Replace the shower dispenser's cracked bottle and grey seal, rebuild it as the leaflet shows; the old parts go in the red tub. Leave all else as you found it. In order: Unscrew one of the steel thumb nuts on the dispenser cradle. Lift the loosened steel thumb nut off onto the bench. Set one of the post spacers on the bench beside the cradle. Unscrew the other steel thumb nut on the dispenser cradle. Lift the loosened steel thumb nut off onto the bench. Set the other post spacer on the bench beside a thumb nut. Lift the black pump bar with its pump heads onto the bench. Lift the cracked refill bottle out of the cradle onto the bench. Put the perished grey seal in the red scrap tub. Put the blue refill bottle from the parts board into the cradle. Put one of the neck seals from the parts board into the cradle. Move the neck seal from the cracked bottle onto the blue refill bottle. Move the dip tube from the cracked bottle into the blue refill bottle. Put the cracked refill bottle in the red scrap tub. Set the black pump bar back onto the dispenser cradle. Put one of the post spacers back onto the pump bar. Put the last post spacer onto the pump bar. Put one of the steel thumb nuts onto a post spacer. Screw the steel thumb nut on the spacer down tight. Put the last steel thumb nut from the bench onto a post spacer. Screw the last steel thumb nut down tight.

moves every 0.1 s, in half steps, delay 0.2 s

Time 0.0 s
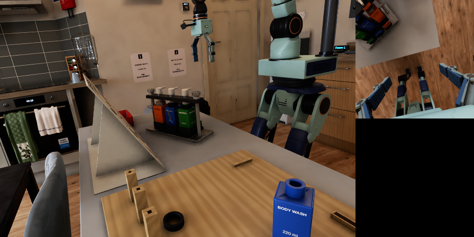C518 R529520518499600500459499591138e605405522

hold
B501502500
B505506500
B510512500
B514518500
B518523500
B522527500
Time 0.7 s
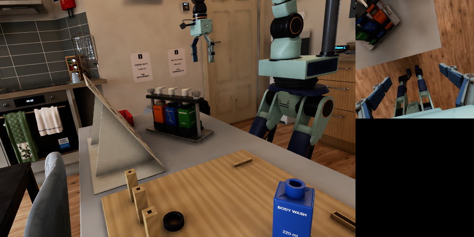C518 R527520514499600500459500591138e604405519

B525530500
B527533500
B528535500
B527535500
B527534500
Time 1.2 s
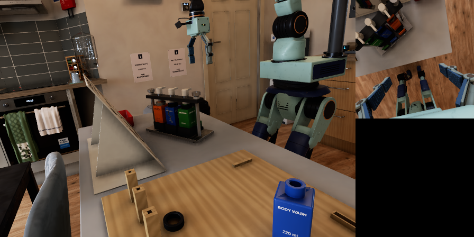C518 R522520493499600500459499591138e599405500

B526532500
B525530500
B521526500
B517522500
B513517500
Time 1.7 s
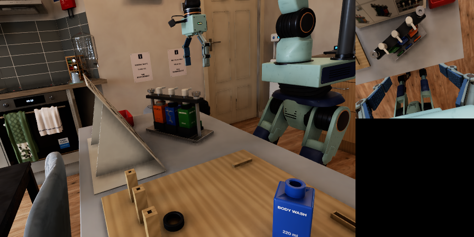C518 R517520473499600500459499591138e593405477

B509511500
B504505500
hold
hold
hold
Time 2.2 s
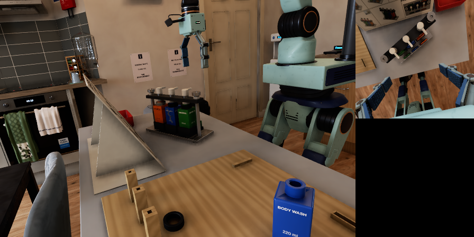C518 R514520463499600501459499591138e590405467

hold
R499502487500536500460
R498504472500574500460
R497504461500594500460
R498504457500604500460
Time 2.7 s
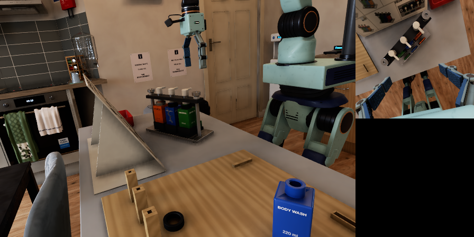C518 R514521462499600500477499597135e590405467

R498504459500608500460
R499506461500608500460
R497506460500608500460
R495504460500608500465
R497504460498606501500
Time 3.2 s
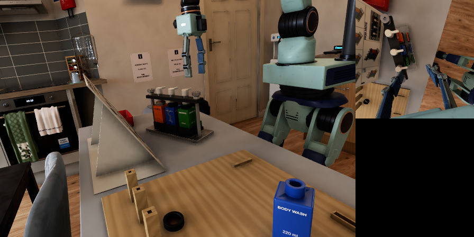C518 R513522451500600501569499572067e589406461

R497508460498608501500
R496510462500608500500
R496510462500608500500
R498510463500608500500
R497512466500606500500
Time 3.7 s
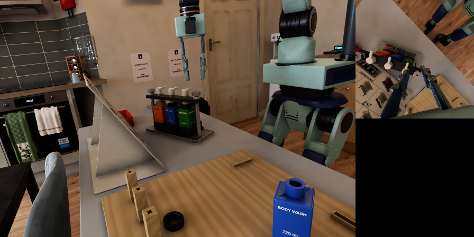C518 R513524440501600500597499478040e587409452

R498514472501592502500e505514458
R498512481501574502500
R500506491500542500500
hold
hold
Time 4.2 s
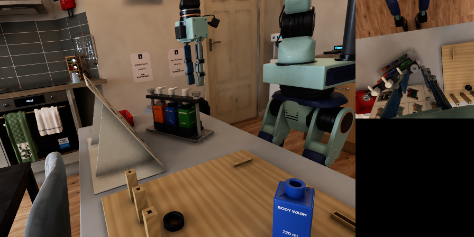C518 R513527433501600500552500415040e588412442

hold
R499518503
R499534503
R499538503
R501530502
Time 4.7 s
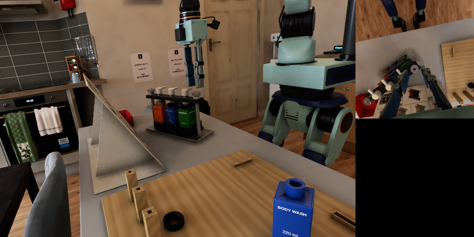C518 R512530433501600500547499412040e587413441

R502520499
R500510500
R500504500
hold
hold
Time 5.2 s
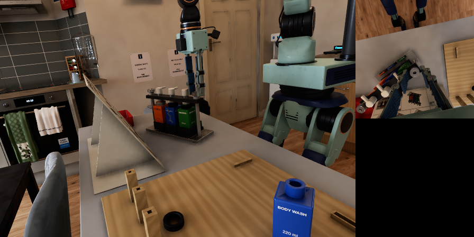C518 R512536433501600500547499412040e584415438

R500500500500500500480
hold
hold
hold
hold
hold
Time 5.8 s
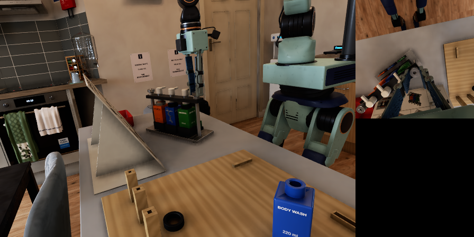C518 R512536433501600500547499412029e584415438

hold
hold
R500500500500450500500
R500498500498400501500
R500498500498384501500
R500498500500384500500
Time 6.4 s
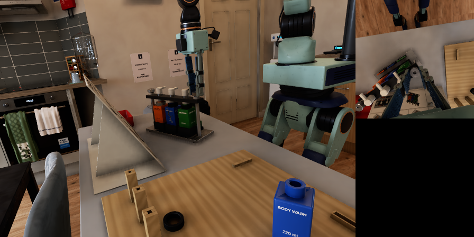C518 R512536433501600500560500420028e583415440

R500498500500382500500
R500498500499382498500
R500498500499384498500
R500498500499382498500
R502498499499382498500
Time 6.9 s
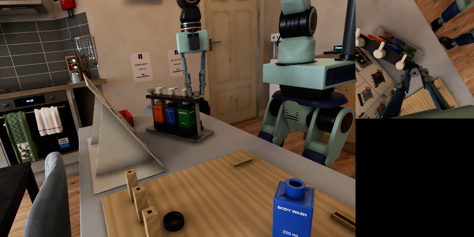C518 R512536433501600501598499518028e581413448

R502498499500386500500
R502498499500384500500
R502498499499384498500
R503498501499384498500
R503498501500384500500
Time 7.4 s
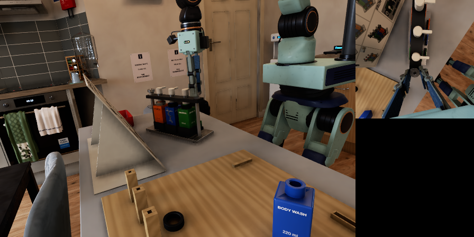C518 R511536433499600501527499596028e578412454

R503498501500382500500
R501498502502384499500
R501498502502384499500
R501498502500384500500
R501498502500384500500
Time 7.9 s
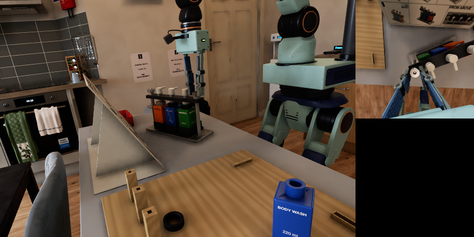C518 R511536432499600500425499567028e576412460

R501498502500384500500
R501498502500386500500
R501498502500384500500
R501498502500382500500
R501498502500382500500
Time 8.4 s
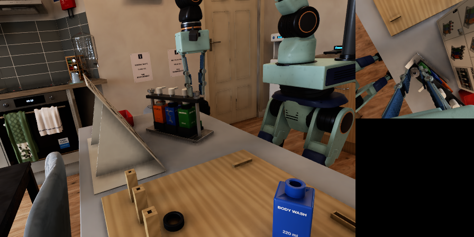C518 R512536432499600499407499463028e573412467

R501498502500384500500
R501498502500392500500
R500498500500434500500
R500498500500476500500
hold
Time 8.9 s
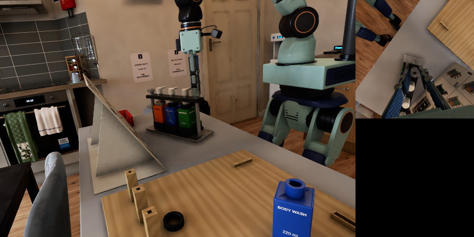C518 R513536433500600499490499401028e570413473

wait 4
R501496502
hold
hold
R500496500500550500515
R500496500500600500509
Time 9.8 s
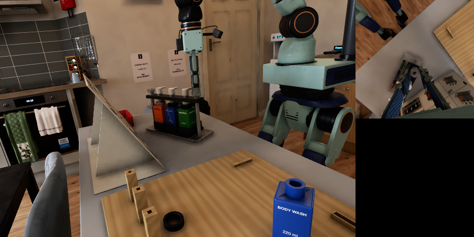C518 R513536433501600499501499400028e570413474

R500496500500618500500
R500500500500618500500
R500500500502616499500
R500500500502616499500
R500500500500618500500
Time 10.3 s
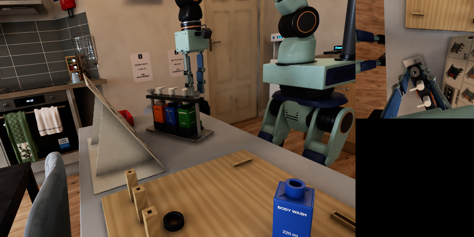C518 R512535432500600499427499432037e573412469

R500500500500618500500
R500500500500616500500
R498500501500618500500
R500500500500616500500
R500500500500616500500
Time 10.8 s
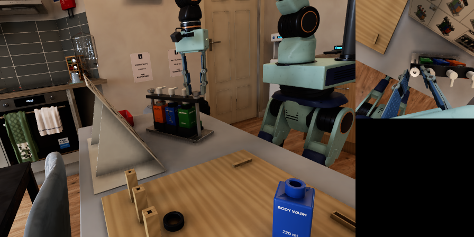C518 R512535432499600500411500546037e575411463

R500500500500618500500
R500500500500616500500
R500500500502618499500
R502500499502618499500
R500500500500616500500
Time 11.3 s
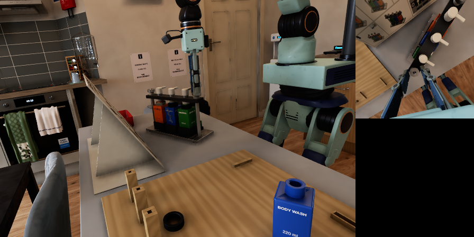C518 R511535433500600500503500600037e578411457

R500500500500616500500
R500502500500616500500
R502502499500616500500
R500500500500618500500
R500500500500616500500
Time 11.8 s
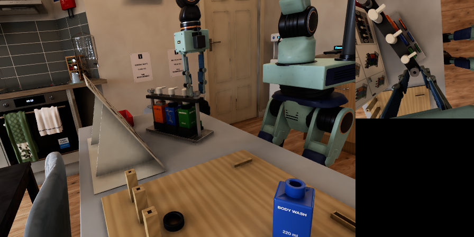C518 R512535433501600500591499541037e580412451

R500500500500616500500
R500500500500616500482
R500500500502614499500
R500500500502594499500
R500500500500514500500
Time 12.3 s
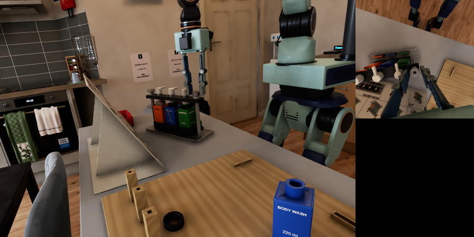C518 R512535433501600499577499436034e583413444

R500500500500428500500
R500500500500390500500
R500500500500384500500
R500500500500384500500
R500500500500384500500
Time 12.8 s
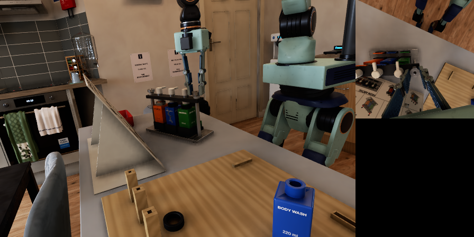C518 R512535433501600500588499453029e582413444

R500500500498382501500
R500500500498382501500
R502500499500382500500
R502500499500384500500
R502498499500384500500
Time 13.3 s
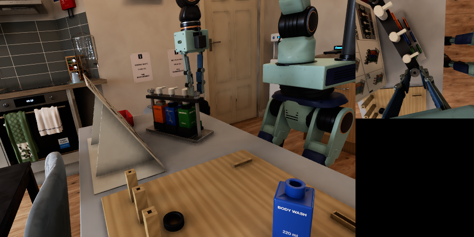C518 R511535433500600501574499567029e580412451

R503500501499384498500
R503500501499382498500
R503500501500384500500
R503500501500382500500
R501500502502384499500
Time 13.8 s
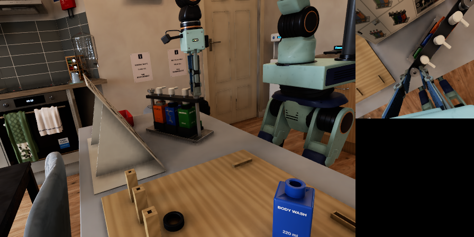C518 R511535432499600500472499596029e577411457

R501500502502384499500
R502500504500382500500
R502500504500382500500
R502500504502384499500
R501500502502384499500
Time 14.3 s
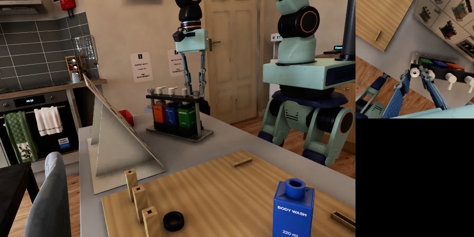C518 R512535432499600499401499517029e575411463

R499500503500386500500
R499500503500382500500
R499500503500384500500
R499500503500386500500
R499500503500392500500
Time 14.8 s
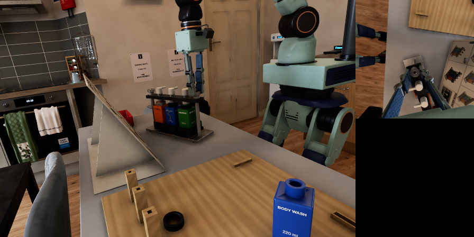C518 R512535432500600499433499426029e572412470

R499498503500430500500
hold
R498500501500498500500
hold
R498500501500510500514
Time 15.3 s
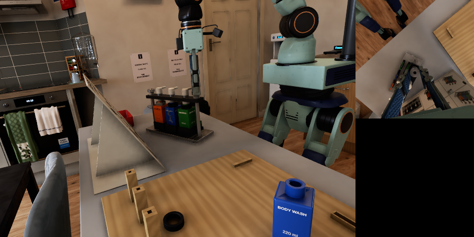C518 R513535433500600499501499400029e570413474

R499500503500550500509
R499500503500596500500
R501500497500616500500
R501500497500616500500
R500498500500616500500
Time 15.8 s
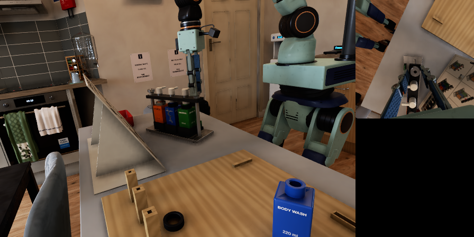C518 R512535433500600499453499412038e571413472

R501500502500616500500
R500500500500616500500
R499500498500618500500
R499500498500618500500
R500500500500616500500
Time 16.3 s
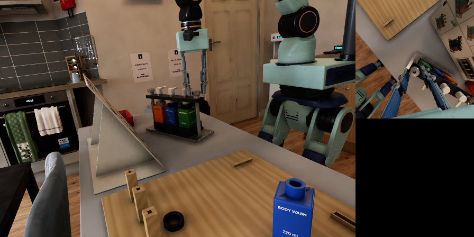C518 R512535432499600499400499503038e575411465

R500500500500614500500
R500500500500616500500
R500500500499618498500
R502500499499618498500
R500500500500618500500
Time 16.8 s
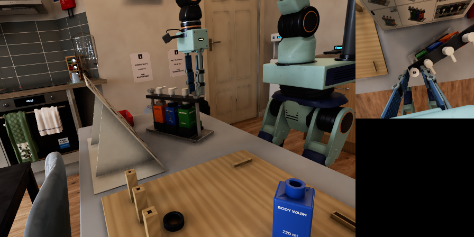C518 R511535433499600500459499591038e577411459

R499500498502616499500
R500502500500616500500
R500502500500616500500
R500500500500616500500
R500500500500616500500
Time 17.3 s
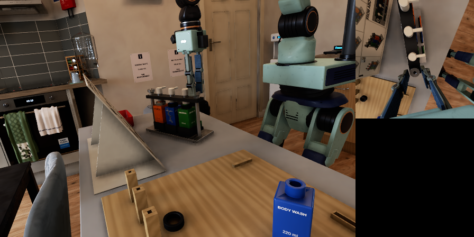C518 R511535433500600501565499576038e579412453

R502500499500618500500
R500500500502618499500
R500500500502616499500
R500500500500616500482
R500500500500614500500
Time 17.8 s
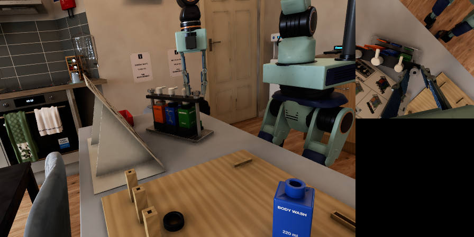C518 R512535433501600500597499475038e581413447

R500500500500594500500
R500500500501512502500
R500500500501428502500
R500500500500390500500
R500502500500382500500
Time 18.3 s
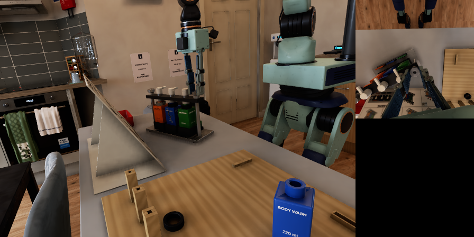C518 R512535433500600500568499427028e584414442

R500502500500382500500
R500502500500382500500
R501502502500384500500
R501502502500384500500
R501502502500384500500
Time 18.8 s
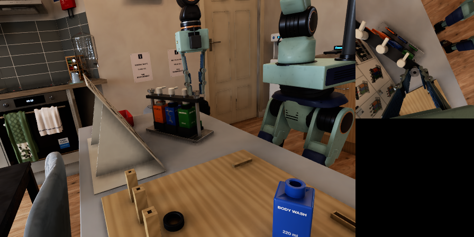C518 R512535433500600500596499529028e581412449

R500500500500382500500
R500500500500382500500
R500500500500384500500
R500500500500384500500
R500500500500382500500
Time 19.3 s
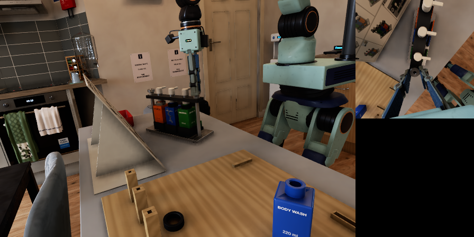C518 R511535433500600501517499599028e578411455

R500502500500382500500
R500502500500384500500
R500502500500384500500
R500502500500382500500
R500502500500384500500
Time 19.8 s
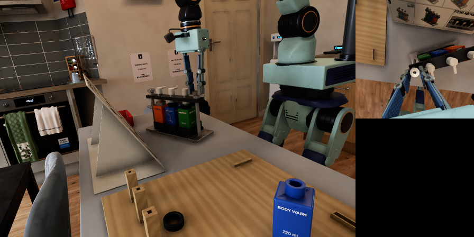C518 R512535432499600500419499558028e576411461

R500502500500384500500
R500502500500382500500
R500502500500384500500
R500502500500384500500
R500502500500382500500
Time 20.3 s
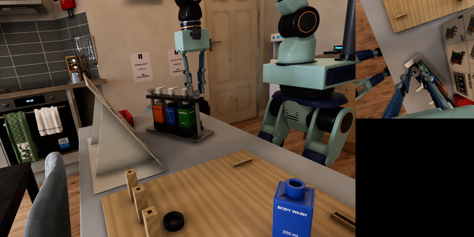C518 R512535432500600499412499453028e573412467

R500502500500384500500
R500500500500392500500
R500500500500434500500
R500500500500476500500
hold
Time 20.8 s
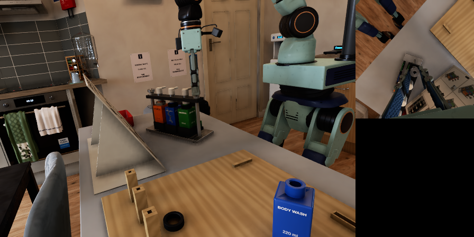C518 R512535433500600499496500400028e571413474

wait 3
R500502500
hold
hold
R501502502500550500514
R501502502500600500509
R501502502500616500500
R501502502500618500500
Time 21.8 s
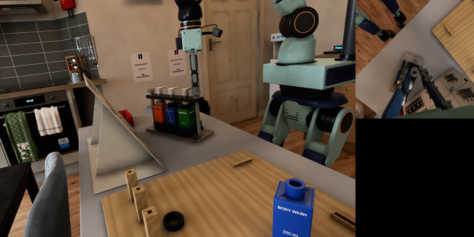C518 R512535433500600499485499401028e571413474

R501502502500618500500
R500502500500620500500
R501500497500618500500
R499498498500616500500
R500498500500616500500
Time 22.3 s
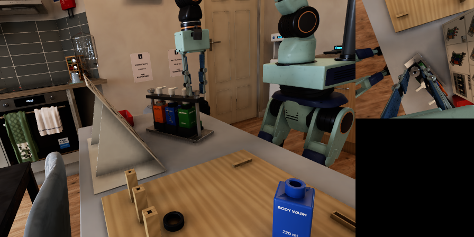C518 R512535433500600499409499459037e574412467

R500498500500618500500
R500500500500618500500
R500500500500618500500
R500500500500618500500
R500500500500616500500
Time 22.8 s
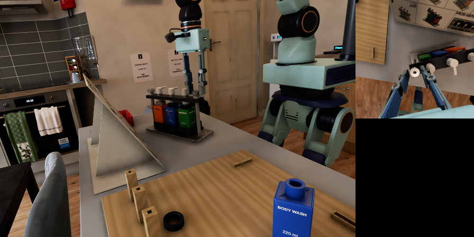C518 R512535432499600500424500565037e576411461

R500500500500616500500
R500500500500618500500
R500500500500616500500
R500500500500616500500
R500500500500618500500
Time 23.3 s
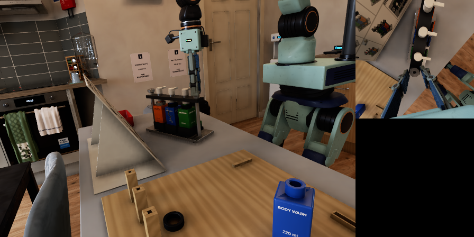C518 R511535433500600501536500593037e579411455

R500500500500616500500
R500502500500618500500
R501502502500616500500
R503500501500618500500
R502498499500618500482e514508465
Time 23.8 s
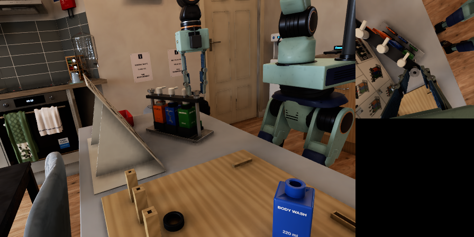C518 R512535433500600500600500509037e581412449

R499500498500616500500
R497502499500594500500
R500500500500514500500
R500500500500428500500
R500500500500390500500
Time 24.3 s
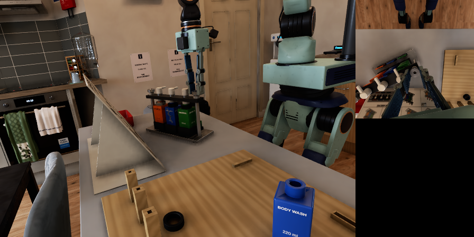C518 R512535433501600499557499418029e584414440

R500502500500382500500
R499500498500382500500
R501500497500382500500
R502500499500382500500
R502500499500382500500
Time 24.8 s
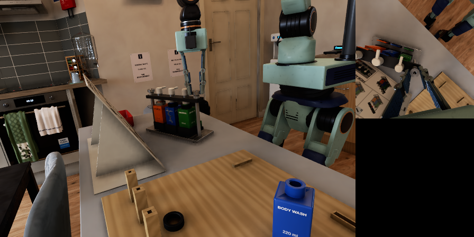C518 R512535433501600500600499496028e582413447

R502502499500384500500
R502502499500384500500
R502502499499382498500
R503502501499382498500
R503502501500384500500
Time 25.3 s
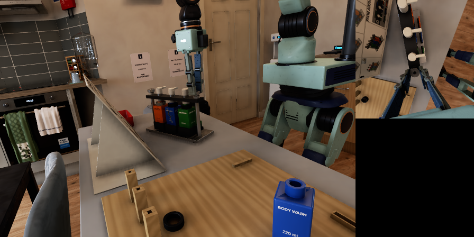C518 R511535433500600501548499588028e579412453

R503500501500386500500
R503502501502382499500
R503502501502384499500
R503500501499382498500
R503500501502382499500
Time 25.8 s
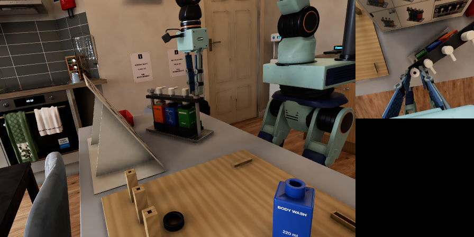C518 R511535432499600500452499588028e577411459

R501500502502384499500
R501500502500382500500
R502500504500384500500
R501500502500384500500
R499500503500382500500
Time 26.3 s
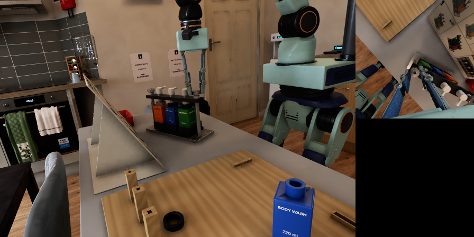C518 R512534432499600499401499484028e575411465

R499500503502384499500
R499500503500384500500
R499500503500392500500
R499500503500430500500
R498500501500476500500
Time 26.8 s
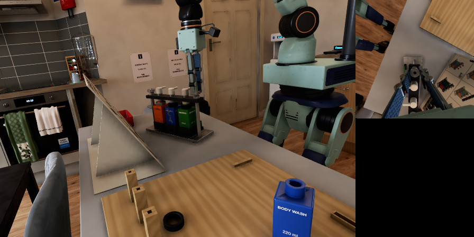C518 R513534432500600499460499408028e572412472

hold
hold
R498500501500550500515
R500500500500600500509
R500500500500620500500
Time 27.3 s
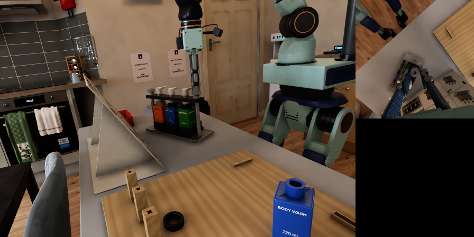C518 R513534433500600499501499400028e571413474

R500500500500618500500
R500500500502618499500
R500500500502618499500
R499500498500616500500
R500500500500616500500
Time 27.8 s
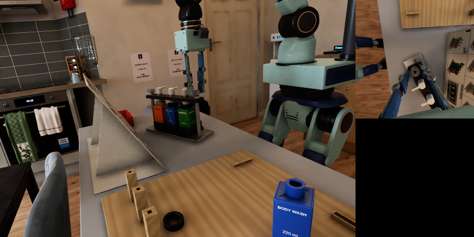C518 R512534432500600499413499450037e574412467

R500500500500618500500
R500498500500618500500
R500498500500618500500
R500500500500618500500
R500500500500618500500
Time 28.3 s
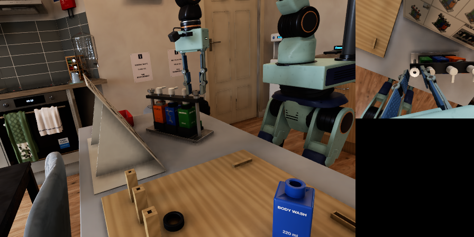C518 R512534432499600500417500556037e576411461

R500500500500618500500
R500500500500616500500
R499502498500618500500
R500502500500618500500
R500500500500618500500
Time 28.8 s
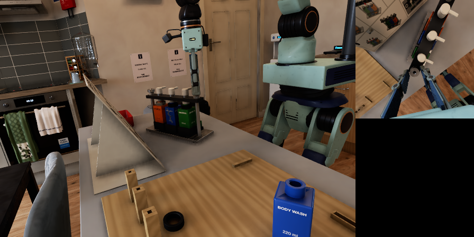C518 R511534433500600500514500599037e579411456

R500500500500618500500
R500500500500618500500
R501500502500616500500
R503500501500618500482
R502500499500616500500
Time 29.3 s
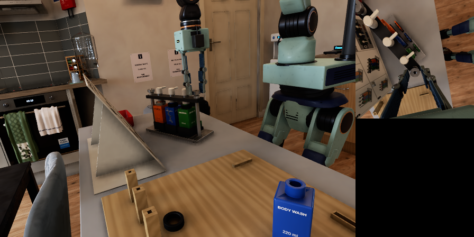C518 R512534433500600500595500531037e581412450

R500500500500602500500
R500500500502516499500
R500500500502428499500
R500500500500390500500
R500500500500384500500
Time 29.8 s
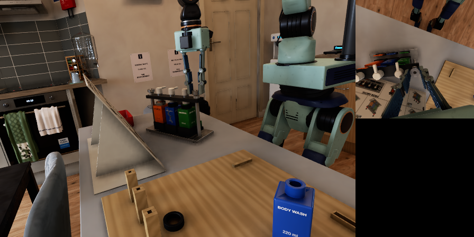C518 R512534433501600500588500453029e583413444

R500500500499380498500
R500500500499380498500
R500500500500384500500
R502500499500384500500
R502500499499382498500
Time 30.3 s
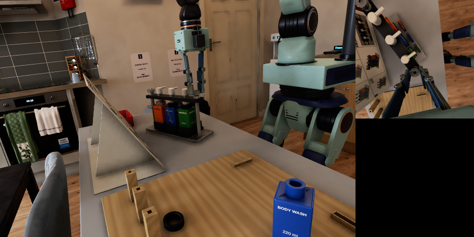C518 R511534433500600501582499557029e580412451

R502500499499382498500
R503500501500382500500
R501500502500384500500
R503500501502384499500
R503500501502382499500
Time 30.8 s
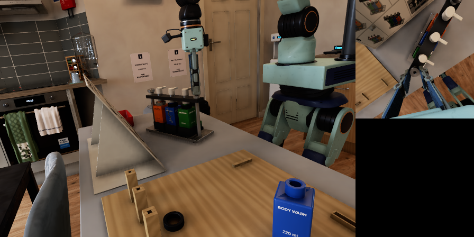C518 R511534433499600500484500599029e578411458

R503500501500384500500
R503500501500384500500
R503500501502384499500
R503500501502384499500
R501500502500384500500
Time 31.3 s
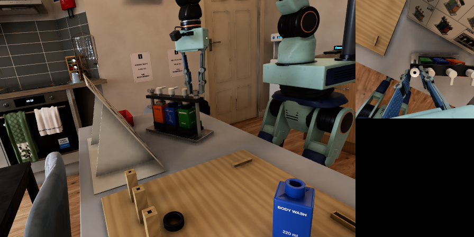C518 R512534432499600499404499529029e576411463

R501500502500384500500
R501500502500382500500
R500500500500382500500
R500498500500382500500
R500496500500392500500
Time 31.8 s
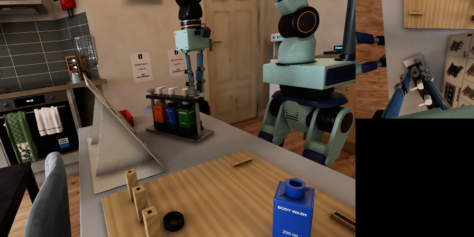C518 R512534432500600499432499427029e573412469

R500496500500432500500
R500498500500476500500
hold
hold
R502478499500508500500
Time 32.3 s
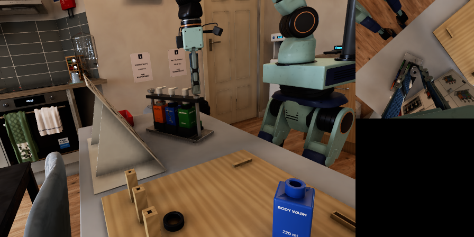C518 R513534433500600500501500400029e571413474

R509464496500520500500
R534484482500552500500
R556522465500586500500
R568558453500604500500
R571582449500610500500
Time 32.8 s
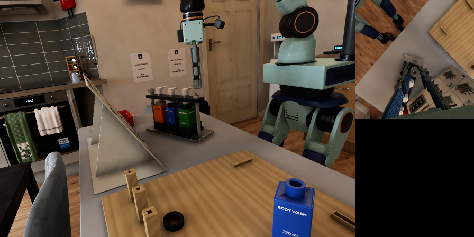C518 R516529431500600499481499402029e576410472

R563602460500614500500
R548610471500612500500
R535616479498610501500
R520610486498600501500
R506588495498574501500
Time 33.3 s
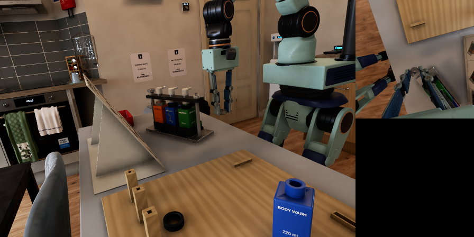C518 R531550420500600500410500457029e572414457

R500564500500544500500
R498534501500520500500
R500512500498506501515
R500502500
hold
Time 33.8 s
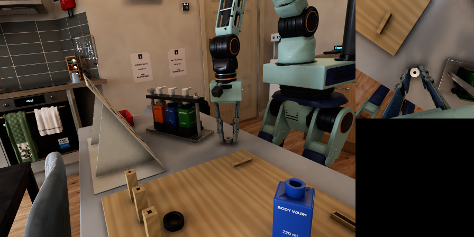C518 R534575417500600500403500525029e564425443

hold
hold
hold
R500480500500502500500
R497458499500510500489
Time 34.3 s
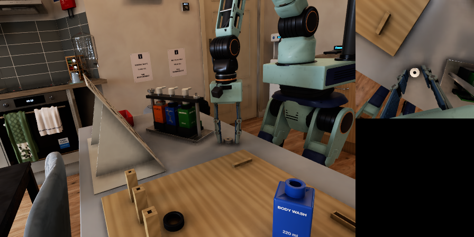C518 R534575417499600499403500525044e564425443

R496436502500540500500
R495420503502572499500e562456506
R492412506502590499500
R485410509500596500500
R474414516500598500500
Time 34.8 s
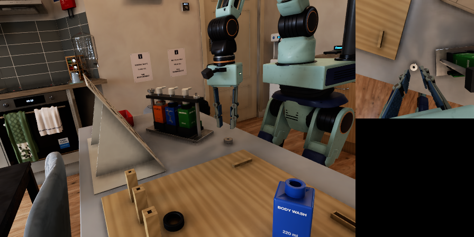C518 R533559418499600500420499560033e573417446

R466420522502598499500
R454430528501598497500
R441436534500600500500
R434448539500596500500
R439460539502590499500
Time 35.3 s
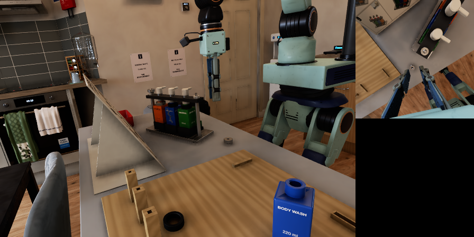C518 R524537424500600500501500600033e586410450

R455482532502572499500
R472498520500552500500
R486504509501528502500
R496502502
R500500500
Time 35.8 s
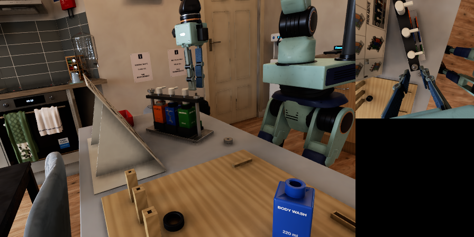C518 R512530432501600500562499578033e583411449

hold
R500504500
R501526502
R500544504
R498536505
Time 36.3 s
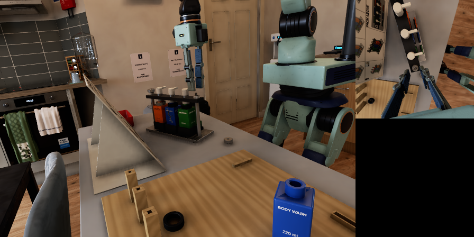C518 R511531433500600501565499576033e583411449

R499516503
hold
hold
R500500500500500500479
hold
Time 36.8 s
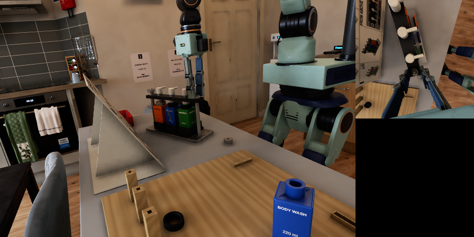C518 R511537433500600501565499576033e580413447

hold
hold
hold
hold
hold
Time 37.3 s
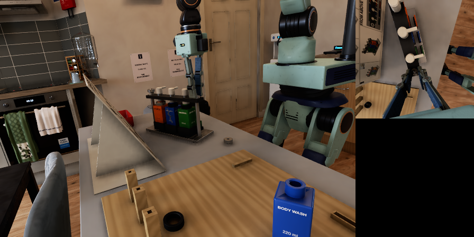C518 R511537433500600501565499576021e580413447

hold
R501478502
R501456502
R502450499500504500500
R500462491500510500500
R499492461500530500500
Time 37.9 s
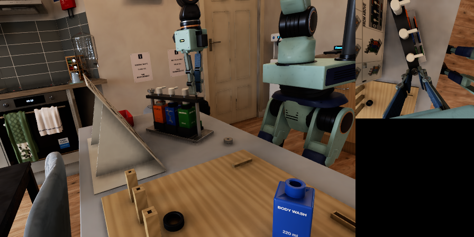C518 R511533433500600501565499576021e582412449

R503526430500554500500
R505558407500572500500
R508580404500582500500
R505604421500586500500
R503622446498588501500
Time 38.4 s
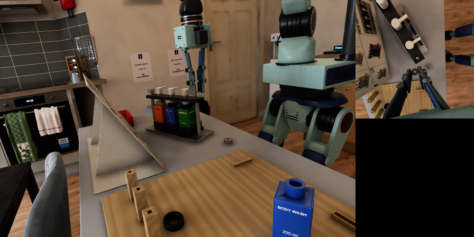C518 R512534420501600501588499547021e582415441

R499626470497582504500
R498618486497574504500
R499594494499554503500
R501564497498532501500
R499532498498514501500
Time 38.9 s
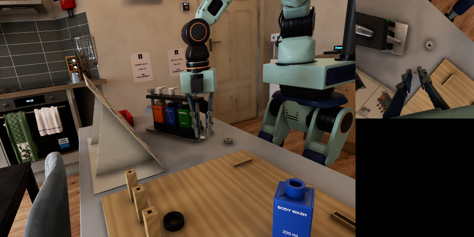C518 R513566407501600501596499471021e574434420

R498512501498504501514
R500504500500500500512
hold
hold
hold
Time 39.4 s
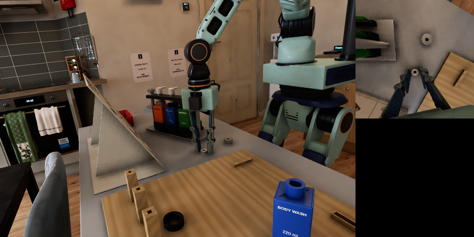C518 R513575406501600500590499456029e571440416

hold
R498476501500502500500
R496448502500506500507
R493414508500518500500
R491392518500528500500
R482386533500534500500
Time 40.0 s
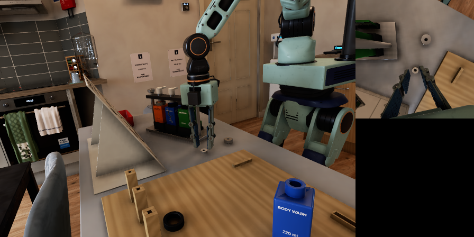C518 R513572406501600500590499455033e573437418

R472390548502538499500
R456404562502540499500
R444418574502540499500
R433436589500540500500
R427452598500540500500
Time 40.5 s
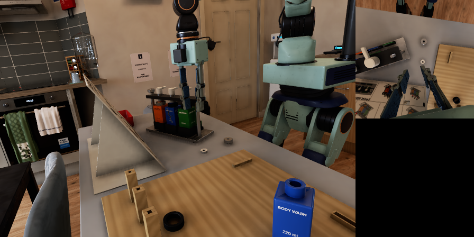C518 R507541417500600500570499429040e581424426

R425466603500538500500
R425476605502536499500
R427486604502534499500
R427492604500532500500
R431498598500528500500
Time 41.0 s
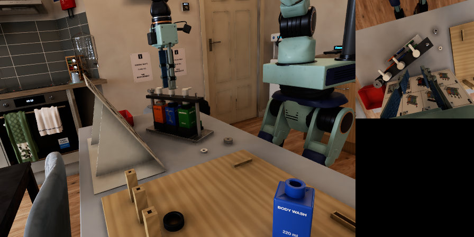C518 R488528443501600499540499408040e569426434

R437502591501526502500
R452504568501520502500e455534527
R470502545501512502500e471524518
R485502520e488510508
hold
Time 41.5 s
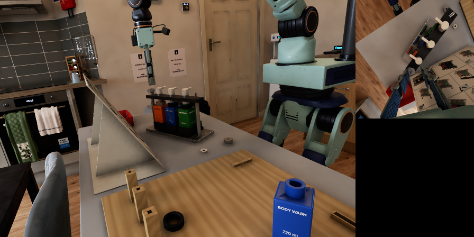C518 R471527468502600499515499401040e552437444

hold
R500498500
R500502500
R502516499
R503530496500502500500
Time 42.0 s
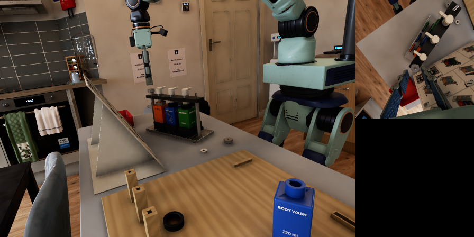C518 R469528471501600500513499401040e550438445

R501534497
R501530497
R502520499
R502510499
hold
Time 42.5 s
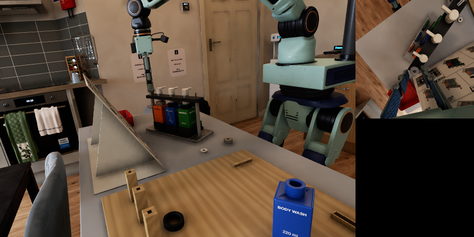C518 R469534470501600500513500401040e549440444

hold
R500500500500500500479
hold
hold
hold
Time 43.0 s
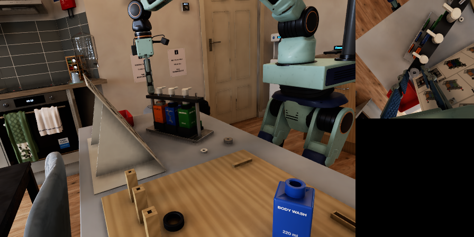C518 R470536470501600500513500401039e549440444

hold
hold
hold
hold
R500498500498450501500
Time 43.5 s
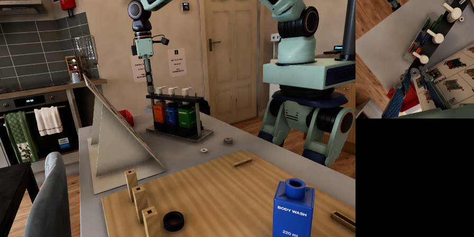C518 R470536470501600500512500401028e549440444

R500498500498400501500
R500498500500384500500
R500498500500384500500
R500498500500384500500
R500498500498384501500
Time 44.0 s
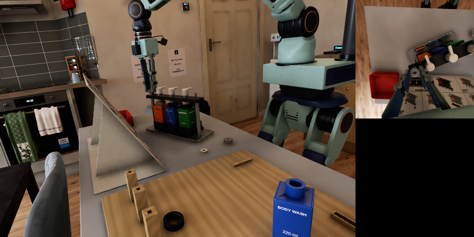C518 R469536471501600500574500433028e550437448

R500498500497382499500
R500498500499384498500
R500498500500384500500
R500498500500384500500
R500498500500382500500
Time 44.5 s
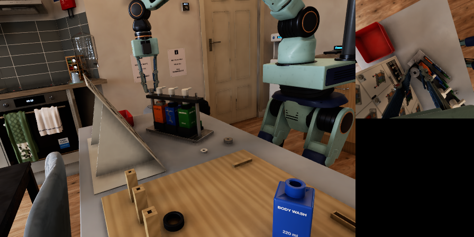C518 R469536471500600501593499536028e550433456

R500498500499382498500e498496525
R501498502499382498500
R503498501500382500500
R503498501500384500500
R503498501500384500500
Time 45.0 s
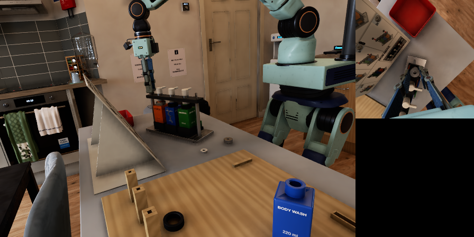C518 R468536470500600501519499598028e550431464

R503498501500382500500
R503498501500382500500
R501498502500384500500
R501498502500384500500
R501498502500384500500
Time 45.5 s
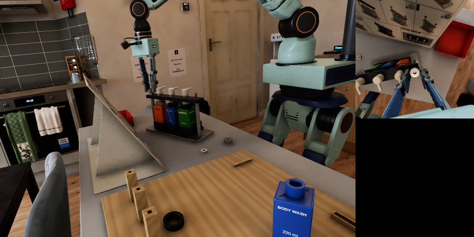C518 R469535470499600500414499551028e550430472

R501498502500384500500
R501498502500382500500
R501498502500384500500
R501498502500382500500
R501498502500392500500
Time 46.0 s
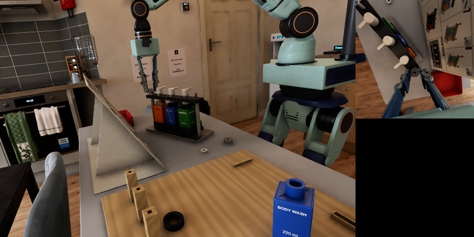C518 R469535470499600499416499446028e550430481

R501498502500434500500
R501498502500478500500
R501498502500496500500
hold
R501498502500510500514
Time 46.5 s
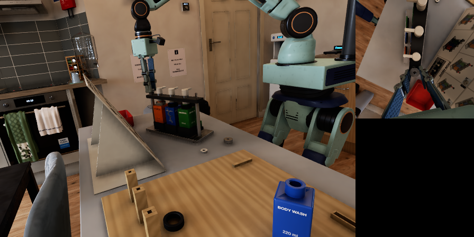C518 R470535470500600499465499406028e549432486

R499498503500550500509
R499498503500594500500
R501500497500616500500
R500500496500618500500
R501500497500618500500
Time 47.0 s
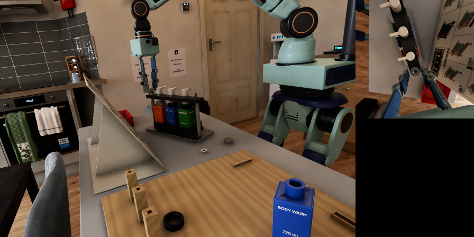C518 R469535471500600499426499433037e549431484

R500500500500616500500
R500502500500618500500
R500502500499618498500
R500500500499618498500
R500500500502616499500
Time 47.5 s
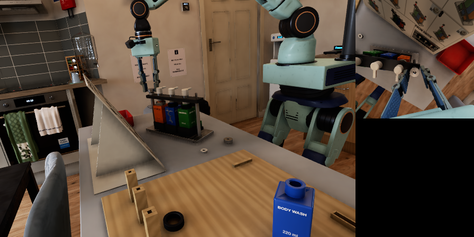C518 R469535470499600500408499539037e550430475

R502500499502616499500e502502462
R500502500500618500500
R500500500500618500500
R500500500500618500500
R500500500500618500500
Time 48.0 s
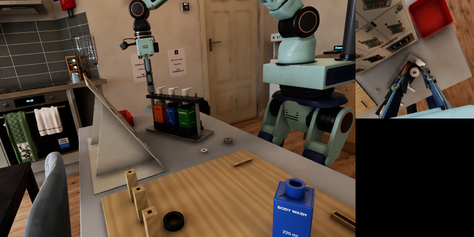C518 R469535470500600501494499600037e550431466

R501500502500618500500
R500500500500616500500
R500500500500616500500
R499500498500618500500
R499500498500616500500
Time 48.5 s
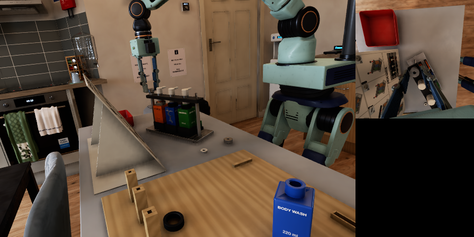C518 R469535471500600500581500558037e550432459

R500502500502618499500
R500502500502618499500
R500500500500616500500
R501500502500616500482
R501500502500614500500e500520467
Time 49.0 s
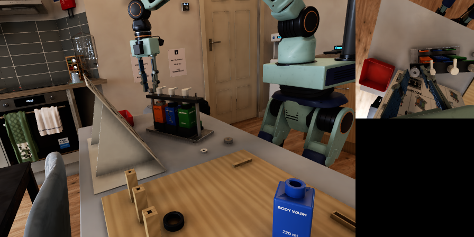C518 R469535471501600500582499442037e550436451

R499500498500594500500
R497500499500512500500
R498500501501428502500
R498498501501388502500
R498498501500382500500
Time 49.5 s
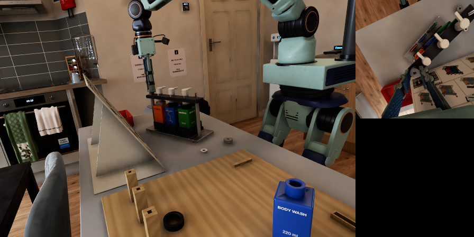C518 R470535471501600499538499407029e549439445

R500498500500382500500
R499498498500384500500
R499498498500384500500
R501498497498384501500
R502498499497386499500
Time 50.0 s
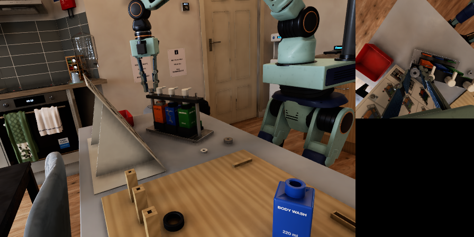C518 R469535471501600501600499494029e550435453

R502498499499382498500
R502500499499382498500
R504500498499384498500
R504500500499384498500
R504500500499386498500
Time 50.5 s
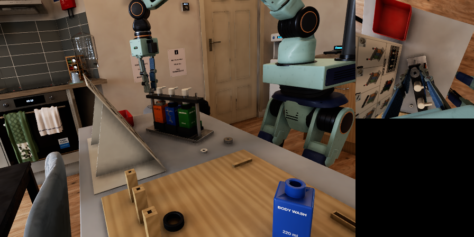C518 R468535471500600501550499587029e550432461

R504500500499384498500
R504500503499384498500
R504500503499382498500e499498522
R504500503502382499500
R504500503502382499500
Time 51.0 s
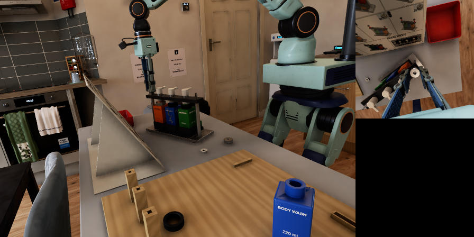C518 R468535470499600500445499584029e550430469

R502500504500384500500
R502500504500384500500
R502500504500384500500
R499500503500384500500
R499500503500384500500
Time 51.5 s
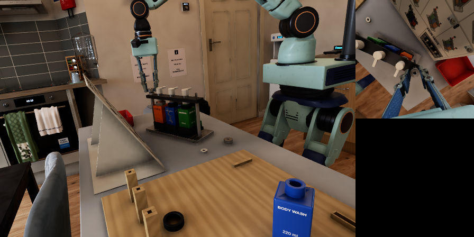C518 R469535469499600499401499486029e550430476

R499500503500384500500
R499500503500392500500
R499500503500432500500
hold
R498500501
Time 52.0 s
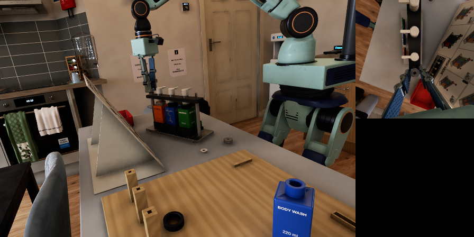C518 R470535470500600499461499408029e549431485

R498500501500500500500
hold
hold
R498500501500552500515
R498500501500602500509
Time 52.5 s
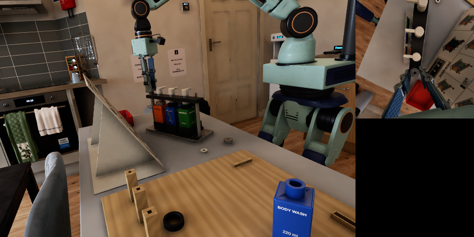C518 R470535470500600499466499406029e549431486

R500500500502618499500
R500500500502618499500
R500500500500616500500
R500500500500618500500
R500500500500616500500
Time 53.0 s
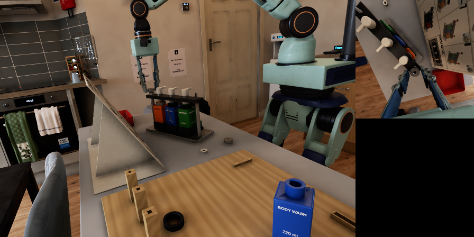C518 R469535470500600500404500473038e549430479

R500500500500618500500
R502500499500618500500
R502500499500618500500
R500500500502618499500
R500502500502616499500
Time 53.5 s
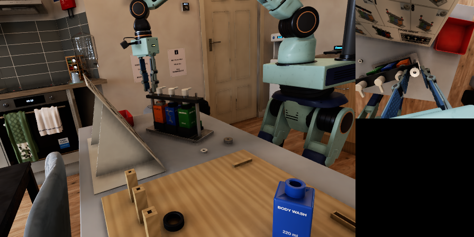C518 R469535470499600500434499575038e550430472

R500502500500616500500
R501500502500616500500
R499498503500616500500
R499500498500616500500
R502502499500618500500
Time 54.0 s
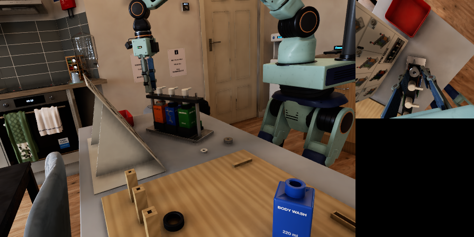C518 R469535471500600501538499593038e550431464

R500502500500618500500
R500500500500616500500
R500498500500616500500e501514464
R500500500500618500500
R500500500500618500500
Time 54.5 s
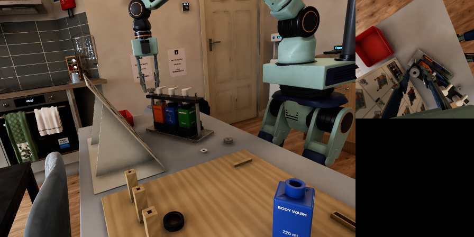C518 R469535471501600500600499506038e550433456

R498500501500616500500
R500500500502614499482
R500500500502612499500
R500500500500594500500
R500500500500512500500
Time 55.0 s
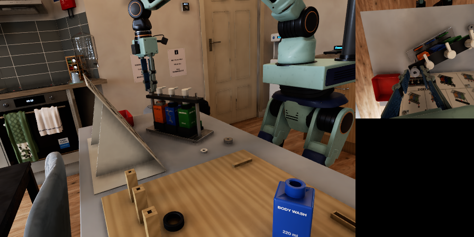C518 R470535471501600500549499413031e550438447

R500500500500428500500
R500500500500390500500
R500500500500384500500
R500500500500384500500
R500500500500384500500
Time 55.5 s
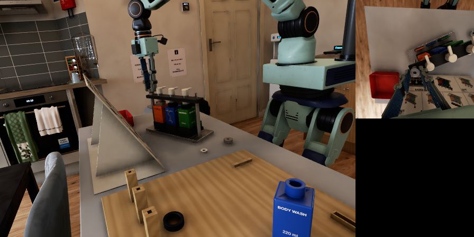C518 R469535471501600500574499433029e550437448

R502500499498384501500
R502500499498384501500
R502500499500384500500
R502500499500384500500e499492522
R502500499499384498500
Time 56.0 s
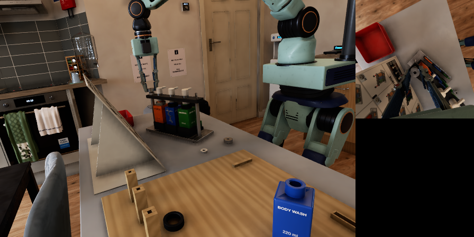C518 R469535471500600501593499537029e550433456

R502500499499384498500
R502500499499384498500
R502500499499382498500
R502500499499382498500
R503502501499382498500
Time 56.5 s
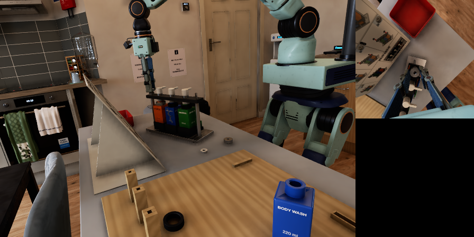C518 R468535470499600501508499600029e550431464

R503502501500384500500
R501502502500382500500
R501500502500386500500
R502500504500384500500
R501500502502384499500
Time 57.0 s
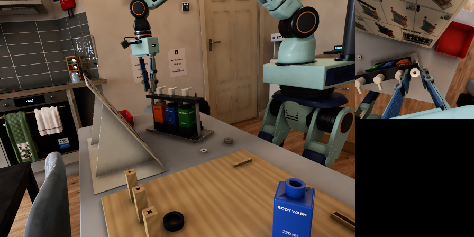C518 R469535470499600500414499551029e550430472

R501500502502382499500
R501500502500382500500
R501500502499384498500
R499500503499384498500
R499500503500392500500
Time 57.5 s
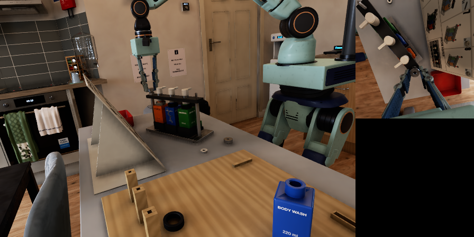C518 R469535470499600500411499454029e550430480

R499500503500432500500
R498500501500476500500
hold
hold
R498500501500550500514
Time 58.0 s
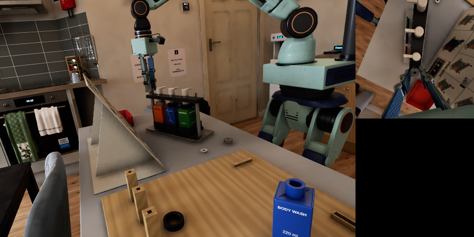C518 R470535470500600499465499406029e549432486

R498500501500600500509
R500500500500618500500
R502500499500620500500
R500500500502616499500
R500500500502618499500
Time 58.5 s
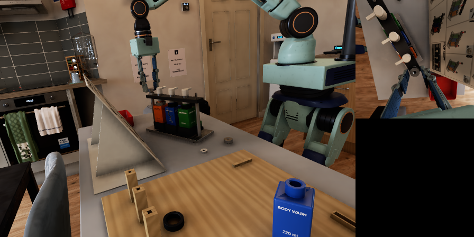C518 R469535470500600499418499442038e550431482

R499500498500618500500
R500500500500618500500
R500500500500618500500e500500462
R500500500500616500500
R502500499500616500500
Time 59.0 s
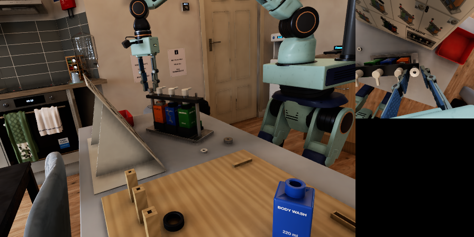C518 R469535470499600500413500549038e550430474

R503502501500618500500
R500502500500618500500
R499500498500616500500
R500500500500616500500
R500500500500616500500
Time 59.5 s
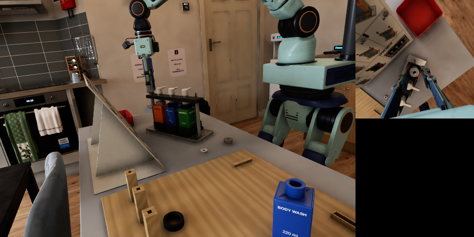C518 R469535470499600500506500600038e550430465

R500500500500618500500
R500500500499618498500
R500502500499618498500
R500500500500618500500
R502500499502618499500
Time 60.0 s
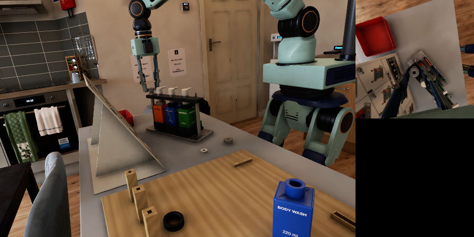C518 R469535471501600500596499528038e550433457

R500500500502616499500
R498502501500618500500
R500502500500616500482
R500500500500614500500
R498500501500594500500e500520471
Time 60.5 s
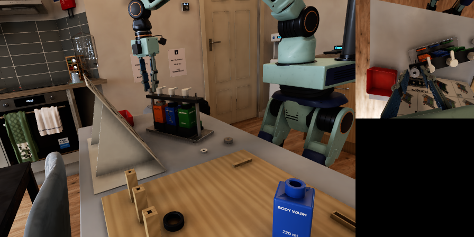C518 R470535471501600499567499426038e550436449

R500500500500512500500
R500500500503428501500
R500500500500390500500
R500500500500384500500
R500500500500382500500
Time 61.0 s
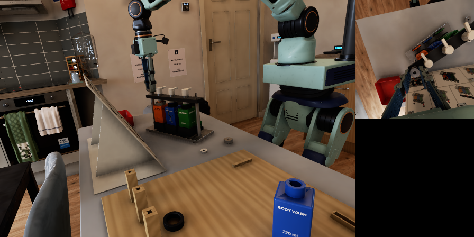C518 R470535471501600500557499418028e550438446

R500500500500384500500
R500500500500384500500
R502500499500384500500
R502500499498382501500
R502500499499384498500
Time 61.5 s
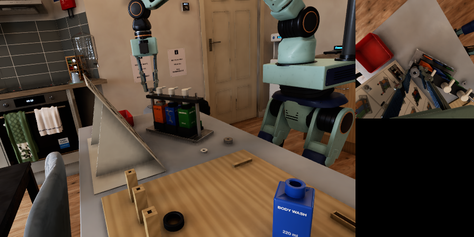C518 R469535471500600501599499515028e550434454

R502500499499384498500
R502500499499382498500
R503500501499382498500
R503500501499384498500
R502500499499384498500
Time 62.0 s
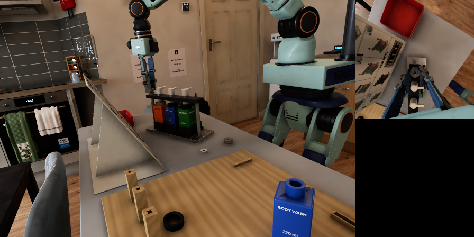C518 R468535470499600501530499595028e550431463

R502500499499386498500
R501500502500382500500
R501500502500384500500
R501500502500384500500
R501500502500382500500
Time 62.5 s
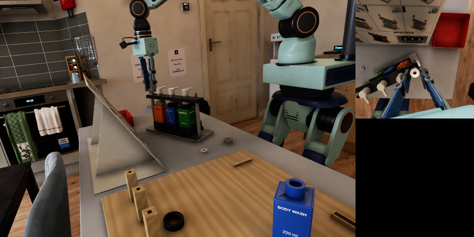C518 R469535470499600500428499569028e550430471

R501500502500384500500e499500521
R501500502500384500500
R501502502502384499500
R501502502500386500500
R501500502500384500500
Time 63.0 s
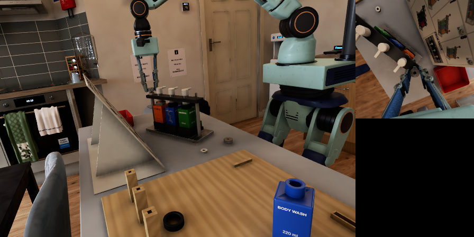C518 R469535470500600499406499465028e550430478

R499500503500390500500
R499500503500432500500
hold
hold
hold
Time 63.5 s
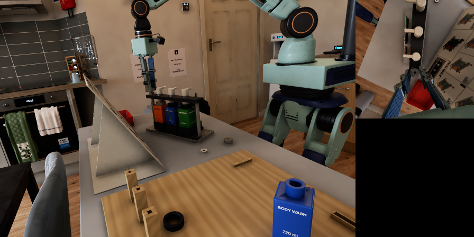C518 R470535470500600499465499406028e549431485

R501500502500550500514
R501500502500600500509
R501500502500618500500
R499500498500620500500
R498500496500620500500
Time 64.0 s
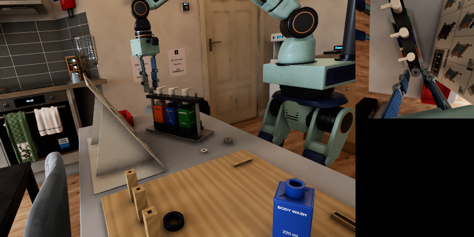C518 R470535470500600499426499432038e550431483

R499500498500616500500
R500498500500618500500
R500500500500616500500
R500500500502618499500
R500500500500618500500
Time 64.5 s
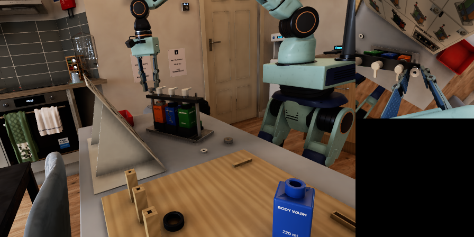C518 R469535470499600499404499527037e550430475

R500500500500616500500
R501500502500618500500
R500500500500618500500
R500500500500616500500
R498500501500618500500
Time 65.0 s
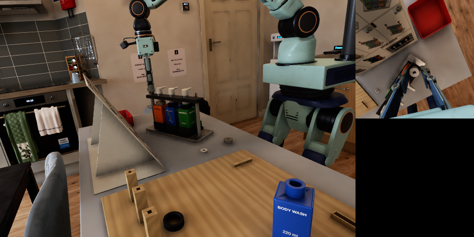C518 R469535470499600501484499599037e550430467

R499500498500618500500
R499500498500616500500
R500502500500618500500
R500502500500618500500
R500500500500618500500
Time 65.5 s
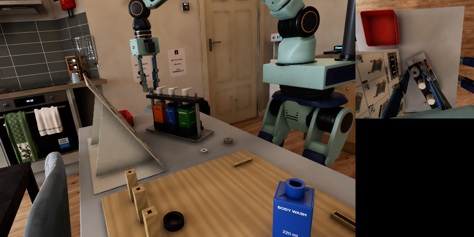C518 R469535471500600501587499549037e550432459

R500500500500616500500e499514465
R500502500500618500482
R502502499500616500500
R503500501500600500500
R500498500500518500500
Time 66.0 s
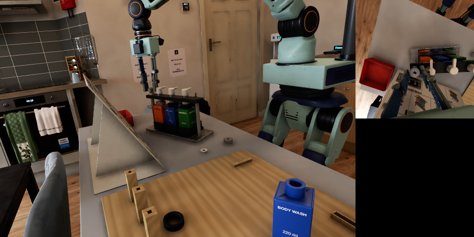C518 R469535471501600500582499442033e550436450

R500498500500430500500
R500498500500390500500
R500498500500380500500
R502498499500382500500
R503498501500382500500
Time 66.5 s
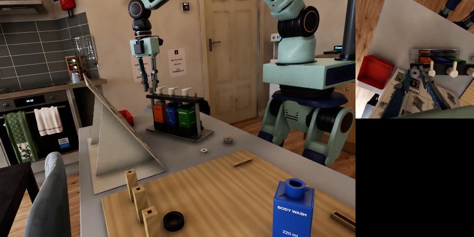C518 R469535471501600500595499468029e550435451

R503498501500380500500
R503498501499382498500
R503498501499384498500
R503498501499382498500
R503498501499384498500
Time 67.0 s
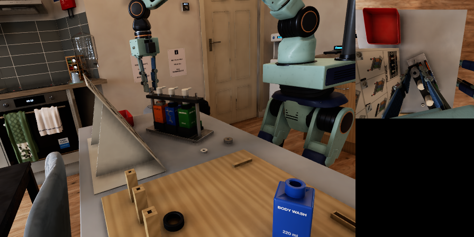C518 R469535471500600501569499572028e550432459

R503498501499384498500e500496524
R503498501500384500500
R503498501500382500500
R503498501499384498500
R503498501499384498500
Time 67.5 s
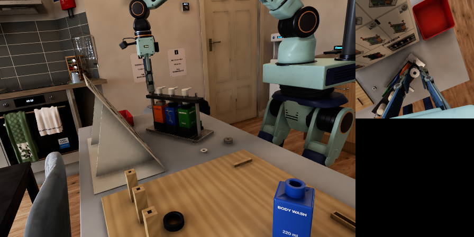C518 R468535470499600501476499597028e550430467

R501498502500382500500
R501498502500382500500
R501498502500382500500
R501498502500384500500
R501500502500382500500
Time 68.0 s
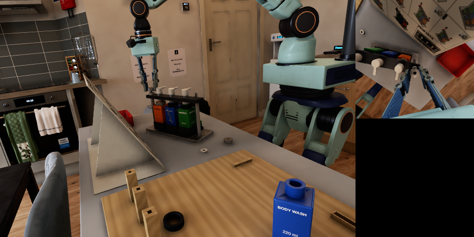C518 R469535470499600500400499510028e550430475

R501500502500384500500
R501498502500382500500
R501494502500390500500
R500494500500432500500
hold
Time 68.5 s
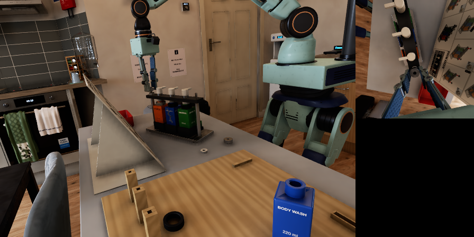C518 R470534470500600499447499415028e550430484

hold
R500500500500500500500
hold
R500496500
R501482502500502500500
R499468507500506500500
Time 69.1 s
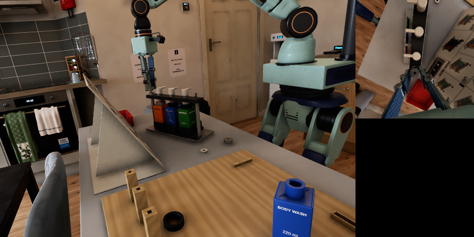C518 R470534470500600499465499406028e550431486

R503478530500516500500
R506502557499528498500
R509530582499536498500
R510548597500538500500
R510564597501538502500
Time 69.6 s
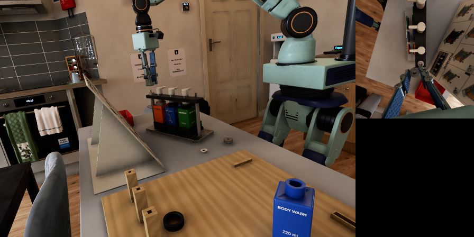C518 R471531479500600499451499413028e552429488

R509576591500534500500
R508590574500526500500
R509606558501520502500
R505610535503514501500
R501604522503508501500
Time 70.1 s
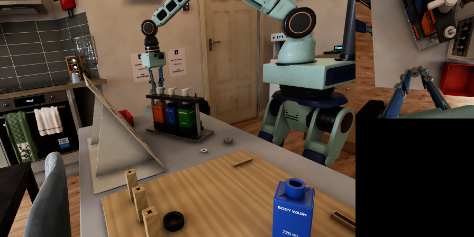C518 R473552503500600498426499432028e549435498

R500582509
R500554504
R501528502
R500512500500500500516
hold
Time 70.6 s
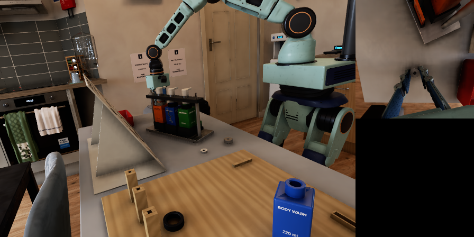C518 R474574507500600500423500436028e542447501

hold
hold
hold
hold
R500476500e507484492
R500448500500500500488
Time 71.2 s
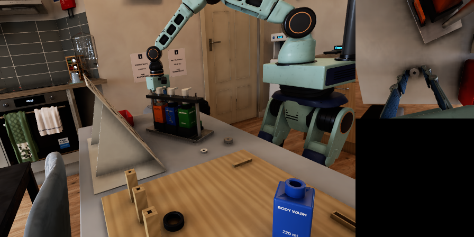C518 R474575507500600500423500436045e541448501

R496414497500496500500
R496392491500492500500
R494380474500490500500
R495380456499490498500
R492394426499490498500
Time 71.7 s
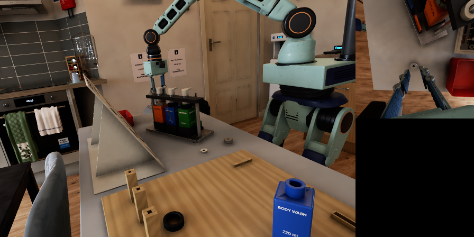C518 R473554505499600500426499433033e547439499

R489414401500490500500
R490442383500490500500
R490468383499492498500
R490488408499494498500
R493504442499496498500
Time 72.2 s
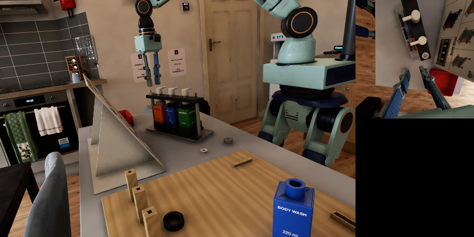C518 R471531481499600499432499426033e553428489

R496506473
hold
hold
hold
R500514500500498500500
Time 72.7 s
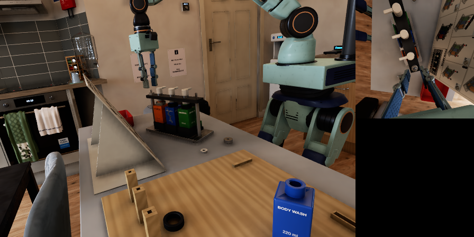C518 R470531470500600499434500425033e550430483

R502528499
R502532499500498500500
R502526499
R500516500
R498510501
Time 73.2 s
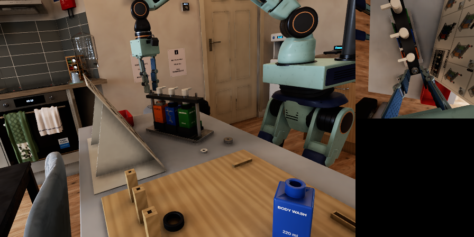C518 R470536470500600499435500424033e549431483

hold
hold
R500500500500500500479
hold
hold
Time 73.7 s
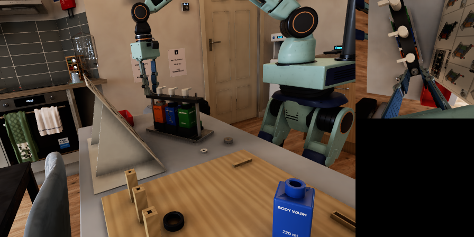C518 R470538470500600499435499424033e549432483

hold
hold
hold
hold
hold
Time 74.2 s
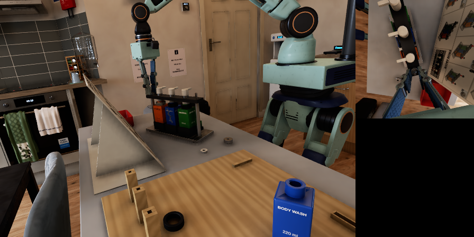C518 R470538470500600499435499424021e548432483

R500476500
R500454500
R500446500
R497458508
R487490535
R475524565
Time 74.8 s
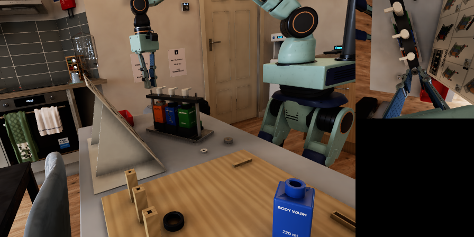C518 R470530470500600499435499424021e551429483

R468558588
R465580591
R472604573
R479620550
R488626530
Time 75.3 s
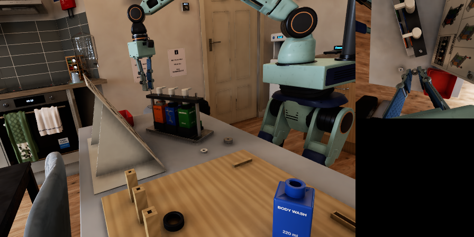C518 R464536485501600499435500424021e545438491

R495622518
R498594505
R499566498
R499534498
R499514498501500502515
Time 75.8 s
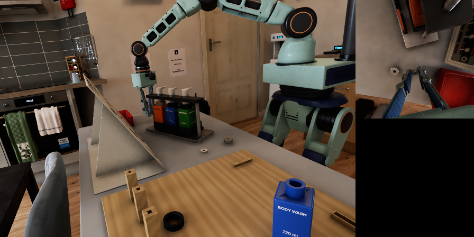C518 R461568496501600499435500424021e536456496

R500504500500500500512
hold
R500500500
hold
hold
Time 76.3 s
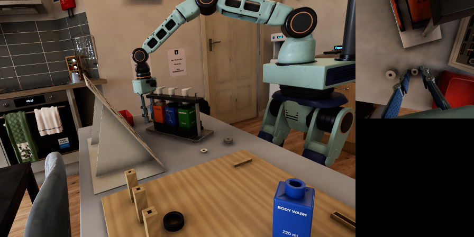C518 R460575496500600499435500424033e534459495

hold
R500476500
R501446497500500500523
R507410492
R512386483
R520374473500500500500
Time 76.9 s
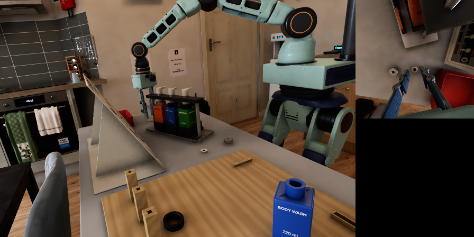C518 R460570495500600499435500424035e536455495

R529374462
R541386446
R551402430
R561426419
R571446410
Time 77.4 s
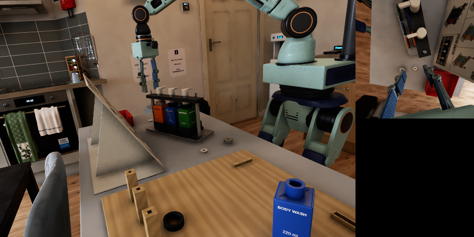C518 R469535484499600499435499424056e548433491

R574464404
R576474398
R574486404
R571496410
R553510433
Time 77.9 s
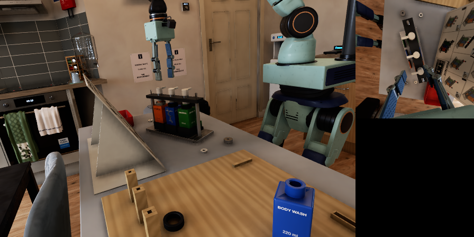C518 R488523459499600500435499424056e564417480

R531520461
R512516483
hold
R502500499
R500500500
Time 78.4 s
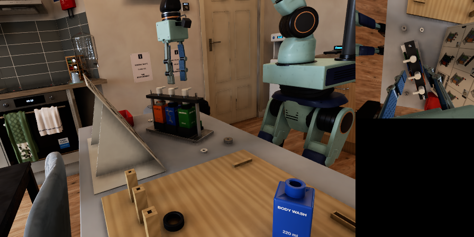C518 R498525446500600500435499424056e570414475

R500506500
R498532501
R496560502
R496566500500502500500e471520489
R496558497
R501536497
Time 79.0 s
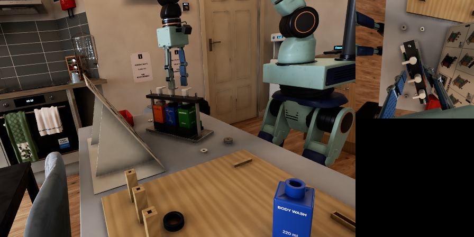C518 R497532446500600499435500424056e566416475

R501514502
hold
hold
R500500500500500500472
hold
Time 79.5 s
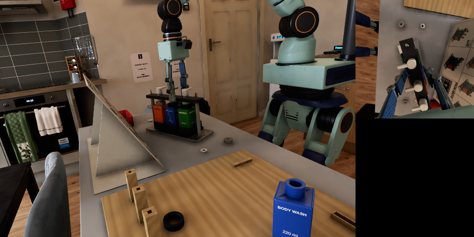C518 R497541446500600499434499424056e562418473

hold
hold
hold
hold
hold
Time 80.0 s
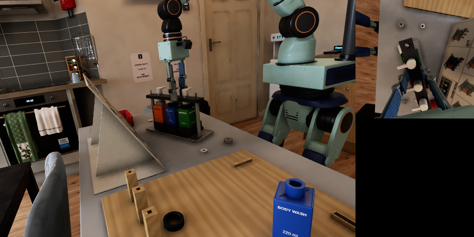C518 R497541446500600499434499424037e562418473

hold
R499480498
R497458499
R498444501
R499446503
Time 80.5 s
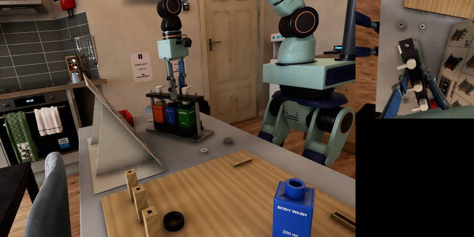C518 R497538446500600499434499425037e563418473

R504460509
R513480518
R533510542
R550536565
R556560573
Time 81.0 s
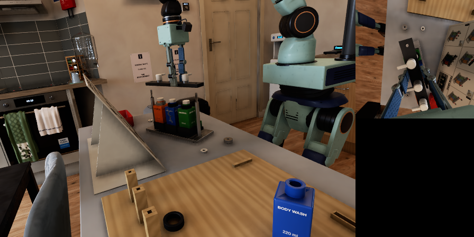C518 R499528449500600499435499424037e569414475

R553578570
R543600555
R529610535
R519618522
R512614512
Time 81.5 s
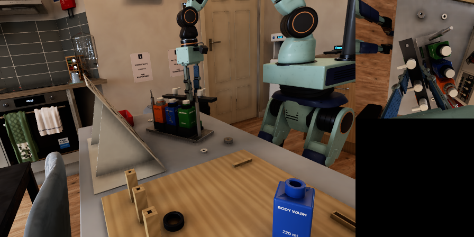C518 R512546465500600499435499424037e571413481

R504586505
R501558502
R498532501
R498512501501498502519
R500502500
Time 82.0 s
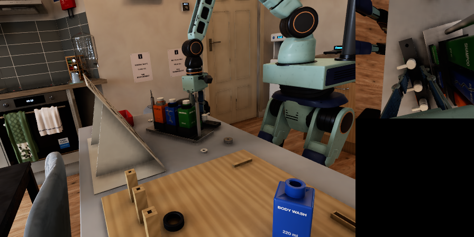C518 R515574469500600499434500425037e554425481

R502500499500500500500
hold
hold
hold
R498480501
R498456501
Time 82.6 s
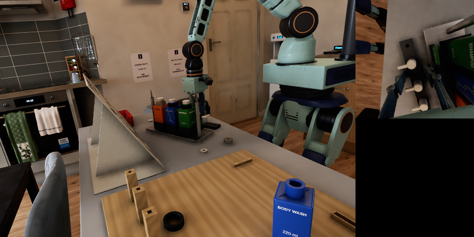C518 R515575469500600499435499424056e553426480

R497432499
R496414495500500500510
R487398491
R477392484
R457400469
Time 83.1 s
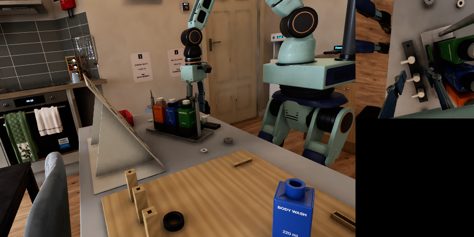C518 R514563468500600499435499424056e563418482

R439418454
R426456444e468518475
R420488442
R435506451
R459510468
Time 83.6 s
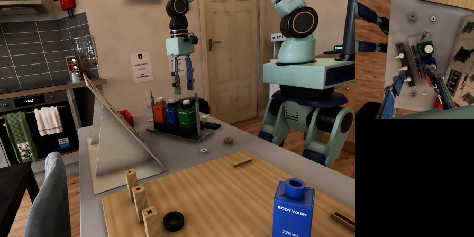C518 R501537459500600499435499424066e568414479

R482506484
hold
hold
hold
R498530501
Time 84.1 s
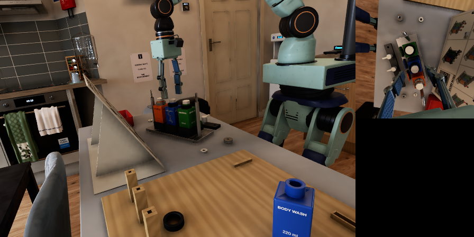C518 R491539451500600499435500424066e560420476

R498558501
R499564498
R499550498
R502530499
R502516499
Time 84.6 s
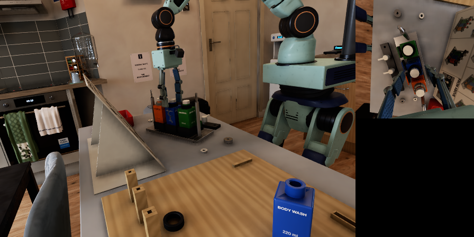C518 R491548451500600499435500424066e556424475

hold
hold
R500500500498500501472
hold
hold
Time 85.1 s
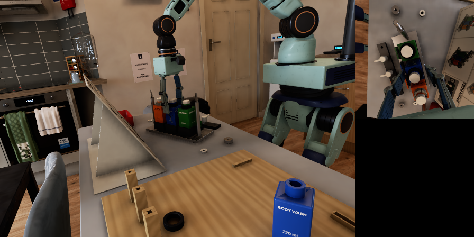C518 R491553451500600499435499424066e554426475

hold
hold
hold
hold
hold
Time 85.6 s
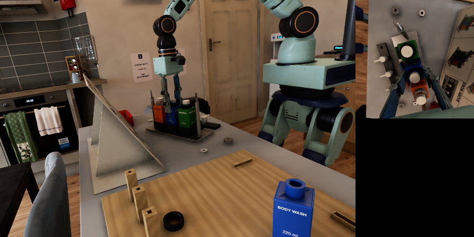C518 R491553451500600498435499424047e554426475

R500478500
R498454501
R500438500
R500428500502502499500
R496404497502508499500
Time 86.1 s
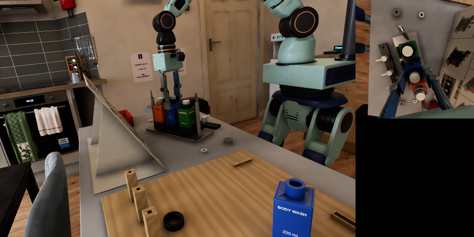C518 R491548451499600498435499424047e556424476

R494384487500514500500
R489396467499530498500
R484428448499550498500
R477490427500574500500
R475546417500594500500
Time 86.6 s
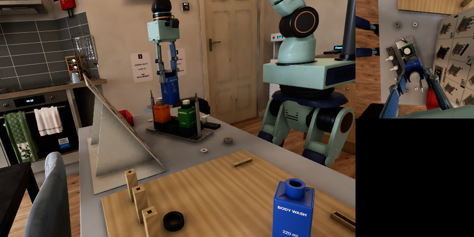C518 R490524449499600499429498430047e566416474

R477586427500604500500
R483606444500608500500
R490612465499604503500
R496608482499596503500
R501586493499570503500
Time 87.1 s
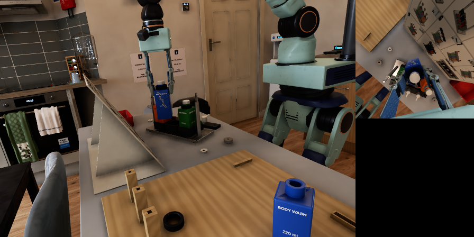C518 R483535429500600500401500515047e556426459

R502560499500542500500
R501532502500518500500
R501516502500506500519
hold
hold
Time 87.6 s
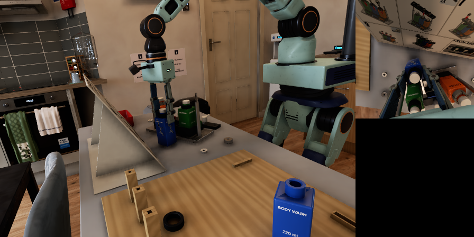C518 R482555426499600500424499565047e550434452

hold
hold
hold
R500478500
R500454500500502500500
R499438503500514500500
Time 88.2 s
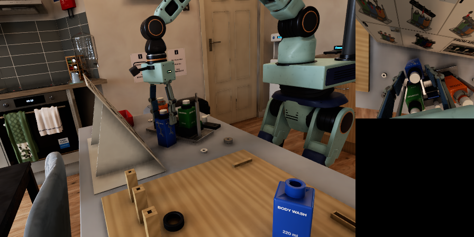C518 R483556427499600500425499566066e550434452

R499436512500532500488
R495440536500564500500
R492444563500594500500
R487458590500606500500
R484474609500612500500
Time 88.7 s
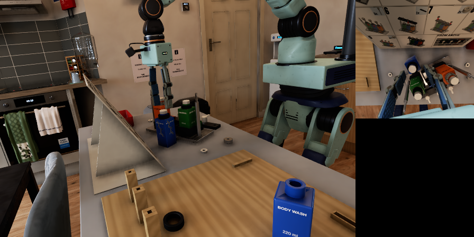C518 R482542429499600500438499579061e556427453

R484494609499610498500
R486508597499604498500
R491522566502584499500
R495530536502558499500
R498522514503530501500
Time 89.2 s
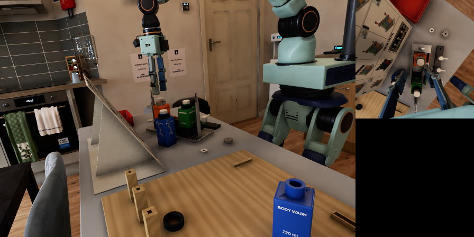C518 R478535458500600500543500590054e557425458

hold
hold
R502500499500498500500
hold
R500502500
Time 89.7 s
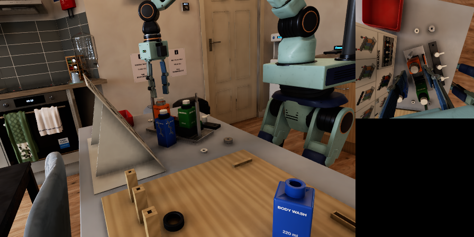C518 R478539463500600502566499575054e556427457

R500516500
R497530499
R498536501500498500500
R498532501
R500520500
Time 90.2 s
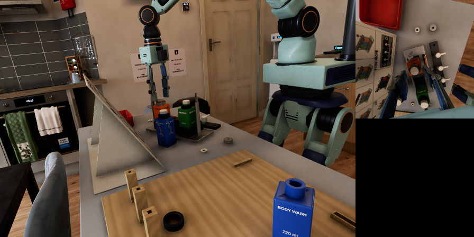C518 R478543462500600501565499576054e554428457

R500510500
hold
hold
R498500501500500500474
hold
R500500500
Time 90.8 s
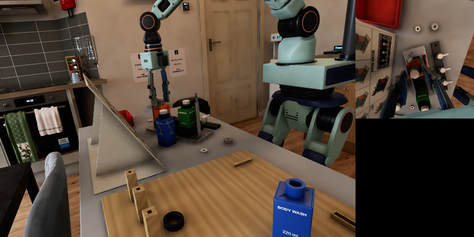C518 R478547463500600501565499576054e552430457

hold
hold
hold
hold
hold
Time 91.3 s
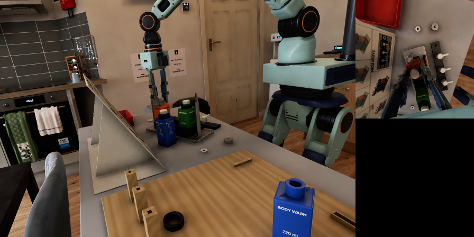C518 R478547463500600501565499576038e552430457

R500478500
R500454500
R498436501
R492434506498496501500
R466440516499488507500
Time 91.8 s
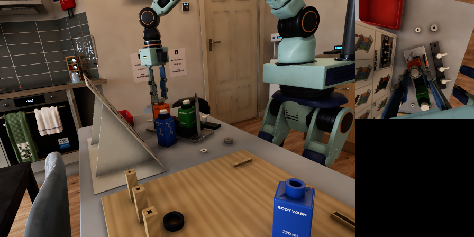C518 R477544463500600501565499576038e554428457

R435454530498478514500
R405490542499470521500
R385524551498464525500
R383548552500462529500
R384560554501462530500
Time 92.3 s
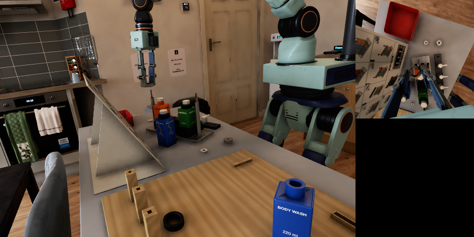C518 R464529469490600500552505585038e553428463

R388566554504462531500
R392570552506464532500
R396574546509464533500
R400580542511464533500
R415586535511464533500
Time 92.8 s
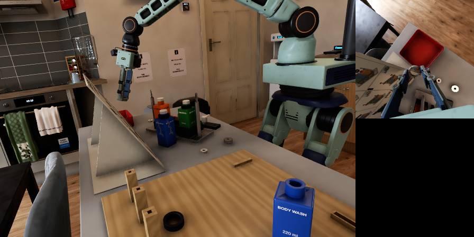C518 R433545484467594494517512598038e538446477

R436590528513466532500
R461576516510476526500
R481560507506486517500
R496532500504494509500
R501516497502498504516
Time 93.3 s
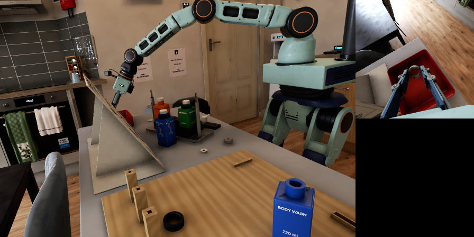C518 R413567492446584490484501599038e530470490

hold
hold
hold
hold
hold
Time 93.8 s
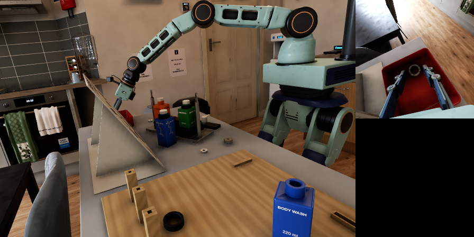C518 R413572492443581490481499598054e530472492

R500478500
R500452500
R499428498502498499500
R502414495503494496512
R512394492506490493500
R525380488507488492500
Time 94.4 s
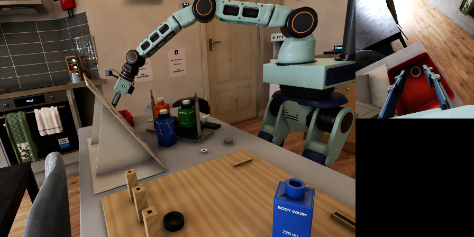C518 R413563492443582490481498598054e531466491

R543376473507486492500e538410473
R559388461509484491500
R580408449508484489500
R596428440508484489500
R606452429507484490500
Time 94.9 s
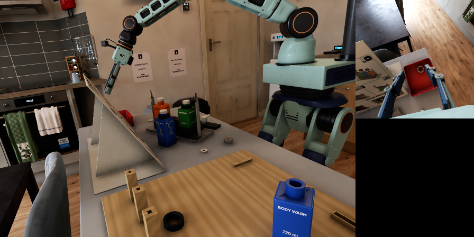C518 R420535488448585489471494595066e540443485

R611472422507484490500
R612490419507484490500
R612500419505486491500
R613508416505486491500
R609512416505488491500
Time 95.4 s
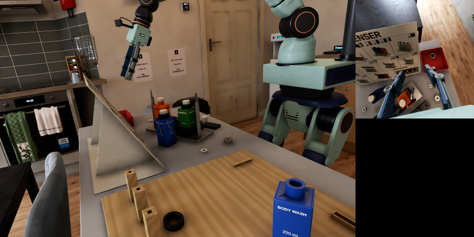C518 R450519467457589488455490589066e560420476

R605516407505488491500
R598516403505486491500
R594514399503486492500
R588512395503486492500
R583514389503486492500
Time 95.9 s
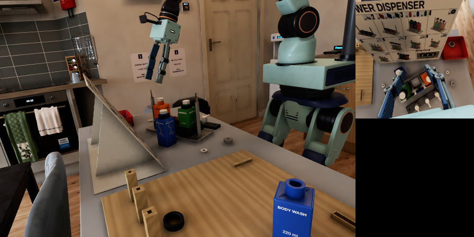C518 R479522442464592488444489582066e577410467

R577518385503486492500
R569518384503488492500
R564516382503488492500
R559514380504486494500
R560514382502486495500
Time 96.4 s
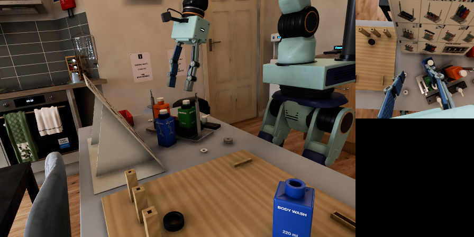C518 R501526411471595487434490574066e583409457

R558514378501486493500
R554512378501486493500
R550512375502486495500
R547510372500488496500
R545512369500488496500
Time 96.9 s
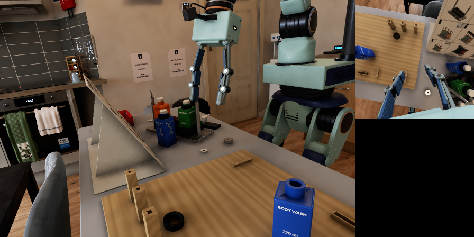C518 R515530381478597487425492566066e582415442

R542512368499486494500
R539512371499486494500
R538512374500486496500
R538514372498488496500
R531514377498488496500
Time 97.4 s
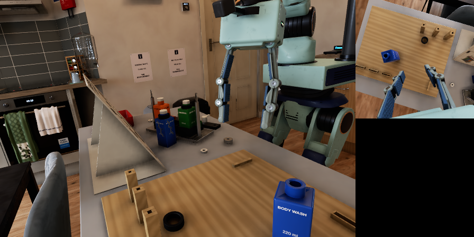C518 R528533342486598486417496555066e578429422

R522510406498490496500
R513506439
R504500471496498500500
R500500491
hold
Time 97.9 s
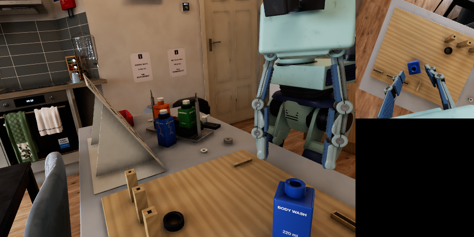C518 R535536316491599486412498547066e577453404

hold
R500534504500506500500
R499568507500510500500
R499580507500510500500
R500564504498510501500
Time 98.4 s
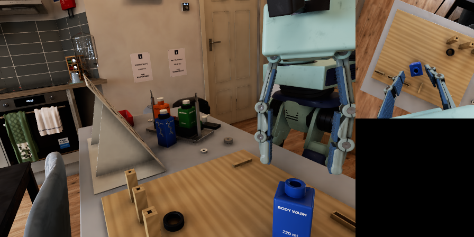C518 R536537313491598484412499547066e577453404

R501538502
R500516500
R500504500
hold
hold
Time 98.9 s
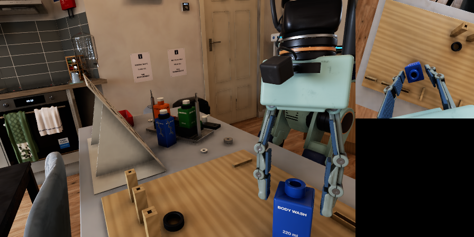C518 R536553315490598485416499554066e577457402

R500498500500500500472
hold
R500500500
hold
hold
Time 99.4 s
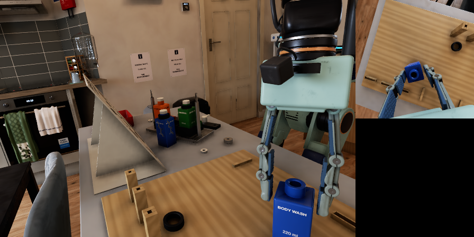C518 R536553315489598485416499554052e577457402

hold
hold
hold
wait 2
R500480500
R497456508500496500500
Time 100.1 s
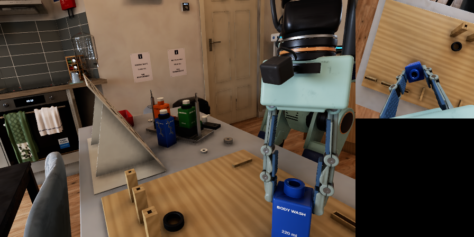C518 R536553315489598485416499554047e577457402

R485436540502484499500
R473430574504472498500
R467430595504466498500
R466436606504464498500
R462440613505464497500
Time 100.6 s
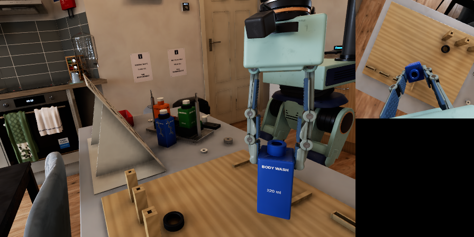C518 R532539326492598484409499541047e575445410

R457442617505464497500
R457444615504466498500
R457446615504466498500
R459446616504464498500
R460448618504464498500
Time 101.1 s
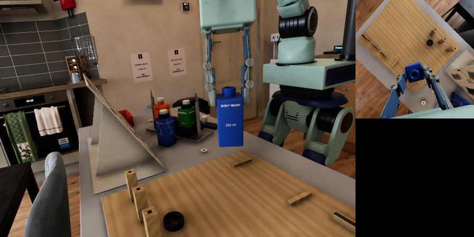C518 R521523357497599485400498509047e570426434

R461448620502466499500
R458448619501466497500
R458450619501464497500
R458458619501464497500
R457468621501466497500
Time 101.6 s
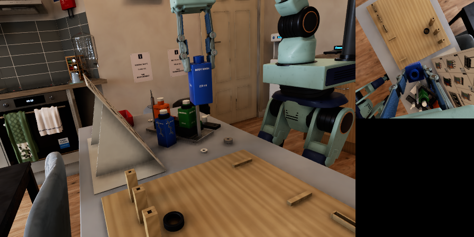C518 R512510386502599485402499479047e571416455

R453474628500464500500
R453490628499464498500
R455506627499464498500
R457530617499466498500
R461554611499468498500
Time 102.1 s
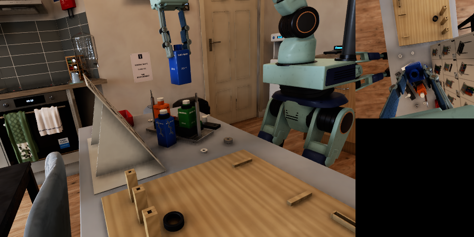C518 R499502424509599486417500444047e570414470

R469584590500474500500
R478608566498480501500
R486618542498486501500
R490614527
R495590513501498502500
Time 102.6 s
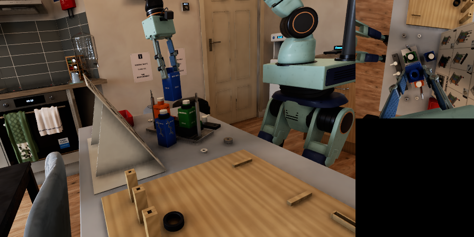C518 R491524449514598487433499425047e560420480

R499562507
R501528502
R502508499
hold
hold
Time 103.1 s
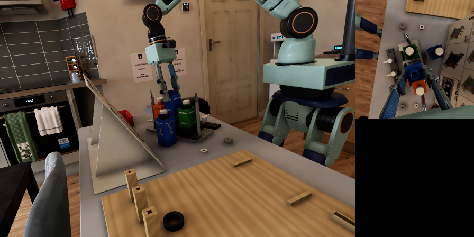C518 R490542452513598487435499424047e553427483

R500502500
R502508499
R501524497
R500540496
R499542498
R500536500
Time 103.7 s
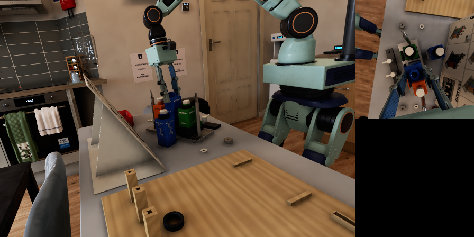C518 R491544451513598487435499424047e552428483

R500524500
R500510500
R500504500
hold
hold
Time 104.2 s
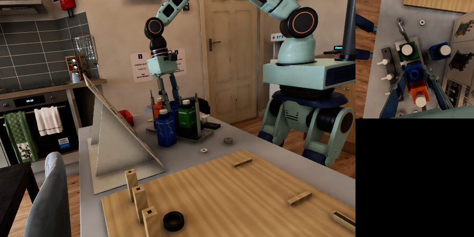C518 R491552451514598487435499424047e549432483

hold
R500500500500500500519
hold
hold
hold
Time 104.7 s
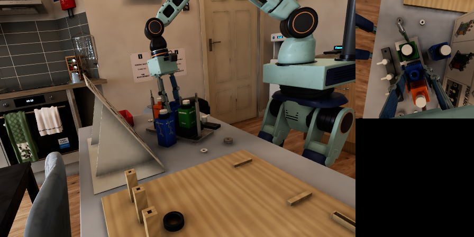C518 R491552451513598487435499424055e549432483

hold
hold
R500478500
R499454498
R501436493501504502500
R501432479501508502488
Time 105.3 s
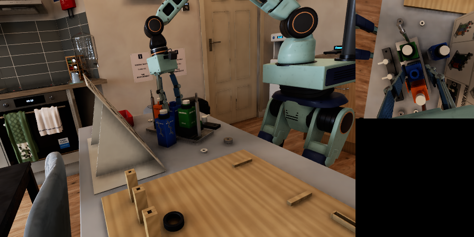C518 R491551451513598487435499424066e549431483

R502440442503524501500
R502454404504542503500
R503476379503552505500
R502494367501556506500
R498506362498558505500
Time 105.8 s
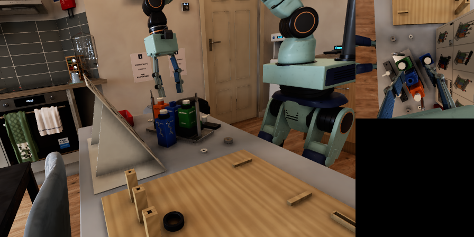C518 R491534435508599487419499442066e556424476

R495512366496558506500
R497518367496558506500
R499520366494558505500
R500526368492556506500
R499528366492556506500
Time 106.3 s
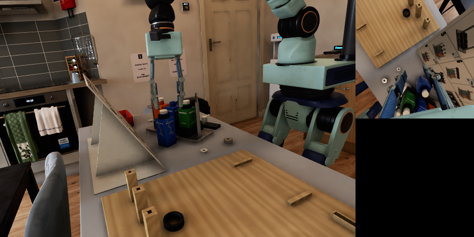C518 R490537398495599485400494493054e557426455

R501530365491558504500
R503530369489558505500
R503530373487556506500
R502530371485556505500
R501534374485556505500
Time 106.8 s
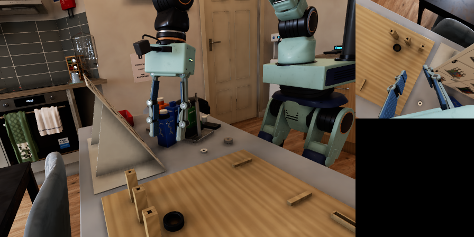C518 R489544365484597484409492541054e560438430

R501534383485552505500
R502530413486540504500
R499522450488526503500
R496512478492514502500
hold
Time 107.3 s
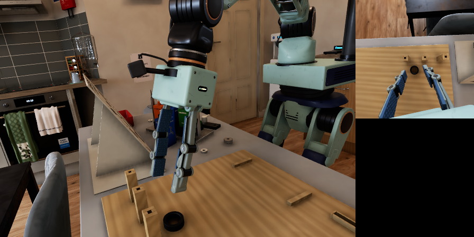C518 R490553332472594482441498580054e565459409

hold
hold
hold
hold
hold
R498500501
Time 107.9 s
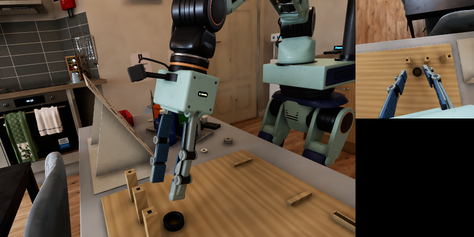C518 R489554331471594481444499583054e566461407

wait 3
R502522499
R502544499
R503562501
R504566503
R502558504
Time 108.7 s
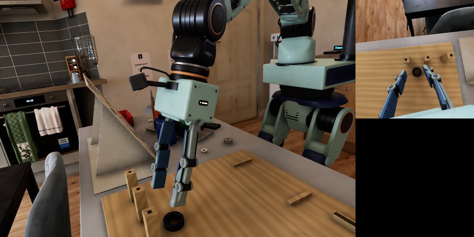C518 R489558331471594481444499583054e565464407

R501540502
R501522502
R501512502
R500504500
hold
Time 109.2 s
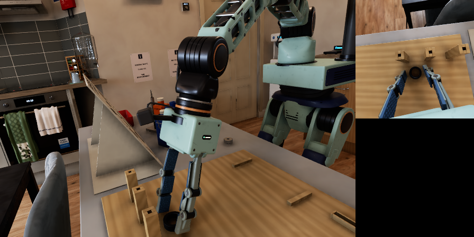C518 R490572331471594481444499583054e564470405

R500500500501500502474
hold
R500500500500500500500
hold
R500500500
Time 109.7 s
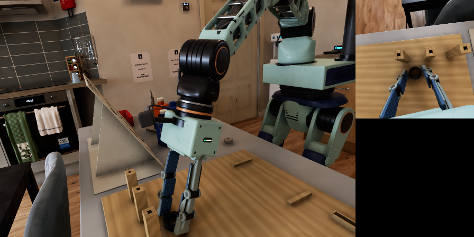C518 R490572331470594481444499583042e564470405

hold
hold
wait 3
R502500499
hold
hold
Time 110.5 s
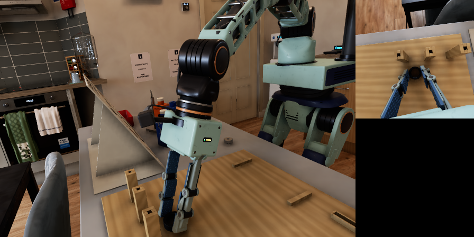C518 R490572331471594481444499583038e564470405

hold
R500480500
R500458509500504500500
R496446544501514497500
R489446580503522496500
R484448607502526495500e513414533
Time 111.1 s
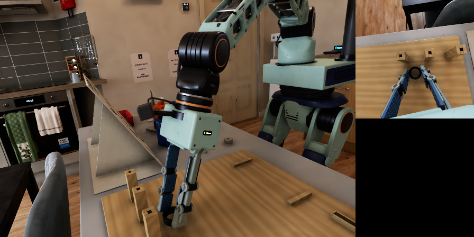C518 R490568332470594481445499583038e565467406

R481454619502528495500e512418541
R479460625503528496500
R478462629504528498500
R479466626503528496500
R479468626504528498500
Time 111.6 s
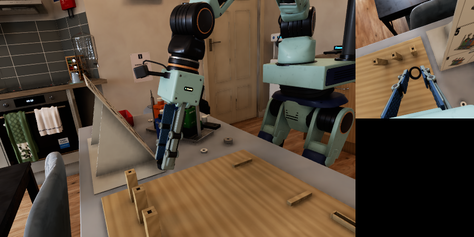C518 R487556357470594488463500593038e568444416

R479470625504526498500
R478468627502528499500
R476468628502528499500
R474468629503526501500
R477472626503526501500
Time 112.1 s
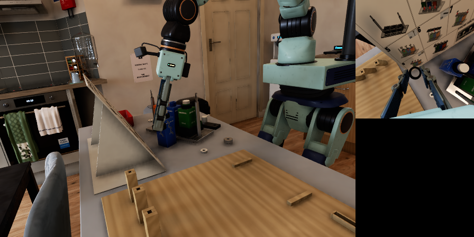C518 R481545395469595498491500600038e570430428

R481476626503526501500
R482476627501526502500
R481476630501528502500
R480480624501526502500
R482490612501524502500
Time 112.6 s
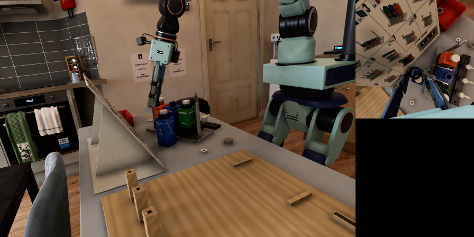C518 R476538431468594506516499599038e570422440

R488504587502518504500
R494512554502510504500
R497510526
R499504507502502499500
hold
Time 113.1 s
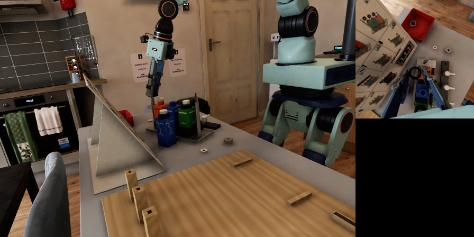C518 R472536457467594512534499594038e568420448

hold
R516494510
R529490520
R528494518
R518506511
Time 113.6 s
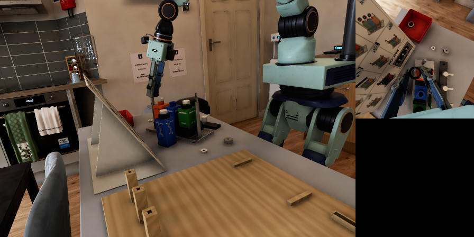C518 R473537459468594514535498594038e568420448

R510516507
R504520503500502500500
R500516500500516500500
R499510498500530500500
R501506497500534500500
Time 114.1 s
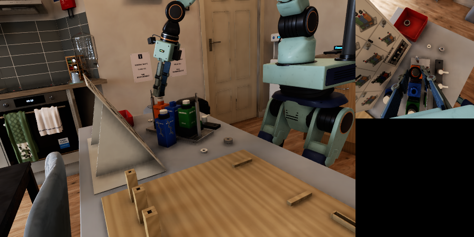C518 R478538462468594514536499593038e570418450

R500504500500536500500
R501504502500536500500
R500506500501534502500
R500504500501520502500
R497502499500506500500
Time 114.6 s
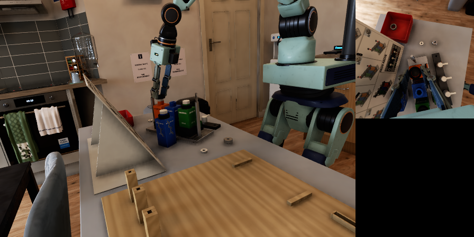C518 R478540462474594522563499578038e568423440

R500500500
hold
R502500499
R500506500
R500510500500502500500
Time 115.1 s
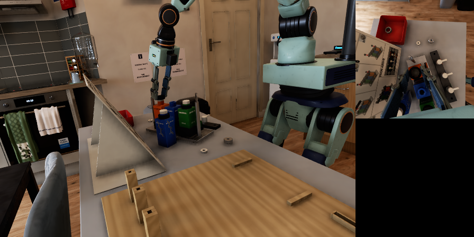C518 R478541462476594525570499571038e568425437

R498512501500518500500
R498508501500534500500
R499508498500540500500
R499508498500538500500
R500512500500522500500
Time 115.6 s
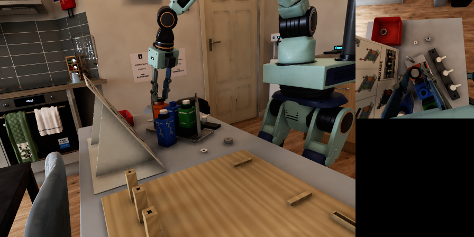C518 R478543462478594527576499564038e566429434

R500516500500506500500
R500512500
R500506500
hold
hold
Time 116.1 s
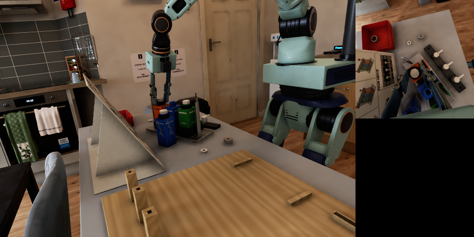C518 R478546462485594531589499546038e563434430

R500500500
hold
R500500500500500500516
hold
hold
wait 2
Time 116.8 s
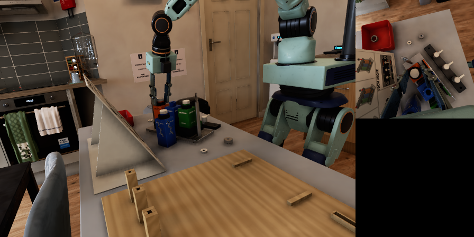C518 R478546462484594531589499547046e563434430

hold
R500482500
R502462495497500499500
R503456472489500494500e510482513
R506464446482500489500e502484519
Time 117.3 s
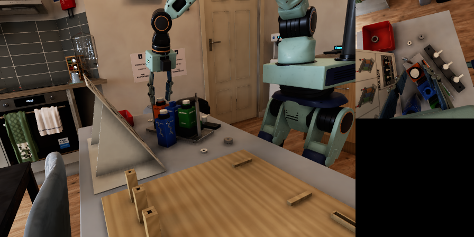C518 R478544462485594531588499547054e564433430

R512486417475500485500e494492516
R516504393474502486500e490504507
R516516393476500487500e487512501
R514520403479500488500
R508518432483500492500
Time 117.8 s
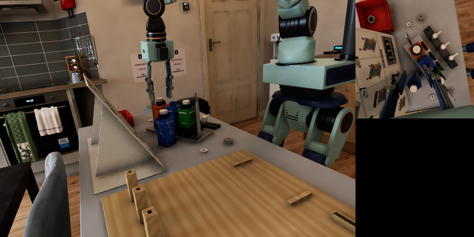C518 R480538445493599514589499546054e564430434

R504514456489500494500
R502506477
hold
R502502499498500501500
hold
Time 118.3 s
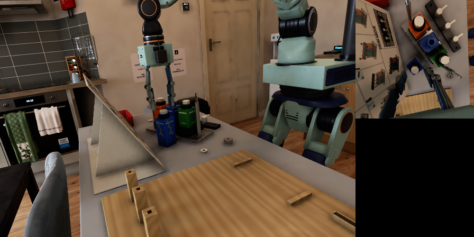C518 R482542428501600502589499547054e561433433

hold
R499514503
R499528503
R499532503
R500526500
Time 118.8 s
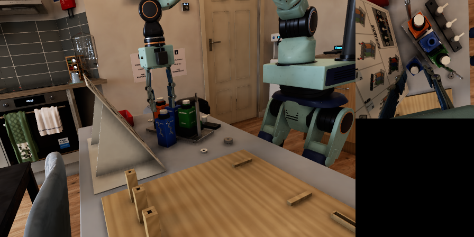C518 R483544428500600501588499547054e561434433

R500518500
R500510500
R500504500
hold
R500500500500500500474
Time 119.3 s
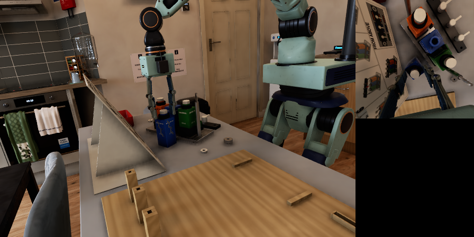C518 R482550428500600501589499546054e559436433

hold
hold
hold
hold
hold
hold
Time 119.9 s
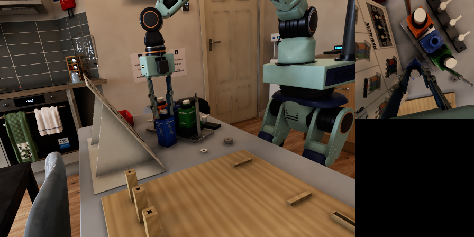C518 R482550428500600501589499546038e559436433

hold
R500480500
R500458500
R501448502
R500452509
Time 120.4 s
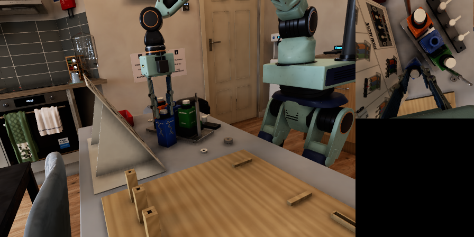C518 R482549428500600501589499546037e560435433

R499466536500494500500
R503478567499490498500
R507494596499488498500
R507504605502488499500
R503506587502490499500
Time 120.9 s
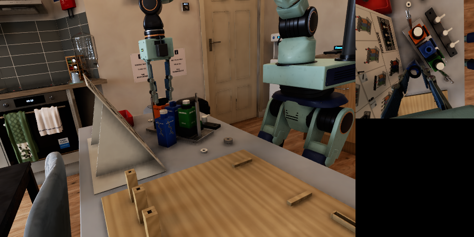C518 R483538436500600501587500550037e562429438

R501504559502492499500
R500502529
hold
hold
R500500500
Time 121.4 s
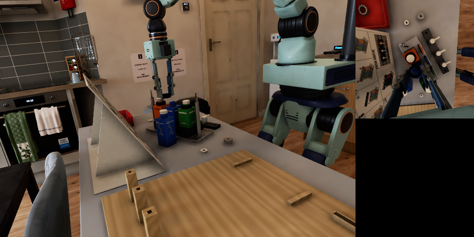C518 R484539455501600501582499557037e561426447

R504500498
R521500488
R537502480
R530514484
R513524494500498500500
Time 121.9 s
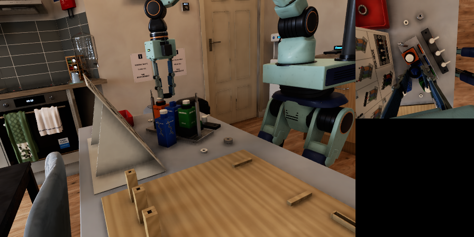C518 R486539454501600501582499557037e562425446

R502522499499484498500
R500510500498470501500
R502504499498464501500
R502504499500464500500
R500508500500464500500e496502502
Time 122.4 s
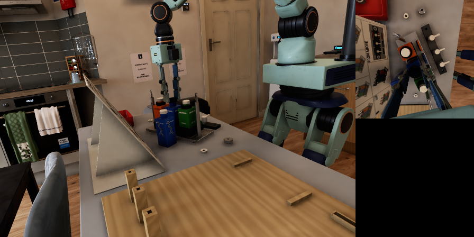C518 R490543452500600501575499566037e564424446

R498506501500468500500e496502502
R500504500500480500500
hold
hold
hold
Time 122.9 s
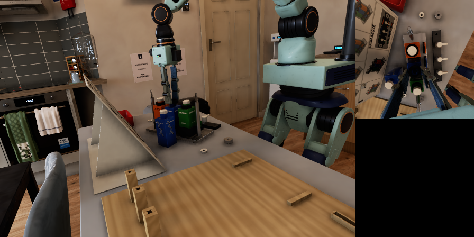C518 R490544452500600501553499585037e563424448

R500508500
R500516500
R500514500
R500508500
hold
hold
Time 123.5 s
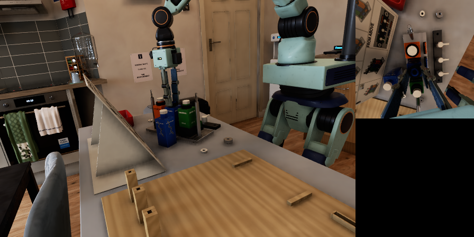C518 R490546452500600501552499585037e562425448

hold
R500500500500500500517
hold
hold
hold
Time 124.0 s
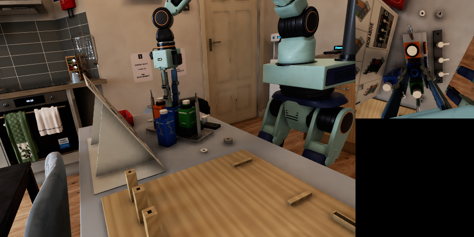C518 R490547452500600501552499585038e562425448

hold
hold
R500476500
R498456496
R493454481
R487468458500500500488
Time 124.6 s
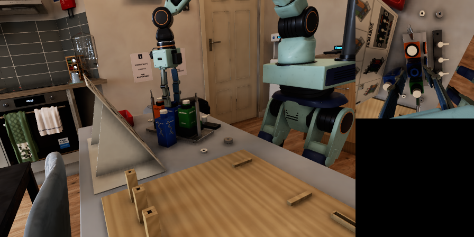C518 R490545452500600501552499585054e562424448

R476486421
R471502394
R475508408
R483508435
R492504468
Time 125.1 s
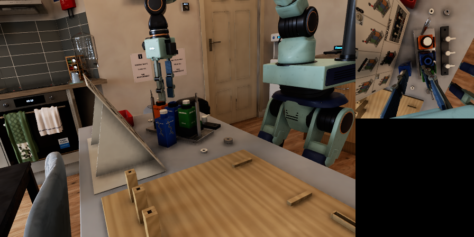C518 R485538436500600501552499585043e563427442

hold
hold
hold
R498524501
R498546501
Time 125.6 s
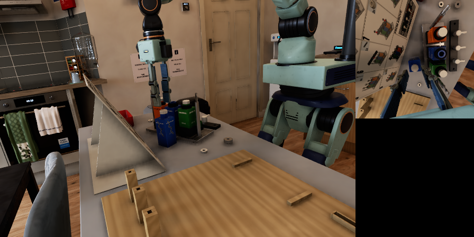C518 R482539427500600501552499585042e561430438

R498538501
R498516501
hold
hold
R500500500500500500474
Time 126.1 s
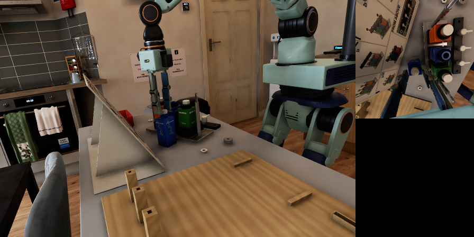C518 R482546427500600501552500585042e559433438

hold
hold
hold
hold
hold
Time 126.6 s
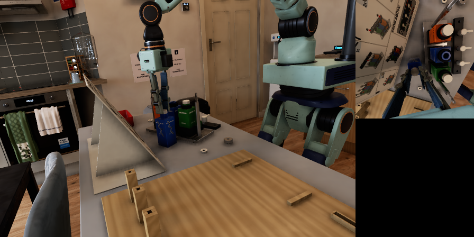C518 R482546427500600501552500585025e559433438

hold
hold
R500478500
R500454500
R500442500
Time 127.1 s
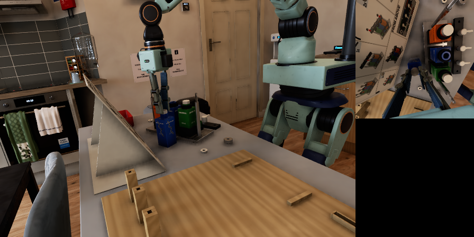C518 R482546427500600501552499585024e559433438

R501444502
R500444500
R502442499
R502440499
R500440500
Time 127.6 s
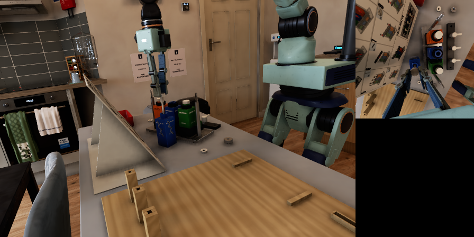C518 R482530427499600500552500585024e563428440

R498440501
R500448504
R507462523500504500500
R517480550502510499500
R522492580500516500500
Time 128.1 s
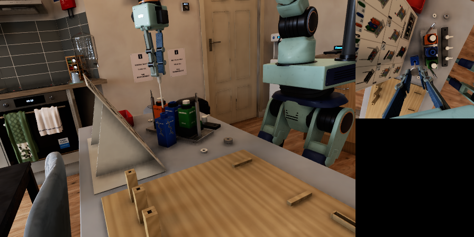C518 R482514428499600501553500585024e567423443

R527500600499520498500
R525504588499516498500
R518504558502510499500
R508504527
R502502508502502499500
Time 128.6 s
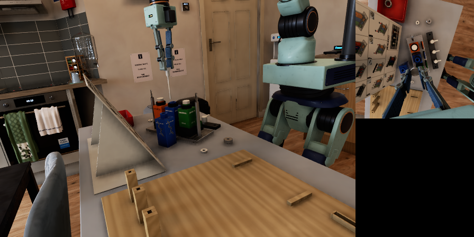C518 R489513450500600500564500577024e573416451

hold
hold
R502518499e498504490
R502538499
R500550500
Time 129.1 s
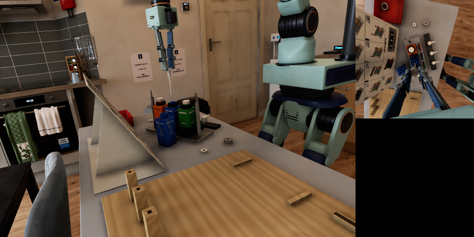C518 R489514452500600501565499576024e573415452

R498556501
R500556500
R500554500
R500552500
R501554502
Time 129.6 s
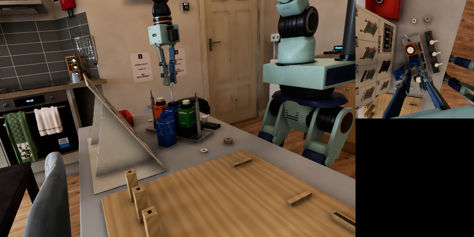C518 R490527452501600501565499576024e569419449

R500552500
R500544500
R500528500
R500512500
R502504499
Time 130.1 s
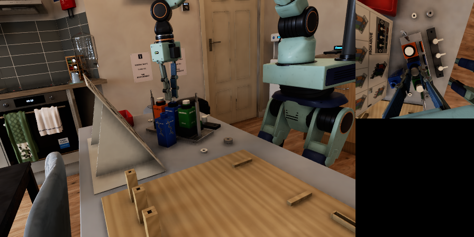C518 R490542452500600501565499576024e564423447

hold
R500500500
hold
R500500500500500500517
hold
hold
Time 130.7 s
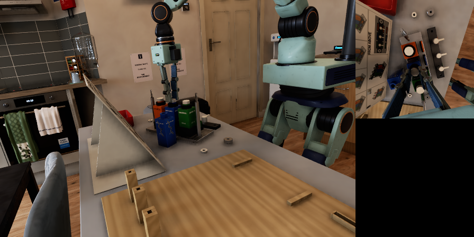C518 R490543452500600501565499576024e563424447

hold
hold
hold
R498482501
R499464498498494501500
R498466486494466505500
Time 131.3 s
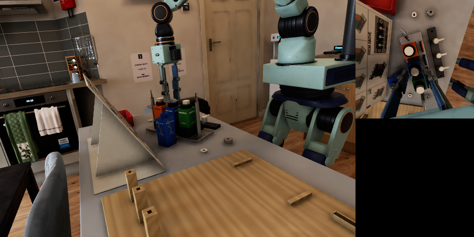C518 R490543452500600501565499576042e563424447

R493478470492436511524
R486490456490418516500
R485494443490408520500
R483496440493406523500
R482498438495404527500
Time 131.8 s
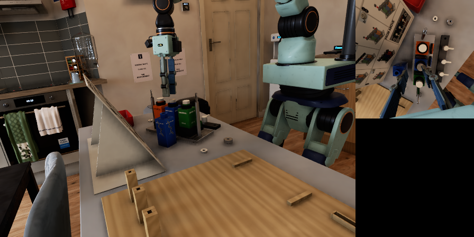C518 R488536445494600494528508596051e567419452

R482504442496404529500
R484508452498408529500
R488510466499426527500
R494512478499448522500
R498508490500472513500
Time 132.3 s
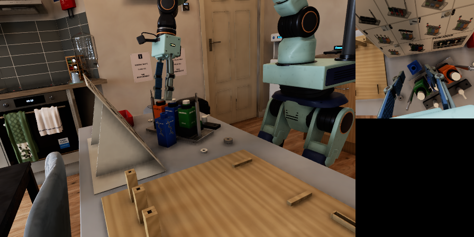C518 R483537429481596479441506580066e566418460

R499502498500490504500
hold
hold
R501538502
R502574504
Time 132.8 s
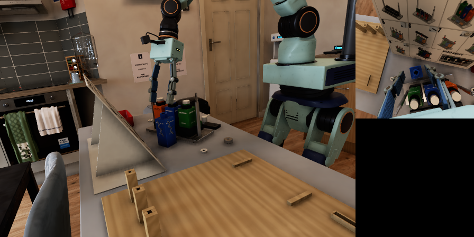C518 R482538426477594474422499563066e565418464

R502584504500502500500e460534494
R501566502e467528495
R502538499e479518499
R501518502e491508500
hold
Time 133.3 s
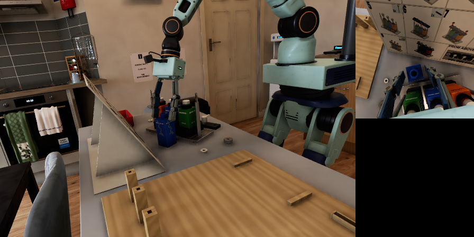C518 R482554427477594474423499563066e557424464

R500500500
hold
R500500500500500500472
hold
hold
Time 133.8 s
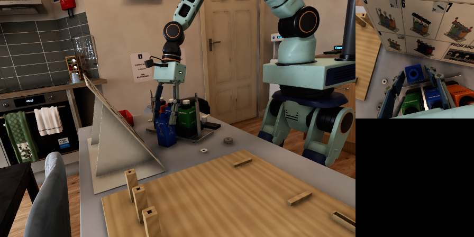C518 R482556427477594474423499564066e556425463

hold
hold
hold
hold
hold
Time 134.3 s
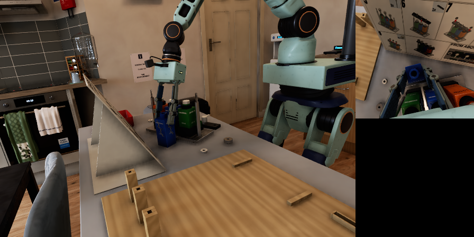C518 R483556427477594474423499564047e556425464

R499480498
R498460501500502500500
R485448516499506498500
R468444535499508498500
R447434556500512500500
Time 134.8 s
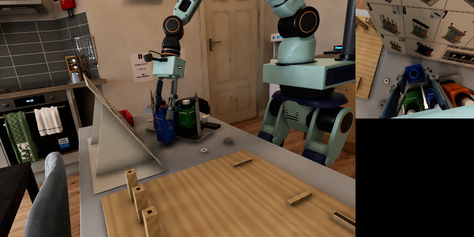C518 R482550427477594474424499564047e558423463

R435426570502514499500
R428422578502516499500
R425426577500516500500
R425430577500516500500
R424430579501516502500
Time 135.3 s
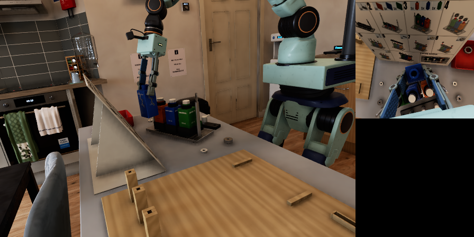C518 R466531445475594477432500574047e560421467

R425436581501516502500
R423444582499516503500
R419468586499518503500
R416492585501518502500
R425536575501516502500
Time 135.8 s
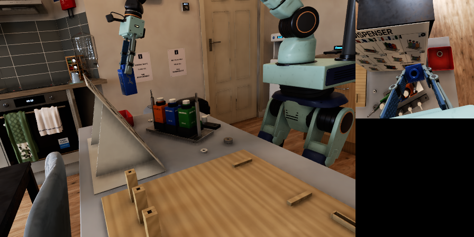C518 R448515465472594481443500582047e552427474

R437574563499514503500
R455602545500510504500
R469616528500506504500
R484618512
R493614508501502502500
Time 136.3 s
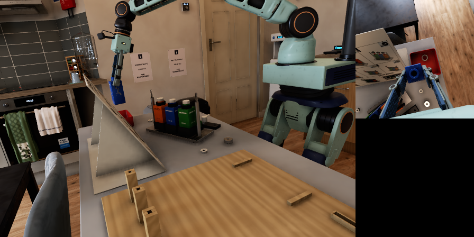C518 R429530485469594485455500589047e537448482

R498588505
R499558503
R500530500
R501514497500500500519
hold
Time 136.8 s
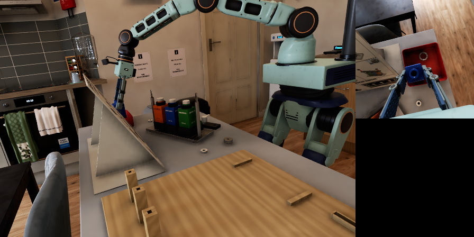C518 R427554487468594485456499590047e532460484

R500502500
hold
hold
hold
R502480499
R502458499
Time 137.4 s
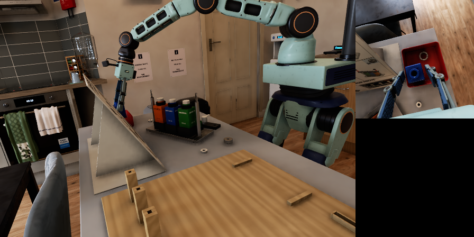C518 R427555487468594485456499590066e532461484

R500444500
R503448501499502498500
R521458503497514493500e513468485
R547472507496528486490e521452479
R578492517494540483500e533434480
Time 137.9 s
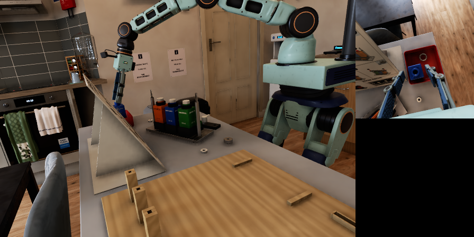C518 R428544487468594486457499590066e534456484

R606512524493548481500
R618524522495550480500
R624530511497550479500
R624532495499550478500
R623532485500552480500
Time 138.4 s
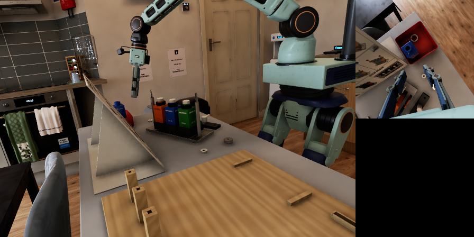C518 R451544492478597490494508599056e543438478

R621530475501552479500
R617530467502550481500
R610530462503546483500
R599530461504542485500
R575522467503532488500
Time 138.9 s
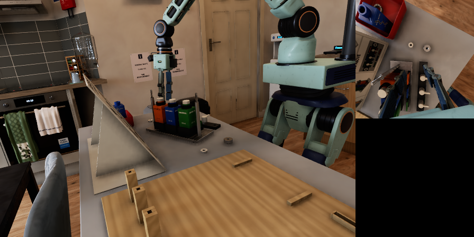C518 R484552487491600497543506590056e554426467

R545512479503520492500
R523506492502510495500
hold
hold
hold
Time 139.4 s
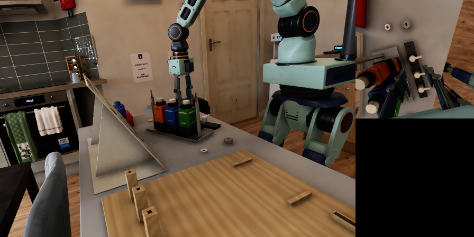C518 R502557480499600501565500576056e559423458

R497538499
R497574499
R498580501
R498564501498498501500
R500538500
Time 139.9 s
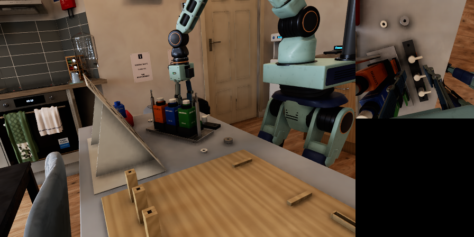C518 R502563480500600501565499576056e554428458

R501518502
R500504500
hold
R500500500500500500472
R500500500
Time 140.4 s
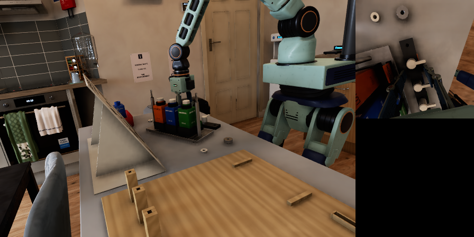C518 R501575480500600500565500576056e549433460

hold
hold
hold
hold
hold
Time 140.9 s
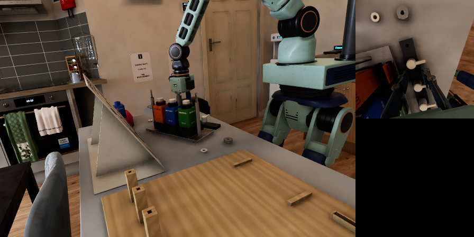C518 R501575480500600500565500576038e549433460

hold
R500470500
R500438500
R497400495
R493376490
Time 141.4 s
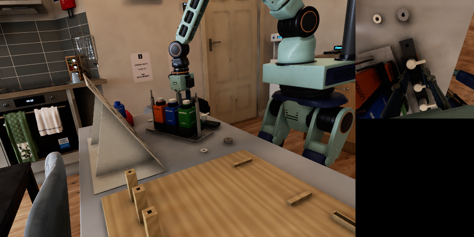C518 R501571480500600500565500576037e550432460

R486368475e568452480
R477372460e558464477
R462394434e536482477
R449418414
R438452401
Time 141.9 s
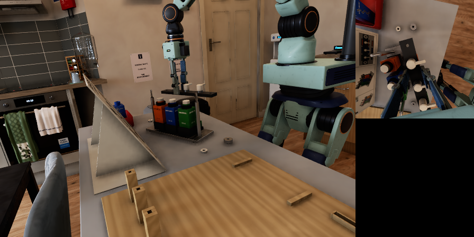C518 R497538473499600500565500576037e567418456

R436478400
R449500420
R466510445
R486508474
hold
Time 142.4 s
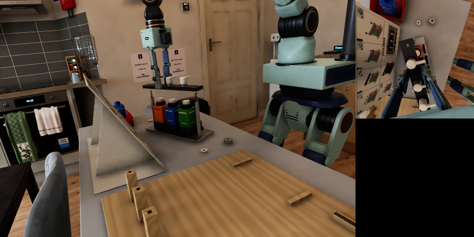C518 R482530450501600501565499576037e564423447

R500498500
hold
R500498504
R506494526
R511490548
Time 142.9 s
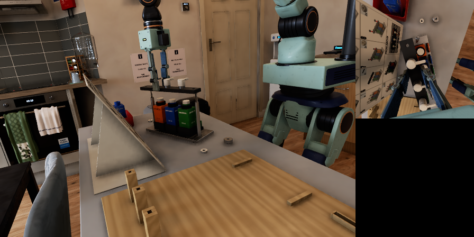C518 R481530448500600500565500576037e563425446

R511496548500502500500
R507506534
R505514515
R502516504
R500516500
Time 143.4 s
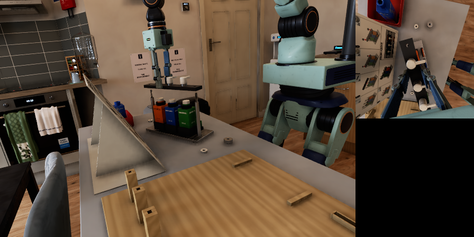C518 R483530457500600501565500576037e563423449

R500516500
hold
R498502501
hold
hold
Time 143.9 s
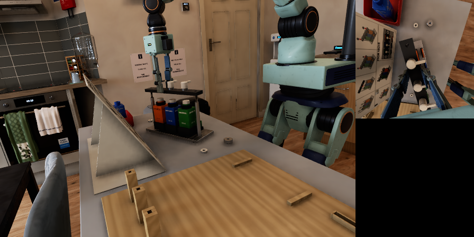C518 R484534457500600501565499576037e562424449

R498510501
R499522503
R499530503
R498526501
R498518501
R498510501
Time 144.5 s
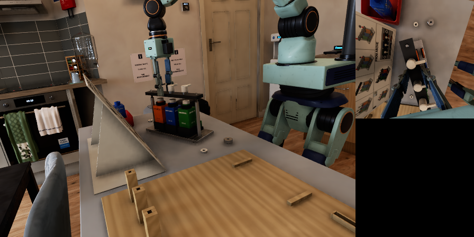C518 R484537457500600501565499576037e561425449

hold
hold
R500500500500500500500
hold
hold
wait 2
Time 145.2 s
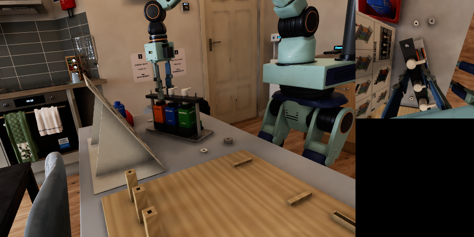C518 R484540457500600500565500576037e560426449

hold
hold
hold
R500500500500500500519
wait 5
R501480502
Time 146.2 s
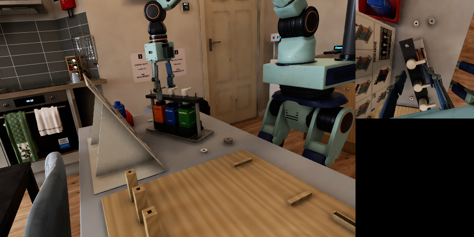C518 R484540457500600501565500576056e560426449

R499456503502498499477
R499426494500496500500
R500410482500492500500
R505420464500490500500
R510454445502488499500
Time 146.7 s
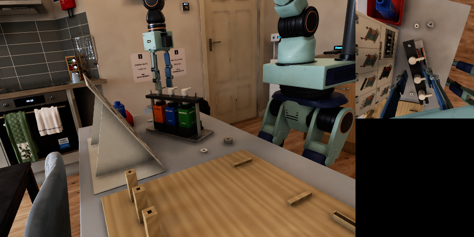C518 R483529456500600501563500577043e563423450

R512506422502488499500
R515548409499490498500
R522570406499492498500
R530576409500490500500
R542580414500490500500
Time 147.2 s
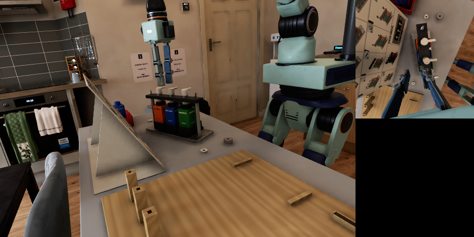C518 R486527437500600501555499583033e568421445

R553584420498492501500
R561582427498492501500
R571582434498490501500
R570578446500492500500
R566574456500494500500
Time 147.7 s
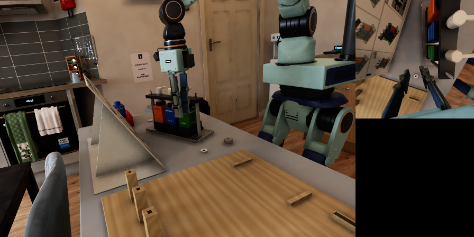C518 R500549415500600501548499588033e569427433

R545558468498494501500
R528542480
R512522492
hold
hold
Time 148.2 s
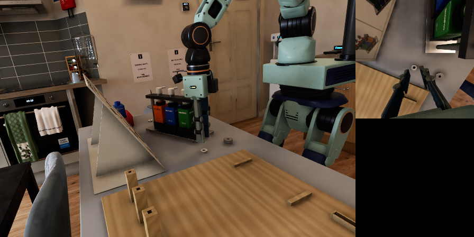C518 R513566406500600501543499590033e571431426

hold
R497520499
R495540498e487528482
R495544498e485530483
R497534499
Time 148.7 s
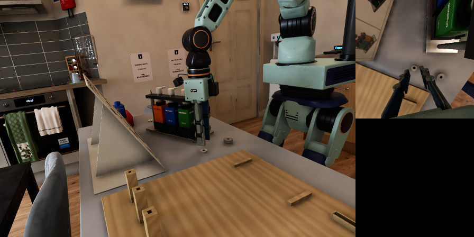C518 R513567405500600501543499590033e570433425

R498522501
R498510501
hold
hold
R501500502500500500479
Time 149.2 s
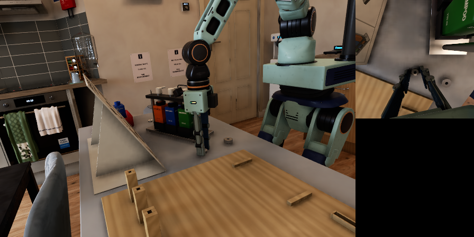C518 R512576405500600501543499590033e566438422

hold
R500500500
hold
hold
hold
hold
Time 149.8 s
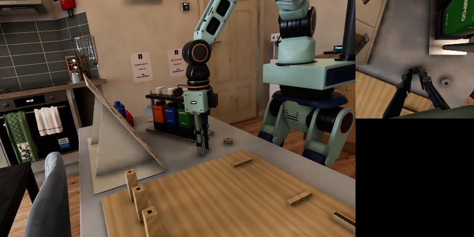C518 R512576406500600501543499590021e566438422

hold
R500476500
R501448502
R499416507
R497394512
R494384525
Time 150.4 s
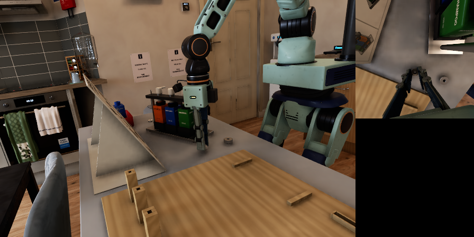C518 R512570406500600500543500590021e569434424

R494386538
R491398557
R489406571
R491424581
R492444583
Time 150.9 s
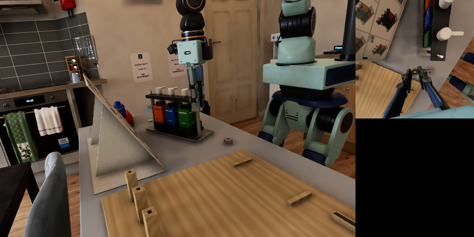C518 R510540414499600500543500590021e579419436

R494468567
R494484549
R498494525
hold
hold
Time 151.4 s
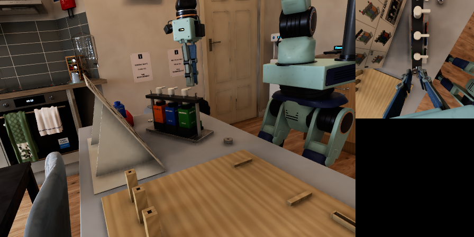C518 R509527433500600500543500590021e583412448

hold
hold
hold
R507514497
R514526496
R514528496
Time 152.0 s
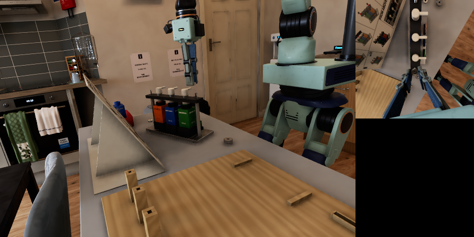C518 R509527434500600501543499590021e584412448

R507522497501504502500
R504516500500516500500
R501508502500530500500
R500506500500536500500
R499506498500536500500
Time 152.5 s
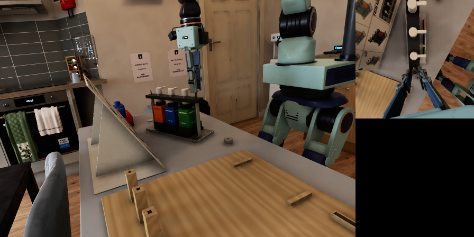C518 R511533433500600501548499588021e583412446

R500506500500536500500
R500506500500534500500
R500504500500520500500
hold
hold
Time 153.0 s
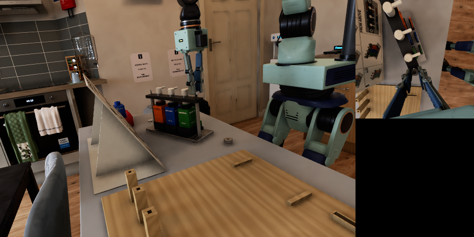C518 R511534433500600501575499566021e583413444

R501512502500500500500
R501522502
R500518500
R502510499
hold
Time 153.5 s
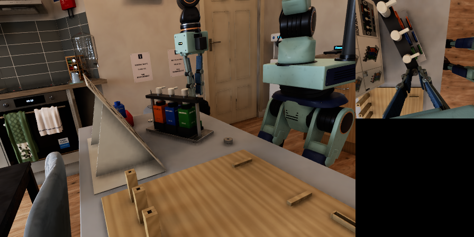C518 R511537434500600501576499564021e582414443

hold
hold
R500500500500500500514
R500500500500500500512
hold
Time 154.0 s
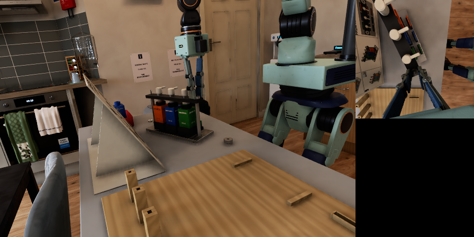C518 R511538433500600501576499564021e581415442

hold
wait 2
R498474501500494500500
R493448508500482500500
R470434536500456500500e505486529
R446438565500432500500
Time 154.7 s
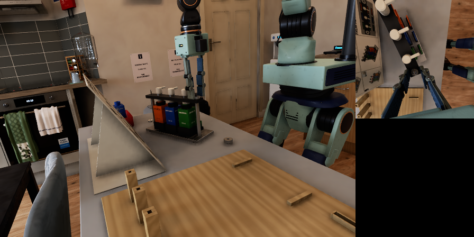C518 R511538434500600501576499565033e582414443

R424456588500422500500
R414476600500422500500
R411492603502428499500
R410500601502432499500
R412510600500434500500
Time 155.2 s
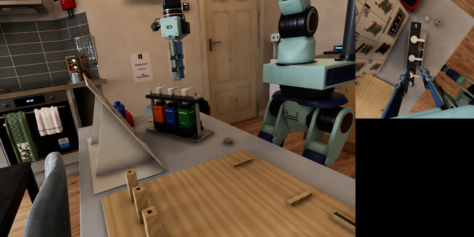C518 R496522452499600500525500597033e576414453

R416524599499436503500
R418546598499438503500
R422568594501442502500
R435592579501454502500
R450608563500462504500
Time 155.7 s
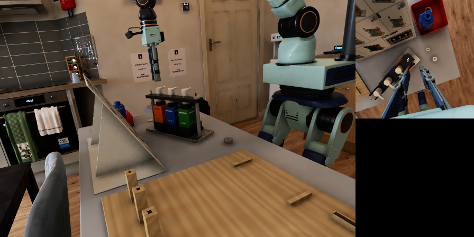C518 R473527479500600500464500593033e554427466

R466616545500474504500
R477614526502484504500
R487596510e470552501
R496564500501498502500
R498530496
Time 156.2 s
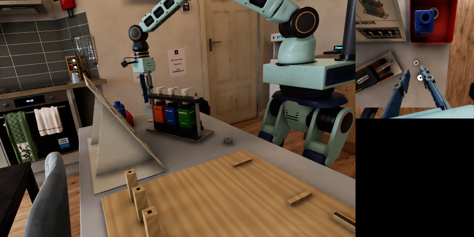C518 R460556495500600500437500577033e537448478

R501510497
hold
hold
hold
hold
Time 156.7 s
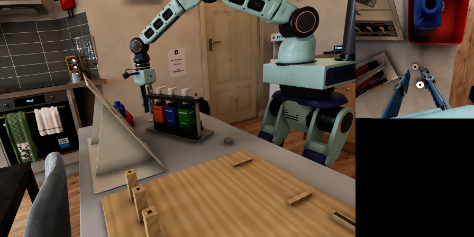C518 R460565495499600500436499577033e535452477

R498522501
R496542502
R498548501
R498538501
R500524500
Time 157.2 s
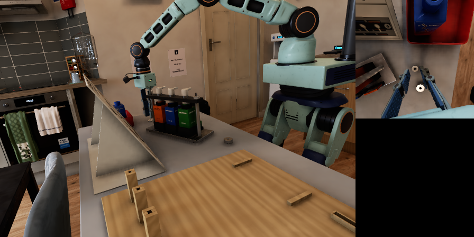C518 R460570496499600500436500577033e534455477

R499512498
hold
hold
R500500500500498500479
hold
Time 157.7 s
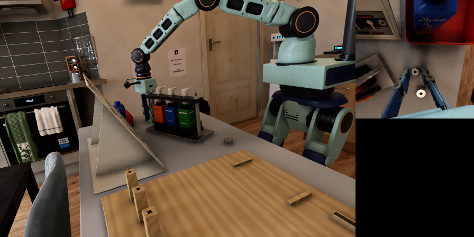C518 R459575496499600500436499577033e532459478

hold
hold
hold
hold
hold
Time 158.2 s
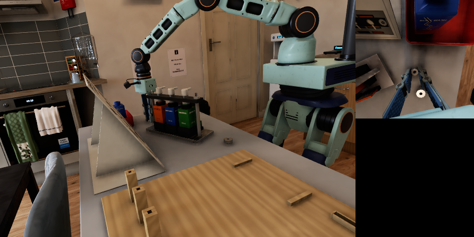C518 R459575495499600500435499576021e532459478

hold
R501478502500492500500
R502452499500480500500
R506420493500454500500
R508398483500428500500
R511386471500414500500
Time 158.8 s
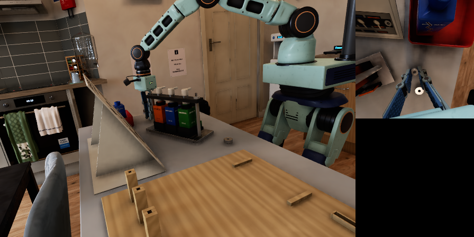C518 R459571495499600500430499571021e534455478

R516390457499410498500
R521398442501408497500
R527408430501408497500
R531424424499418498500e539452480
R530440427499430498500
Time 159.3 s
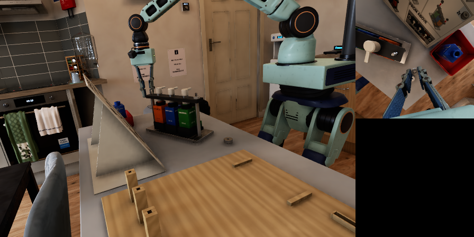C518 R463542486499600499400499500021e545436479

R523458441499448498500
R515478460499468498500
R507492481499484498500
R502498495
hold
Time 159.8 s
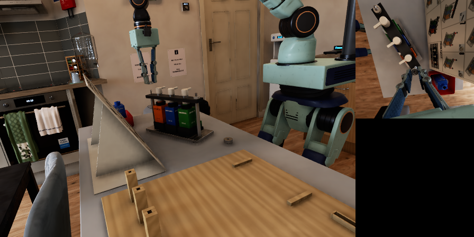C518 R470527469500600499416499446021e553427474

hold
R495514504
R492526511
R492530511
R496524506499498503500
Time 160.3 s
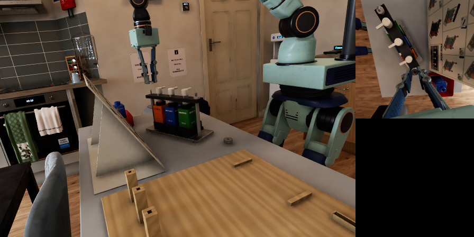C518 R470528468500600499418500443021e552427474

R498514501499484503500
R500506500501470502500
R498506501502464499500
R500506500500464500500
R501506502500464500500
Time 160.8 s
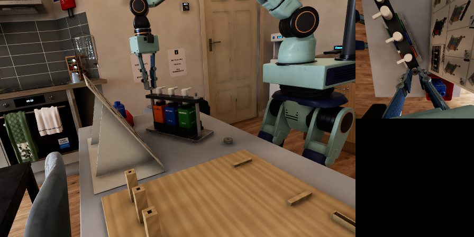C518 R469533470499600499423499436021e550429476

R501506502500468500500
R500506500500480500500
hold
hold
hold
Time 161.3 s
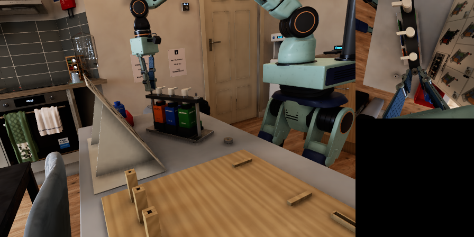C518 R470534470500600499448499415021e550430478

R498510501
R498522501
R498520501
R498510501
R498502501
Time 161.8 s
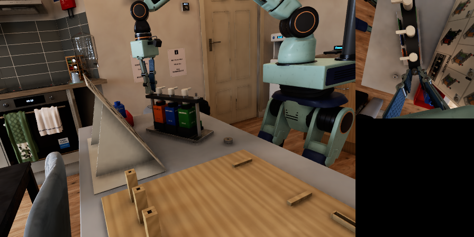C518 R470537470500600499448499415021e549431478

hold
hold
R498500501500500500515
R498500501500500500512
hold
hold
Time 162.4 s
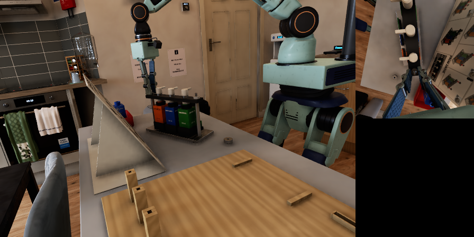C518 R469538470500600499448499415022e549431478

hold
hold
R500474500
R502448504500504500511
R505446524500512500500
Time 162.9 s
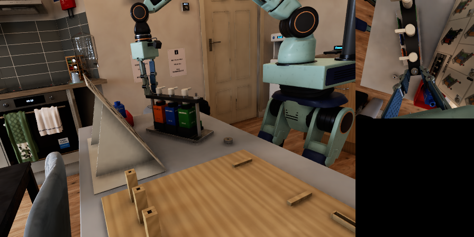C518 R469538470500600499448499415033e549431478

R506466550500516500500
R507508581500518500500
R511550603499520498500
R507580609499520498500
R503594602500516500500
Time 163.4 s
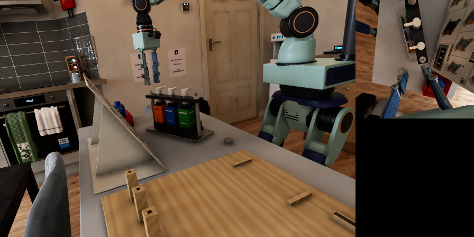C518 R471531483500600499437499422044e552427482

R506604583501512502500
R507604563501508502500
R506586537
R502560514501502502500
R501530502
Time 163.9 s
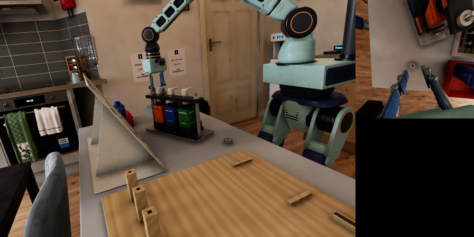C518 R473558506500600498428499430044e546438494

hold
hold
hold
hold
R504522500e492510493
R507544501
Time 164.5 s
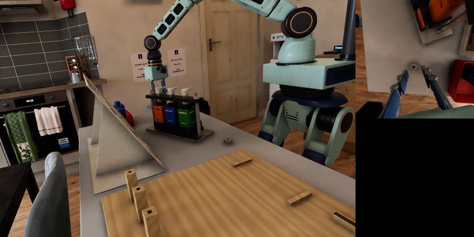C518 R473563507499600499428499431044e543442496

R506550499501500497500
R504542503
R501528502
R500514500
R500502500
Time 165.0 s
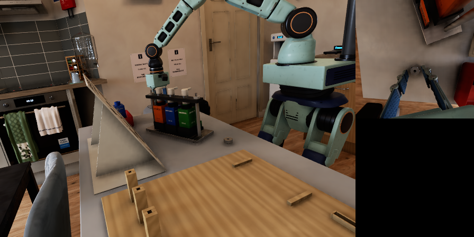C518 R474573507501600499428500431044e540447495

hold
hold
R500500500500500500475
hold
hold
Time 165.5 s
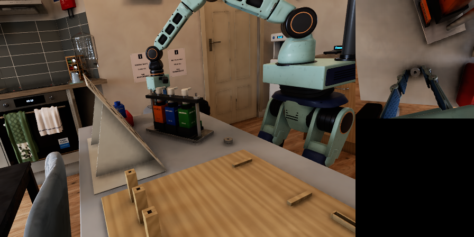C518 R474575507500600499428500431044e540448495

hold
hold
hold
hold
hold
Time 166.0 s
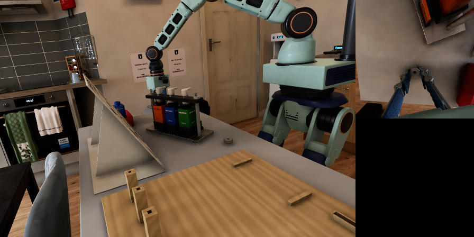C518 R474575507500600499428500431028e540448495

R502476499500496500500
R502446495500488500500
R500412482500472500500
R497394466500460500500
R495390447500454500500
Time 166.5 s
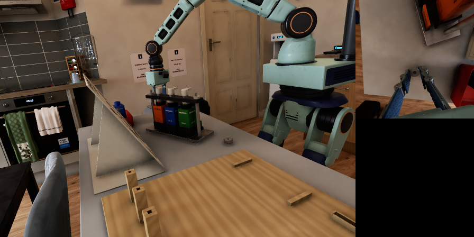C518 R475567507500600499433500426028e542444495

R494394430500450500500
R494406417499452498500
R495414408499454498500
R494428406499456498500
R493440415500462500500
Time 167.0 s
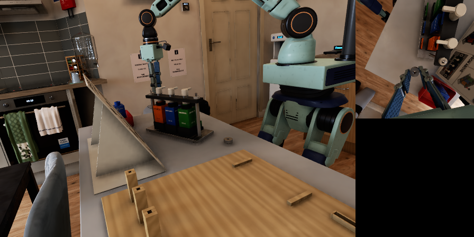C518 R473538489500600499472499404028e551430490

R494458435500472500500
R496470453500480500500
R499488478
R498496492
hold
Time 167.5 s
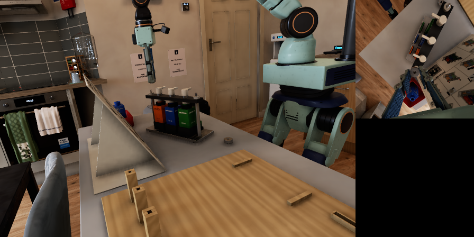C518 R472525471501600500500500400028e554427483

hold
R493514499
R488528497
R488532499
R494526501498502501500
R496516502498514501500
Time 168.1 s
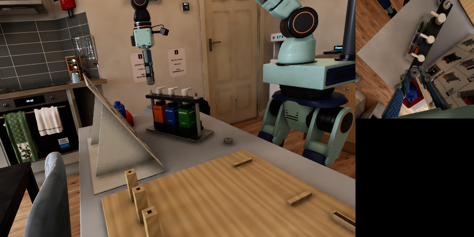C518 R471527470501600500500500400028e552429482

R498510501500530500500
R499504498500536500500
R500504500500536500500
R499506498500536500500
R499508498500534500500
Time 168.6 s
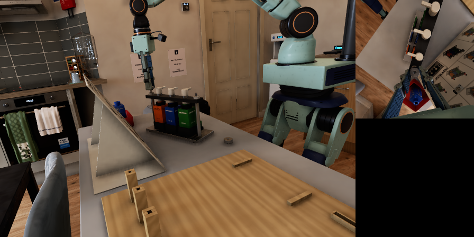C518 R469533470501600499485499401028e550430482

R499506498500520500500
R499504498500506500500
hold
hold
R499502498
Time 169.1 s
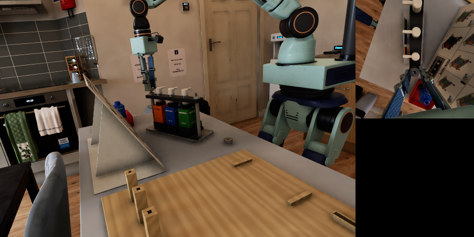C518 R470534470501600499459500409028e550430480

R498504496501508502500
R498504496501548502500e501498479
R498502496498592501500
R498502496498612501500
R498504496500614500500
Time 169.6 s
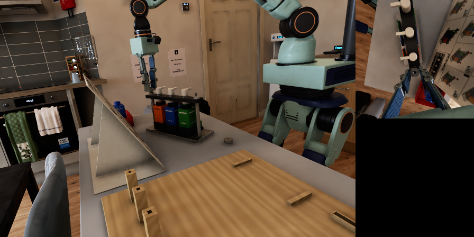C518 R470534470500600500445500416028e550430478

R498504496500618500500
R498504496501616502500
R498504496501616502500
R498504496500614500500
R498504496500616500500e501504464
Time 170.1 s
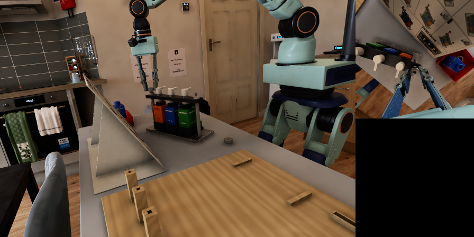C518 R469534470499600500402499520028e550430471

R500504496501618502500
R498504496500616500500
R498504496500616500500
R498504496500614500500
R498504496500616500500
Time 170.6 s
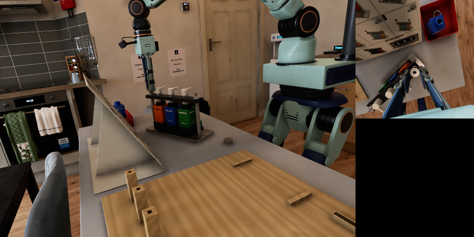C518 R468534470499600500464499593028e550431462

R498504496500616500500
R498504496500618500500
R498504496500616500500e500516462
R498502496500616500500
R498504496500616500500
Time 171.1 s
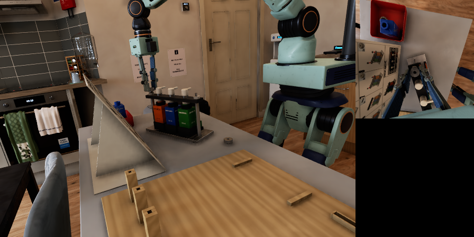C518 R469534471500600501574499567028e550434455

R498504496500616500500
R498504496500616500500
R498502496500616500500
R498502496500616500500
R498502496500618500500
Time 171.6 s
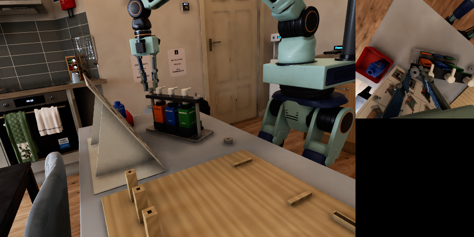C518 R469534471501600500597499475028e549438447

R498502496500618500500e495528469
R498504496500600500515
R496504497500516500509
R499504498500430500500
R501500502500390500500
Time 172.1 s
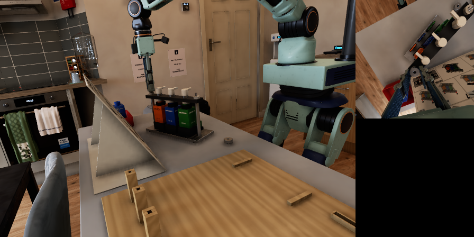C518 R469535470500600499525499403033e549443440

R501498502500382500500
R500498500500384500500
R499500498500382500500
R499500498500380500500e501486522
R500500500500380500500
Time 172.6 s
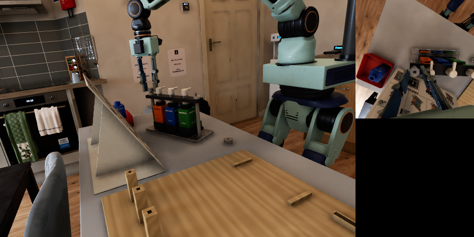C518 R469535470501600500596499471037e549438446

R501500502500382500500
R501500502500382500500
R500500500500384500500
R500500500500384500500
R500498500500384500500
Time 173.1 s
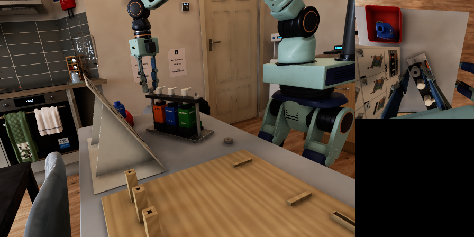C518 R468535470500600501567499574037e550434453

R500500500500384500500
R500500500500382500500e500492524
R502500499500382500500
R502500499500382500500
R500500500500384500500
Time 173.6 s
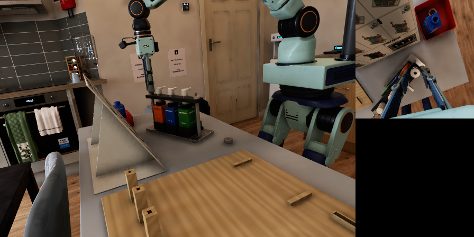C518 R468535470499600501462499592037e550431461

R500500500500384500500
R500500500500382500500
R500500500500384500500
R498500501500382500500
R500500500500382500500
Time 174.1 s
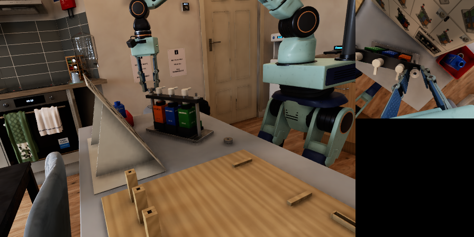C518 R469535469499600500400499507037e550430470

R500500500500382500500e498502523
R500500500500384500500
R500500500500388500482
R501500502500402500500
R500500500500424500500
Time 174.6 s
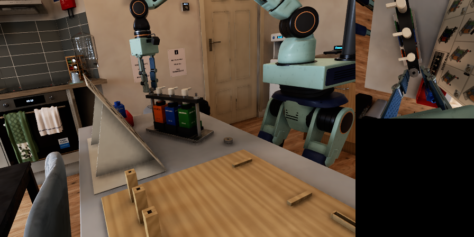C518 R469535469500600499451499413037e550430477

R498500496500458500500
hold
R498500496498498501500
hold
hold
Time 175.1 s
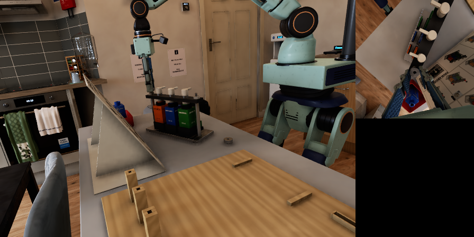C518 R470535470501600500496500400028e549431482

hold
R498500496500550500500
R498500496500598500500
R498500496500614500500
R498500496500618500500
R498500496500616500500
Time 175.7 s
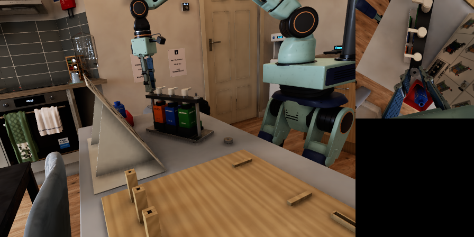C518 R469535470500600499462500408028e549431480

R498500496500618500500
R498500496500618500500
R498500496500618500500e503500463
R498500496501618502500
R498500496500618500500
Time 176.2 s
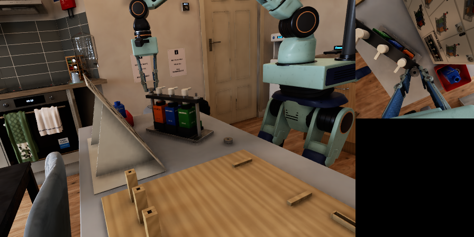C518 R469535470500600499402500480028e550430472

R498500496500618500500
R498500496500616500500
R498502496500616500500
R498502496500616500500
R498502496500618500500
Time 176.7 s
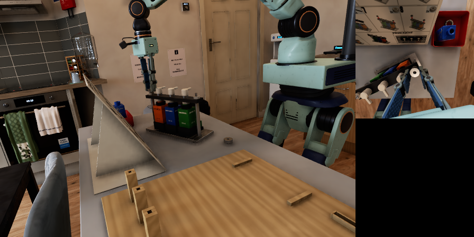C518 R469535470500600500447500585028e550431464

R498502496500618500500e502512462
R498502496500618500500
R498502496500618500500
R498502496500616500500
R498500496502616499500
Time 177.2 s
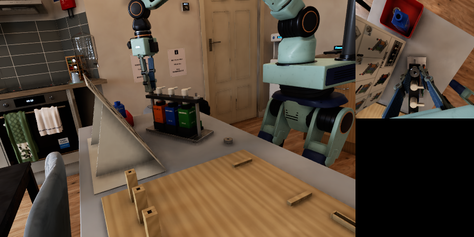C518 R469535470500600501551499586028e550434455

R498500496500616500500
R498500496500618500500
R498500496500616500500
R498500496500618500500
R498500496500616500500e497524466
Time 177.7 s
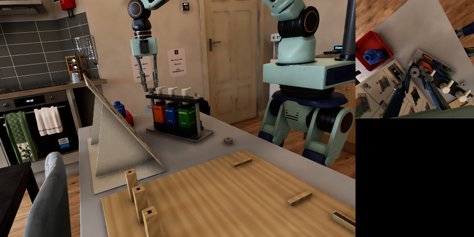C518 R469535471501600500600499496028e549437448

R499500498500616500500
R499500498500616500500
R499500498500598500514
R498500496500518500509
R499500498500430500500
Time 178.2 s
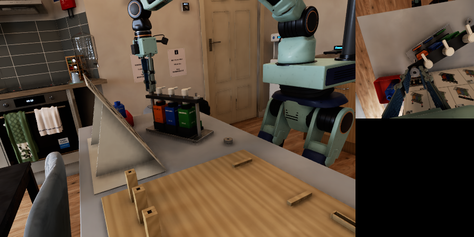C518 R469535471501600499542499409028e549442441

R500500504500390500500
R501500502500382500500
R500498500500380500500e503484521
R500498500500382500500
R500500500500382500500
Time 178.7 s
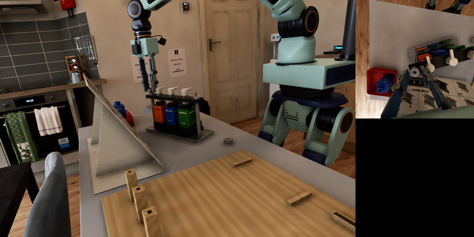C518 R469535470501600500581499441037e549440444

R500500500500382500500
R500500500500382500500
R500500500500384500500
R500500500500382500500
R500500500500382500500
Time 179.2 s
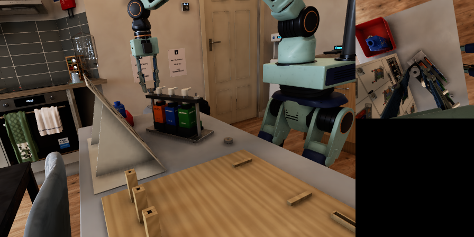C518 R469535470501600501593499537037e550435451

R500498500500384500500
R500500500500382500500e500492524
R500500500500382500500
R500500500499382498500
R501498502499384498500
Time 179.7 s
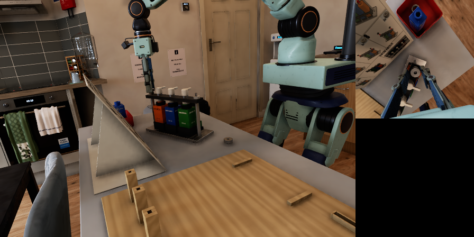C518 R468535470499600501495499600037e550432459

R500500500500384500500
R500500500500384500500
R500500500500384500500
R500500500498384501500
R502500499500382500500
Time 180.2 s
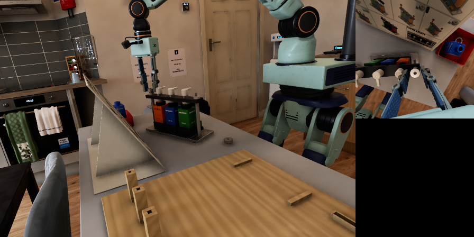C518 R469535469499600500408499538037e550430468

R500500500500382500500
R500500500500382500500e498502523
R500500500500382500500
R500500500500386500482
R500500500500404500500
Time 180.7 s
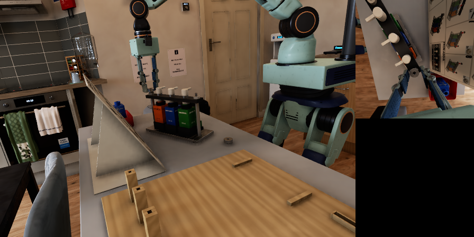C518 R469535469500600499418499443037e550430476

R500500500500424500500
R499500498498458501500
R498500496498486501500
hold
hold
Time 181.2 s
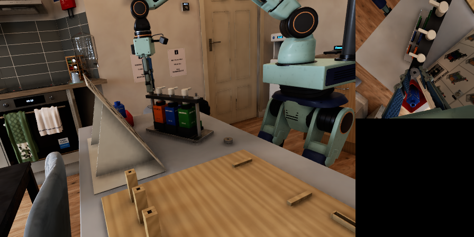C518 R470535470500600500495500400029e550431482

hold
hold
R498500496500548500500
R498500496500598500500
R498500496500616500500
R498500496500616500500
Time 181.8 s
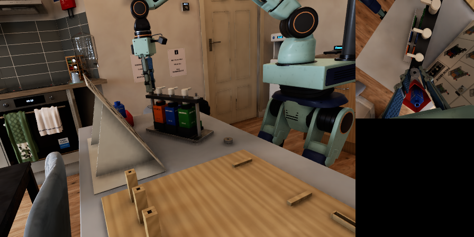C518 R470535470500600500482500402028e550431481

R498500496500616500500
R498500496500618500500
R498500496500618500500
R498500496500616500500e501500464
R498500496500618500500
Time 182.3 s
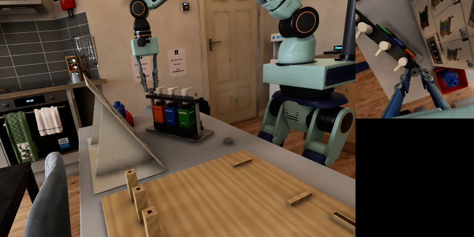C518 R469535470500600499402500481028e550430473

R498500496500616500500
R498500496500618500500
R498500496500618500500
R498500496500616500500
R499500498500616500500
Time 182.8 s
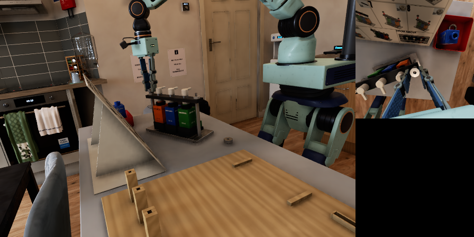C518 R469535470499600500430500571028e550431465

R499500498500616500500
R498498496500616500500e500512462
R498498496500616500500
R498500496500616500500
R498500496502616499500
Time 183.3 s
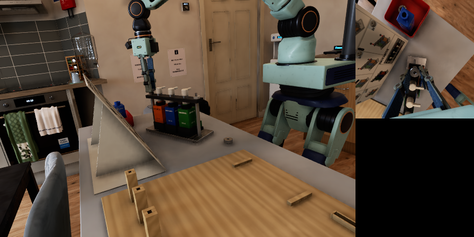C518 R468535470500600500541500591028e550433457

R498500496502614499500
R498500496500616500500
R498500496500616500500
R498500496500616500500
R498500496500614500500e498522468
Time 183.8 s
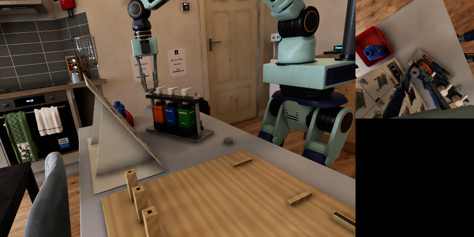C518 R469535471501600500598499517028e549436450

R498500496500616500500
R498500496500616500500
R498500496500616500500
R498500496500598500514
R498500496500518500509
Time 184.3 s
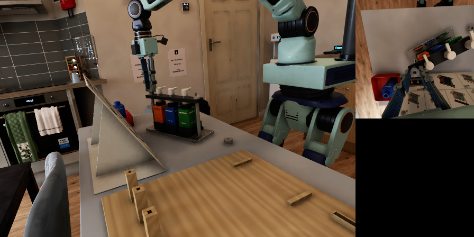C518 R469535471501600499551499414028e549441442

R499500498502430499500
R499498503500390500500e502484519
R501498502500382500500
R501500502500382500500
R502500499500382500500
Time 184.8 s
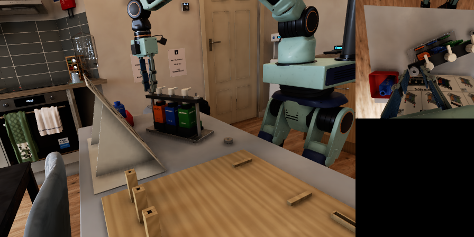C518 R469535470501600500574499433037e549441442

R500498500500384500500
R500498500500384500500
R498500501500382500500
R501500502500384500500
R500500500500384500500e500490524
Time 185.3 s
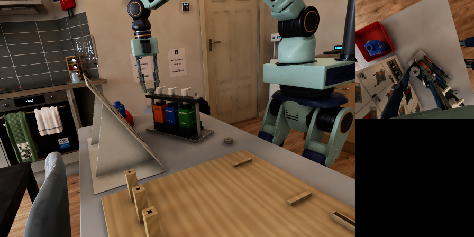C518 R469535470500600501593499538037e550436450

R500498500500382500500
R499500498500380500500
R500500500500382500500
R500500500499382498500
R500500500499384498500
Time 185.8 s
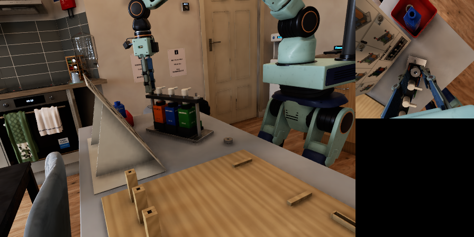C518 R468535470499600501506499600037e550432458

R500500500500384500500
R500500500500384500500
R500500500500384500500e500496524
R500500500500382500500
R500500500500382500500
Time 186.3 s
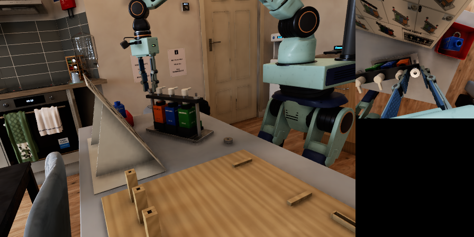C518 R469535469499600500413499549037e550431467

R500500500500382500500
R500500500500384500500
R500500500500382500500
R500500500498384501500
R500500500499386498482
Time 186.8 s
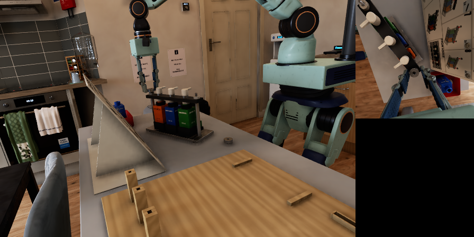C518 R469535469500600500418499443037e550430474

R500500500500402500500
R500500500500424500500e500502513
R498500496498456501500
R498500496500486500500
hold
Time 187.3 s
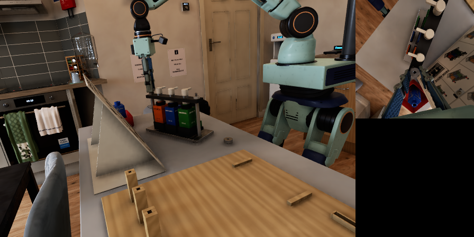C518 R469535470501600500493500400029e549431481

hold
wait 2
R498500496498550501500
R498500496498598501500
R498500496500614500500
R500500496500616500500
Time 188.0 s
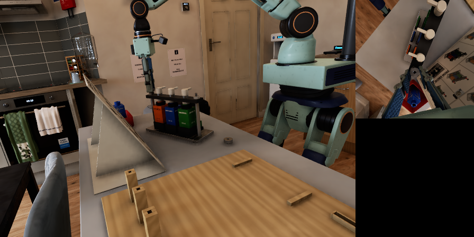C518 R469535470501600499481500402028e549431481

R500500496500616500500
R498500496500616500500
R498500496500618500500
R498500496500616500500
R498500496500616500500e502502462
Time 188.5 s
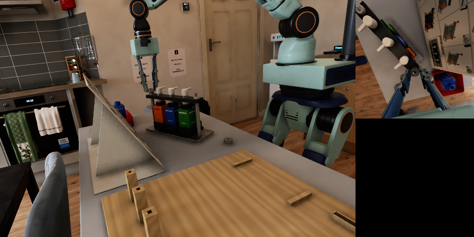C518 R469535470500600499409500460028e550430474

R497500495500618500500
R497500495500620500500
R498500496500618500500
R498498496500618500500
R498498496500616500500
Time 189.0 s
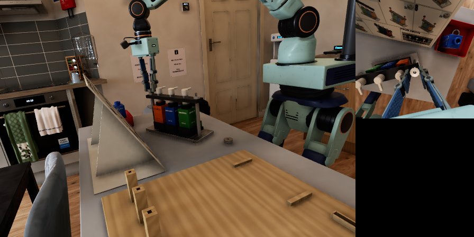C518 R469535470499600500429500570028e550431465

R498498496500616500500
R496498497500618500500
R496500497500618500500
R496500497503618501500
R498500496503616501500e500516462
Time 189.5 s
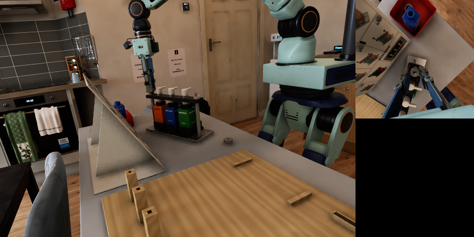C518 R469535470500600500529500596028e550433458

R498500496500616500500
R498500496500618500500
R498500496500616500500
R498498496500616500500
R498498496500616500500e497522466
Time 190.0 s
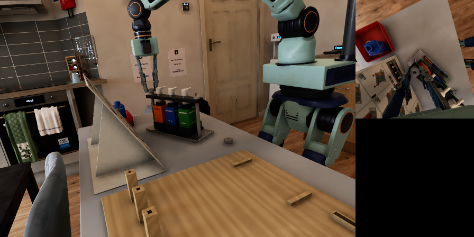C518 R469535471501600501596499528028e549437450

R498498496500616500500
R498500496500616500500
R498500496500618500500
R498500496500600500515
R498498496500516500509
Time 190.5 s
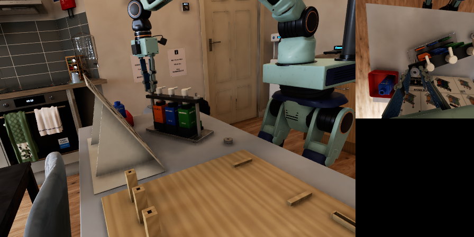C518 R469535471501600499561499420028e549442442

R498498496500430500500
R501498502500390500500
R501500502500382500500e503482521
R501500502500382500500
R500500500500382500500
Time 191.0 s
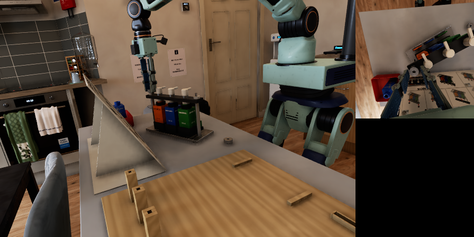C518 R469535470501600499566499425037e549441443

R499498503500382500500
R500500500500382500500
R499500498500384500500
R502500499500384500500
R501498502500384500500e502488523
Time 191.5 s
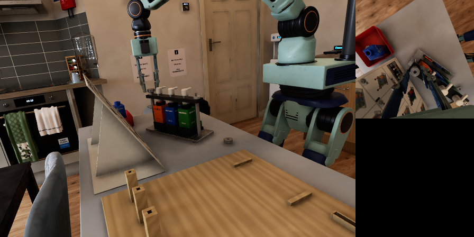C518 R469535470501600501596499528037e549436450

R501500502500384500500
R499500498500384500500
R500500500500382500500
R500498500500382500500
R500498500499384498500
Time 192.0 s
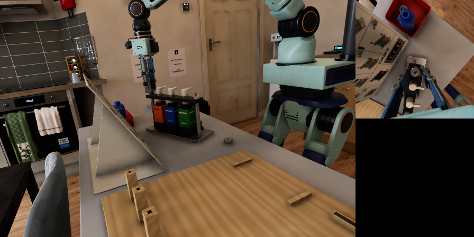C518 R468535470499600501518499598037e550433458

R500500500499384498500
R500500500500384500500
R500500500500384500500
R498500501500382500500e498498525
R498500501500382500500
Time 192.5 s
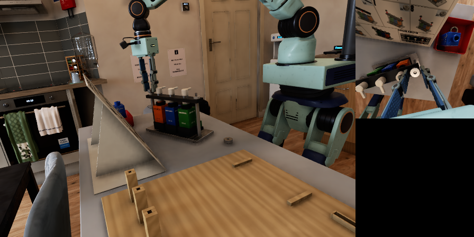C518 R469535469499600500419499559037e550431466

R500498500500382500500
R501500502500384500500
R501502502500384500500
R500502500499384498500
R501500497499386498482
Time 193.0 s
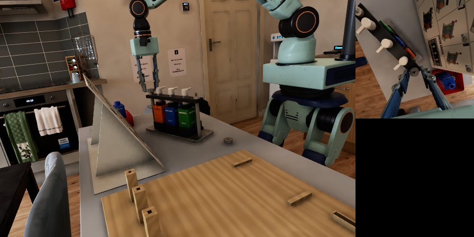C518 R469535470499600500412499452037e550430474

R500500500498402501500
R500500500498422501500
R500500500500458500500
R499500498500486500500
hold
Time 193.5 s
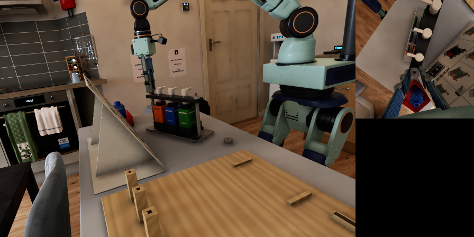C518 R470535470501600499490499401029e549431482

hold
hold
hold
R499500498500550500500e501496479
R498500496500600500500
R498500496500616500500
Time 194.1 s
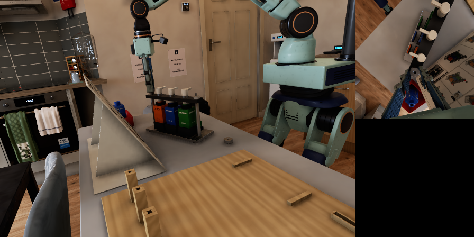C518 R469535470501600500496500400028e549431482

R498500496500620500500
R498500496500620500500
R498500496500618500500
R498498496500618500500
R498498496500618500500
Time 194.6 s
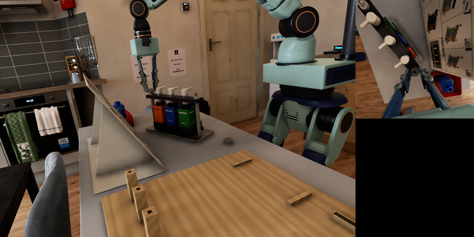C518 R469535470500600499407500463028e550430474

R498498496500618500500
R498500496500620500500
R496500497502620499500e499510461
R496500497502618499500
R496498497500606500500
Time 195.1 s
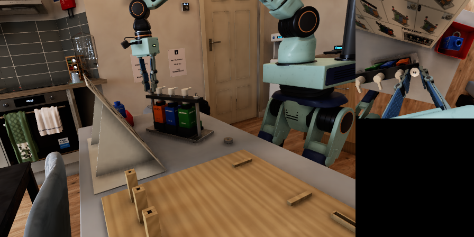C518 R469535470499600500427500568028e550430467

R498498496501596502500
R498500496501592502500
R496500497501590502500
R496498497501590502500
R496498497501590502500
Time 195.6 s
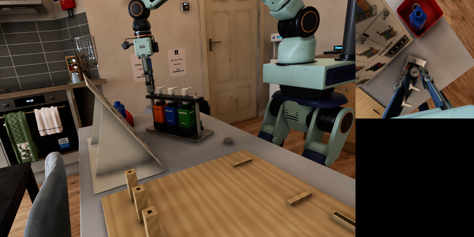C518 R469535470500600501513499599028e550432459

R496498497500590500500
R497498499500590500500
R498500496501590502500e500512471
R498500496501588502500
R500500500500482500500
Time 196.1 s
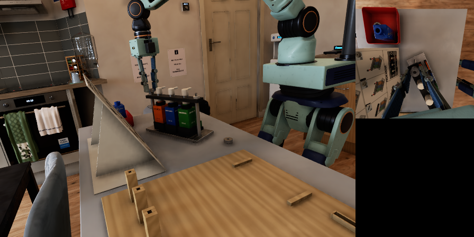C518 R469535471501600501583499556028e549435453

hold
hold
hold
hold
R498500501500534500500
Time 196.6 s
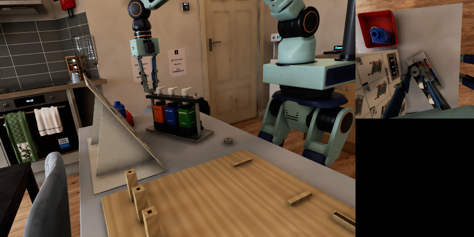C518 R469535470501600501584499555028e550435452

R498500501500570500500
R500500500500588500500
R500500500500590500500
R500498500502590499500
R500498500502582499500
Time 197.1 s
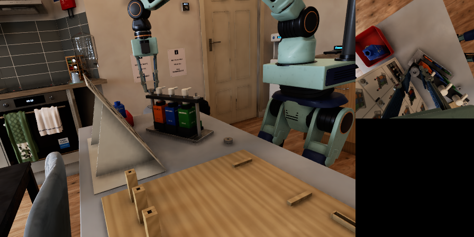C518 R469535471501600500600499508029e549436450

R500500500500552500500
R501500502500522500500
hold
hold
R501500502500502500514
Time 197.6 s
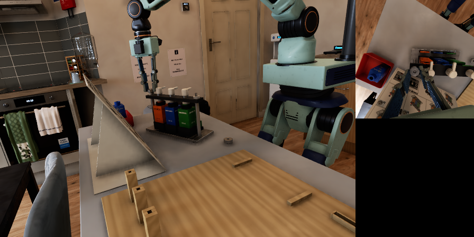C518 R469535471501600500592499462029e549439446

R501500502500502500509
hold
hold
hold
hold
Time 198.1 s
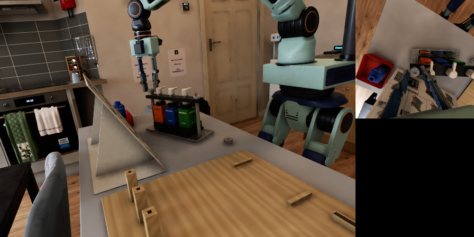C518 R469535471501600500592499461038e549439446

R500478500
R502458499500498500500
R509448496500486500500
R518452487500470500506
R549464464500442500500
R580480439500418500500
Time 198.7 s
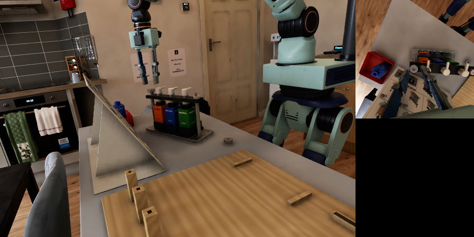C518 R470526470501600500595499468038e551435447

R595492425500408500500
R598504421500408500500
R598512421501412497500e576452498
R602516420501412497500e572460502
R602524420499414498500
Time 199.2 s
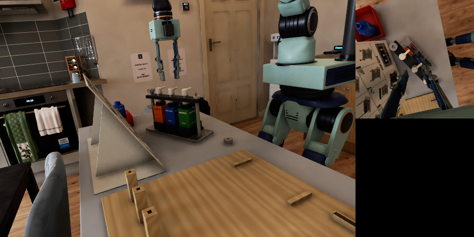C518 R492523452500600501590500544044e571419446

R600530425499418498500
R598544426501420497500
R591556429502424499500
R583574437499432498500
R571586449499444498500
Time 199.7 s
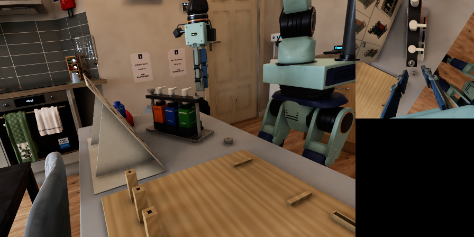C518 R520533430499600501530499595044e588410447

R549600464499460498500
R530604475497474499500
R514584487497486499500
R502554495
R500528500
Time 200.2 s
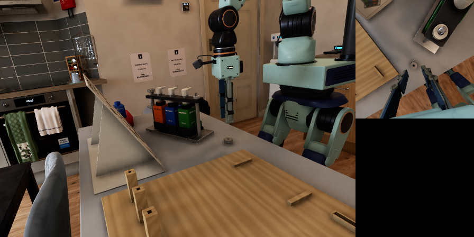C518 R534558418500600501488499599044e583415439

hold
hold
hold
R499524498
R498546496
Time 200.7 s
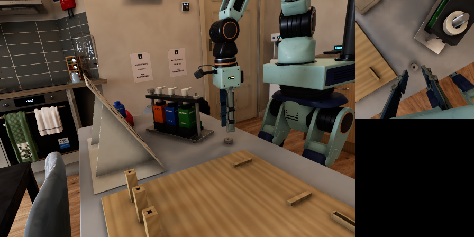C518 R534563418500600500488499599044e579419436

R500552496500502500500
R498542496
R499526498
R502514499
hold
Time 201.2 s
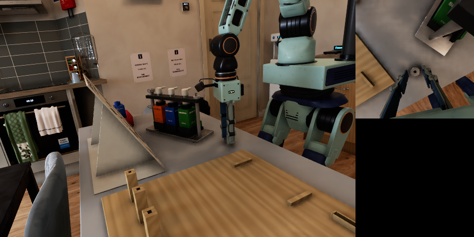C518 R534573418500600501489499599044e573425432

hold
hold
R500500500500500500475
hold
hold
hold
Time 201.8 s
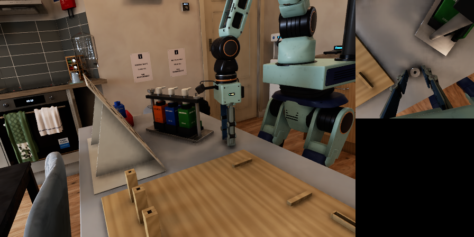C518 R534575417500600500489500599042e572426432

hold
hold
hold
hold
hold
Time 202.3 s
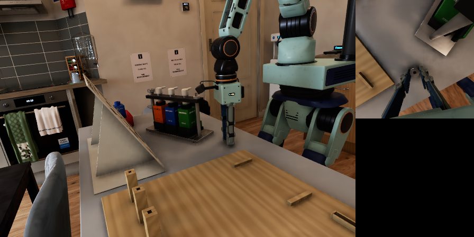C518 R534575417500600500489500599028e572426432

hold
R500482500501494502500
R500462500501480502500
R500448500500448500500
R499444503501418497500
R495442504502404499500
R494442505500400500500
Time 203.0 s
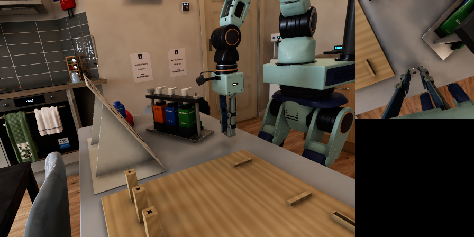C518 R534568417499600500469499595028e575421435

R492444506500400500500
R488446508500398500500e512476545
R485448509502400499500
R481446511502398499500
R479450516500400500500
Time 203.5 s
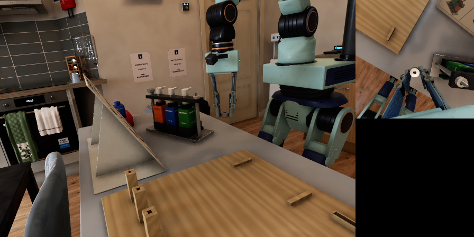C518 R532551419499600499402499521028e579413449

R478452519500398500500
R473456523500398500500
R469460528499400498500
R465462529499400498500
R463466528500400500500
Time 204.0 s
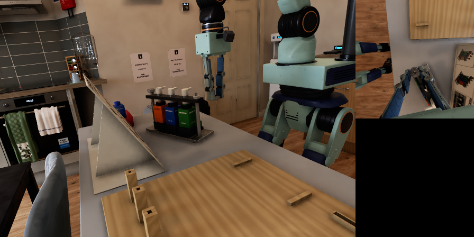C518 R526537424500600499428499431028e581409461

R464470528501398502500
R470478525501402502500
R476488520500414500500
R484500512500434500500
R494504505500464500500
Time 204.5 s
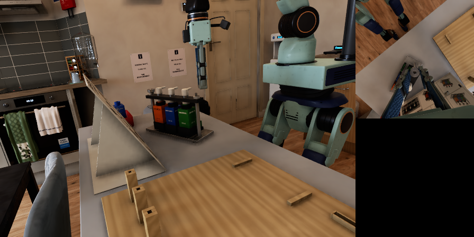C518 R518530432501600499504499400028e579409469

hold
hold
hold
R486498498
R475500494
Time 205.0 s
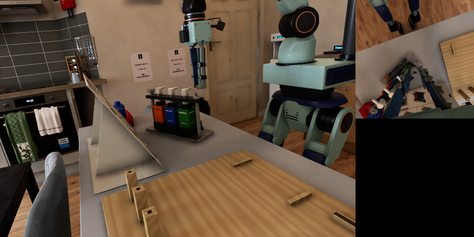C518 R516530434501600499535499406028e577409471

R480510494
R490518498501502502500
R498514501501516502500
R500508500500530500500
R502504499500536500500
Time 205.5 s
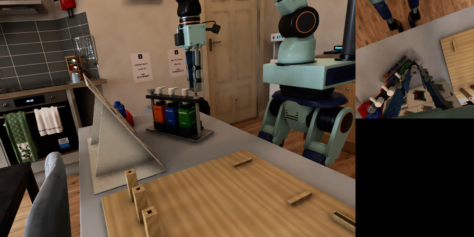C518 R512532433501600500534499406028e573412471

R500504500500536500500
R500506500500536500500
R500506500500534500500
R500504500500520500500
hold
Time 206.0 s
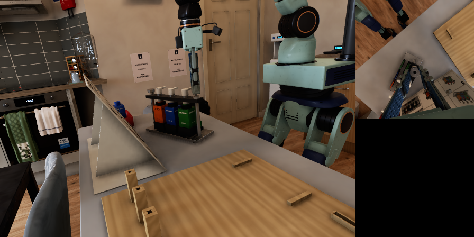C518 R512534433501600499500499400028e573412469

hold
R500500500500500500500
R500502500500508500500
R500502500500550500500
R499500498500592500500
R499498498500612500500e513496472
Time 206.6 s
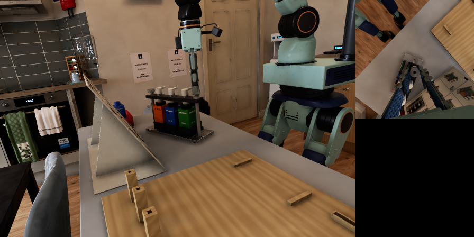C518 R512534433501600499491499400028e573412468

R499498498500616500500
R499498498501616502500
R499498498501616502500
R497498499500614500500
R497498499500614500500
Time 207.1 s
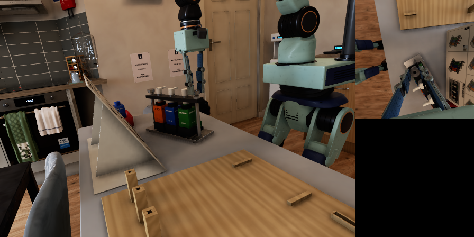C518 R512534432500600499411499454028e576411462

R497498499500614500500
R497498499500614500500
R499500498500616500500
R499500498500618500500
R499500498500616500500
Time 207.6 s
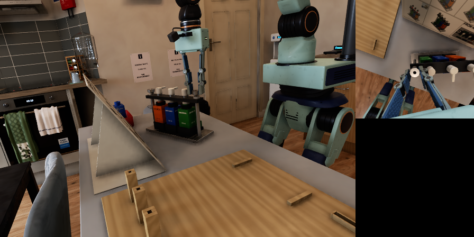C518 R512535432499600500418499557028e578411456

R499500498500616500500
R499500498500614500500
R499500498500614500500
R499500498500614500500
R497500499500614500500e512506468
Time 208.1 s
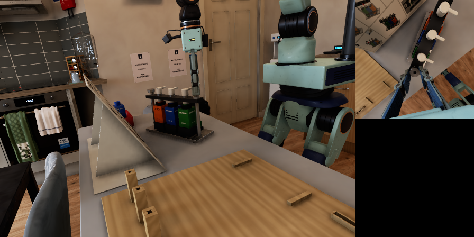C518 R511535433500600501515499599028e580412450

R497500499500616500500
R497500499501616502500
R499500498501616502500
R499500498500618500500
R499500498500616500500
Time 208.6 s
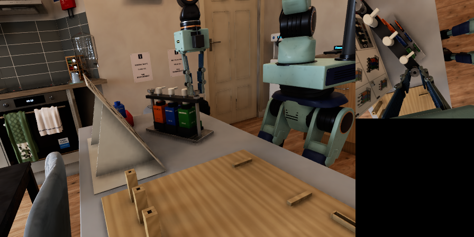C518 R512535433501600500595499532028e583414443

R497500499500614500500
R497500499500616500500
R499500498500600500515
R499500498500516500509
R500500500502430499500
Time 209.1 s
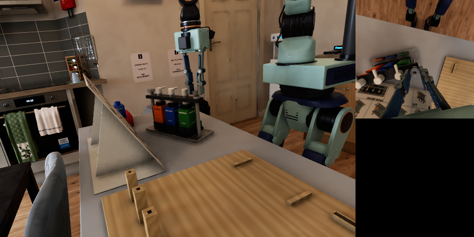C518 R512535433501600500570499429028e586417434

R500500504502390499500
R501500502500382500500
R502500499500384500500
R500500500500384500500
R500500500500384500500
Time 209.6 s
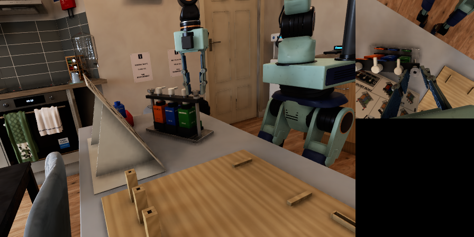C518 R512535433501600501597499474037e584415439

R501500502500384500500
R503500501499382498500
R500500500499382498500
R498500501500382500500
R500500500500384500500e495498518
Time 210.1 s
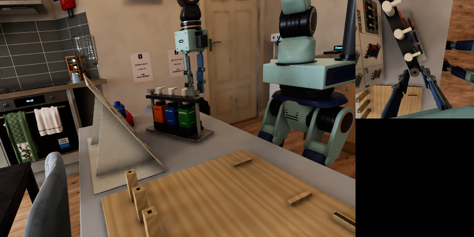C518 R512535433500600501565499576037e581412447

R502500499500382500500
R501500497500382500500
R500500500500382500500
R500500500500382500500
R500500500500384500500
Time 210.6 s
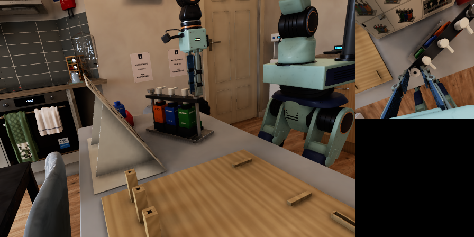C518 R511535432499600501460499592037e579412453

R500500500500382500500
R498500501500382500500
R498500501500384500500
R500500500500384500500
R500500500500382500500
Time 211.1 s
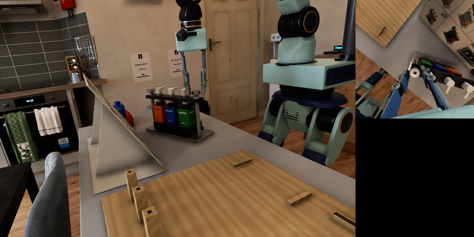C518 R512535432499600499400499503037e577411460

R500500500500382500500
R500500500500382500500
R500500500500382500500
R500500500500386500482
R500500500500404500500
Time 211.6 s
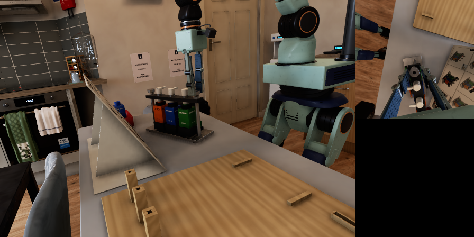C518 R512535432500600499443499418037e574412466

R500500500500424500500e495502509
R500500500500456500500
hold
hold
R498500501500500500500
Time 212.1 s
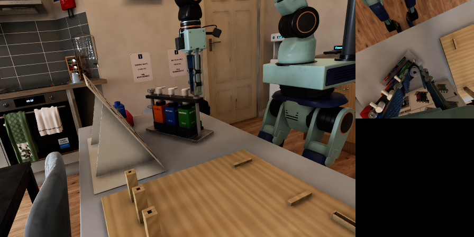C518 R512535433501600500530500405028e572412470

hold
hold
R500500500500550500500
R500500500500598500500
R500500500500614500500
R500500500500614500500
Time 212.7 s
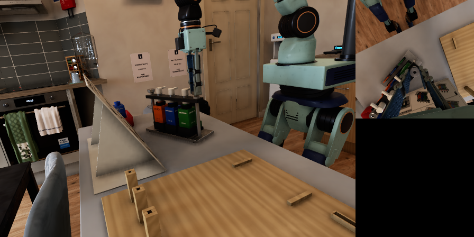C518 R512535433501600499517499401028e573412469

R499500498500614500500
R499500498500614500500
R499500498500616500500
R499500498500616500500
R499500498500614500500
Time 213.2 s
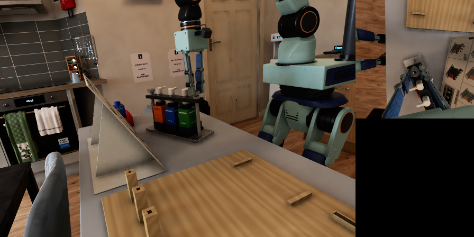C518 R512535432500600499428499431028e575412463

R499500498500612500500
R499500498500614500500
R499500498500614500500
R497500499500616500500
R497500499500614500500
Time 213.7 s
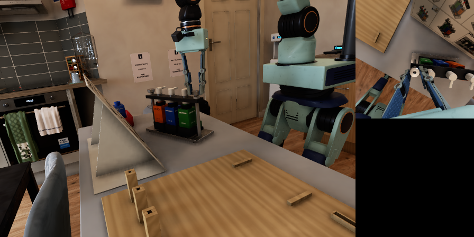C518 R512535432499600500409499542028e577411458

R497500499500614500500e511502471
R497500499500614500500
R497500499500612500500
R497500499500614500500
R497500499500614500500
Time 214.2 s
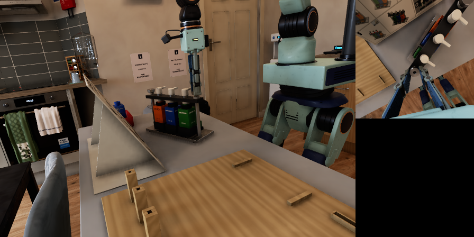C518 R511535433500600501496499600028e580412451

R497500499500614500500
R497500499501614502500
R497500499501614502500
R497500499500616500500
R497500499500612500500
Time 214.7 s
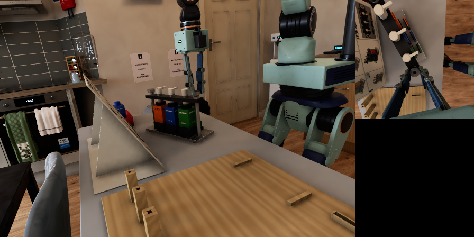C518 R512535433500600501586499550028e582413444

R497500499500612500500
R497500499500616500500
R497500499500616500500
R498500501500596500515e511518462
R498500501500516500509
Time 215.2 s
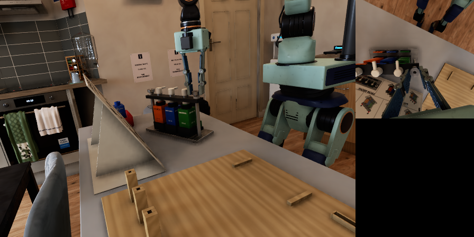C518 R512535433501600500584499446028e585416436

R498500501502428499500
R501502502502390499500
R502502499500382500500
R502500499500380500500
R500498500500380500500
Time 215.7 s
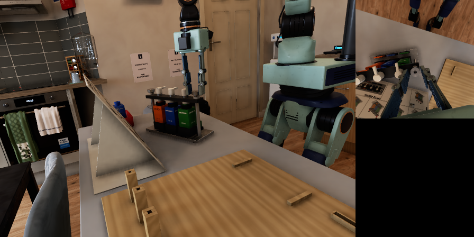C518 R512535433501600500588500452037e585416436

R500500500499382498500
R500500500500384500500
R500500500500384500500
R503500501500382500500
R500500500500384500500
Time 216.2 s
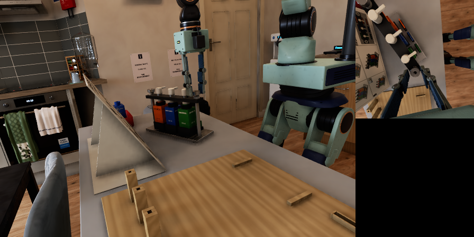C518 R511535433500600501581499559037e582413445

R500500500500384500500
R500500500499384498500
R500500500499384498500
R500500500500382500500
R500500500500382500500
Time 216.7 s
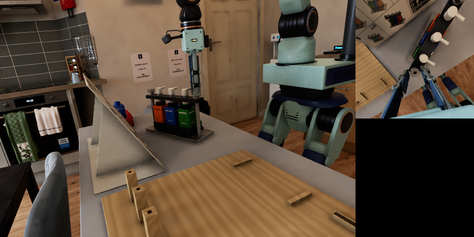C518 R511535432499600501482499598037e579412452

R500500500500382500500
R500500500500382500500
R500500500500384500500
R500498500500384500500e494500516
R500498500500382500500
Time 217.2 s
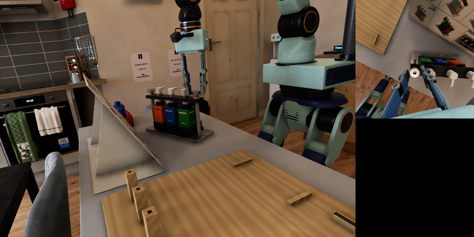C518 R512535432499600500403499526037e577412459

R500500500500382500500
R498500501500384500500
R500500500500384500500
R500500500500384500500
R500502500499384498482
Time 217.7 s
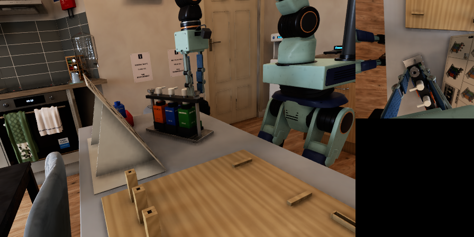C518 R512535432500600500435500424037e575412464

R500502500499402498500
R500500500500424500500
R500500500500456500500
hold
hold
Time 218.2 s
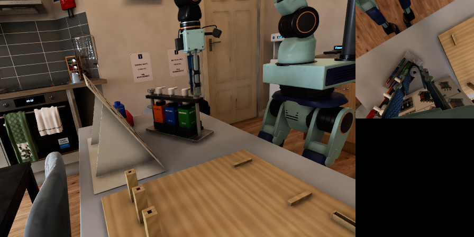C518 R512535433501600500525500403029e572413470

hold
hold
hold
R502498499498548501500
R500498500500596500500
R500498500500612500500
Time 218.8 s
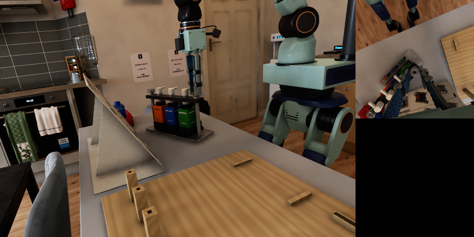C518 R512535433501600500531500405028e572413470

R501498497500614500500
R501498497500616500500
R501498497500616500500
R501500497500614500500
R501500497500614500500e513498472
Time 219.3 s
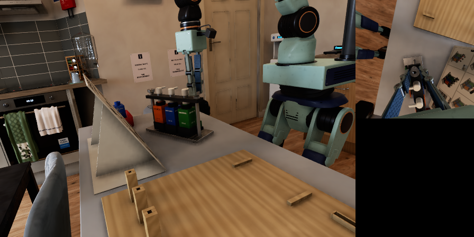C518 R512535432500600499435499424028e574412465

R501500497500614500500
R498500496500614500500
R498500496500614500500
R498500496500614500500
R498500496500614500500
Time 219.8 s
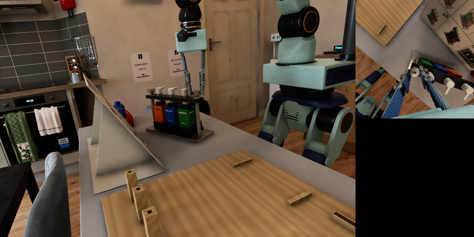C518 R512535432499600499401499512028e577412458

R498500496500616500500
R498500496500616500500
R497500499500614500500
R497500499500614500500
R497500499501612502500
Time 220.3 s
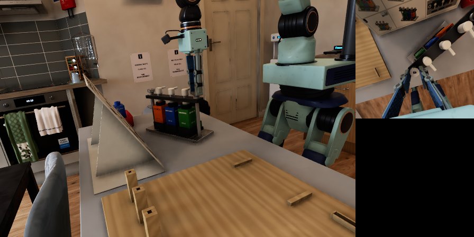C518 R512535432500600501474499597028e579412452

R497500499501614502500
R498500501500614500500
R498500501500614500500
R498500501501614502500e513508465
R498500501501614502500
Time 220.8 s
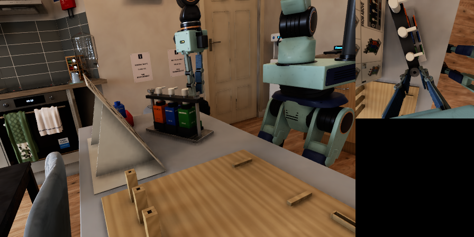C518 R512535433500600501566499575028e581413446

R498500501502616499500
R498500501500614500500
R498500501500614500500
R498500501502614499500
R500500500502600499515
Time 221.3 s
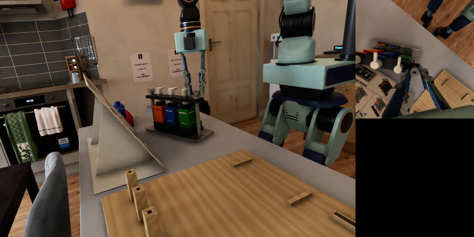C518 R512535433501600500597499476028e584415437

R500500500500516500509
R501500502500428500500
R499500503501390502500
R500500500501382502500
R502500499500380500500
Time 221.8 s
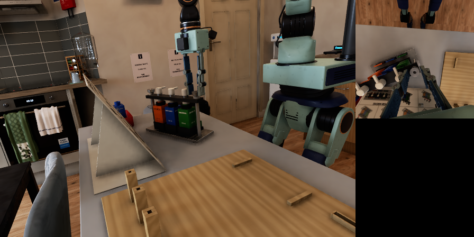C518 R512535433501600499575499434037e585417435

R502500499502380499500
R500500500500382500500
R500500500500382500500
R501500502500382500500
R500500500500384500500
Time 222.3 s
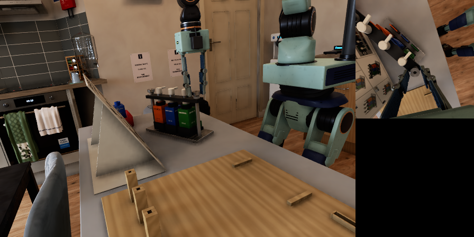C518 R511535433500600501592499539037e582413444

R500500500500382500500
R500498500500382500500
R500500500499384498500e492500517
R500500500500382500500
R499500498500384500500
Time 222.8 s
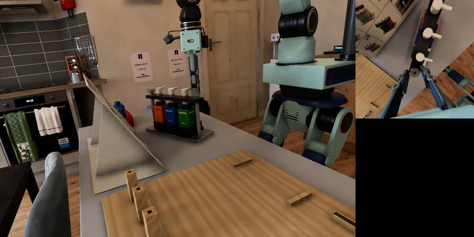C518 R511535433499600501504499600037e580412451

R500500500500382500500
R500500500500384500500
R500500500500382500500
R500500500500384500500
R500500500500384500500
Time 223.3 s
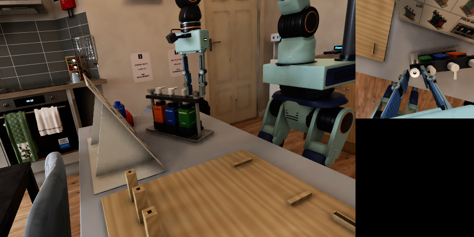C518 R511535432499600500417500556037e577412457

R500500500500384500500
R500500500500380500500
R500500500500380500500
R500500500500384500500
R500500500500384500500
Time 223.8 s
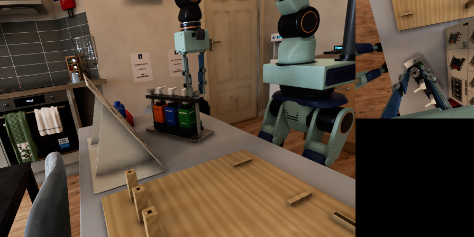C518 R512535432500600499420500440037e575412463

R500500500500386500482
R500500500500402500500
R500500500500422500500
R499500498498456501500
hold
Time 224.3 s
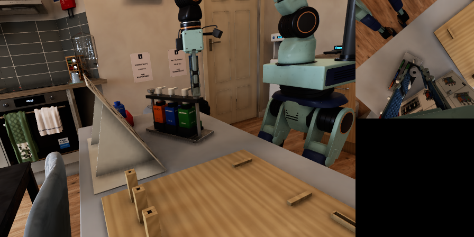C518 R512535433501600500512500401029e572413469

hold
R499500498499500498500
hold
hold
R499500498500548500500
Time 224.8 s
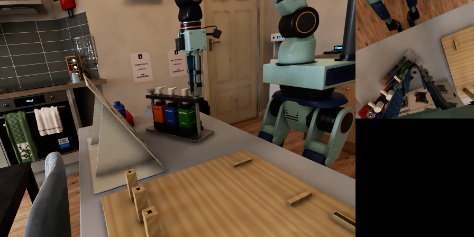C518 R512535433501600500531500405028e572413470

R499500498500598500500
R499500498500614500500
R499500498500614500500
R499500498500614500500
R499500498501616502500
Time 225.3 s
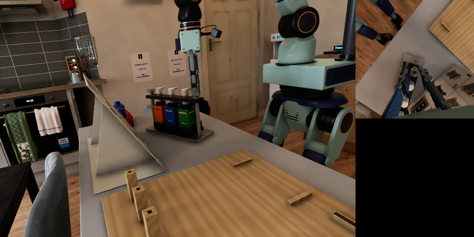C518 R512535433501600499485500401028e573412467

R499500498501614502500e512496470
R499500498500614500500
R499502498500616500500
R499502498500616500500
R499502498500614500500
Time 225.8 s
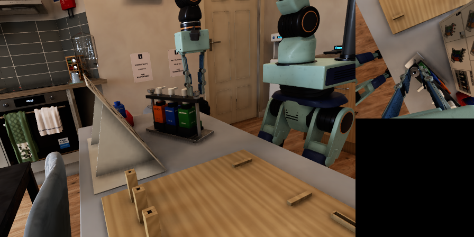C518 R512535432500600500402500478028e576412460

R499502498500614500500
R497502499500616500500
R497502499500614500500
R497502499500614500500
R497502499500616500500
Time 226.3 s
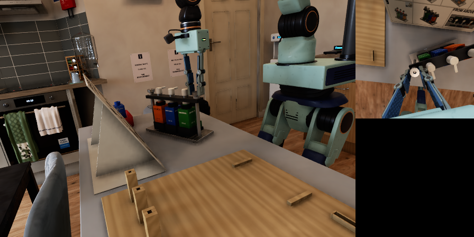C518 R512535432499600500436500577028e578412455

R497502499500616500500
R497502499500614500500
R497502499500614500500
R497502499500614500500e511508466
R497502499500616500500
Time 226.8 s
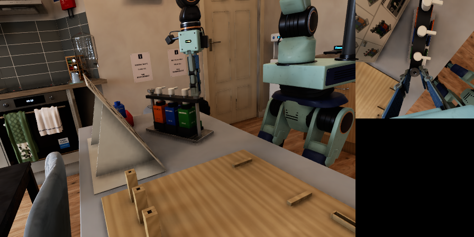C518 R511535433500600500538500592028e580412449

R497502499503614501500
R497502499502614499500
R498502501500616500500
R498502501500614500500
R498502501502614499500
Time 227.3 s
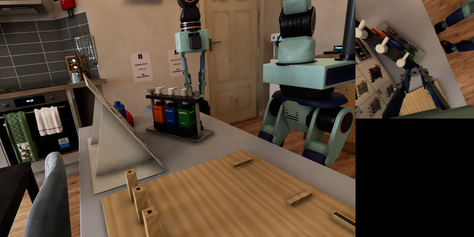C518 R512535433501600500600499509028e583414440

R498502501502614499500
R500502500500598500514
R500502500500518500509
R501500502502430499500
R499498503501388502500
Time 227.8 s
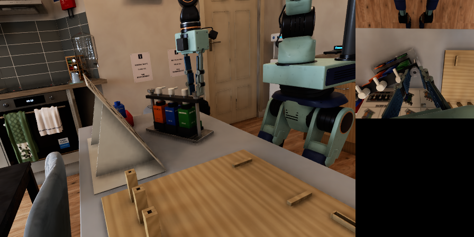C518 R512535433501600499558499418031e586418432

R500500500500382500500
R502500499500384500500
R499500498500384500500
R500498500500384500500
R500498500500382500500
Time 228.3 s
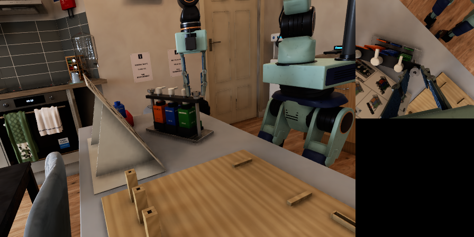C518 R512536433501600501600499496037e583415440

R500500500500382500500
R500500500500384500500
R500500500499384498500
R500500500499384498500
R500500500500384500500
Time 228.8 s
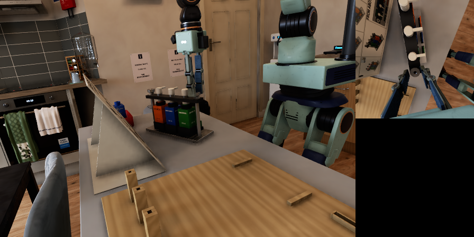C518 R511535433499600501547499588037e581412448

R500500500500382500500
R500500500500382500500e494498516
R500498500500384500500
R500498500500384500500
R499500503500382500500
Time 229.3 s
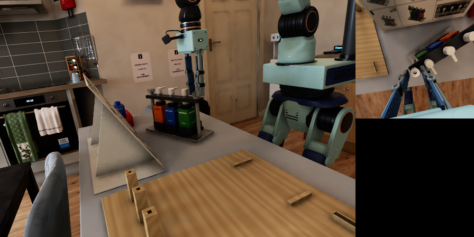C518 R511535432499600500441499581037e578412454

R500500500500384500500
R502500499500384500500
R500498500500384500500
R498498501500384500500
R498500501500384500500
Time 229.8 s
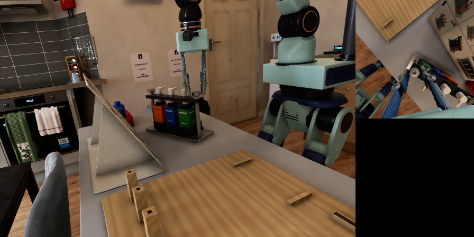C518 R512535432499600500402499482037e576411460

R500502500500382500500
R500500500500382500500
R500500500500386500482
R500500500500402500500
R501500502499424498500
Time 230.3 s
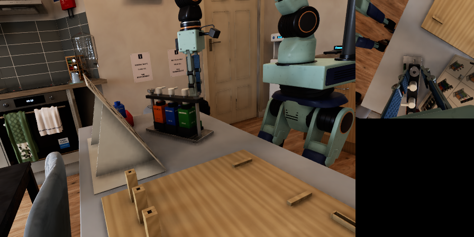C518 R512535432500600499474499403037e573412467

R501500502499458498500
R500500500500486500500
hold
hold
hold
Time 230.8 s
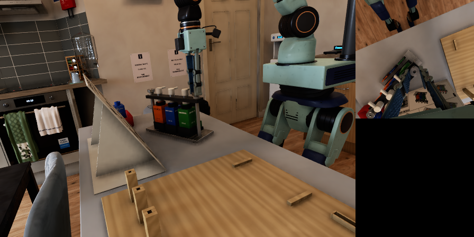C518 R512535433501600499531499405028e571413471

hold
R501500502500550500500
R501500502500600500500
R502500499500618500500
R502502499500618500500e514498469
R502500499500620500500
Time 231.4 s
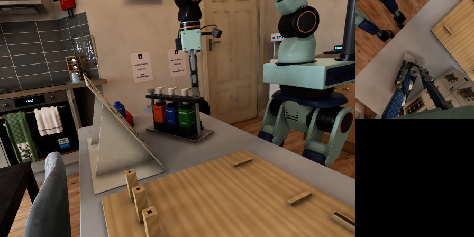C518 R512535433500600499484499401028e573412469

R501500497500618500500
R501500497500616500500
R501502497500618500500
R499502498500618500500
R499502498500614500500
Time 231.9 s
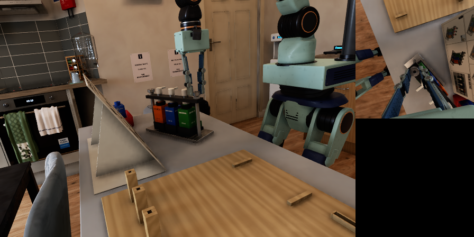C518 R512535432499600499408499461028e576412462

R498500496500586500500
R498500496500556500500
R498500496500542500500
R498500496498540501500
R496500497498540501500
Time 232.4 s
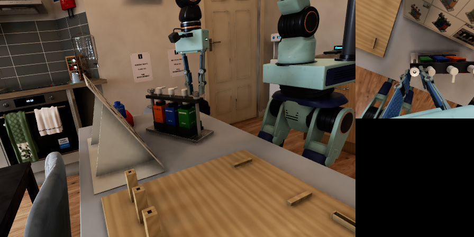C518 R512535432499600500411499546028e578412457

R496500497500540500500
R496500497500536500500
R500500500500494500500
hold
hold
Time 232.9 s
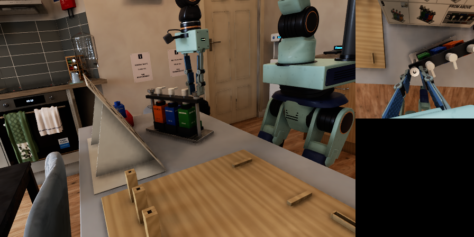C518 R512535432500600501433499574028e578412455

hold
hold
R500500500500534500500
R500500500500572500500
R500500500500586500500
R500500500500588500500
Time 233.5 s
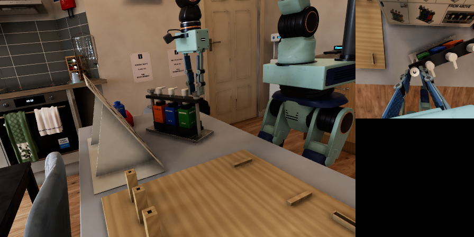C518 R512535432500600500441499580028e578412455

R500500500500590500500
R498500501501582502500
R498500501501554502500
R501500502502520499500
hold
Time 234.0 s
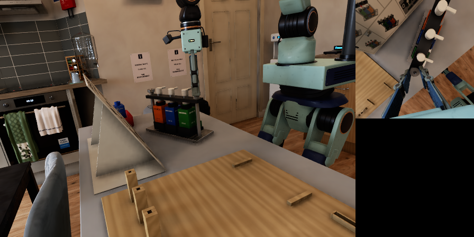C518 R511535433500600501508499600029e580412451

hold
R501500502500538500500
R501500502500574500500
R501500502502586499500
R500500500502588499500
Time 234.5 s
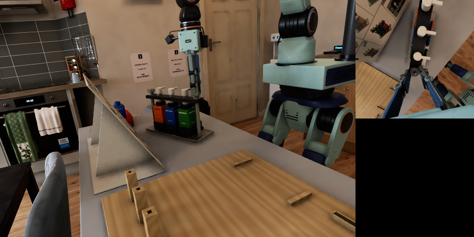C518 R511535433500600501535499594029e580412450

R499500503501590502500
R501500502501588502500
R501500502502588499500
R501500502502584499500
R502500499500552500500
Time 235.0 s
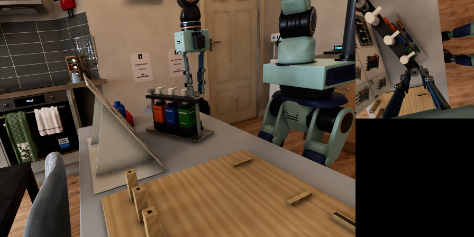C518 R512535433501600501592499538029e582413445

R502500499500520500500
hold
hold
R500500500500502500514
R500500500500502500509
hold
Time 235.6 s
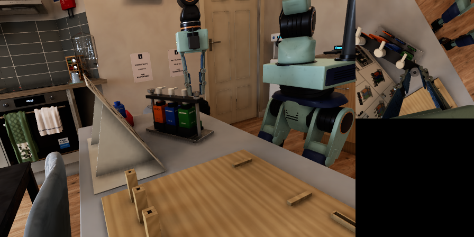C518 R512535433501600501600499509029e583414442

R500500500
hold
hold
R500480500
R505458502500498500500
R527444510500482500500
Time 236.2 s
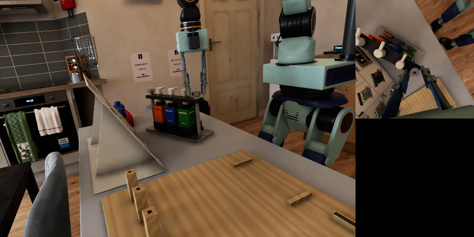C518 R512535433501600501600499508038e583414442

R549438519500464500540
R576432531500450500540
R596432539501444497540
R598436540501444497540
R590444537501448497540
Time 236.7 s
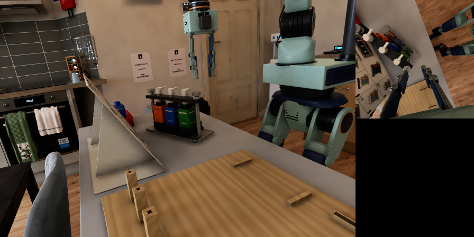C518 R522520437500600501595500532050e596405456

R569462530501462497540
R547478520501474497540
R524490509501486497533
hold
hold
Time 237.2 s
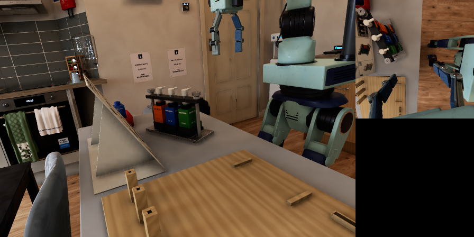C518 R543507446500600500574500567120e615401482

hold
hold
hold
hold
hold
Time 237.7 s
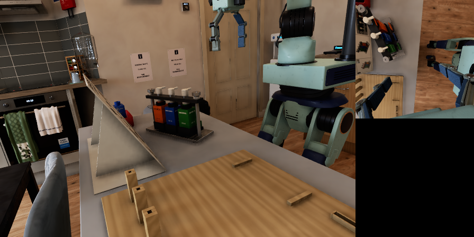C518 R544507446500600501573499569138e616401483

hold
hold
hold
hold
hold
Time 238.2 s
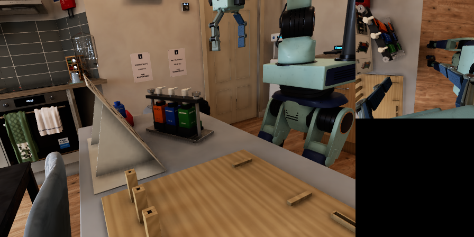C518 R544507446500600501573499569138e616401483

done
